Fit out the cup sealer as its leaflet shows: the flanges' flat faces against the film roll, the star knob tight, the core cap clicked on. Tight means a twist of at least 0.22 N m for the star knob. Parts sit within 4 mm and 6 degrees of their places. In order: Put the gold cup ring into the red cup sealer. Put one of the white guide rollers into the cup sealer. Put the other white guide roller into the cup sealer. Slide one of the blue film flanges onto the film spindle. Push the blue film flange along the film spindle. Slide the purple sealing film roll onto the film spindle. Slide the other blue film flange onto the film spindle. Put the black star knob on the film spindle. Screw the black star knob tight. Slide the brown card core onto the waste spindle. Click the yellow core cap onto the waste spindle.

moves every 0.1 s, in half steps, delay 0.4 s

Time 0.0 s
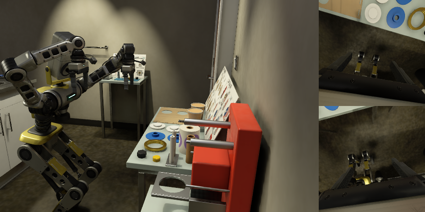C517 R407573544500600500484500401110e347545515 L458584608500600500484500401110e426562664

hold
R500496500 L500496500
R500488500e500488500 L500488500e500488500
R500478500e500476500 L500478500e501476502
R500468500e499466498 L500468500e501466502
R500460500e500460500 L500460500e500460500
R500450500e501456502 L500450500e497454495
R500448500e502454504 L500446500e496454493
R500454500e501456502 L500452500e499456498
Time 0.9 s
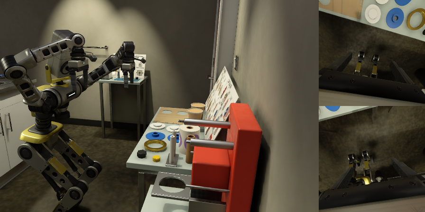C517 R407569544500600500484500401110e347543515 L458581608500600500484500401110e425559664

R500456500e500456500 L500456500e500456500
R500456500e500456500 L500458500e500456500
R500456500e500456500 L500458500e500456500
R500458500e500456500 L500458500e500456500
R500458500e500458500 L500456500e500456500
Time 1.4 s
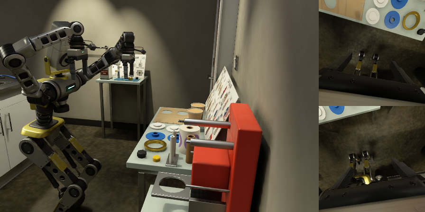C517 R407556544500600500484500401110e347531516 L458568608500600500484500401110e425547663

R500460500e500458500 L500460500e500460500
R500460500e500460500 L500460500e500460500
R500460500e500460500 L500460500e500460500
R500460500e500460500 L500458500e500460500
R500460500e500460500 L499462498e500460500
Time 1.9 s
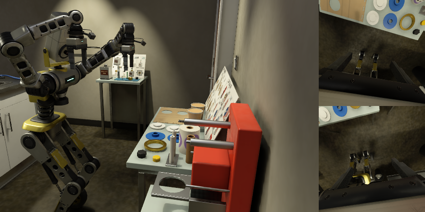C517 R407544544500600500484500401110e347519516 L458556608500600500484500401110e425535663

R500460500e500460500 L500462500e500460500
R500462500e500460500 L500462500e501460502
R500460500e500460500 L500458500e500460500
R500460500e500460500 L500460500e500460500
R500466500e499462498 L500466500e504464503
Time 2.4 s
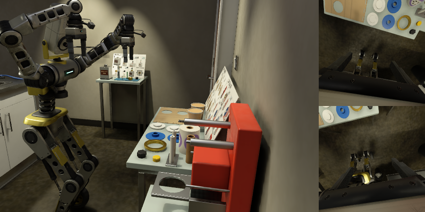C517 R407534544500600500484500401110e347508516 L458545608500600500484500401110e425524663

R500478500e499468494 L500478500e506470508
R500488500 L500490500
hold
hold
hold
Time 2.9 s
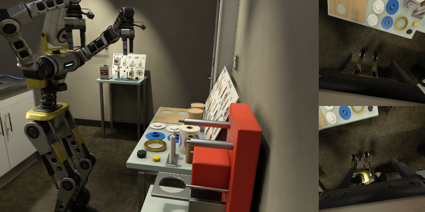C517 R407524544500600500484500401110e347498516 L457535608500600500484500401110e425514664

hold
L500498500
B504500496
B516500484
B531499469
B545498456
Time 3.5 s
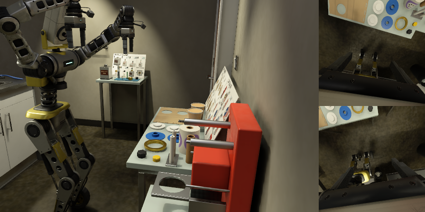C517 R407523544500600500484500401110e347496515 L458535608500600500484500401110e426512664

R504502495 L506502494 B554497447
B558497443
B556497443
B550498449
L498500501 B540499459
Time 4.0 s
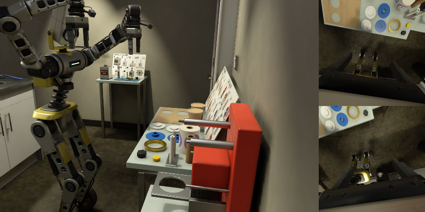C517 R413523535500600500474500403110e349496513 L470534593500600500474500403110e440512655

B527499473
B512499488
R497498503 L496496504 B509500505
B518501521
B534501535
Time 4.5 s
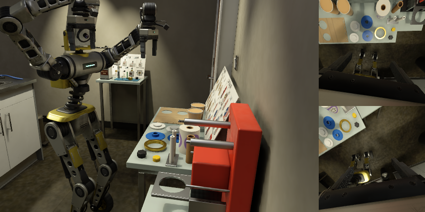C517 R422523516500600500456500410110e355496506 L489535563500600500456500410110e472512627

R514504498 L513506499 B548502546
B556502554
B558503556
L500500503 B555503554
B548502547
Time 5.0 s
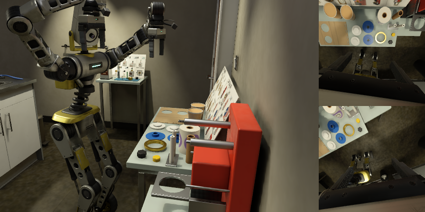C517 R437523514500600500462500407110e368496501 L501534565500600500462500407110e481512626

B537501536
B523501522
R493498499
R491498500 L495496498
hold
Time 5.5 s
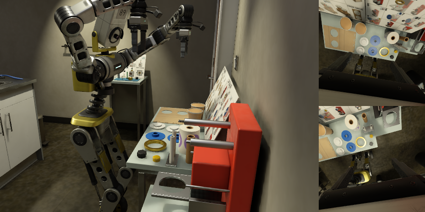C517 R483523516500600500481500402110e417495490 L535535579500600500481500402110e503512635

L499500498
hold
hold
hold
hold
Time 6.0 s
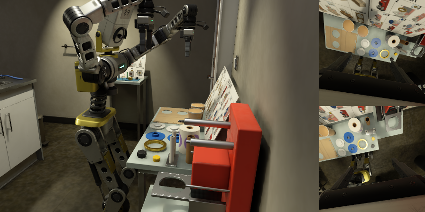C517 R486523517500600500483500401110e427495489 L538534581500600500483500401110e507512637

hold
E496504
E480522
E456547
E440565
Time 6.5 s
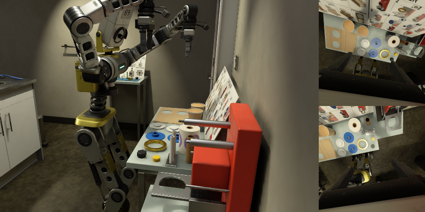C517 R487523517500600500483500401110e427496489 L538534581500600500483500401110e507512637

E442563
hold
hold
hold
hold
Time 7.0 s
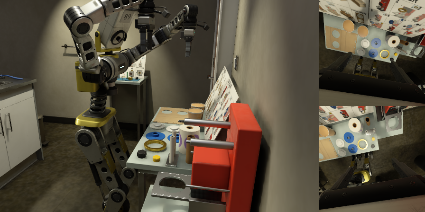C517 R487523517500600500483500401110e427496489 L539534581500600500483500401110e507512637

hold
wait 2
R501510501
R501522504500502500491
R503542506500506500500
R503560509500508500491
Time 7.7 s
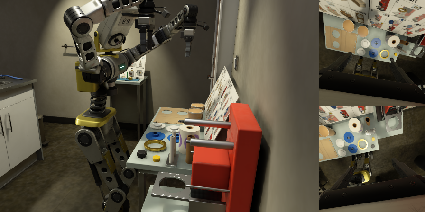C517 R487523517500600500483500401110e427496489 L539534581500600500483500401110e507512637

R504578513500510500500
R505590514500510500491
R505594514500510500500
R505594514501512499490
R505594514501512499500
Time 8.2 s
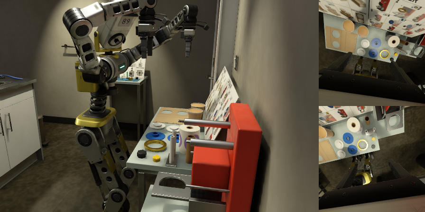C517 R488531519500600500480500402092e427497487 L539534581500600500483500401110e507512637

R504596516500512500491
R504596516500512500500
R504592516500512500490
R505592514500510500500
R505592514501510499491
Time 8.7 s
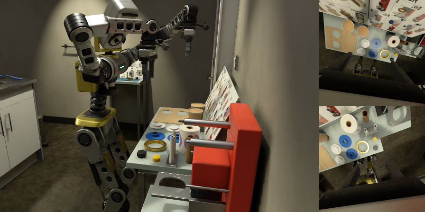C517 R489557523500600500469500405073e429502483 L539534581500600500483500401110e507512637

R505594514501512499500e551512501
R504594513500512500491e560526496
R504594513500510500500e565540490
R504594513501508499500e564552489
R503594509501506499500e560554490
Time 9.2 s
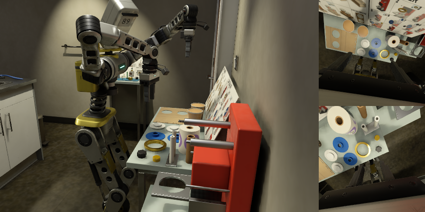C517 R490583527500600500460500409045e439503483 L539534581500600500483500401110e507512637

R501594504
R501594499
R500594497
R499584499
R500570500
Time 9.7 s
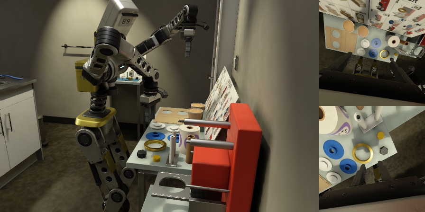C517 R491608530499600500452500412036e456514481 L539534581500600500483500401110e507512637

R500548500
R500528500
R500512500
hold
hold
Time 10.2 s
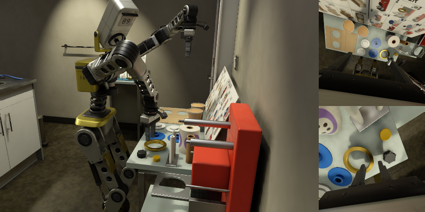C517 R491632530499600500451500413036e470525485 L539534581500600500483500401110e507512637

R500504500
R500510500
R501518499
R500526500
R500530500
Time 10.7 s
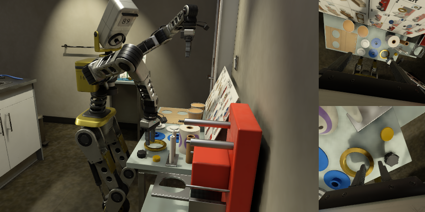C517 R491636530500600500451500413036e473527485 L539534581500600500483500401110e507512637

R500528500e524508519
R501520499e522496523
R499510499
hold
hold
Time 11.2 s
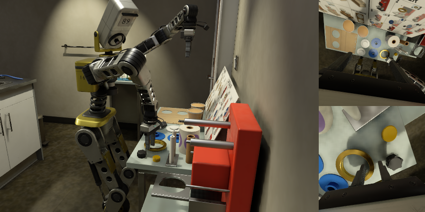C517 R491642530500600500451500413036e475531486 L539534581500600500483500401110e507512637

hold
R500500500500502500464
hold
R500500500500500500500
hold
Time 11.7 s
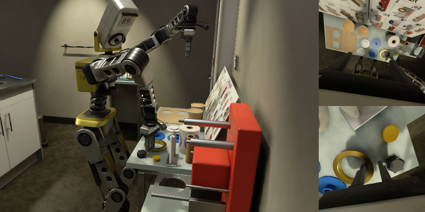C517 R491644530500600500451500413036e478531489 L539534581500600500483500401110e507512637

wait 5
R501496501
R501492501
R500480503e485498487
R500470503e472500474
R499464501e468498472
R500466500
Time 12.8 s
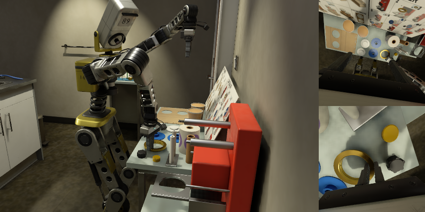C517 R491644530500600500451500413014e478531489 L539534581500600500483500401110e507512637

R500474500
R501484501
hold
R500498500
hold
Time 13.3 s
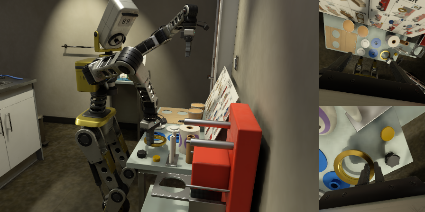C517 R491637530500600500451500413014e472529484 L538534581500600500483500401110e507512637

R500498500
hold
R499498493500502500500
R496496482500504500500
R491492464501508499500
R486488450500512500500
R483484436500514500500e427498456
R482482426500516500500
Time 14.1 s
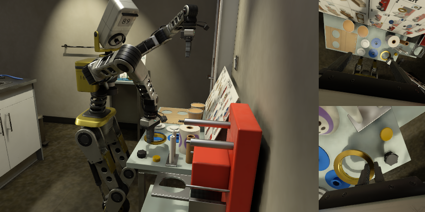C517 R491634530500600500451500413014e471527484 L539534581500600500483500401110e507512637

R482484423500518500500
R482484423497518500500
R480488422497518500500
R482490420500520500500
R483494422500522500500
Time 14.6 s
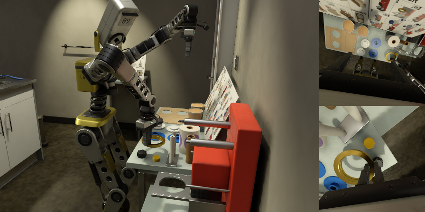C517 R487631515500600501441501419014e454527474 L539534581500600500483500401110e507512638

R486496422500522500500
R486498419499522501500
R488496418499524501500
R492496419497524500500
R499498421499524499500
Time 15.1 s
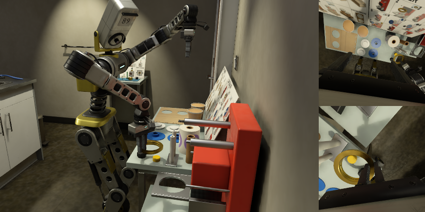C517 R483628494500600501427501431014e430532466 L538534581500600500483500401110e507512638

R513500424500526500500
R527500427500528500500
R535502433500526500500e510544490
R538502436499526499500
R539502446499524499500e542510498
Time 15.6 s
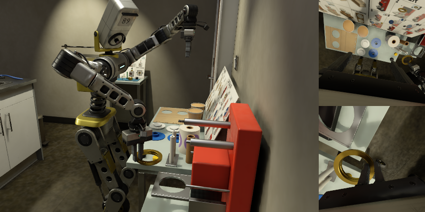C517 R480628473500600500414500448014e422531467 L539534581500600500483500401110e507512638

R543504456500518500500
R550508466499514499500
R552512473499512499500
R547510480499510499500
R534508487
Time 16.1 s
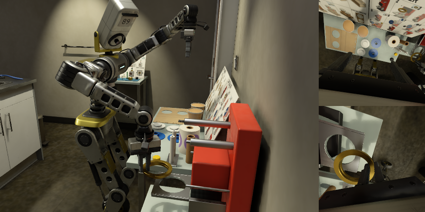C517 R489628455500600501404500471014e426539465 L538534581500600500483500401110e507512637

R521504493500502497500
hold
hold
hold
hold
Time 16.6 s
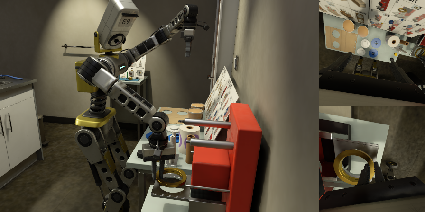C517 R501631448500600500402500481014e443537467 L539534581500600500483500401110e507512637

R500502500
R500506500
R500508500
R500510500
R500514500
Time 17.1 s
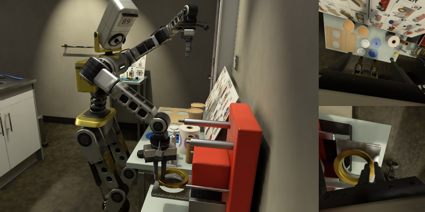C517 R502631448500600500402500481014e444537467 L539534581500600500483500401110e507512637

R500516500
R500514500
R500512500
R500510500
R500506500
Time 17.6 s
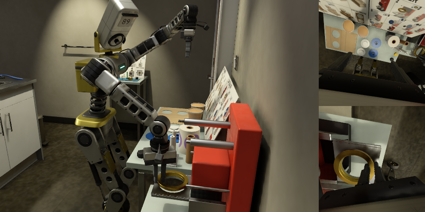C517 R502635448500600500402500481014e445538467 L539534581500600500483500401110e507512637

hold
hold
R500502500500500500522
hold
hold
hold
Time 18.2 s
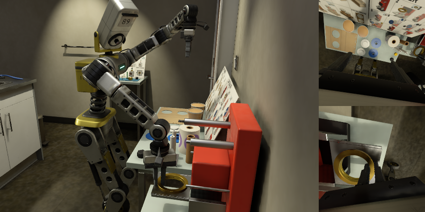C517 R502637448500600500402500481014e447540468 L539534581500600500483500401110e507512637

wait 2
R500496500
R500488500
R499472501
R497454500
R490442507500496500500
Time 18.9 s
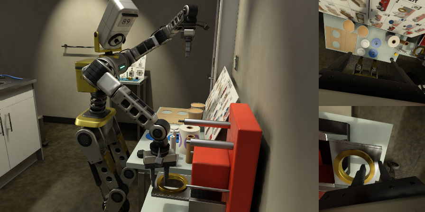C517 R502637448500600500402500481036e447540468 L539534581500600500483500401110e507512637

R471440519501486501500
R460444527500478500500
R455454532499476501500e417514488
R455462534500476503505e414552488
R467470535501476501500e429584490
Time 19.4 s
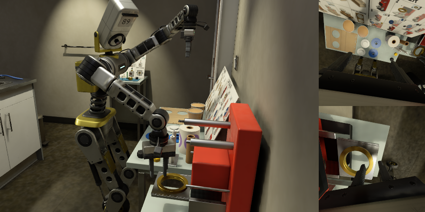C517 R500627449501600500402501479036e442536467 L539534581500600500483500401110e507512637

R481478535501478501497
R481478529500480500500e467596504
R478478529499480501500
R474478528500480503500
R482480525500484500500
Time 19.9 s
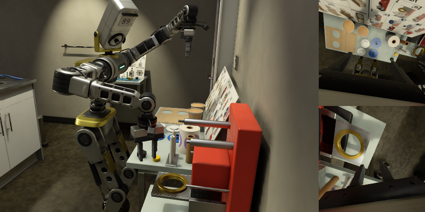C517 R490615458501600500409501458041e420546464 L538534581500600500483500401110e507512637

R488488517500490500500
R494494508500494503504
hold
hold
R500502500501500499497
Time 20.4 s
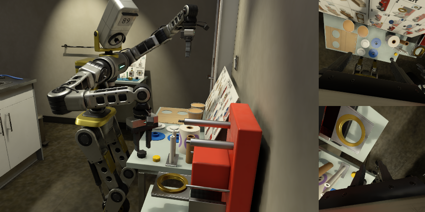C517 R485610465501600500418501443038e414564466 L539534581500600500483500401110e507512638

hold
R500500500500500500500
hold
R500500500
hold
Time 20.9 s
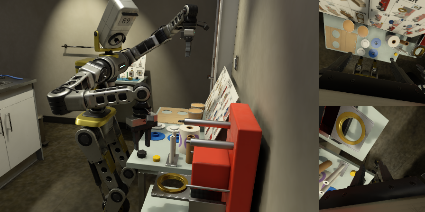C517 R485609466500600500419500442039e414564466 L539534581500600500483500401110e507512638

hold
R503498506500498500500
R507496513500496500500
R516492529500490500500
R527490543500484500500
R536484557500478500500
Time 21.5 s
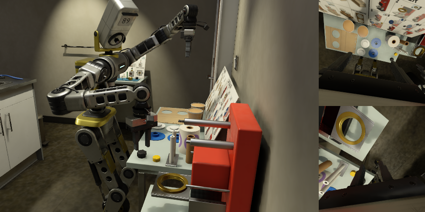C517 R485609466500600500419500441039e414564466 L539534581500600500483500401110e507512638

R541482566500476500500e559368504
R549488572500474500500
R558496572501474499500
R566502567501476499500
R571510560501478499500
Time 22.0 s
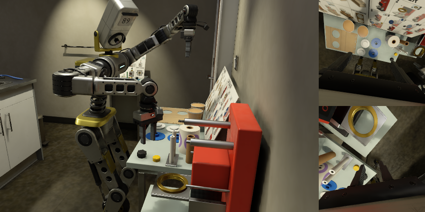C517 R491606477500600499428499431039e419547464 L539534581500600500483500401110e507512638

R567512552501482499500
R558512544501484499500
R545508532501488499500
R528506520501492499500
R515504510
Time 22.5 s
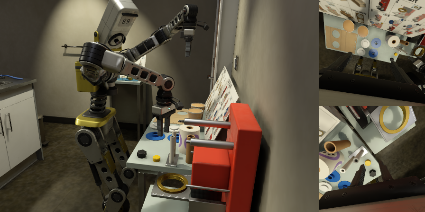C517 R508607494500600499444499417039e443524471 L539534581500600500483500401110e507512637

hold
R500500500
hold
hold
hold
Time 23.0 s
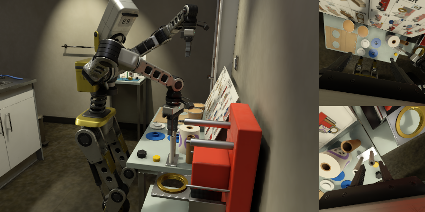C517 R516609500500600500451500413039e456522477 L539534581500600500483500401110e507512637

R500504500
R500508500500500500497
R500518500500500500507
R500528500500500500505
R500532500
R500530500
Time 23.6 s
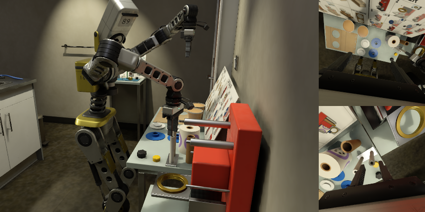C517 R516609500500600500451500413039e456522476 L539534581500600500483500401110e507512637

R501522499
R500514500
R500506500
R500502500500500500503
hold
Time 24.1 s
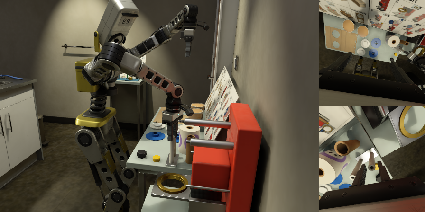C517 R516617500500600500451500413033e458525477 L539534581500600500483500401110e507512637

R500500500500500500464
hold
hold
hold
hold
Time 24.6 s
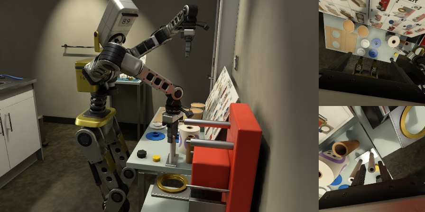C517 R516618500500600500451500413036e459525477 L539534581500600500483500401110e507512637

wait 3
R500494500
R500484500
R500470500
R500460500
R500452500
R501450501
R501450501
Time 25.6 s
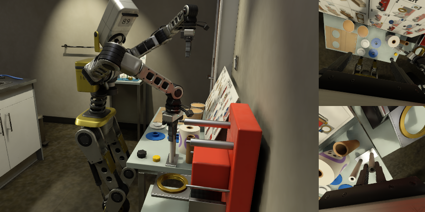C517 R516616500500600500451500413019e458525477 L539534581500600500483500401110e507512637

R500456500
R499468499
R499480499
R500490500
hold
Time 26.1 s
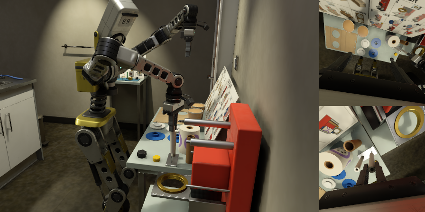C517 R516604500500600500451500413019e454520477 L539534581500600500483500401110e507512637

hold
R497500497503502497500
R490500493506506494500
R479498487509510492500
R471496481513516488500e431536463
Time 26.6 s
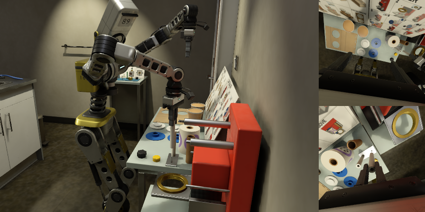C517 R516599500500600500451500413019e453519477 L539534581500600500483500401110e507512637

R464494474517520483500
R457494469519522482500
R458494471519522482500
R461496474519522482500
R462496472519522482500e418666495
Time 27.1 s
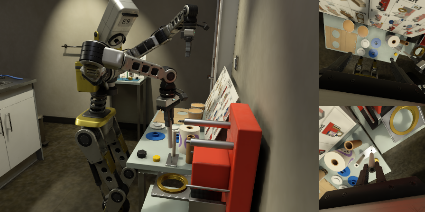C517 R511598497509599508443511418019e443523471 L539535581500600500483500401110e507512637

R464498471519522482500
R465502464519522482500
R471504461519522482500
R478510457519524482500e455580543
R484512454519524482500
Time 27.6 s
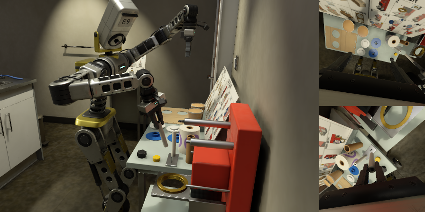C517 R501597489530593522433536436019e417555464 L539534581500600500483500401110e507512637

R484514454520524481500
R485514456520524481500
R487512454520524481500
R487512454519524479500
R485512456519524479500
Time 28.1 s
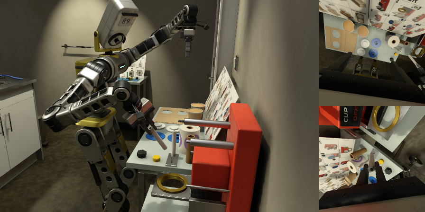C517 R495598478551581529430559459019e404584475 L539534581500600500483500401110e507512637

R485512456520524481500
R485510456520524481500
R485510453520524481500
R485510453519524479500
R484512452519524479500
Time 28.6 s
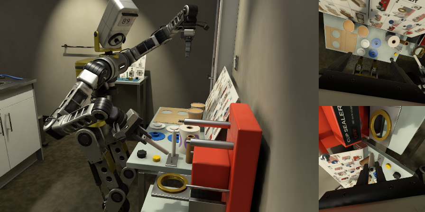C517 R491602466572563529437577488019e398597486 L539534581500600500483500401110e507512637

R483512453520524481500
R483510453520524481500
R488512453520524481500
R491518453519524479500
R495522455519524479500
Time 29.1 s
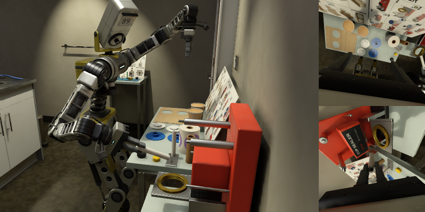C517 R486605454587543522453587516019e398605495 L539534581500600500483500401110e507512637

R501524455520524481500
R502528453520524481500
R504530455520524481500
R507528455520524481500
R512526455520524481500
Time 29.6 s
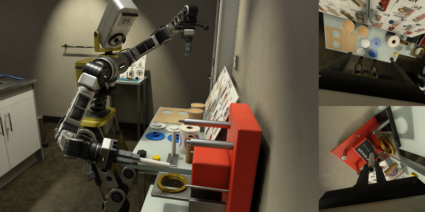C517 R484609441597523507476588541019e401611501 L539534581500600500483500401110e507512637

R525520462515520483500
R537512473513516488500
R536504482509512492500
R527502491506506494500
R516500496
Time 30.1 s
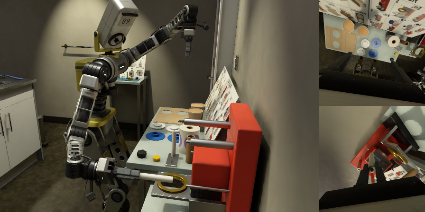C517 R486617429599505489503581559019e410616504 L539534581500600500483500401110e507512637

hold
hold
R500500500
hold
hold
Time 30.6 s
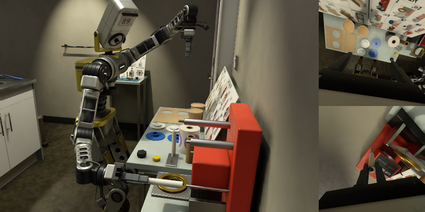C517 R493618425598500482511577563019e418617504 L539534581500600500483500401110e507512637

R503500500500502500500
R506502500
R507502502
R507502502
R506502500
R507500499
R510498496
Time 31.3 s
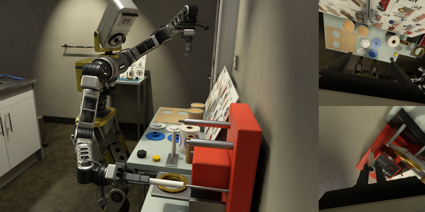C517 R494618425598500481512577563019e418617504 L539534581500600500483500401110e507512637

R513500496
R514500497
R516500499
R514500497
R514500497
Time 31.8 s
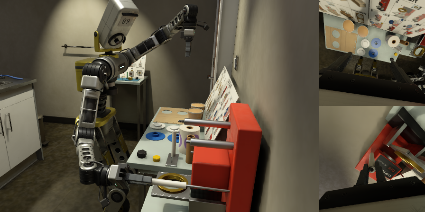C517 R496618425598500481512577563019e419617504 L539534581500600500483500401110e507512637

R510500499
R507500499
hold
hold
hold
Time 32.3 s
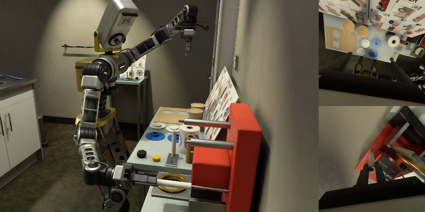C517 R500618424598500481512577563019e422617503 L539534581500600500483500401110e507512637

R504500499
R510500499e514502500
R518500496
R528500495
R537500492
R543500492
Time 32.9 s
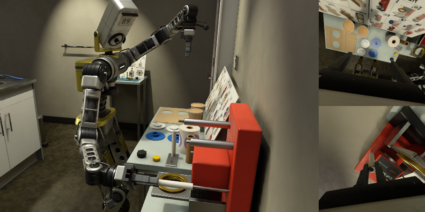C517 R502618424598500481512577563019e423617502 L539534581500600500483500401110e507512637

R544500491
R543500492
R543500492
R544500491
R544500491
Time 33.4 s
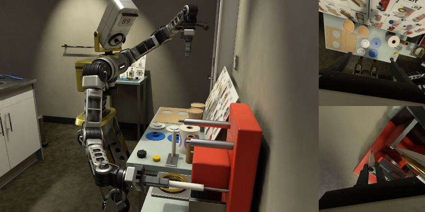C517 R511618422598500481512577563019e429615500 L539534581500600500483500401110e507512637

R541498491
R537498492
R533500494
R523500495
R514500497
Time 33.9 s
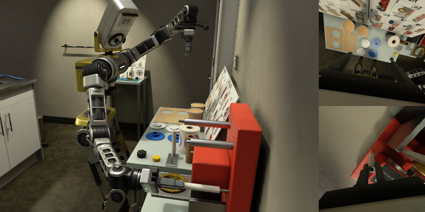C517 R523618420598500481512577563019e437612496 L539534581500600500483500401110e507512637

hold
hold
hold
R501500499500500500514
R503500500500500500512
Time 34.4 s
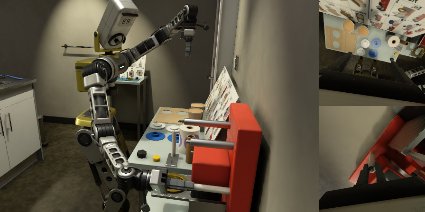C517 R529618419598500481512577563019e443608493 L539534581500600500483500401110e507512637

hold
R500500500
hold
hold
R493500501
R482500504
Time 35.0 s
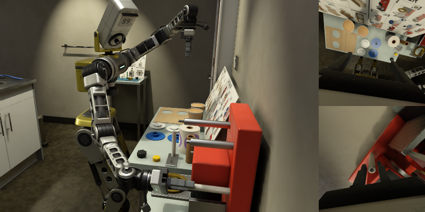C517 R529618419598500481512577563031e443608493 L539534581500600500483500401110e507512637

R467502506
R453500509e468522519
R450500509
R460500508
R477498505
R491498503
hold
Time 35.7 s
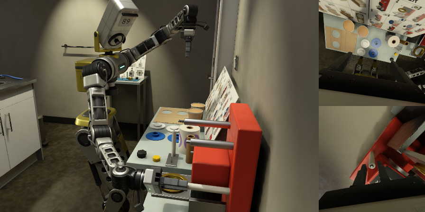C517 R523618420598500481512577563031e438612496 L539534581500600500483500401110e507512637

hold
R497500503499498501500
R491498508496496504500
R481496515493492507500
R474494522489486508500
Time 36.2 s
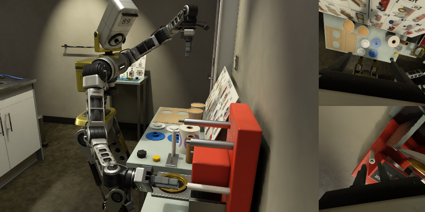C517 R517618421598500481512577563031e434614497 L539534581500600500483500401110e507512637

R468492530484482512500
R467490540480478517503
R475488549478476518500
R485486553478474518505
R492486555478474518500
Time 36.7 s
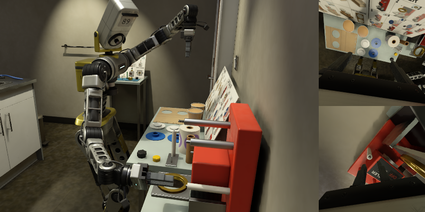C517 R512617425599505489503581558031e429614497 L539534581500600500483500401110e507512637

R494486558478474518503
R496486559480476519500e476490495
R497486561480476519500
R501486568480474517500
R505486575480474517500
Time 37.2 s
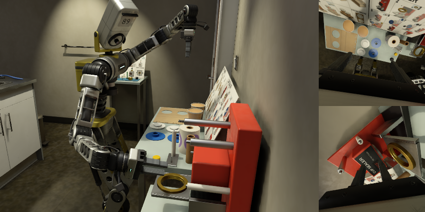C517 R507614439597521508477589538040e418612496 L539534581500600500483500401110e507512637

R505484578478474518500
R505486578478474518500
R505486578478476518500
R507484579478476518500e498482477
R507484579480474519500
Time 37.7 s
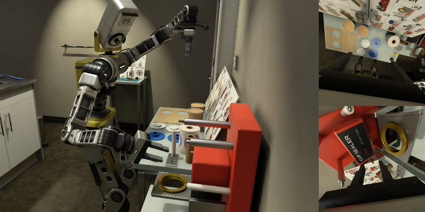C517 R507610457588541524456589513040e411610494 L539534581500600500483500401110e507512637

R505484578481474518500
R507484577480474517500
R507484574478474518500
R507486568478474518500
R507488560478476518500e539456460
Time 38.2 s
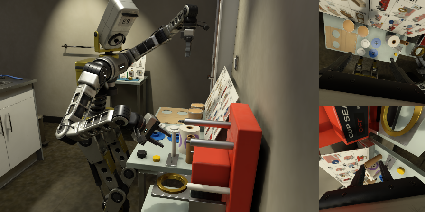C517 R509606478573561532441579483040e409604488 L539534581500600500483500401110e507512637

R509494547480476519500
R509500536481474518500
R511504529480474517500
R511502529480476517500
R512500527478476518500
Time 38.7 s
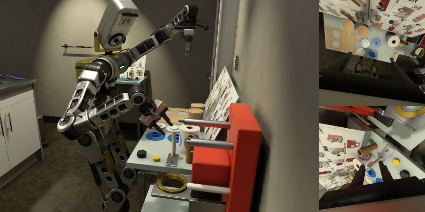C517 R511602497553578532436562454040e416593477 L538534581500600500483500401110e507512637

R512502527478476518500
R512502527478474518500
R512500527480474519500e575490512
R512500527478476518500e569476509
R512500527480476517500e565472510
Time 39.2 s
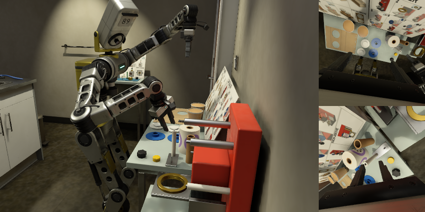C517 R514603504532591525441540430040e431583471 L539534581500600500483500401110e507512637

R511502526480476517500e563474514
R512504524480476517500e560478517
R511522520483482514500e545484515
R507542516488486511500e522490509
R505554509494492506500e506490500
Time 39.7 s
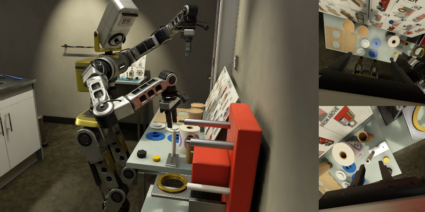C517 R517603512511599511455515412040e451579473 L539534581500600500483500401110e507512637

R504556504e497490494
R503542500500500500500
R503526500500500500500
R501512501
hold
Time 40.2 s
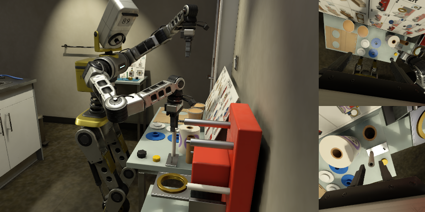C517 R519613516500600500467500406040e461574476 L539534581500600500483500401110e507512637

hold
hold
R499500499500500500460
hold
R500500500
hold
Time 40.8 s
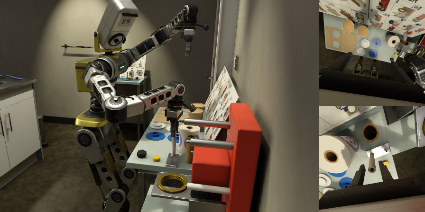C517 R519618516500600500467500406040e460575476 L539534581500600500483500401110e507512637

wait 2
R500494500
R500486500
R500478500
R500470500
R500462500
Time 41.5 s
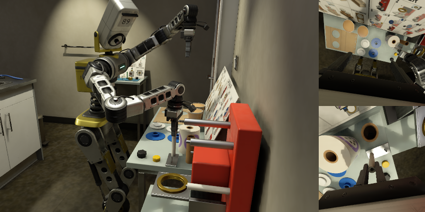C517 R519618516500600500467500406019e460575476 L539534581500600500483500401110e507512637

R500458500e507474496
R496462498501502499500e499466490
R490470496506504497500
R486474497510510493500
R486478494516518488500
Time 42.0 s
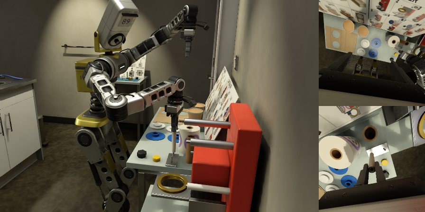C517 R519611516500600500467500406019e461572476 L539534581500600500483500401110e507512637

R485490493519522485500
R485502493522524482500
R487506493522524482500
R487506493522524482500
R487506493522524482500
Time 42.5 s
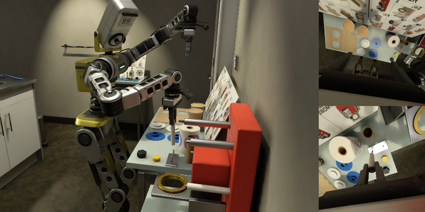C517 R517603515506600507460509409019e456567472 L539534581500600500483500401110e507512637

R487506490523524481500
R487504490523526481500
R487504490522526482500
R487504490522524482500
R486504488522524482500
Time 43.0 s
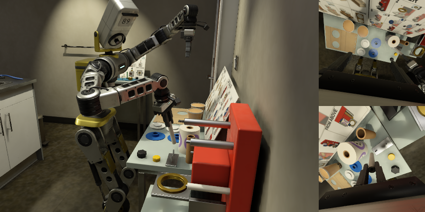C517 R513604513526594523444534424019e437564465 L539534581500600500483500401110e507512637

R486504488522524482500
R486504488522524479500
R486504488522526479500
R488502487522526482500
R488504484522524482500
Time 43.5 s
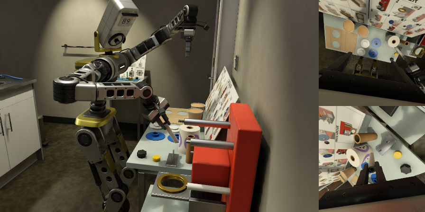C517 R510605510548582532437557448019e418552464 L539534581500600500483500401110e507512637

R486506483522524482500
R484508477522524482500
R484510471523524481500e481492507
R484514469523526481500
R482512467520526481500
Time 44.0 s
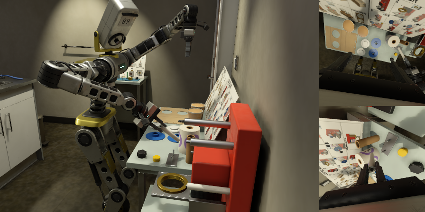C517 R506607506568565533439576476019e407539467 L539534581500600500483500401110e507512637

R481512466519526482500
R481512466522524482500
R482512467523524481500
R481512466522524482500
R480512467522526482500
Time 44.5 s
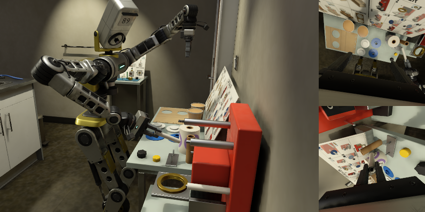C517 R501610499585545527452587506019e403537469 L538534581500600500483500401110e507512638

R480512467522526482500
R478514466520524481500
R482514467520524481500
R495514474522526482500
R512514483522526482500
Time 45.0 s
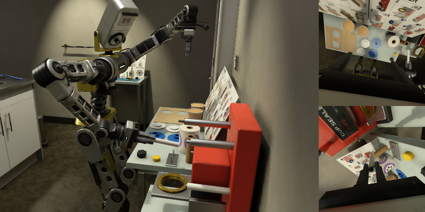C517 R496613490596525513472590534019e405540468 L539534581500600500483500401110e507512638

R536512491520524483500
R551508495519520485500
R548504495513514488500
R536500494507510493500
R518500496
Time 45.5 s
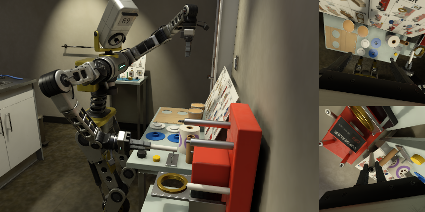C517 R493617482599508493497584555019e411549465 L539534581500600500483500401110e507512638

R506500500501502499500
hold
hold
R503500500500498500500
R507502499
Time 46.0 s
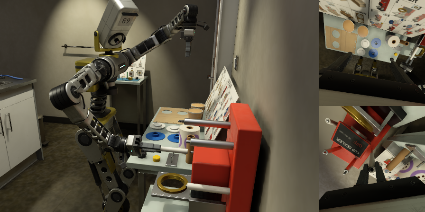C517 R504618481598501481512577563019e418559464 L539534581500600500483500401110e507512638

R509502497
R507500499
R507500499
R509500497
R509500497
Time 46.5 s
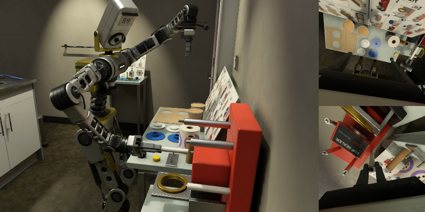C517 R504618481598500482512577563019e418559464 L539534581500600500483500401110e507512638

R511500497
R514500497
R518500496
R523500495
R528500495
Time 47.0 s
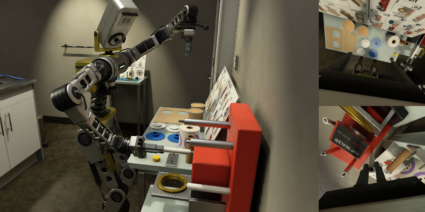C517 R507618480598500482512577563019e419560464 L539534581500600500483500401110e507512638

R533500494
R537502492
R543500492
R545500493
R545500493
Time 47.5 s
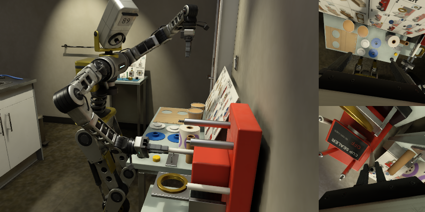C517 R512618479598500482512577563019e421562464 L539534581500600500483500401110e507512638

R544498491
R543498492
R541500491
R540500492
R537498492
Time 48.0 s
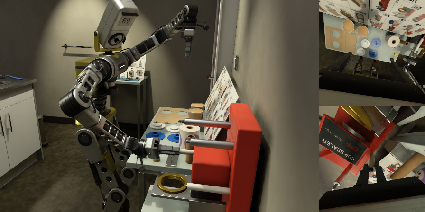C517 R524619477598500482512577563019e426566465 L539534581500600500483500401110e507512638

R533500494
R526500495
R518500496
R513498496
R507500499
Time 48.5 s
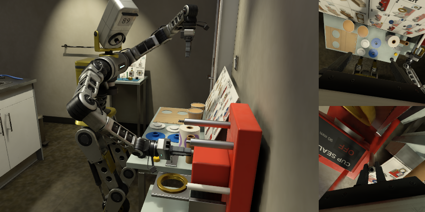C517 R535618475598500482512577563019e431569466 L539534581500600500483500401110e507512638

R503500500
hold
hold
R501500499500500500515
R501500499500500500512
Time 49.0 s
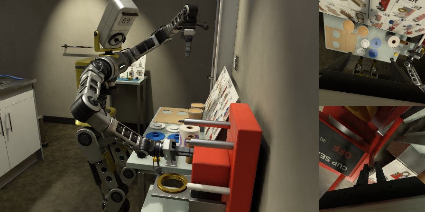C517 R539618474598500482512577563019e434571467 L538534581500600500483500401110e507512638

hold
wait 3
R494500503
R483500505
R467500506
R452500507
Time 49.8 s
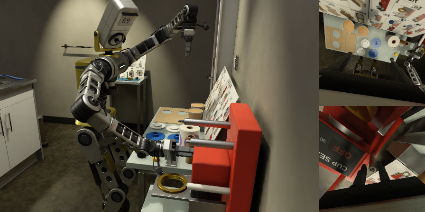C517 R540618474598500482512577563031e434571467 L539534581500600500483500401110e507512638

R449500507
R460500508
R477500505
hold
hold
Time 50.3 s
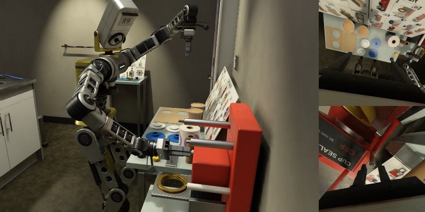C517 R532618475598500481512577563031e430569466 L539534581500600500483500401110e507512638

R500502500
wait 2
R493496507497496500500 L496508498500498500500
R483492517496494498500 L490520498500496500493e500502514
R467484532492490497500 L483538497500492500500e499498525
R454476547486486497500 L473554495500488500493e499494534
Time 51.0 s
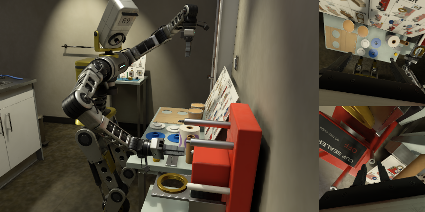C517 R527618476598500482512577563031e427567465 L539534581500600500483500401110e507512638

R453472558482480495500 L465570492500484500500
R462472564479476495500 L461580491500482500493
R476474567478474494500 L461584491499482501500
R484476568476474495500 L461584493499480501493e511520520
R489476569476474495500 L461584493500480500500
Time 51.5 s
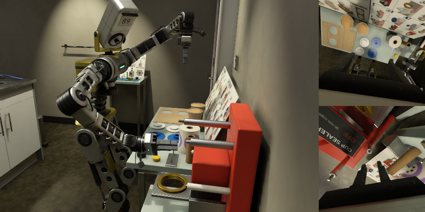C517 R519614484600497491508581557031e423564465 L534544580500600500490500400096e507511642

R489476569476474495500 L461584493500482500493
R490476571478472494500 L461586491499482501500
R490476571478472494500 L461586493499482501493
R489478569475472494500 L459586492500482500500e510518493
R487480570475474494503 L459584492500480500500
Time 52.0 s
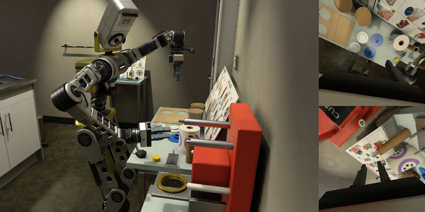C517 R513607503599493515500592539031e419560464 L523567578500600500508500400075e510517649

R493482576476474495500 L458584493500478500500
R501486582477472497493 L456586495500476500500
R508490581479474495500 L456584495500474500500
R511492572482480495500 L456582495500472500503
R509496553489486497500 L458582496499472501500e505524470
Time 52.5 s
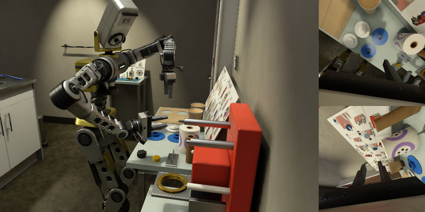C517 R510602522591495541498598517034e418558464 L512590576500600500526500404068e514523647

R504496533493490498500 L460584496499474501495
R501498516 L470586498500480500500
L483588500500486500500
L493580501500492500500
L499568501500496500500
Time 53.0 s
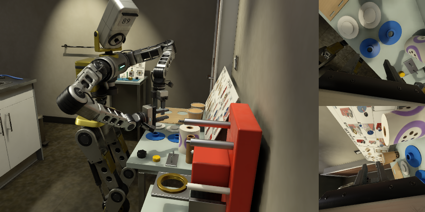C517 R512599540582499557500600501027e423562464 L500613575500600500549500413070e516530640

L500548500499496499500
L500528500
L501512501
hold
L500500500
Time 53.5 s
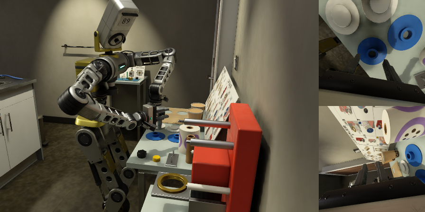C517 R512599541581500558500600500027e424563464 L497634575500600500558501418066e517542633

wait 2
L501504499
L501510499500500500496
L500518500
L500526500500500500493
L501530499
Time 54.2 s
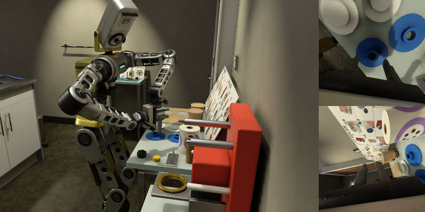C517 R512599541581500558500600500027e424563464 L497637575500600500558500419066e517544633

L501530499
L501522499
L500512500
L500506500
L500502500
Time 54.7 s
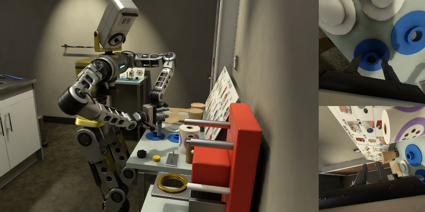C517 R512599541581500558500600500027e424563464 L497643574500600500559500419059e517548631

hold
L500498500500500500460
L500500500500500500460
L500500500500500500460
L500500500500500500490
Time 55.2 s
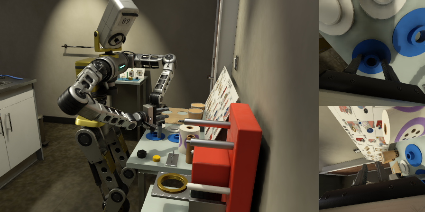C517 R512599541581500558500600500027e424563464 L497646574500600500558500419059e517550631

L500500500500500500490
L500500500500500500490
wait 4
L500492500
L500480500
L500460500
L501444499e498458510
Re504496499 L509430497
L519424491
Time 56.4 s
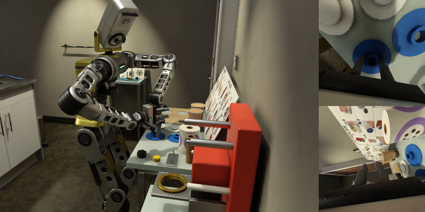C517 R512599541581500558500600500027e424563464 L497645574500600500558500419041e517550631

L536428480
L550436469
L557438464
L560440465
L560442465
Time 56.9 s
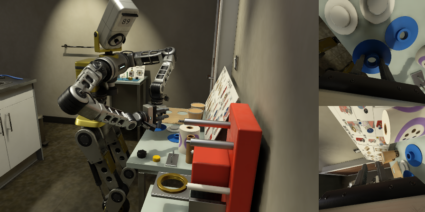C517 R512599541581500558500600500027e425562464 L499629573500600500558500419041e517539634

L559442463
L556442463
L555444464
L546454467
L533466468
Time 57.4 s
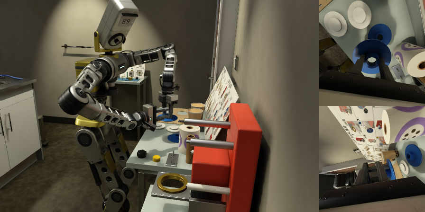C517 R512599541581500558500600500027e425562464 L514613564500600500558500419041e516535633

L519480474
L507490482
L502498490
hold
hold
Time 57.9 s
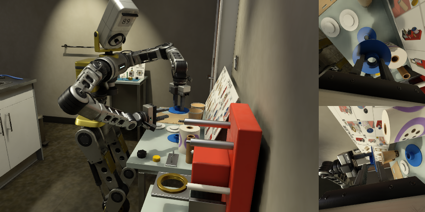C517 R512599541581500558500600500027e425562464 L527599555500600500558500419041e513533625

hold
R506500503500500500503
R514500509500500500495
R524500516
R529500522
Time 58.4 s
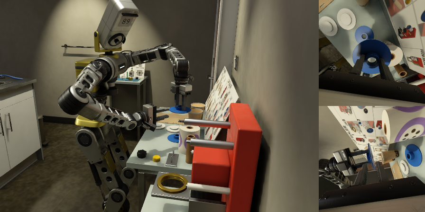C517 R512599541581500558500600500027e425562464 L528598552500600500558500419041e512533622

R533500523
R533500523500500500496
R525500518
R515498510
R507500504
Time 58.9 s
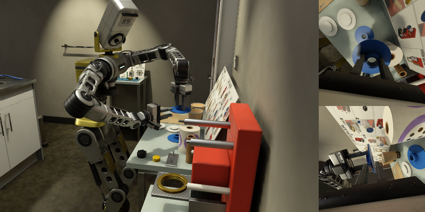C517 R518599545581500558500600500022e429566465 L528598553500600500558500419041e512533622

hold
hold
R500500500500500500482
hold
hold
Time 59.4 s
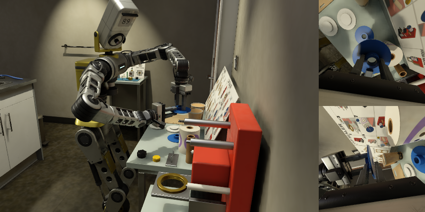C517 R523599548581500558500600500018e435570466 L528598553500600500558500419041e512533622

hold
hold
hold
L500500500500500500529
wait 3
L500494500
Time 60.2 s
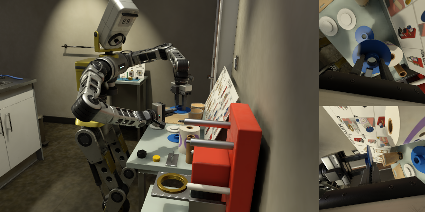C517 R523599548581500558500600500004e435570466 L528598553500600500558500419041e512533622

L500484500
L500464500
L500444503
L497434517
L493440542
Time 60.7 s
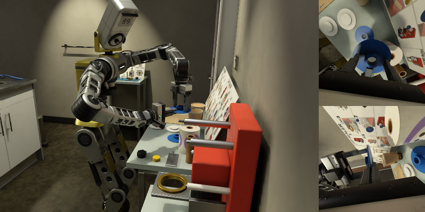C517 R523599548581500558500600500004e435570466 L528597553500600500558500419070e512533622

L490452568e504460571
L485462586
L485472594
L487480599501502501500
L489488602501504501500
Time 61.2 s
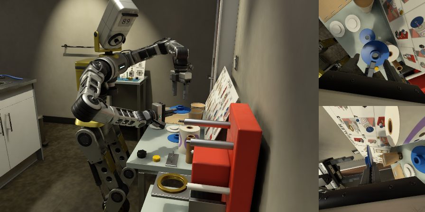C517 R523599548581500558500600500004e435570466 L527583559500600500558500419070e512526627

L489494602501504501500e488494600
L491498603501504501500
L491502603501506501500
L492504602501506501500
L491502600501506501500e465512594
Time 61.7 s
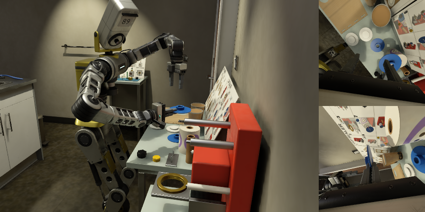C517 R523599548581500558500600500004e435570466 L524577584500600500557499418070e512520653

L489500596
L491500586500504500500
L494500566500504500500
L495500544
L497502523
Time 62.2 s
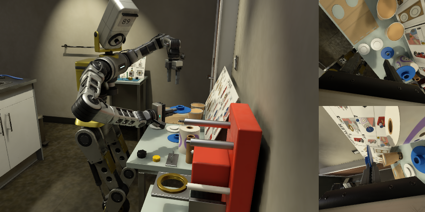C517 R523599548581500558500600500004e435570466 L521577612500600500553500415070e505522680

L500502508
hold
hold
hold
R503496503500498503500
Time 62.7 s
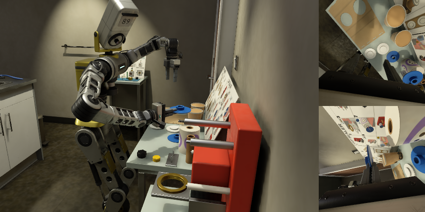C517 R523599548581500558500600500004e435570466 L520577625500600499551499414070e498526694

R505490509501494507500
R508482514501490513500
R512476519502486520500
R512468524504482524500
R509464527502482528500
R502464526502482528500
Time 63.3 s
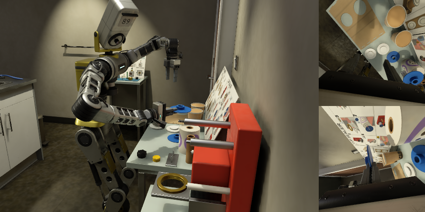C517 R523598549580502560498600501004e435569466 L520577625500600500551500414070e498526694

R497464523501484527500
R494468520499486525500
R488466517498486527500
R484468512497486528500
R479470509492486530500
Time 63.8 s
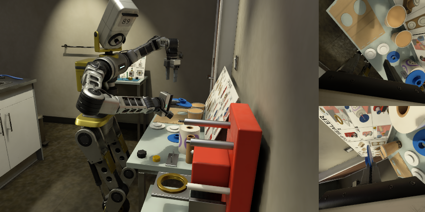C517 R526590555568517572475597501004e440563466 L520577625500600500551500414070e498526694

R474472505491488531500e504438507
R476478495487492529500
R481488483481494529500
R492502466477498528500
R501512452475504524500e500482503
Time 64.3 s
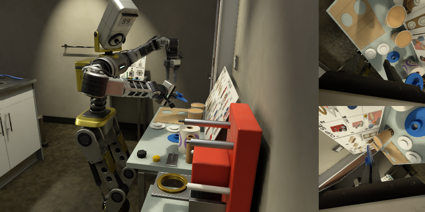C517 R522582559551535579451587493004e444546466 L520577625500600500551500414070e498526694

R513520438473508521500 L500500500
R520526428470512518500
R521524424470514518500e506498503
R520520420470514518500
R515516414471516516500
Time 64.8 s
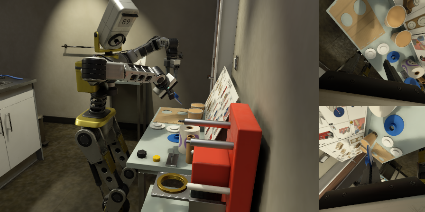C517 R518580553536560571430568477004e444535468 L520577625500600500551500414070e498526694

R512512414471518516500
R506508414471518516500e501498501
R503504414471518516500
R498500411474520516500
R493494412474522516500
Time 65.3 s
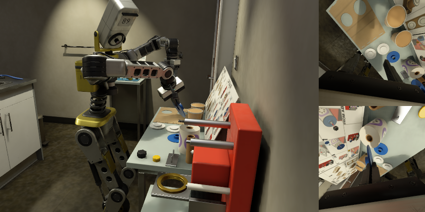C517 R523586532531582547417548471004e445533468 L520577625500600500551500414070e498526694

R489488413476524515500e496500498
R483482416477524516500
R476480415477524516500
R474476417477524516500
R469474422478526515500
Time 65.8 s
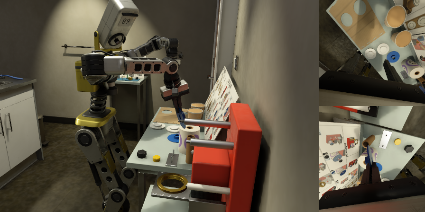C517 R523587508523595520406527479004e444532468 L520577625500600500551500414070e498526694

R465470423480526514500
R463468424481526515500e489488503
R468468431483526514500
R486474447486520511500
R502482462489514508500
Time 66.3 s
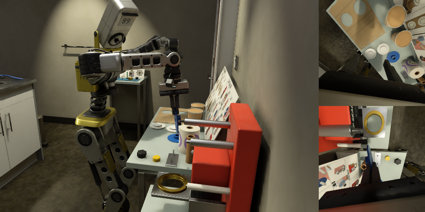C517 R517581485510599495401510497004e442531468 L520577625500600500551500414070e498526694

R513492476
R513496488499502501500
R507498496
R503498500499500499500
hold
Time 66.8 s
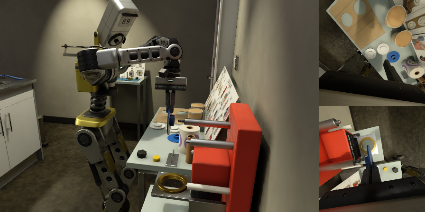C517 R511574469497598481402500517004e442528469 L520577625500600500551500414070e498526694

hold
R507502499
R514502497
R521500496
R523500495
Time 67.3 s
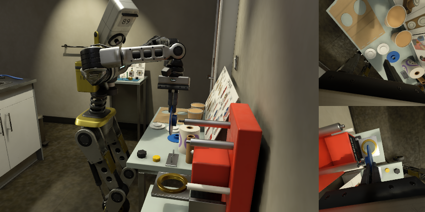C517 R513574467496598479402500518004e444527470 L520577625500600500551500414070e498526694

R521500496
R518500496
R517500498
R516500496
R517498498
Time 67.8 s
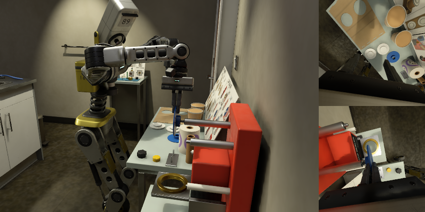C517 R517574466496598480402500519004e447527471 L520577625500600500551500414070e498526694

R517500498
R523502495
R528500495
R534500495
R538500494
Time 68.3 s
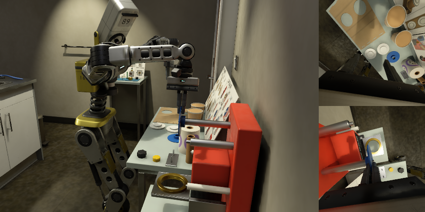C517 R521574466496598480402500518004e452526473 L520577625500600500551500414070e498526694

R540500492e540492525
R540498492
R537498492
R533500494
R528500495
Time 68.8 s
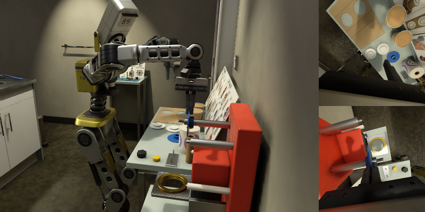C517 R529574464496598480402500519004e460525477 L520577625500600500551500414070e498526694

R523500495
R513500496
R504500499
hold
hold
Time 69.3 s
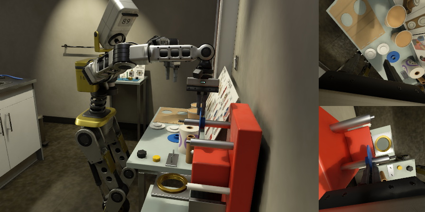C517 R539574462496598480402500518004e470525484 L520577625500600500551500414070e498526694

R500500500500502500518
hold
R500500500500500500500
hold
R500492503
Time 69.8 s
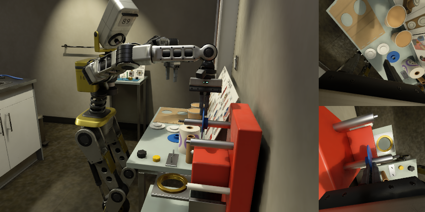C517 R541574462496598480402500519006e472526485 L520577625500600500551500414070e498526694

R500478506
R500462508500498500503
R497450511497492500500
R491456511494484500508
R481474507492474500500
R474492502492466500509
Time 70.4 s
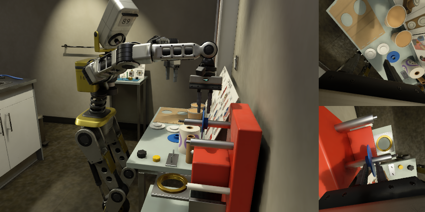C517 R541571463496598480402500519022e472525486 L520577625500600500551500414070e498526694

R474498502489464500500
R477500502489464500504
R483500502489462500500
R489504500492462500500
R494508497492464500500
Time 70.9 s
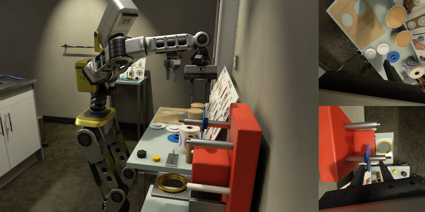C517 R536563465502596473400501497042e465521483 L520577625500600500551500414070e498526694

R500510497489464500500
R503510497489464500500
R501510499490464498500
R500510497490464498500
R500510497489464500500
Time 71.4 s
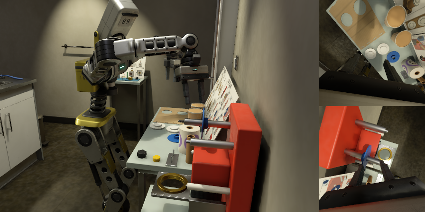C517 R533564465513593466407500463046e455522476 L520577625500600500551500414070e498526694

R501510499489464500500
R501510499490462498500
R500510497490462498500
R500510497489464500500
R500510500489464500500
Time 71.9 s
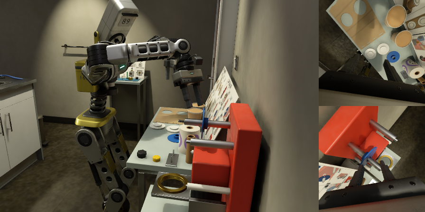C517 R533567464526589463425495434046e449525472 L520577625500600500551500414070e498526694

R501510501490464498500
R501510499490464498500
R502526496489466500500
R503550492492468500500
R506558489493472501500
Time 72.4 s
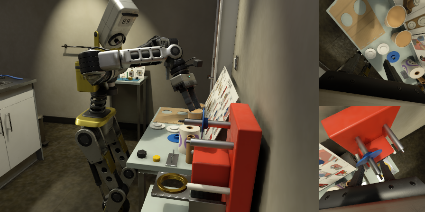C517 R534570464540585466452487413046e442530469 L520577625500600500551500414070e498526694

R504546490494482500500
R504528493496490498500
R507512496
R513502496
R521498496
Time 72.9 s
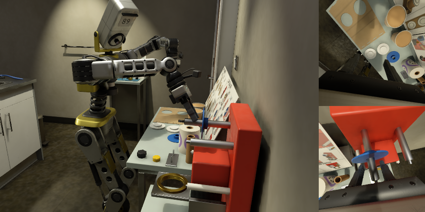C517 R535580462549583472479480404046e437537466 L520577625500600500551500414070e498526694

R530500496
R533500494
R533500494
R533500494
R533498494
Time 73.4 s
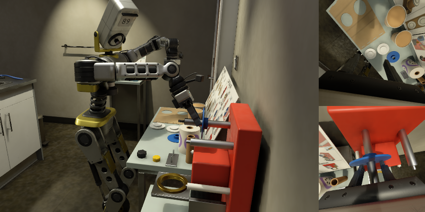C517 R538582461550582472482479404046e438537466 L520577625500600500551500414070e498526694

R533500494
R533498494
R533500494
R533500494e531490515
R530500494
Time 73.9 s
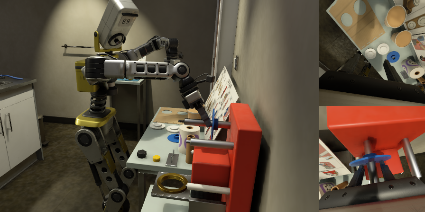C517 R547582459550582473482479404046e447535469 L520577625500600500551500414070e498526694

R526498495
R517500498
hold
R506498500
hold
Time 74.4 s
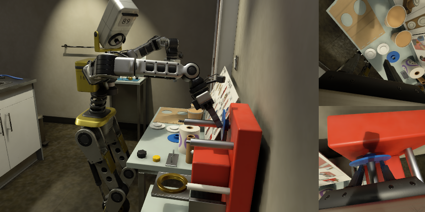C517 R556582457550582473482479404046e455533472 L520577625500600500551500414070e498526694

hold
R499492501
R491482505
R476468512
R463454519501502501500
R453446531506506506500
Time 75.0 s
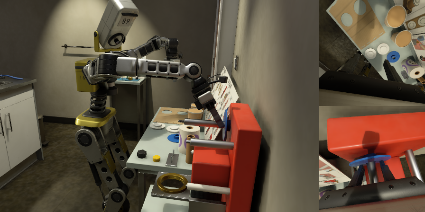C517 R557582457550582472482479404046e458533473 L520577625500600500551500414070e498526694

R449446548510508510504
R449454560512512513500
R453468570514516514518
R466494580515518516500e514472514
R480520589515516519517
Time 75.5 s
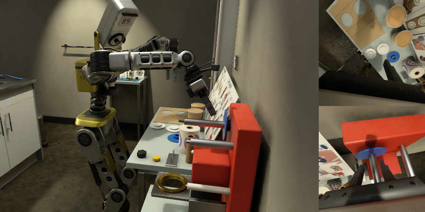C517 R548571463548584473480481404046e451530471 L520577625500600500551500414070e498526694

R485532592515516519500
R485534594517516517518
R484534596517516517500
R487534593517516517507e542488529
R492540588514516517500
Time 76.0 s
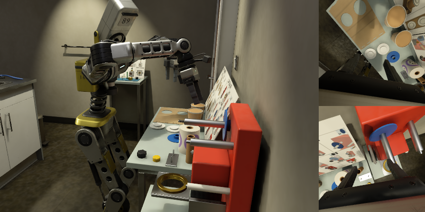C517 R539568483532592479468489406085e452524474 L520577625500600500551500414070e498526694

R498546585512514513500
R504554582512512513500
R511558578511510512500
R515560577510510510500
R513564574510510510500
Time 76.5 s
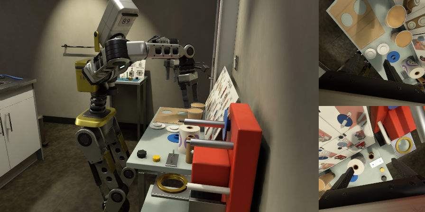C517 R536578508514598488455496411110e463521481 L520577625500600500551500414070e498526694

R510570562510510507500e545524535
R507574548508508506500
R504570527504504504500
R501564510503502503500
R500548500
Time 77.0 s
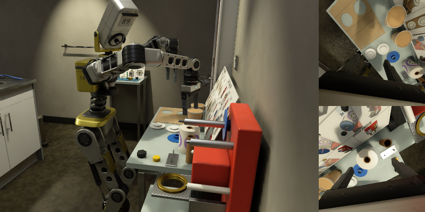C517 R539595529503600497446499416110e477526490 L520577625500600500551500414070e498526694

R500530500
R500514500
hold
hold
hold
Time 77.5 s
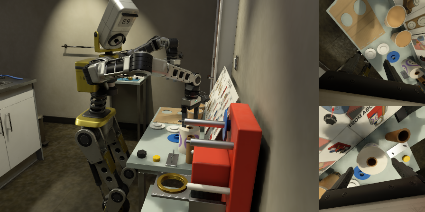C517 R539611534500600500444500417110e483534494 L520577625500600500551500414070e498526694

R500504500
R500510500
R499520499
R500528500
R500536500
R501538499
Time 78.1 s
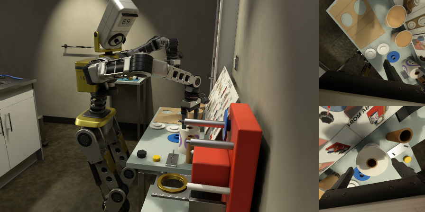C517 R539613534500600500444500417110e484535494 L520577625500600500551500414070e498526694

R501538499
R500532500
R499524501e504506504
R500514500
hold
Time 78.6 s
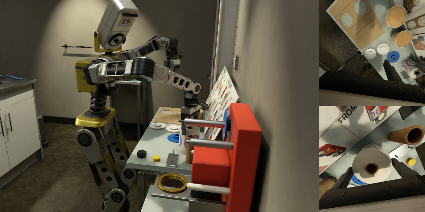C517 R539621534500600500444500417110e485539495 L520577625500600500551500414070e498526694

hold
R500500500500500500460
R500500500500500500460
R500500500500500500460
R500500500500500500490
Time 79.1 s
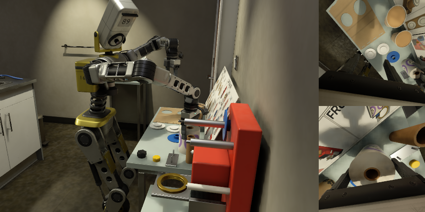C517 R539626534500600500444500417110e486541495 L520577625500600500551500414070e498526694

R500500500500500500490
R500500500500500500490
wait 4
R500494500
R500488500
R500472500
R501456501
R501452501
R499452501
R500460500
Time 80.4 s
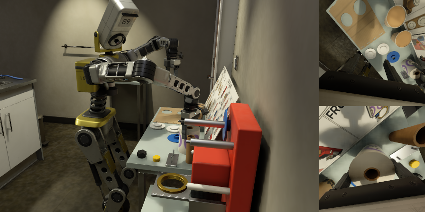C517 R539626534500600500444500417100e486541495 L520577625500600500551500414070e498526694

R500474500
hold
hold
hold
R492492500504500499500
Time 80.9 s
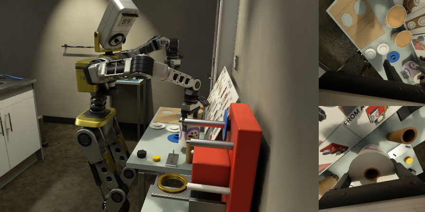C517 R539615534500600500444500417100e484536494 L520577625500600500551500414070e498526694

R480488497507498496500
R461480493513496493500
R444476493520494492500e440490441
R428470491524494491500
R421466490527494488500
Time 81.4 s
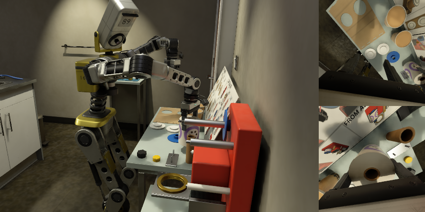C517 R538614534501600502444502417100e483536493 L520577625500600500551500414070e498526694

R422466488529494486500
R430468484527496485500
R449472482524504485500
R469476480523510484500
R485478473522514482500
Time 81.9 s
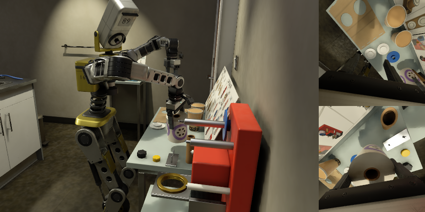C517 R521608531510597522450524417100e465535477 L520577625500600500551500414070e498526694

R494480467522518482500
R498480466522520482500
R496480467523520481500
R496480467522520479500
R495482466522522479500
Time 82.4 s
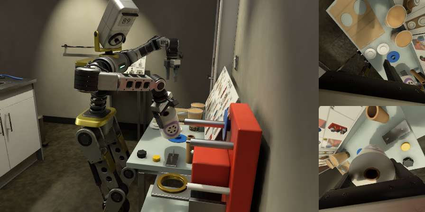C517 R511602525527587541450549429100e438544465 L520577625500600500551500414070e498526694

R496480467520520481500
R496480467522520482500
R497480465522520479500e436534517
R495480463522520479500
R497478465522520479500
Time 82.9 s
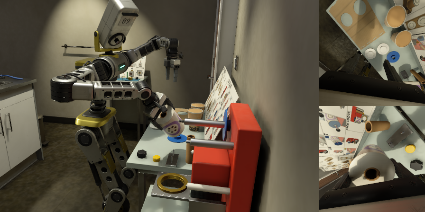C517 R511598516550571549449571451100e417552464 L520577625500600500551500414070e498526694

R494478464520522481500
R489480463516522479500
R485478461510524479500
R483478459508526479500
R478478457505528479500e443532541
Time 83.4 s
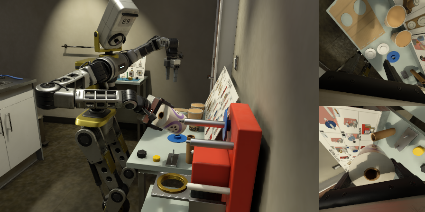C517 R510594506570551550456586475100e401560468 L520577625500600500551500414070e498526694

R474478456502528479500 L499500501
R474478456500528480500e449528546
R477478456500528480500
R477478456502528479500
R474478456502528479500e465528547
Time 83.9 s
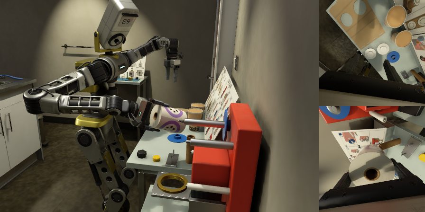C517 R505589495588533533468594491100e386567477 L520577625500600500551500414070e498526694

R474476456500530480500e469524546
R476478454500530480500
R481480454500528477500
R490484457500524480500
R498486463499520484500
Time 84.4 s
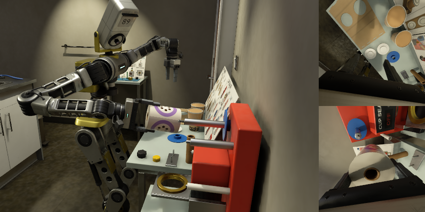C517 R498584482598517508483599498100e374573489 L520577625500600500551500414070e497526694

R505488473499516487500
R505492485500510492500
R503494494500504494500
hold
R501492501
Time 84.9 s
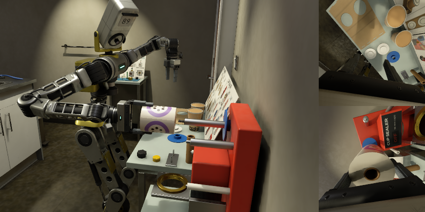C517 R495581470599502484498600500100e370577495 L520577625500600500551500414070e498526694

hold
hold
R507492502
R514490500
R520490500
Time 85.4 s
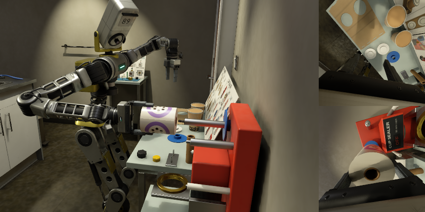C517 R496581469598500481500600501100e371575493 L520577625500600500551500414070e498526694

R521494499
R521494499
R518494499
R516494499
R514494500
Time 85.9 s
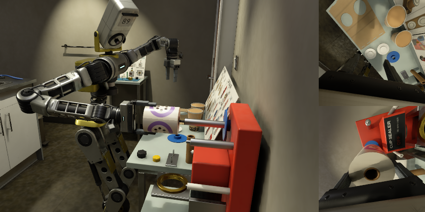C517 R499580468598500481500600500100e373570489 L520577625500600500551500414070e498526694

R516494499
R516492499
R517494498
R520494498
R521494499
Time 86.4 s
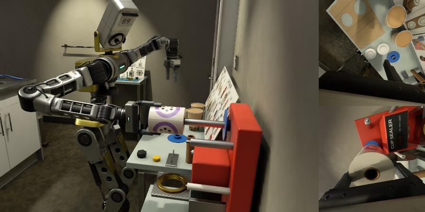C517 R503581468598500481500600501100e378567483 L520577625500600500551500414070e498526694

R518494499
R511494500
hold
hold
hold
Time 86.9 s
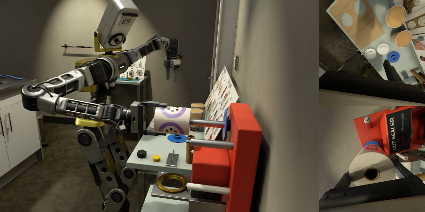C517 R509581467598500481500600501100e384564478 L520577625500600500551500414070e498526694

hold
hold
R497490503
hold
R498492504499500496500
R501492504
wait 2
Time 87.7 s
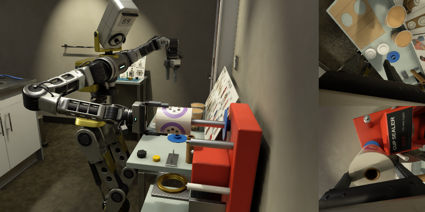C517 R509580466598500481500600501100e385563477 L520577625500600500551500414070e498526694

R507492502
R516492499
R524494496
R530494496
R534492495e543474473
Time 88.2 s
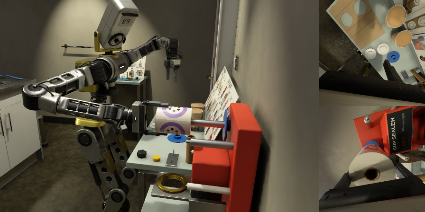C517 R509580467598500481500600500100e385563477 L520577625500600500551500414070e498526694

R538492494
R543492495499500496500
R541492494
R540492495
R540492495
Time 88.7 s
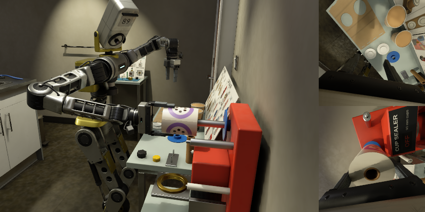C517 R516580465598500481500600500100e393560472 L520577625500600500551500414070e498526694

R540492495
R538492494
R534490495
R530490496
R523490498
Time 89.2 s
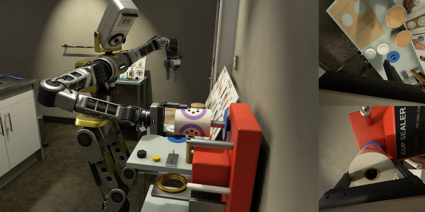C517 R527581463598500481500600500100e405556467 L520577625500600500551500414070e498526694

R518490499
R516490499
R511492500
R507490502
hold
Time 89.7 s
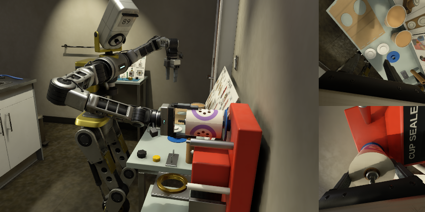C517 R536581461598500481500600500100e415554464 L520577625500600500551500414070e497526694

hold
R503492500499500496514
R501496501500500500500
hold
R496504501
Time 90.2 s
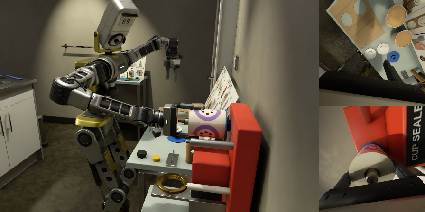C517 R538581461598500481500600500100e417554464 L520577625500600500551500414070e498526694

R486504503
R470504506
R449504510
R433504514
R426502515
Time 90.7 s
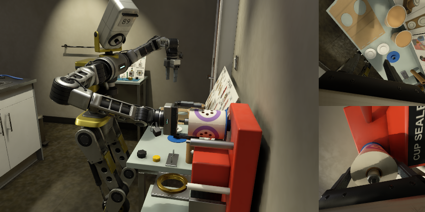C517 R538580461598500481500600500110e417554464 L520577625500600500551500414070e498526694

R429500515
R445500512
R463502508
R483502502
hold
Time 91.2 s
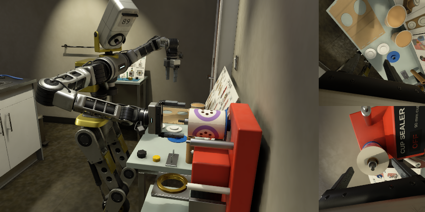C517 R522580464598500481500600500110e403556467 L520577625500600500551500414070e498526694

hold
hold
hold
hold
R501502499
hold
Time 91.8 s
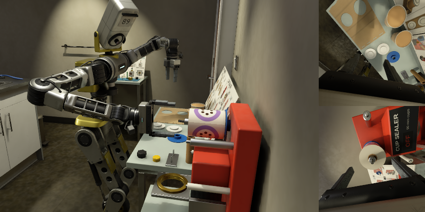C517 R516580466598500481500600500110e393557471 L520577625500600500551500414070e498526694

R500502500
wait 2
R504500507499498501500
R511502514499494501500
R521506527500488503500
R530508543500482506500
R541512560500476508500
R548514573500470511481
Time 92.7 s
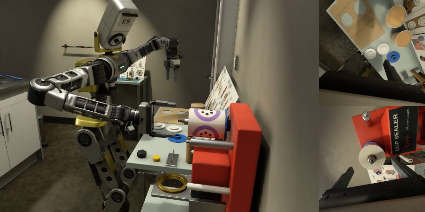C517 R516581466598500482500600500110e394557471 L520577625500600500551500414070e498526694

R549514583498468513500
R545516587497466514470
R539518587495466515500
R538518586495468515500
R532520586494468517500
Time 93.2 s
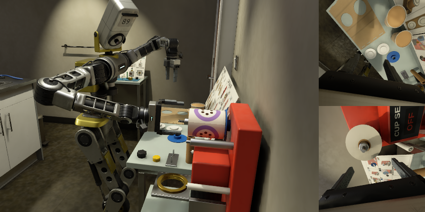C517 R525583479600506500494600499096e403555467 L520577625500600500551500414070e498526694

R528520587491468517500e565488496
R521522585490468515500
R516524587490468515503
R514526584490470518500
R510522579487472518500
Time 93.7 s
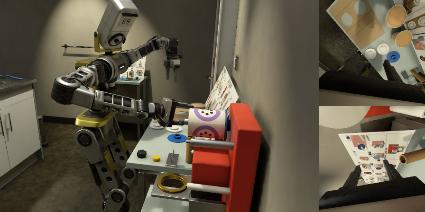C517 R536588503593521530481598491066e420553464 L520577625500600500551500414070e498526694

R505524575484472518495
R501526571484474518500
R499526568481474518500
R496526565480474517500
R494528561478476518500
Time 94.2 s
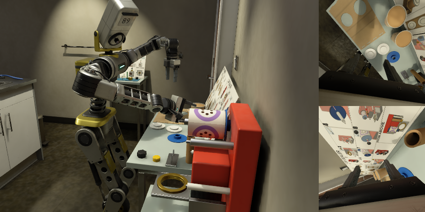C517 R540595526577538551471592474069e440546465 L520577625500600500551500414070e498526694

R492530555478478518500
R489530549477480519500
R488532545477480519500e557470551
R488536539476484521500e553480552
R487538535474486519500
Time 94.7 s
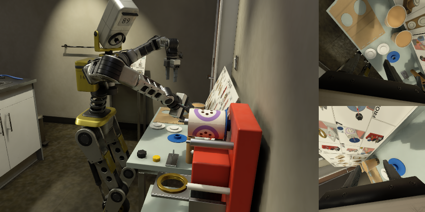C517 R540602544555559559466580451064e459534474 L520577625500600500551500414070e498526694

R487536529473488521500e548488553
R485536525473488521500
R484534524471488519500e544502552
R485532525471490519500e541506552
R485528525470492518500e540508556
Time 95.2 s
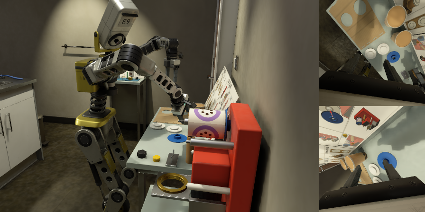C517 R536611555533580550463560429064e475526488 L520577625500600500551500414070e497526694

R484526524469492516500e537508559
R483520522467492515500e534510559
R482518525469492513500e531514559
R485528522473492509500e530524554
R488542517477494508500e527538543
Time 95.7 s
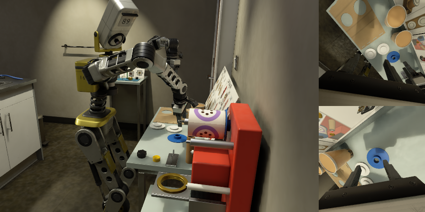C517 R532620562513595529462531413064e486526502 L520577625500600500551500414070e498526694

R494560511487498504500e524558522
R498576504496500501500e517568509
R500574500e511566503
R500560500e506556497
R500538500
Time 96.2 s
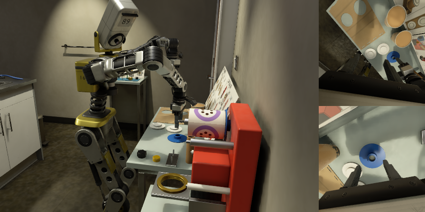C517 R528628568501600502467502406064e495532517 L520577625500600500551500414070e498526694

R499524499
R500510500
hold
R500500500
hold
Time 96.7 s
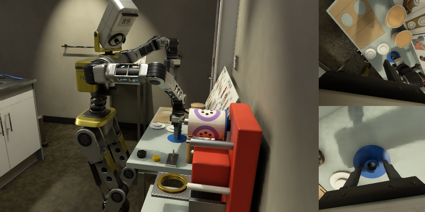C517 R528644568500600500467500406064e498548518 L520577625500600500551500414070e498526694

R500500500500500500460
R500500500500500500460
R500500500500500500460
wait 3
R500500500500500500460
R500500500500500500490
R500500500500500500490
R500500500500500500490
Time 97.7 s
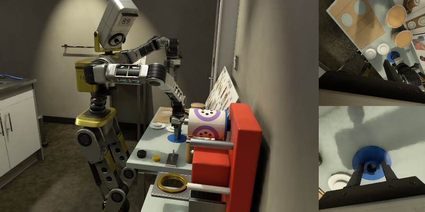C517 R528646568500600501467500406041e498548518 L520577625500600500551500414070e498526694

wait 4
R500490500
R500476500
R500456500
R499446499503502500500
R497452494513506499500
R497470489523510498500
R497486486528512495500
R498494483531514495500
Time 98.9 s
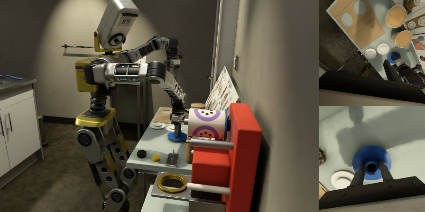C517 R528641568500600500467500406041e497545517 L520577625500600500551500414070e498526694

R498494483533516494500
R499492482533516494500
R500486480533516491500
R500482480531518489500
R502478479531520489500
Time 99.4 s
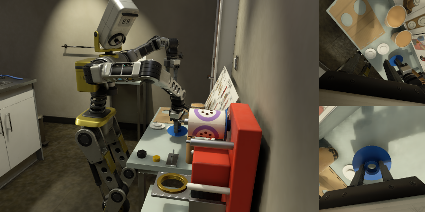C517 R527633566504598521459520411041e491543502 L520577625500600500551500414070e498526694

R503476477530520488500
R502472473529520486500
R501470472529520486500
R502466470527520485500
R504464469527520485500
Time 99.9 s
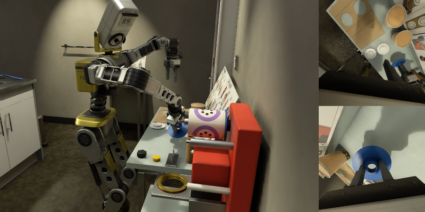C517 R527629560518587547448549430041e478548485 L520577625500600500551500414070e498526694

R504464463524522485500
R502462459524524485500
R501462455523526486500
R500462450523526486500
R498462446521528488500
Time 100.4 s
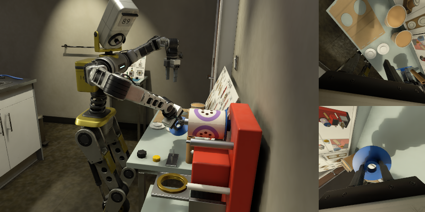C517 R528621552539568562445571456041e461552472 L520577625500600500551500414070e498526694

R496462443521530488500
R494460442520530486500
R494460436519530488500e424512496
R492462433517530489500
R489464430514532489500
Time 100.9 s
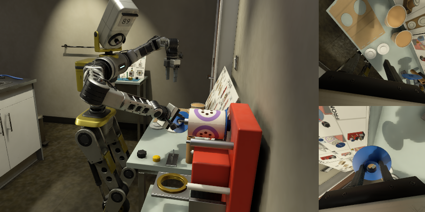C517 R528611539562548562448584486041e442555465 L520577625500600500551500414070e498526694

R486460430514532486500
R483462430512532486500
R480464430512532486500
R478466427510534487500e450478509 Le500500500
R473468429510534487500
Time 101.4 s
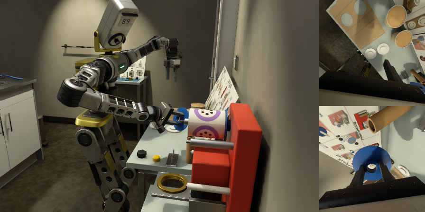C517 R526600522582531548458590514041e423555464 L520577625500600500551500414070e498526694

R468470429510534487500
R465466429509534489500
R462468428507534490500
R462470428506534489500
R463474427507532487500
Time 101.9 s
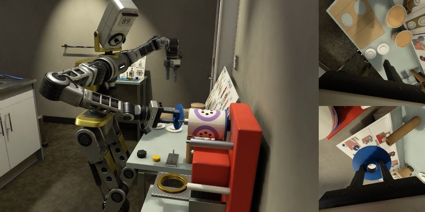C517 R520590502596516522477591534041e407550466 L520577625500600500551500414070e498526694

R476482417509526489500
R495490411509520492500e484506507
R516494424507512493500
R529496447506506494500
R530498471502504496500
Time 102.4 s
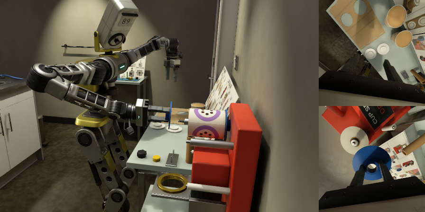C517 R510582483600505492499590545041e395544471 L520577625500600500551500414070e498526694

R523500486
R513500496
hold
hold
R500500500
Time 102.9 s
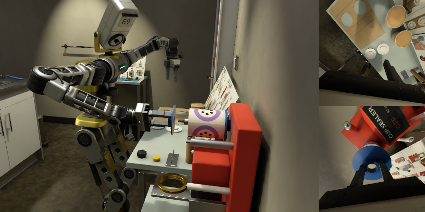C517 R514580466598500482509587549041e397546470 L520577625500600500551500414070e497527694

hold
R506502497
R511504497
R517502495
R520500495
R521500496
R518500496
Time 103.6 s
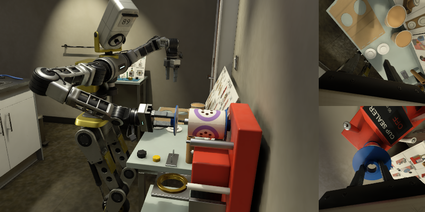C517 R516581465598500481510587549041e399547469 L520577625500600500551500414070e497527694

R514500497
R514500497
R514500497
R514500497
R516500496
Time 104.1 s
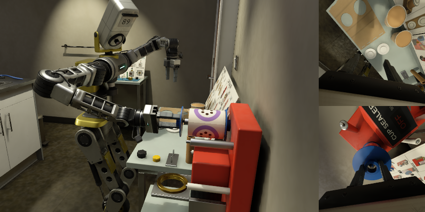C517 R521581464598500481510587549041e403549467 L520577625500600500551500414070e497527694

R516500496
R514500497
R511500497
R510500499
R511500497
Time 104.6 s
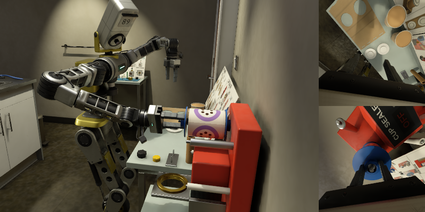C517 R525581463598500481510587549041e407550466 L520577625500600500551500414070e497527694

hold
hold
R506500497
R504500499500500500521
R504500499
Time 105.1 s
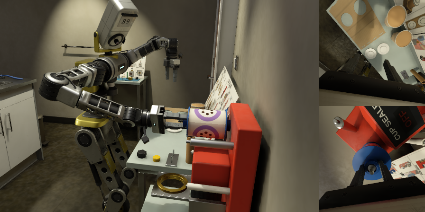C517 R527581463598500481510587549041e408551466 L519577625500600500551500414070e497527694

hold
hold
hold
hold
R501502499
R496502501
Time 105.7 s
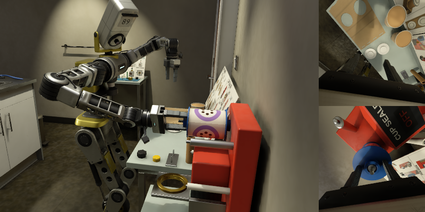C517 R527581463598500481510587549062e408551466 L520577625500600500551500414070e497527694

R486502503
R470502506
R457500508
R452500507
R455500507
R466500508
R479500507
R489500503
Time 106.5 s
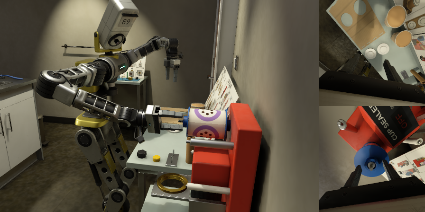C517 R521581464598500481510587549062e404549467 L520577625500600500551500414070e497527694

hold
hold
hold
R498502504499498501500
R496504510497496503500
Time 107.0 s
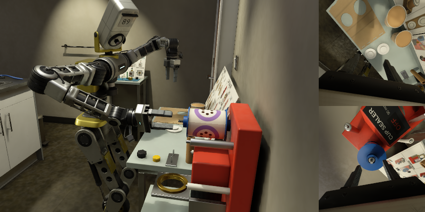C517 R513581466598500481510587549062e397545470 L520577625500600500551500414070e497527694

R495508521491492505500
R496514531486486508500
R501518541481482512500
R506522547478480515500
R507524551476478515500
R507524551474476514500
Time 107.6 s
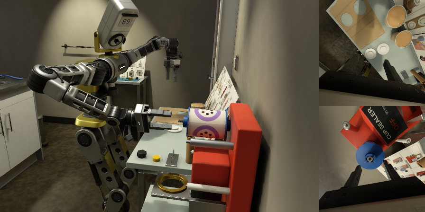C517 R513582468599501484506588546062e396545470 L520577625500600500551500414070e497527694

R506526550474476514500
R503526547474476514500
R502526545474478514500
R499526545474478511500
R498524544474476511500
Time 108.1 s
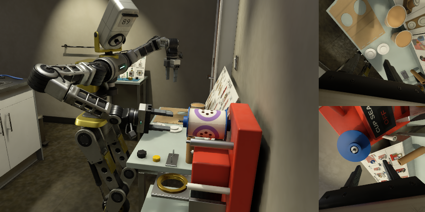C517 R514588480599512502488596526062e398544469 L520577625500600500551500414070e497527694

R498526541474476511500
R498524538473476509500
R496524537473476509500
R494524534474476508500
R492526532474476508500
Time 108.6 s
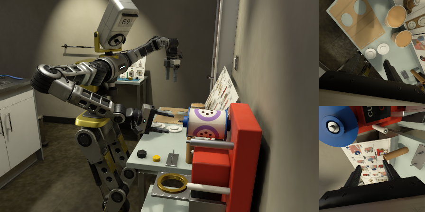C517 R514595493595526518474597498062e401545468 L520577625500600500551500414070e497527694

R494526531474476508500
R494524531474476508500
R494524528473474506500
R492524527473474506500
R488524528476474509500
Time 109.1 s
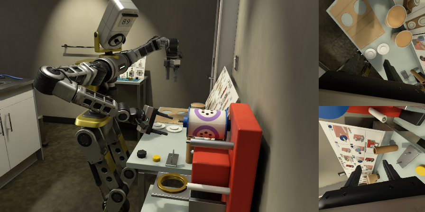C517 R512602502587539531470590468062e404546467 L520577625500600500551500414070e497527694

R484526529477474511500
R477530533479474512500
R472532538481474515500
R468534536481474518500
R467532535483474519500
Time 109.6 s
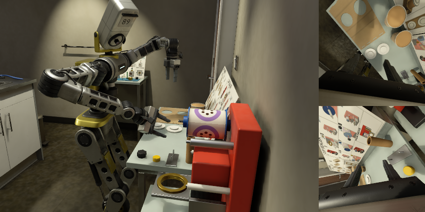C517 R510608510575554538475577441062e408548466 L520577625500600500551500414070e497527694

R467530529481474518500
R466530525481474518500
R466528519480474517500
R466526516480474517500
R467524512478474515500
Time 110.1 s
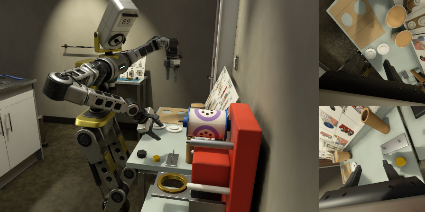C517 R503617519556571543482561423062e412551465 L520577625500600500551500414070e497527694

R469522505477474516500
R470518501477476516500
R473516498477476514500
R475514494476476512500
R478512488474476514500e531510501
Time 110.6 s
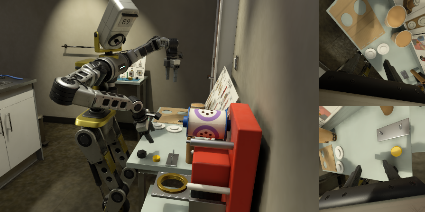C517 R493624524534586539495543410062e418554464 L520577625500600500551500414070e497527694

R479510484474476514500
R481508483474476514500
R483506480476478512500
R488508479476480509500
R489528483480484508500
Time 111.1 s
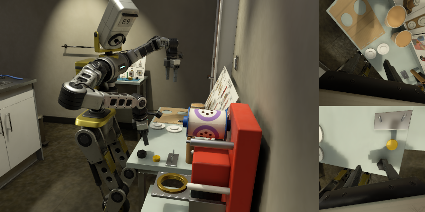C517 R486628523514596524513522403062e425558464 L520577625500600500551500414070e498526694

R492548489486488505500
R496554493493494504500
R497552497e517514503
R500544500
R501532501
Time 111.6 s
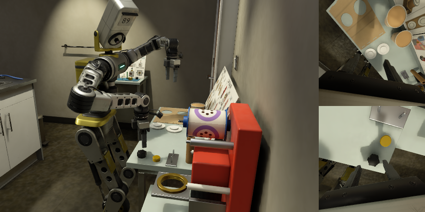C517 R482632518502600504530503405062e432562465 L520577625500600500551500414070e498526694

R499520501
R499512499
hold
hold
R500500500
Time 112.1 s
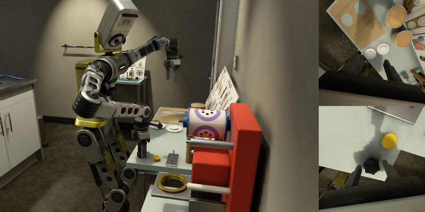C517 R482645517500600500533500405062e436566466 L520577625500600500551500414070e497527694

hold
R500500500500500500460
R500500500500500500460
R500500500500500500460
R500500500500500500490
R500500500500500500490
R500500500500500500490
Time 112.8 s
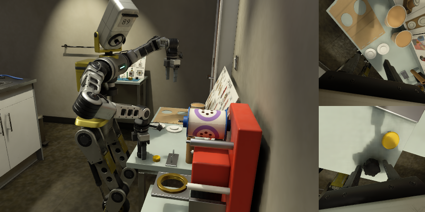C517 R481646517500600500533500405054e436567466 L520577625500600500551500414070e497527694

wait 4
R500490500
R500478500
R501460501
R503450500503502497500
R507456499511508495500
R510472496519514493500
R517484495523520489500
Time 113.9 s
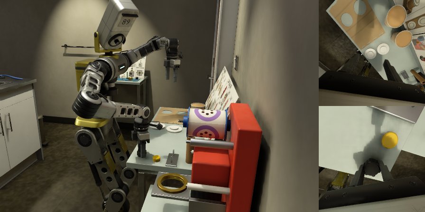C517 R481644517500600500533500405041e436566466 L520577625500600500551500414070e497527694

R520488492523522486500
R523488489523522484500
R524486485523524484500
R524482482522524482500
R526476478519524479500
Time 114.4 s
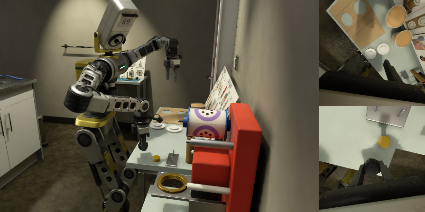C517 R484635516506599512524510403041e428560464 L520577625500600500551500414070e497527694

R527472474517524478500
R529470470516524476500
R526468467515524478500
R525466465513526476500
R525462462512526475500
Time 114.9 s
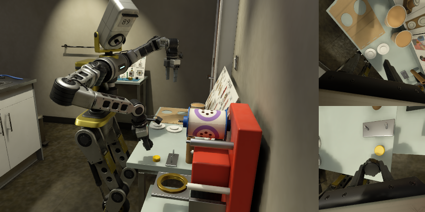C517 R490630512526592528505528404041e417554464 L520577625500600500551500414070e497527694

R523460464510524476500
R526460472513522476500
R529460481516520473500
R531460487516520473500
R533460488518518475500
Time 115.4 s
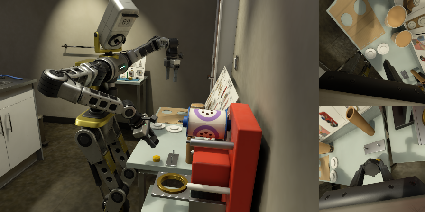C517 R497621503552579530491541409041e406547466 L520577625500600500551500414070e497527694

R530462488519518474500
R527460482516520473500
R523458478516522473500e499488501
R520458475515522475500
R518460469515522475500e501486501
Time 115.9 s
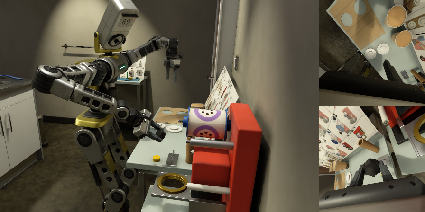C517 R505610498574560529486556419041e401545468 L520577625500600500551500414070e497527694

R515460464513524476500
R509460461512524475500
R504460458510526476500
R498462452509528478500
R497464448509528478500
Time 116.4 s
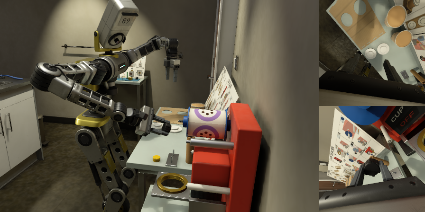C517 R512599491591536519486571431041e401542469 L520577625500600500551500414070e498526694

R496464443509526478500
R498464441510526479500
R508466445510522482500
R519472454507514485500
R520482469504508490500
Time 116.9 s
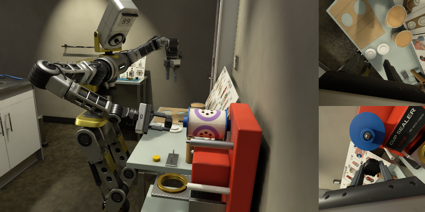C517 R513589479599515498487580442041e399541469 L520577625500600500551500414070e498526694

R515492483
R507496493501502499500
R504500499
hold
hold
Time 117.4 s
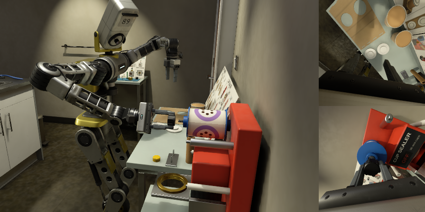C517 R515581466598500482491586450041e400543469 L520577625500600500551500414070e498526694

R500502500
R503502500
R506502500
R506502500
R506500500
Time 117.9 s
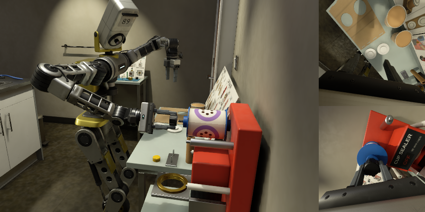C517 R517581465598500481491587451041e401543468 L520577625500600500551500414070e498526694

R506500500
R508500500
R510500499
R509500497
R507500499
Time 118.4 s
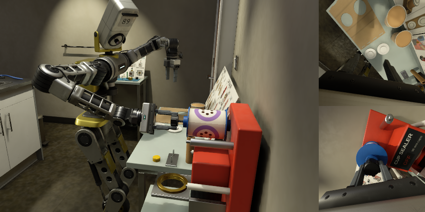C517 R518581465598500481491587451041e402544468 L520577625500600500551500414070e498526694

R504500499
hold
hold
R504500502
R508500500
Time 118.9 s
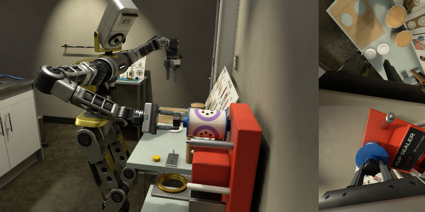C517 R520581465598500481491587451041e404545467 L520577625500600500551500414070e498526694

R510500499
R511500497
R514500497
R516500496
hold
hold
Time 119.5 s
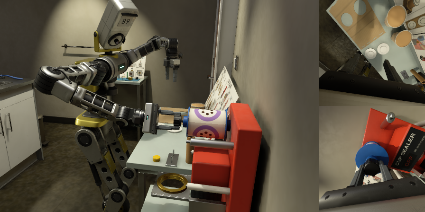C517 R520581465598500481491587451041e404545467 L519577625500600500551500414070e498526694

R514500497514500497500
R511500497531500495500
R511500497543500492500
R513500499551500490500
R513500499571500487500
R513500499589500484500
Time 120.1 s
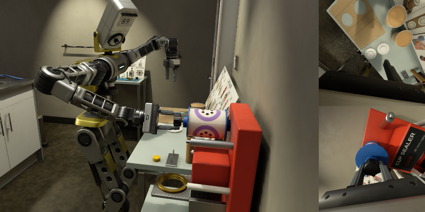C517 R520581465598500481492588454041e404545467 L519577625500600500551500414070e498526694

R513500499598500481500
R511502497601500481500e501514499
R511502497601500481500
R511502497601500481500
R513502499601500481500
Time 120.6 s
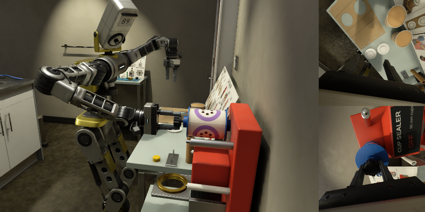C517 R520581465598500481502600509041e404546467 L519577625500600500551500414070e498526694

R513502499601500481500
R513502499601500481500
R511502500601500481500
R511502500601500481500
R511502500599500480500
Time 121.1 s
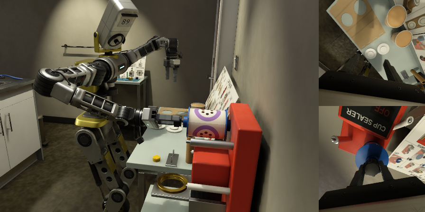C517 R520581464598500481516551584041e403547467 L519577625500600500551500414070e497527694

R511502500599500480500e501514499 Le501500501
R511502500598500481500
R511502500580500485500
R510502502558500489500
R510502502533500494500
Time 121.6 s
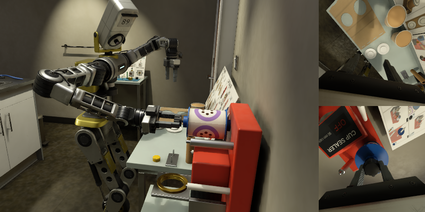C517 R521581464598500481518461590041e403548467 L520577625500600500551500414070e497527694

hold
hold
R510502502520500495500
R510502502543500492500
R510502502565498487500
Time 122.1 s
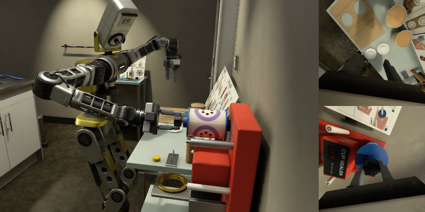C517 R521581464598500481510414550041e402550467 L520577625500600500551500414070e498527694

R510502502584498483500
R510502502591500482500
R508502503592500481500e500512500 Le500500500
R507502502594498482500
R507500502594498482500
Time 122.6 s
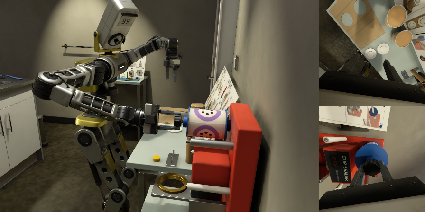C517 R521581464598500481505403524041e402550468 L520577625500600500551500414070e498527694

R507500502594500482500
R507500502594500482500
R506500503592500481500
R504500502590500481500
R504500502574500485500
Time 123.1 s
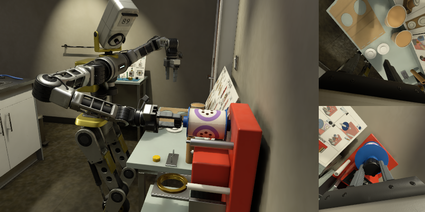C517 R521581464598500481489419443041e401553468 L520577625500600500551500414070e498527694

R504500502554500490500e499512501
R504500502530500494500 Le499492499
hold
hold
hold
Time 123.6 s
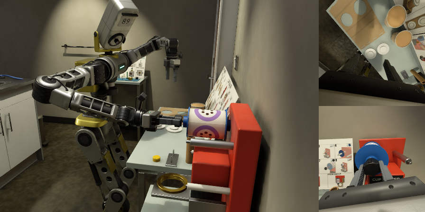C517 R521581464598500481481486403041e400554468 L520577625500600500551500414070e498527694

R504500502501500499517
hold
R504500502500500500500
R500500500
R497500500497500500500
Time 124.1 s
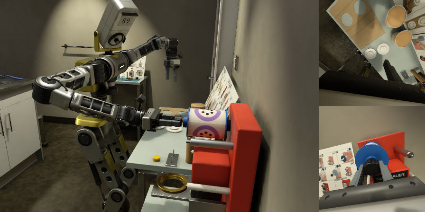C517 R521581464598500481481500402041e400554468 L520577625500600500551500414070e497526694

R499500499479500504500
R500500500457500508500
R500500500432500513500e500500500
R500500500413500516500
R500500500405500519500
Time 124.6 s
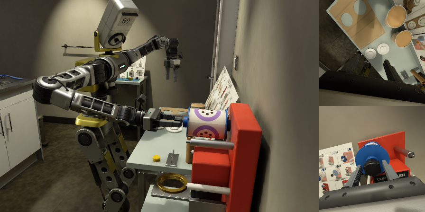C517 R521581465598500481481499402058e401554468 L520577625500600500551500414070e497526694

R500500500402500519500
R500500500402500519500
R500500500402500519500
R500500500402500519500
R500500500401500518500
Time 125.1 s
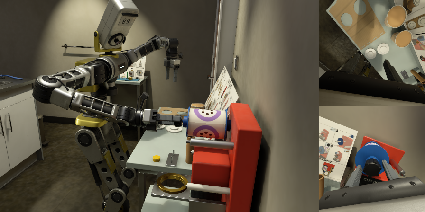C517 R521581464598500482486438423058e401553468 L520577625500600500551500414070e497526694

R500500500401500518500
R500500500402500519500e501500499
R500500500402500519500
R500498500402500519500
R500500500402500519500
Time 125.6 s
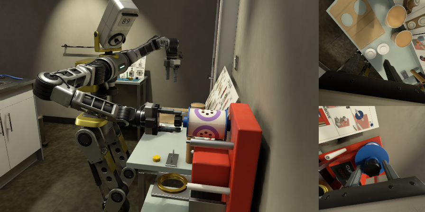C517 R521581464598500482501400504058e402551467 L520577625500600500551500414070e497526694

R501500501402500519500
R501500501401500518500
R499500501401500518500
R499500499402500519500
R499500499402500519500e500500500
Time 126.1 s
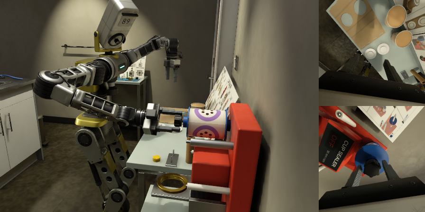C517 R521581464598500481515443581058e403549467 L520577625500600500551500414070e497526694

R500500500402500519500
R500500500402500519500
R500502500402500519500
R500500500402500519500
R500498500402500519500
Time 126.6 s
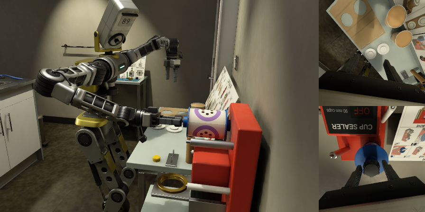C517 R521581465598500482517533593058e403548467 L520577625500600500551500414070e497526694

R500498500402500519500
R500500500401500518500
R500500500403500518500e500502500
R500500500423500515500
R500500500445500512500
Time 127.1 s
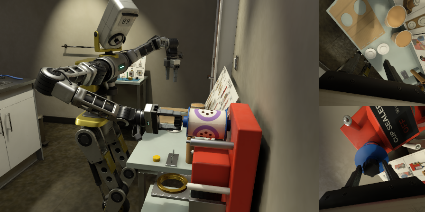C517 R521581464598500481505595529058e404546467 L520577625500600500551500414070e497526694

R500500500470500506500
R500500500490500501500
hold
hold
R501500501500500500460
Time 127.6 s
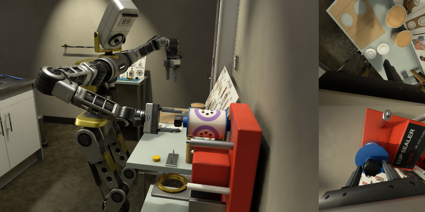C517 R521581464598500481491589455058e404546467 L520577625500600500551500414070e497526694

R501500501500500500460
R500500500500500500460
R500500500500500500490
R500500500503500500490
R500500500521500496490
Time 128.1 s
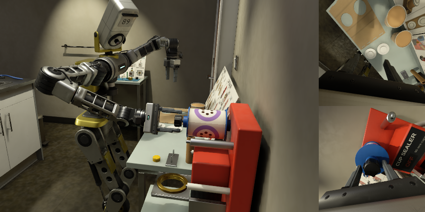C517 R521581465598500481491586451044e405546467 L520577625500600500551500414070e497526694

R500500500543500492500
R500500500568500487500
R500500500587500484500
R500500500597500482500
R500502500599500482500
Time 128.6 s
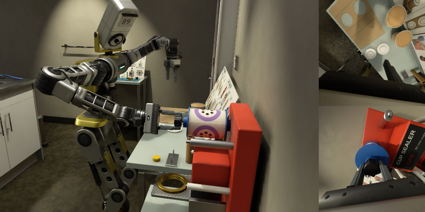C517 R521581465598500481493591460041e405546467 L520577625500600500551500414070e497526694

R500502500599500482500
R500502500598500481500
R500502500598500481500
R500502500599498482500e494510500
R500504500599498482500
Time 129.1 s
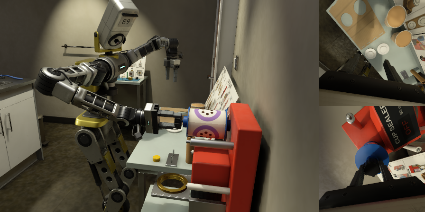C517 R521581465598500481508591541041e404546467 L520577625500600500551500414070e497526694

R501504501598500481500
R501504501598500481500
R501504501598498481500
R500504503599498480500
R500504503601500481500e496510501
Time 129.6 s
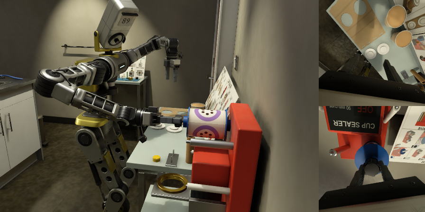C517 R521580464598500481519521596041e403548467 L520577625500600500551500414070e497526694

R500504503599498482500
R500504503598498481500
R501504504598500481500
R501502504598498481500
R501502504598498481500
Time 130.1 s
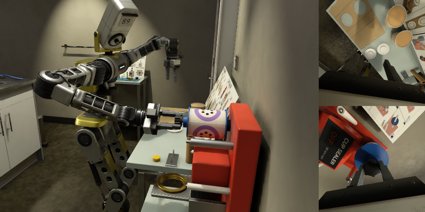C517 R521581464598500481514433573041e403549467 L520577625500600500551500414070e497526694

R501502504598498481500
R501502504599498480500e496512501 Le501500501
R501500504599498480500
R501500504598498481500
R501500504598500481500
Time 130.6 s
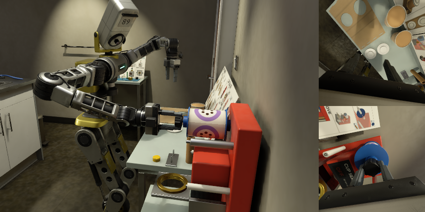C517 R522581464598500481498400491041e402551467 L520577625500600500551500414070e497526694

R501500504598500481500
R501500504595500481500
R500498503578500483500
R500498503555500488500e497512503
R500498503530500494500
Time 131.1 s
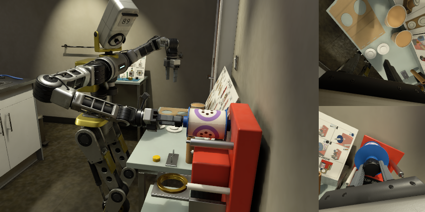C517 R522581464598500481484448416041e401553468 L520577625500600500551500414070e498526694

hold
hold
hold
R500498503499500499517
hold
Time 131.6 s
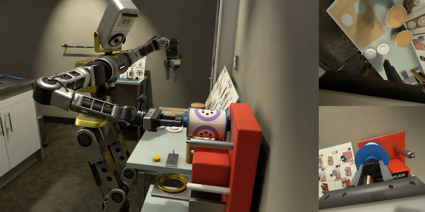C517 R522581464598500481481500402041e401555468 L520577625500600500551500414070e497527694

hold
hold
R500500497489500503500
R501500499470500506500
R500500500445500512500
R500500500420500515500
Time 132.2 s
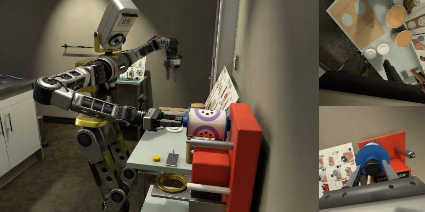C517 R522581465598500481481500402058e401555468 L520577625500600500551500414070e497526694

R500500500406500518500
R500500500402500519500
R500500500402500519500
R500500500402500519500
R500500500401500518500
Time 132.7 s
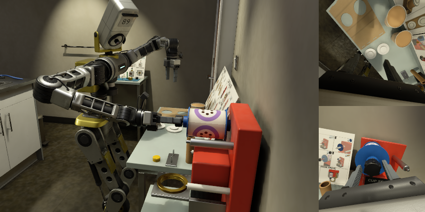C517 R522581464598500481484453413058e401554468 L520577625500600500551500414070e497526694

R500500500401500518500
R500498500402500519500e501500499
R500500500402500519500
R500500500402500519500
R500502500402500519500
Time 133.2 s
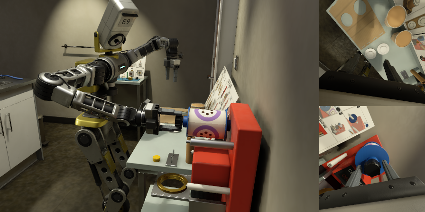C517 R522581464598500481497401486058e402551467 L520577625500600500551500414070e497526694

R500500500402500519500
R500500500402500519500
R500500500402500519500
R500500500402500519500
R500500500402500519500e499500499
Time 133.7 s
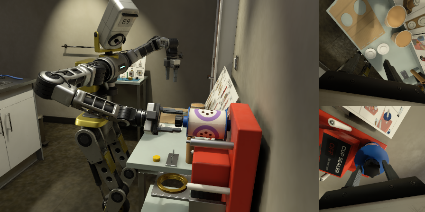C517 R522581464598500481513429570058e403550467 L520577625500600500551500414070e497526694

R500500500402500519500
R500498500401500518500
R500502500402500519500
R500500500402500519500
R500500500402500519500
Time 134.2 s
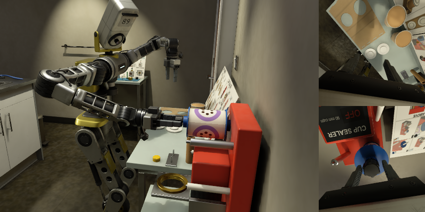C517 R522581464598500481519515597058e404548467 L520577625500600500551500414070e498526694

R500500500402500519500
R500500500402500519500
R500500500402500519500
R500500500402500519500e500502500
R500500500412500518500
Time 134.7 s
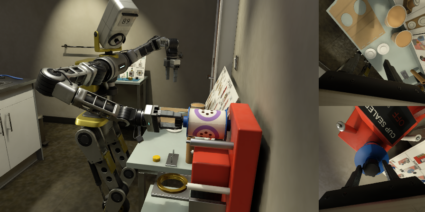C517 R522581464598500481509588546058e405547467 L520577625500600500551500414070e498526694

R500500500430500514500
R500500500456500509500
hold
hold
R500500500500500500500
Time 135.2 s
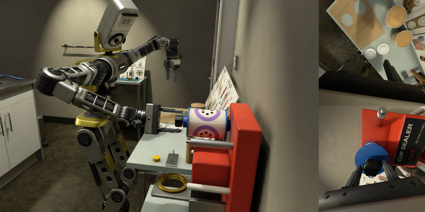C517 R522581464598500481493593463058e405546467 L520577625500600500551500414070e498526694

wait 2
R500500500500500500460
R500500500500500500460
R500500500500500500460
R500500500500500500490
R500500500511500497490
R500500500531500495490
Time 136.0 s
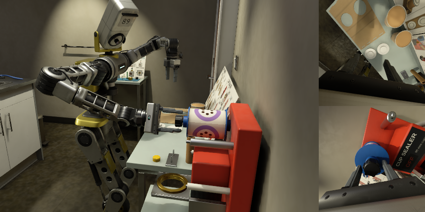C517 R522581464598500481491586451050e405546467 L520577625500600500551500414070e498526694

R500500500557500490500
R500500500581500483500
R500500500595500481500
R500500500599500480500
R500502500601500481500
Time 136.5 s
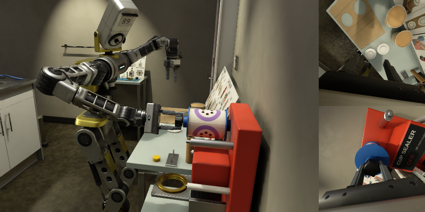C517 R522581464598500481492591460041e405546467 L520577625500600500551500414070e498526694

R500502500601500481500
R500502500599500480500e497510500
R500502500601500481500
R500502500601500481500
R500502500601500481500
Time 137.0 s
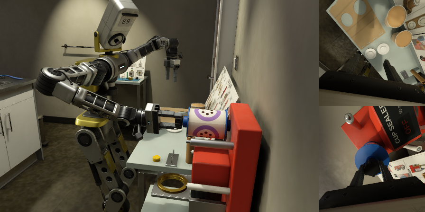C517 R522581464598500481508590542041e405547467 L520577625500600500551500414070e498526694

R501502501601500481500
R501504501601500481500
R501504501601500481500
R500504503601500481500
R500504503601500481500e496510498
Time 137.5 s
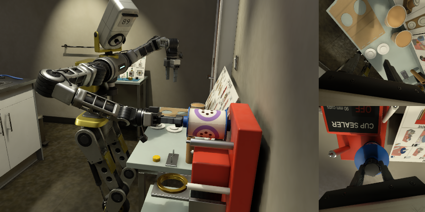C517 R522580464598500481519517597041e404548467 L520577625500600500551500414070e498526694

R500504503601500481500
R501504504601500481500
R501502504601500481500
R501502504601500481500
R501502504601500481500
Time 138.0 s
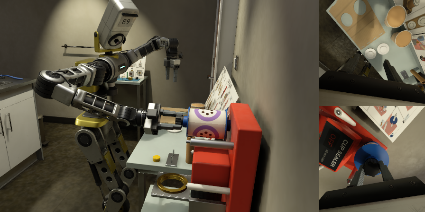C517 R522581464598500481513430570041e403549467 L520577625500600500551500414070e498526694

R501502504588500482500e497512500 Le501500499
R501502504568500487500
R501500504544500491500
hold
R501500504504500499500
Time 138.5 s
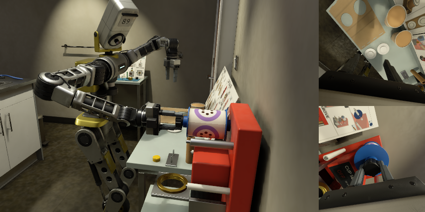C517 R522581464598500481497401484041e403551467 L520577625500600500551500414070e498526694

hold
hold
R501500504518500496500
R501500504540500492500
R501500504564500489500
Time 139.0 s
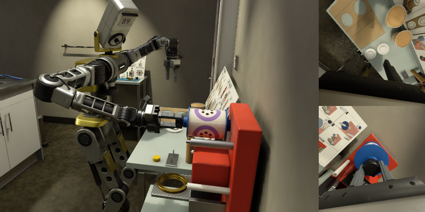C517 R522581464598500481491413451041e402552467 L520577625500600500551500414070e498526694

R501500504582500485500
R500500503589500484500
R500500503588500482500
R500500503572500486500
R500500503554500490500
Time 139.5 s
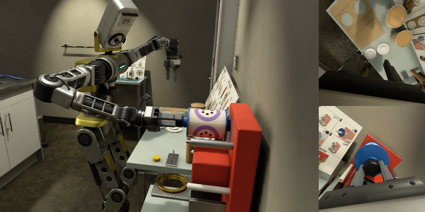C517 R522581464598500481486431429041e402553467 L520577625500600500551500414070e498526694

R500500503528500495500
hold
hold
R500500503500500500517
hold
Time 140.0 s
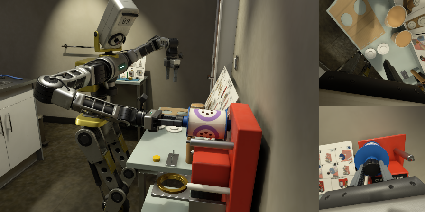C517 R522581464598500481481496402041e402554468 L520577625500600500551500414070e498526694

hold
hold
R500498497496500501500
R501498499479500504500
R500500500457500508500
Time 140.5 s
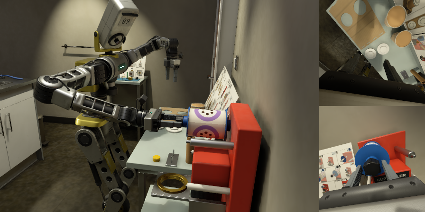C517 R522581464598500481481500402058e402554468 L520577625500600500551500414070e498526694

R500502500432500513500e500500500
R500500500412500518500
R500500500403500518500
R500500500402500519500
R500500500402500519500
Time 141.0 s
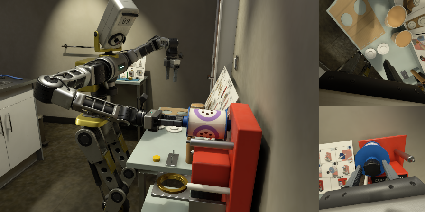C517 R522581464598500481482484403058e402553467 L520577625500600500551500414070e498526694

R500500500402500519500
R500500500402500519500
R500500500402500519500
R500500500402500519500
R500500500401500518500e501500499
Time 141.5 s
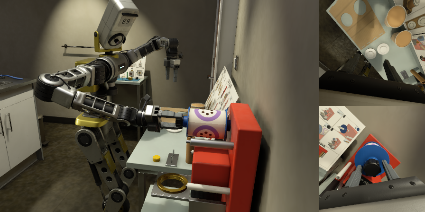C517 R522581464598500482491413451058e403552467 L520577625500600500551500414070e498526694

R500500500401500518500
R500498500402500519500
R500500500402500519500
R500500500402500519500
R500500500402500519500
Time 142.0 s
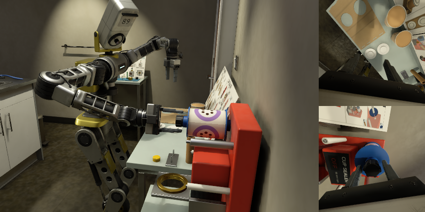C517 R522581464598500482508408539058e404550467 L520577625500600500551500414070e498527694

R500500500402500519500
R500500500401500518500
R500500500401500518500e501502499
R500500500402500519500
R500500500402500519500
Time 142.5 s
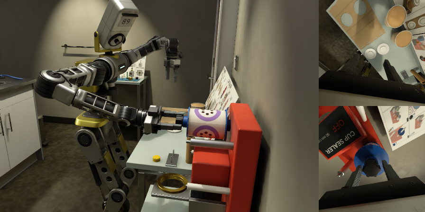C517 R522581464598500481518478596058e404549467 L520577625500600500551500414070e498527694

R500502500402500519500
R500500500402500519500
R500500500402500519500
R500500500402500519500
R500500500402500519500
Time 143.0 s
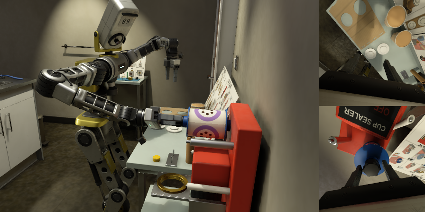C517 R522581464598500481514565574058e405548467 L520577625500600500551500414070e498526694

R500500500405500519500
R500500500420500515500e500502500
R500500500443500510500
R500498500470500506500
hold
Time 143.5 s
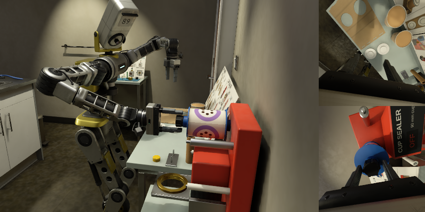C517 R522581464598500481499600493058e406546467 L520577625500600500551500414070e498526694

R500500500
hold
R500500500500500500460
R500500500500500500460
R500500500500500500460
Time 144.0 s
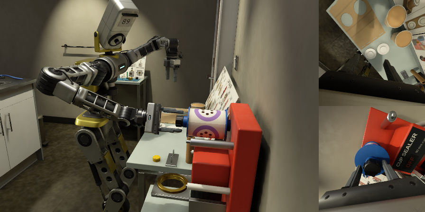C517 R522581464598500481490586451058e406546467 L520577625500600500551500414070e498527694

R500500500500500500490
R500500500504500499490
R500500500518500496490
R500500500537500492500
R500500500558500489500
R500500500577500485500
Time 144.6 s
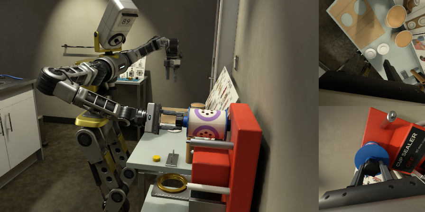C517 R522581464598500481490586451041e406546467 L520577625500600500551500414070e498527694

R500500500584500483500
R500502500585500482500
R500502500587500484500
R500502500584500483500
R500502500570500486500
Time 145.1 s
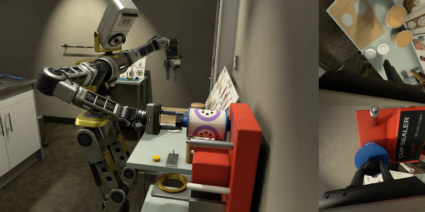C517 R522581464598500481498600490041e405546467 L520577625500600500551500414070e498527694

R500502500550500491500
R500504500526500495500
hold
hold
R500504500540500492500e497510500
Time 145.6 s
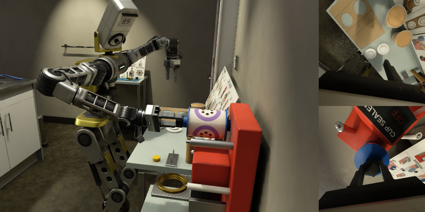C517 R523581464598500481511579561041e405547467 L520577625500600500551500414070e498527694

R500504500570500486500 Le499492499
R500504500551500490500
R500504500518500496500
hold
hold
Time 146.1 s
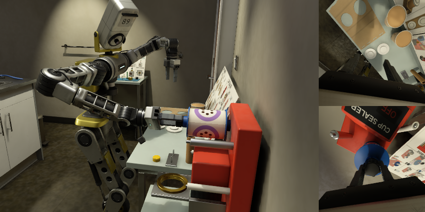C517 R523581464598500482514563577041e405548467 L520577625500600500551500414070e498527694

R500504500538500494500
R501504501571500487500
R501504501554500490500
hold
hold
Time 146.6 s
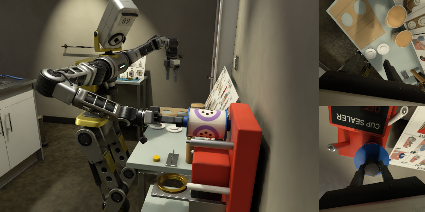C517 R523580464598500482517543589041e405548467 L520577625500600500551500414070e497526694

hold
R501504501538500494500e497510500
R501504501570500486500
R501504501553500491500
R501504501520500498500
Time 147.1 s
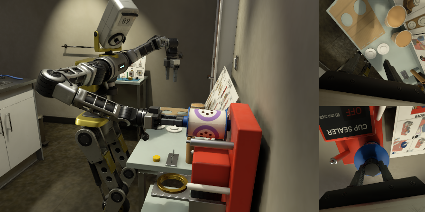C517 R523580464598500482518509598041e405548467 L520577625500600500551500414070e497526694

hold
hold
R501504501538500494500
R501504501570500489500
R501504501553500491500
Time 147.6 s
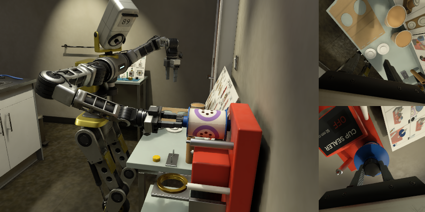C517 R523580464598500481518474595041e404549467 L520577625500600500551500414070e497526694

hold
hold
hold
R503504503538500494500
R503502503571500487500
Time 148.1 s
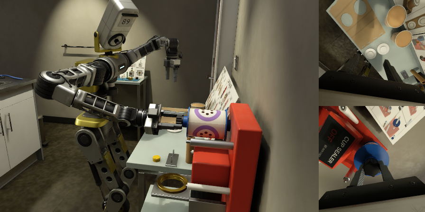C517 R523581464598499481515444581041e404550467 L520577625500600500551500414070e497526694

R501502504553500491500
R501502504520500498500
hold
hold
R501502504537500495500
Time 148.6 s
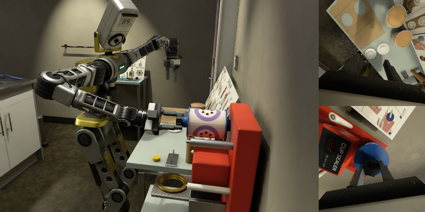C517 R523581464598499481512423563041e404550467 L520577625500600500551500414070e497526694

R501502504570500489500
R501502504553500491500
R501502504520500498500
hold
hold
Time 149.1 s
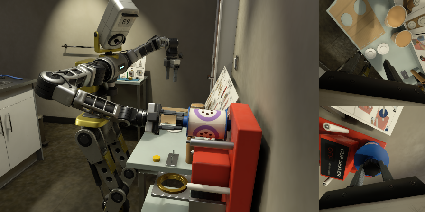C517 R523581464598499481509412547041e404550467 L520577625500600500551500414070e497526694

R501502504503498500517
hold
hold
R500500500503500500500
R496498501
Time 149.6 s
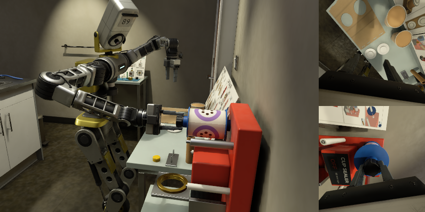C517 R523581464598500481505404527041e404550467 L520577625500600500551500414070e497526694

R487498501
R473500504e474500508
R460502508
R459498509
R469500508
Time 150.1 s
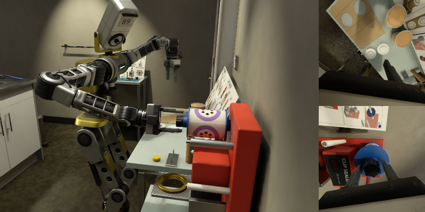C517 R522581464598500481505403525058e404550467 L520577625500600500551500414070e497526694

R483500502
hold
hold
R500500500
hold
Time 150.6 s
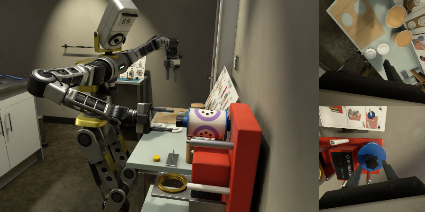C517 R513581466598500481505403525058e395549470 L520577625500600500551500414070e497526694

R500500506
R500500511499498501500
R504502524494492503500
R511502537491488505500
R520504547486482508500
R529506553483474511500
R533506554480472511500
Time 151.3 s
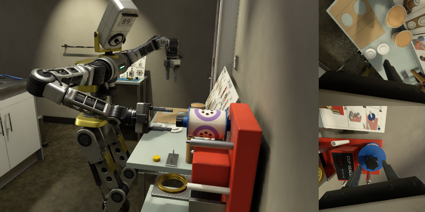C517 R513581468598501483505404526058e395548470 L520577625500600500551500414070e497526694

R531506553479472512500
R530504554477472514500
R527504554476472512500
R523504553476472509503
R520504550476472509500
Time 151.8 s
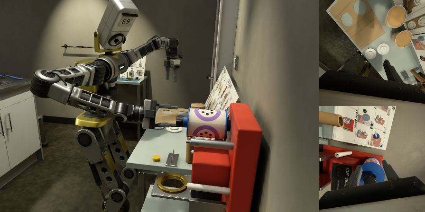C517 R520582481600508503506409542058e399549469 L520577625500600500551500414070e497526694

R520504547476474509495
R519504546474474508500
R517504547474474508500
R515502544474474508500
R513504540473474509500
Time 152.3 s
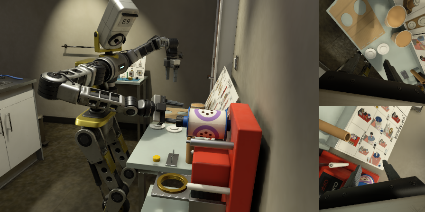C517 R526583495595521525501422562061e406550466 L520577625500600500551500414070e497526694

R513502537472476508500
R513502534473476506500
R513502531473476506500
R512504530473476506500
R512508527472476508500
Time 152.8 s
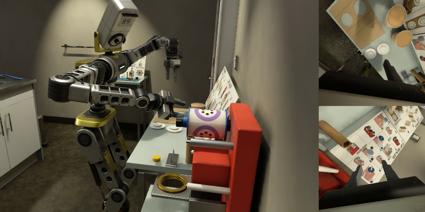C517 R530585507584536540489439579056e415552464 L520577625500600500551500414070e497526694

R512512521470478509500
R510516516471478511500e545512504
R508522511471478514500
R507528504473480515500
R506530500473482515500
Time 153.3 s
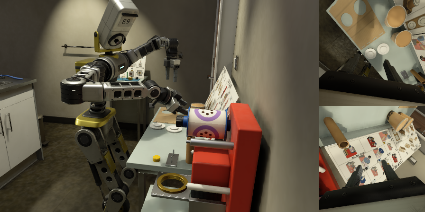C517 R534586515572553545474460588056e426554464 L520577625500600500551500414070e497526694

R504534496473482518500
R504536493473482521500
R503534492473482521500
R502530487474482519500
R500528486474482519500
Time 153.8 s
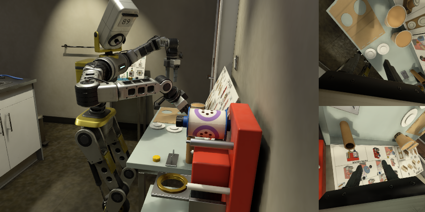C517 R536593516555573541460480590056e438556465 L520577625500600500551500414070e497526694

R502524484474480519500
R502518484474480522500
R502514482474482522500
R502510482476482521500
R503508480476482521500
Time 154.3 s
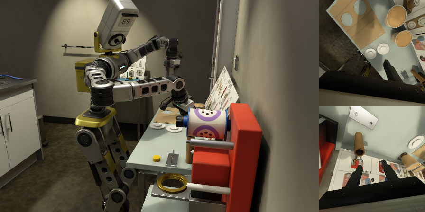C517 R536601513534590528448493585056e451557468 L520577625500600500551500414070e497526694

R502506479475482524500
R502512482478486521500
R500528486484488515500
R502542490490492510500
R502550496
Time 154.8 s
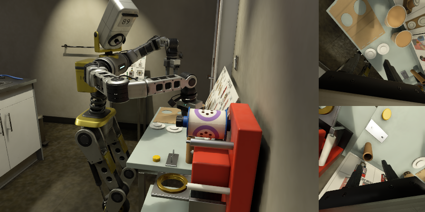C517 R537605508511599510434500575056e463555474 L520577625500600500551500414070e497526694

R500548500
R499544501
R500536500
R500526500
R500516500
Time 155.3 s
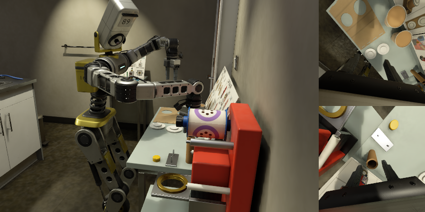C517 R537614505500600500428500570056e470556479 L520577625500600500551500414070e497526694

hold
hold
hold
R500500500500500500460
R500500500500500500460
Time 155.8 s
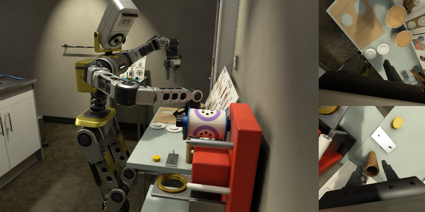C517 R537621505500600500428500570056e470560479 L520577625500600500551500414070e497526694

R500500500500500500464
hold
hold
hold
hold
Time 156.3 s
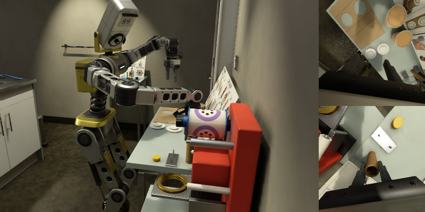C517 R537621505500600500428500570035e470560479 L520577625500600500551500414070e497526694

hold
R499488501
R496474501
R490456501499500499500
R477444502500500497500
R452444505500502492500
R429452504500504489500
R420462494500506486500
R421470478499510487500
R427478456497514489500
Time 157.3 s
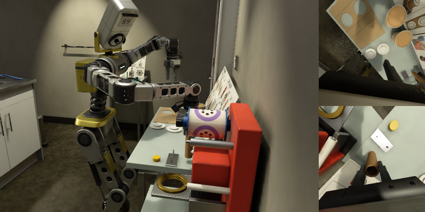C517 R535613506501600500428501570035e468557477 L520577625500600500551500414070e497526694

R435486435497518489500
R439490422497520489500
R442492420496520487500
R451494428498518483500
R463496441499520479500
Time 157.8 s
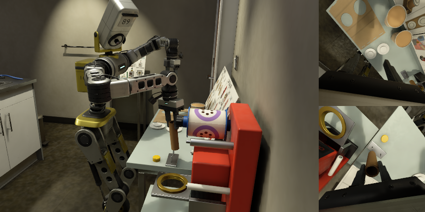C517 R515603502514599498435511575035e445553466 L520577625500600500551500414070e497526694

R473498451501520475500
R480500456501520472500
R481500457501520469500
R480498459501520469500
R480498459502520468500
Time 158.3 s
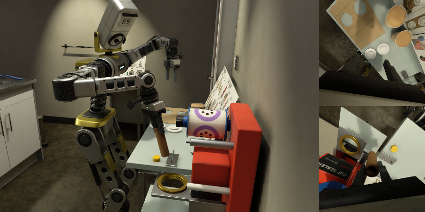C517 R501601482528596492452521585035e417552464 L520577625500600500551500414070e497526694

R480500459502522468500
R480500459501522469500
R481498457501520469500e444506531
R481496457501520469500
R478496457502520468500
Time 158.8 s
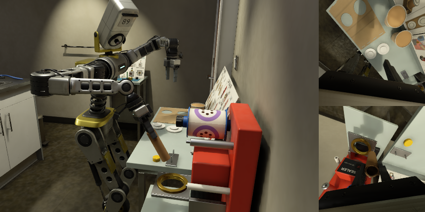C517 R496601471552584486476530592035e396549470 L520577625500600500551500414070e497526694

R478496457501520469500
R478494457501520469500
R485492461505516468500
R491488464511510468500
R499482467515504469500
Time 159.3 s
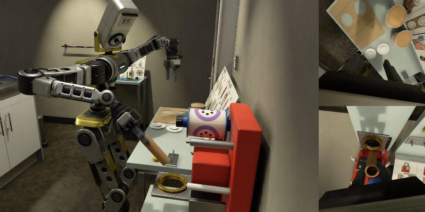C517 R490600459571566475504532595035e381550479 L520577625500600500551500414070e497526694

R505476470516500468500
R506472472518498466500
R506472472519498468500
R508472470519498468500
R508470470518498466500
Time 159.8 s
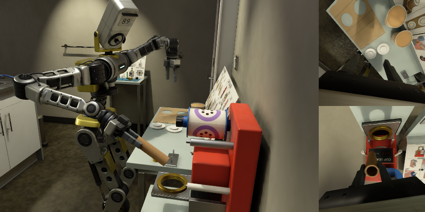C517 R487598449584546470524520595035e374555485 L520577625500600500551500414070e497526694

R505470470519498465500
R506470472519498468500
R518476475518498472500
R526482481515498475500
R526490486510498482500e520526483
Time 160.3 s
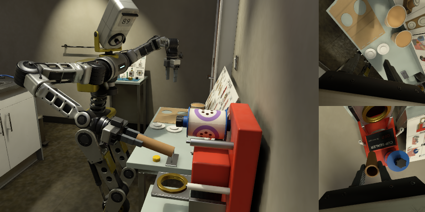C517 R489590441595523477524496597035e380543480 L520577625500600500551500414070e497526694

R520494492506500489500
R511498497
hold
hold
hold
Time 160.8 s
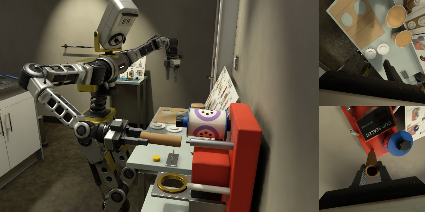C517 R494585435598502481519476595035e386546475 L520577625500600500551500414070e497526694

R504500499
R511500497500500497500
R517500498
R518500496
R516500496
R517500498
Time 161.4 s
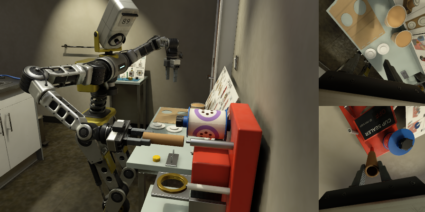C517 R495585435598500481519474595035e387547475 L520577625500600500551500414070e497526694

R517500498
R518500496
R523500495
R530500494
R536500494
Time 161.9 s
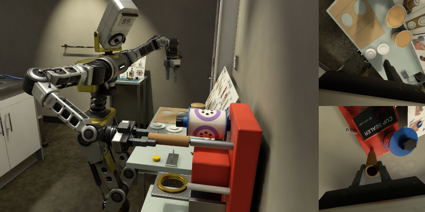C517 R500585434598499481518474595035e390548473 L520577625500600500551500414070e497526694

R541500494
R544500491
R545500490
R545498490
R544498491
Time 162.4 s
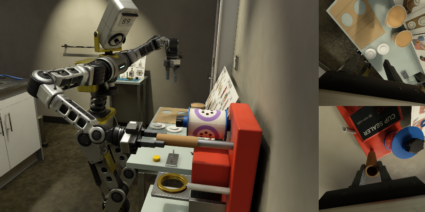C517 R507585432598499481518474595035e396550470 L520577625500600500551500414070e497526694

R544500491
R543500492500500500500
R540500492
R536500494
R530500494
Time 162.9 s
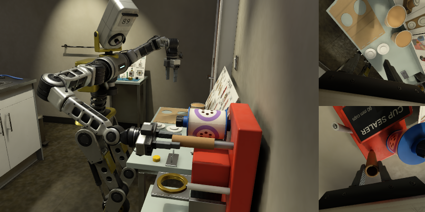C517 R519585430598499481518474595035e406552466 L520577625500600500551500414070e497526694

R526500495
R520500498
R514500497
hold
hold
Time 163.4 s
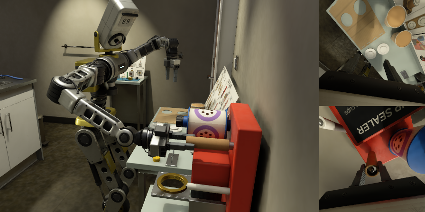C517 R530585428598499481518474595035e416553464 L520577625500600500551500414070e497526694

hold
R504500499500500500519
hold
hold
hold
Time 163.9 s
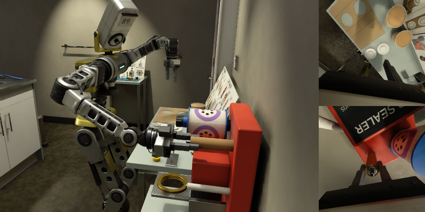C517 R532585428598499481518474595035e419554464 L520577625500600500551500414070e497526694

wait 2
R494500500
R487500501
R474500505
R462500509
R453500509
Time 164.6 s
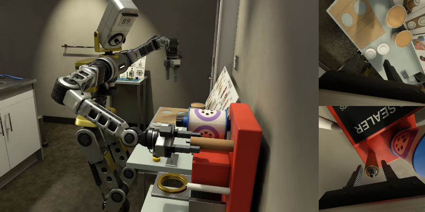C517 R533585428598499481518474595054e419554464 L520577625500600500551500414070e497526694

R452500510
R459500509
R470500506
R484500504
R494500503
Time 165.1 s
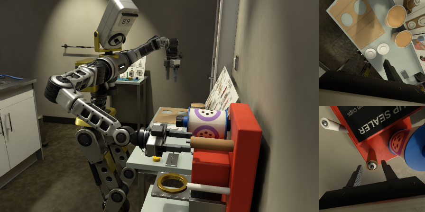C517 R525585429598500481518474595054e412553465 L520577625500600500551500414070e497526694

Re496506501
hold
hold
R493502501
R486506508501500504500
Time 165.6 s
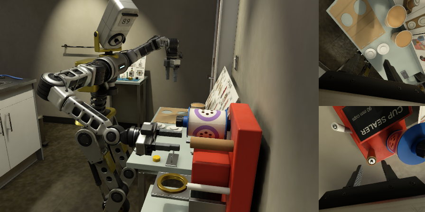C517 R518585431598499481518474595054e406551466 L520577625500600500551500414070e497526694

R480516519504498510500
R481526532504496516500
R488544548507494524500
R496556562508492531500
R500560569508492534500
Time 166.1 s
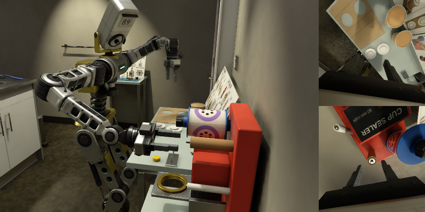C517 R517585431598501481518474595054e404552467 L520577625500600500551500414070e497526694

R497558572509490536505e496500501
R496554573508488537500
R493550573505488534500
R491546575503486535497e518476496
R488542575503484535500
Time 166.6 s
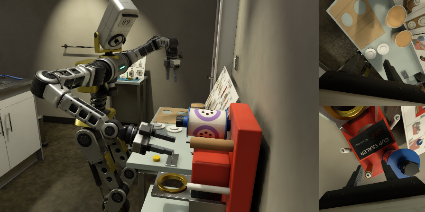C517 R514597445596524487519473594054e399550468 L520577625500600500551500414070e497526694

R486542577503484535500
R487538576499484534500
R487538573499484534500
R487540570499482534500
R486542566499482534500
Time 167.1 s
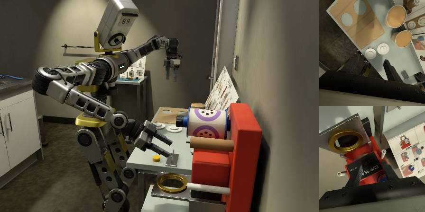C517 R511610464583555500517474595056e402546468 L520577625500600500551500414070e497526694

R484542565496484534500
R485538562495484532500
R486534558495482532500
R486528552492482532500
R485524548489482532500
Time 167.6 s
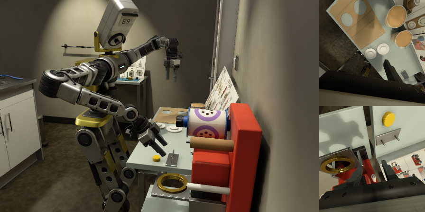C517 R508621484561578511509479597056e409549466 L520577625500600500551500414070e497526694

R483520543489482532500
R486516538488484531500
R487510532485484531500
R488508528485482528500
R490518521487484524500
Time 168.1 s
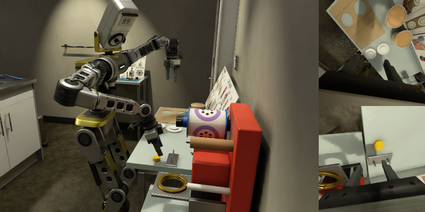C517 R503630499533594513498487599056e422556464 L520577625500600500551500414070e497526694

R491532514488488520500
R494544508493492513500
R498550504
R499544501
R500532500
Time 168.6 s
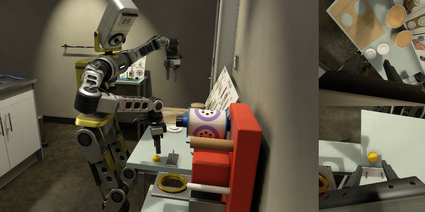C517 R500633507506600503485498599056e438563466 L520577625500600500551500414070e497526694

R500522500
R500514500
hold
hold
hold
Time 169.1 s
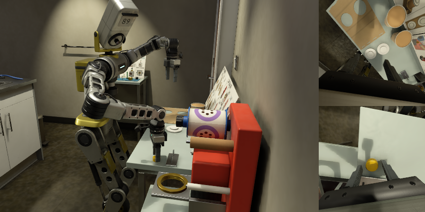C517 R499644508500600500481500598056e443568468 L520577625500600500551500414070e497526694

R500500500500500500460
R500500500500500500460
R500500500500500500460
R500500500500500500490
R500500500500500500490
R500500500500500500490
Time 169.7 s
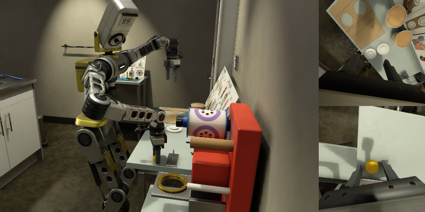C517 R499646508500600500481500598055e444569468 L520577625500600500551500414070e497526694

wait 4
R500488500
R501476499
R501460499501502499500
R500450497503504497500
R502456493506512492500
R502474487509518486500
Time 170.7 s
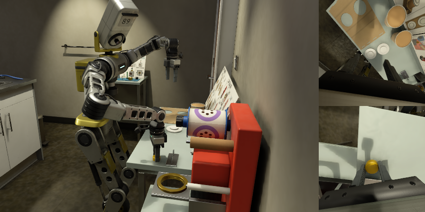C517 R499645508500600500481500598035e443568468 L520577625500600500551500414070e497526694

R503488483512524480500
R506494480513526479500
R506494478515526478500
R508492476513526476500
R508486473513526476500
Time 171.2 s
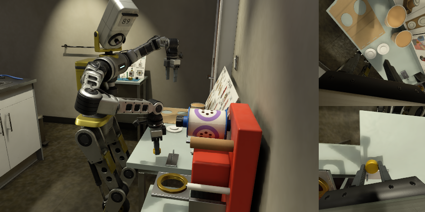C517 R500635506508600505491496600035e437564465 L520577625500600500551500414070e497526694

R508482470513526476500
R509480469513526476500
R508478468513524476500
R509474463513524476500
R511470462513524473500
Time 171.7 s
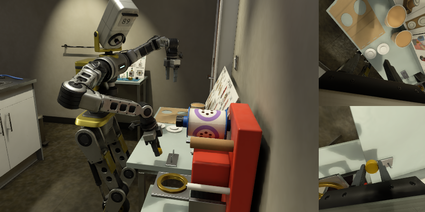C517 R501632500531594512514483597035e424557464 L520577625500600500551500414070e497526694

R512470458513524473500
R512468455513522473500
R515466452512522475500
R515466447512524475500
R518468441510524473500
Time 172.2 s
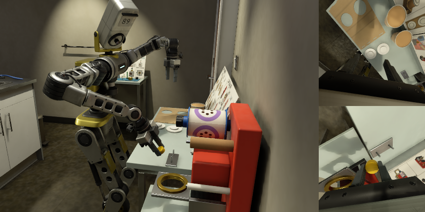C517 R504625490555582514529465589035e412550465 L520577625500600500551500414070e497526694

R518470435512524472500
R518468433512522472500
R517464431511520471500
R517460428511520471500
R514454425509520469500
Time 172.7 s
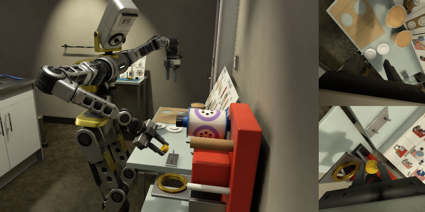C517 R509617476576565508537448577035e405545467 L520577625500600500551500414070e497526694

R512452425509518469500
R512450425508518468500e497508500
R509446428508516468500
R506440428509514466500
R504438429509512466500
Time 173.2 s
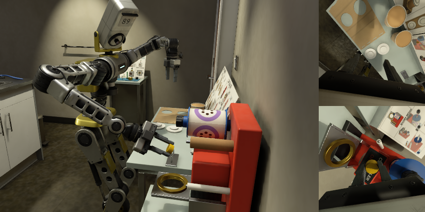C517 R513606457591541498533430564035e403544467 L520577625500600500551500414070e497526694

R507442435508510468500
R515454449508510473500
R522468462506510480500
R523482475503508489500
R517492486503504494500
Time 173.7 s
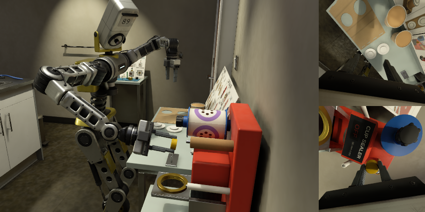C517 R515591438598512487517417554035e404546467 L520577625500600500551500414070e497526694

R509496495
R503498500
hold
hold
R503502500
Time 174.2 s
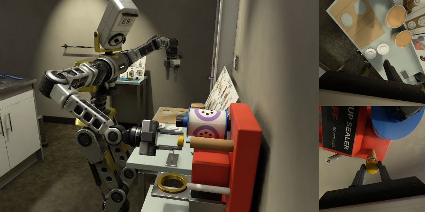C517 R520584430598500482509413549035e408549466 L520577625500600500551500414070e497526694

R504504499
R504504499
R504502499
R506500500
R507500499
R507500499
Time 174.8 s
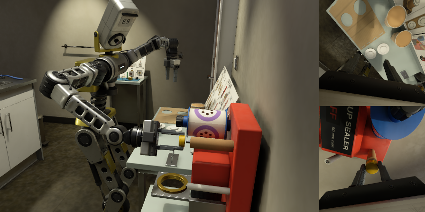C517 R521585430598500482509413549035e409549466 L520577625500600500551500414070e497526694

R508500500
R510500499
R511500497
R509500497
R509500497
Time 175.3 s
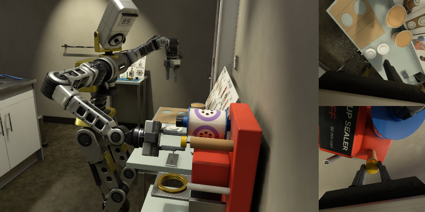C517 R522585430598500482509413549035e410550465 L520577625500600500551500414070e497526694

R510500499
R510500499
R513500499
R514500497
hold
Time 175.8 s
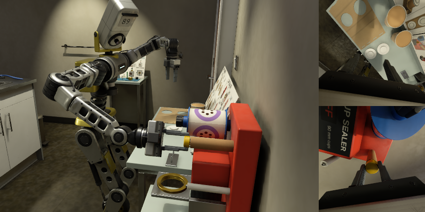C517 R524585429598500482509413549035e412551465 L520577625500600500551500414070e497526694

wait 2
R509502497
R504502499
R501502499
R497502500
R496502501
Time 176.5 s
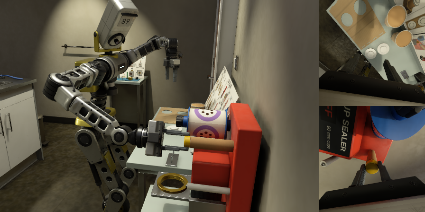C517 R525585429598500482509413549035e412551465 L519577625500600500551500414070e497526694

R496502501
hold
hold
R496502501500500500515
R497502500500500500535
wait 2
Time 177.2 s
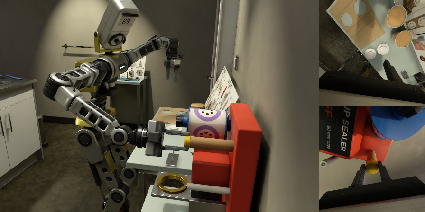C517 R525585429598500482509413549035e412551465 L520577625500600500551500414070e497526694

hold
R499500501500500500504
R489500503
R476500504500500500510
R455500507
R437500513500500500512
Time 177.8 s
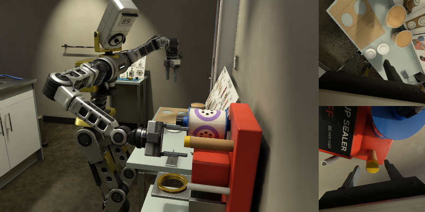C517 R524585429598500482509413549070e412551465 L520577625500600500551500414070e497526694

R426498515e447474517
R423500515500500500510
R423500515
R430500514500500500504
R449498510
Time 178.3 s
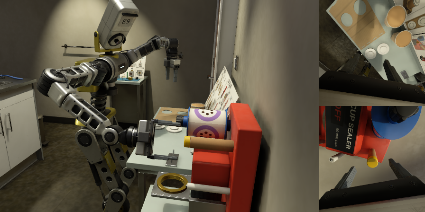C517 R515585431598500481509413549096e405547467 L520577625500600500551500414070e497526694

R467500506
R483502502
hold
hold
hold
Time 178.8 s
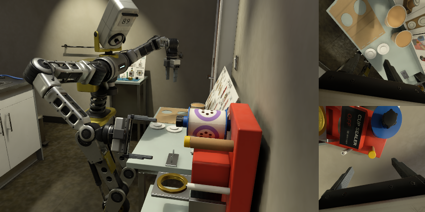C517 R496585435598500481510413549110e393539472 L520577625500600500551500414070e497526694

hold
hold
hold
hold
hold
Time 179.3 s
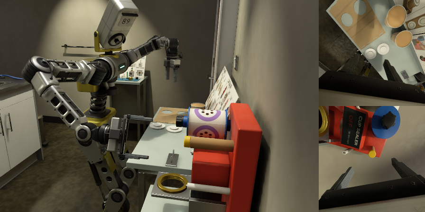C517 R494585435598500481509413549110e392538473 L520577625500600500551500414070e497526694

hold
hold
hold
hold
hold
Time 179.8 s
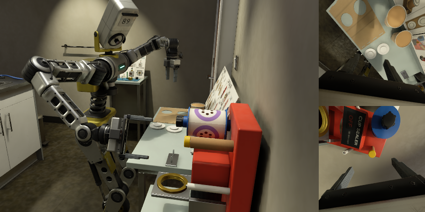C517 R494585435598500481509413549110e392538473 L520577625500600500551500414070e497526694

done
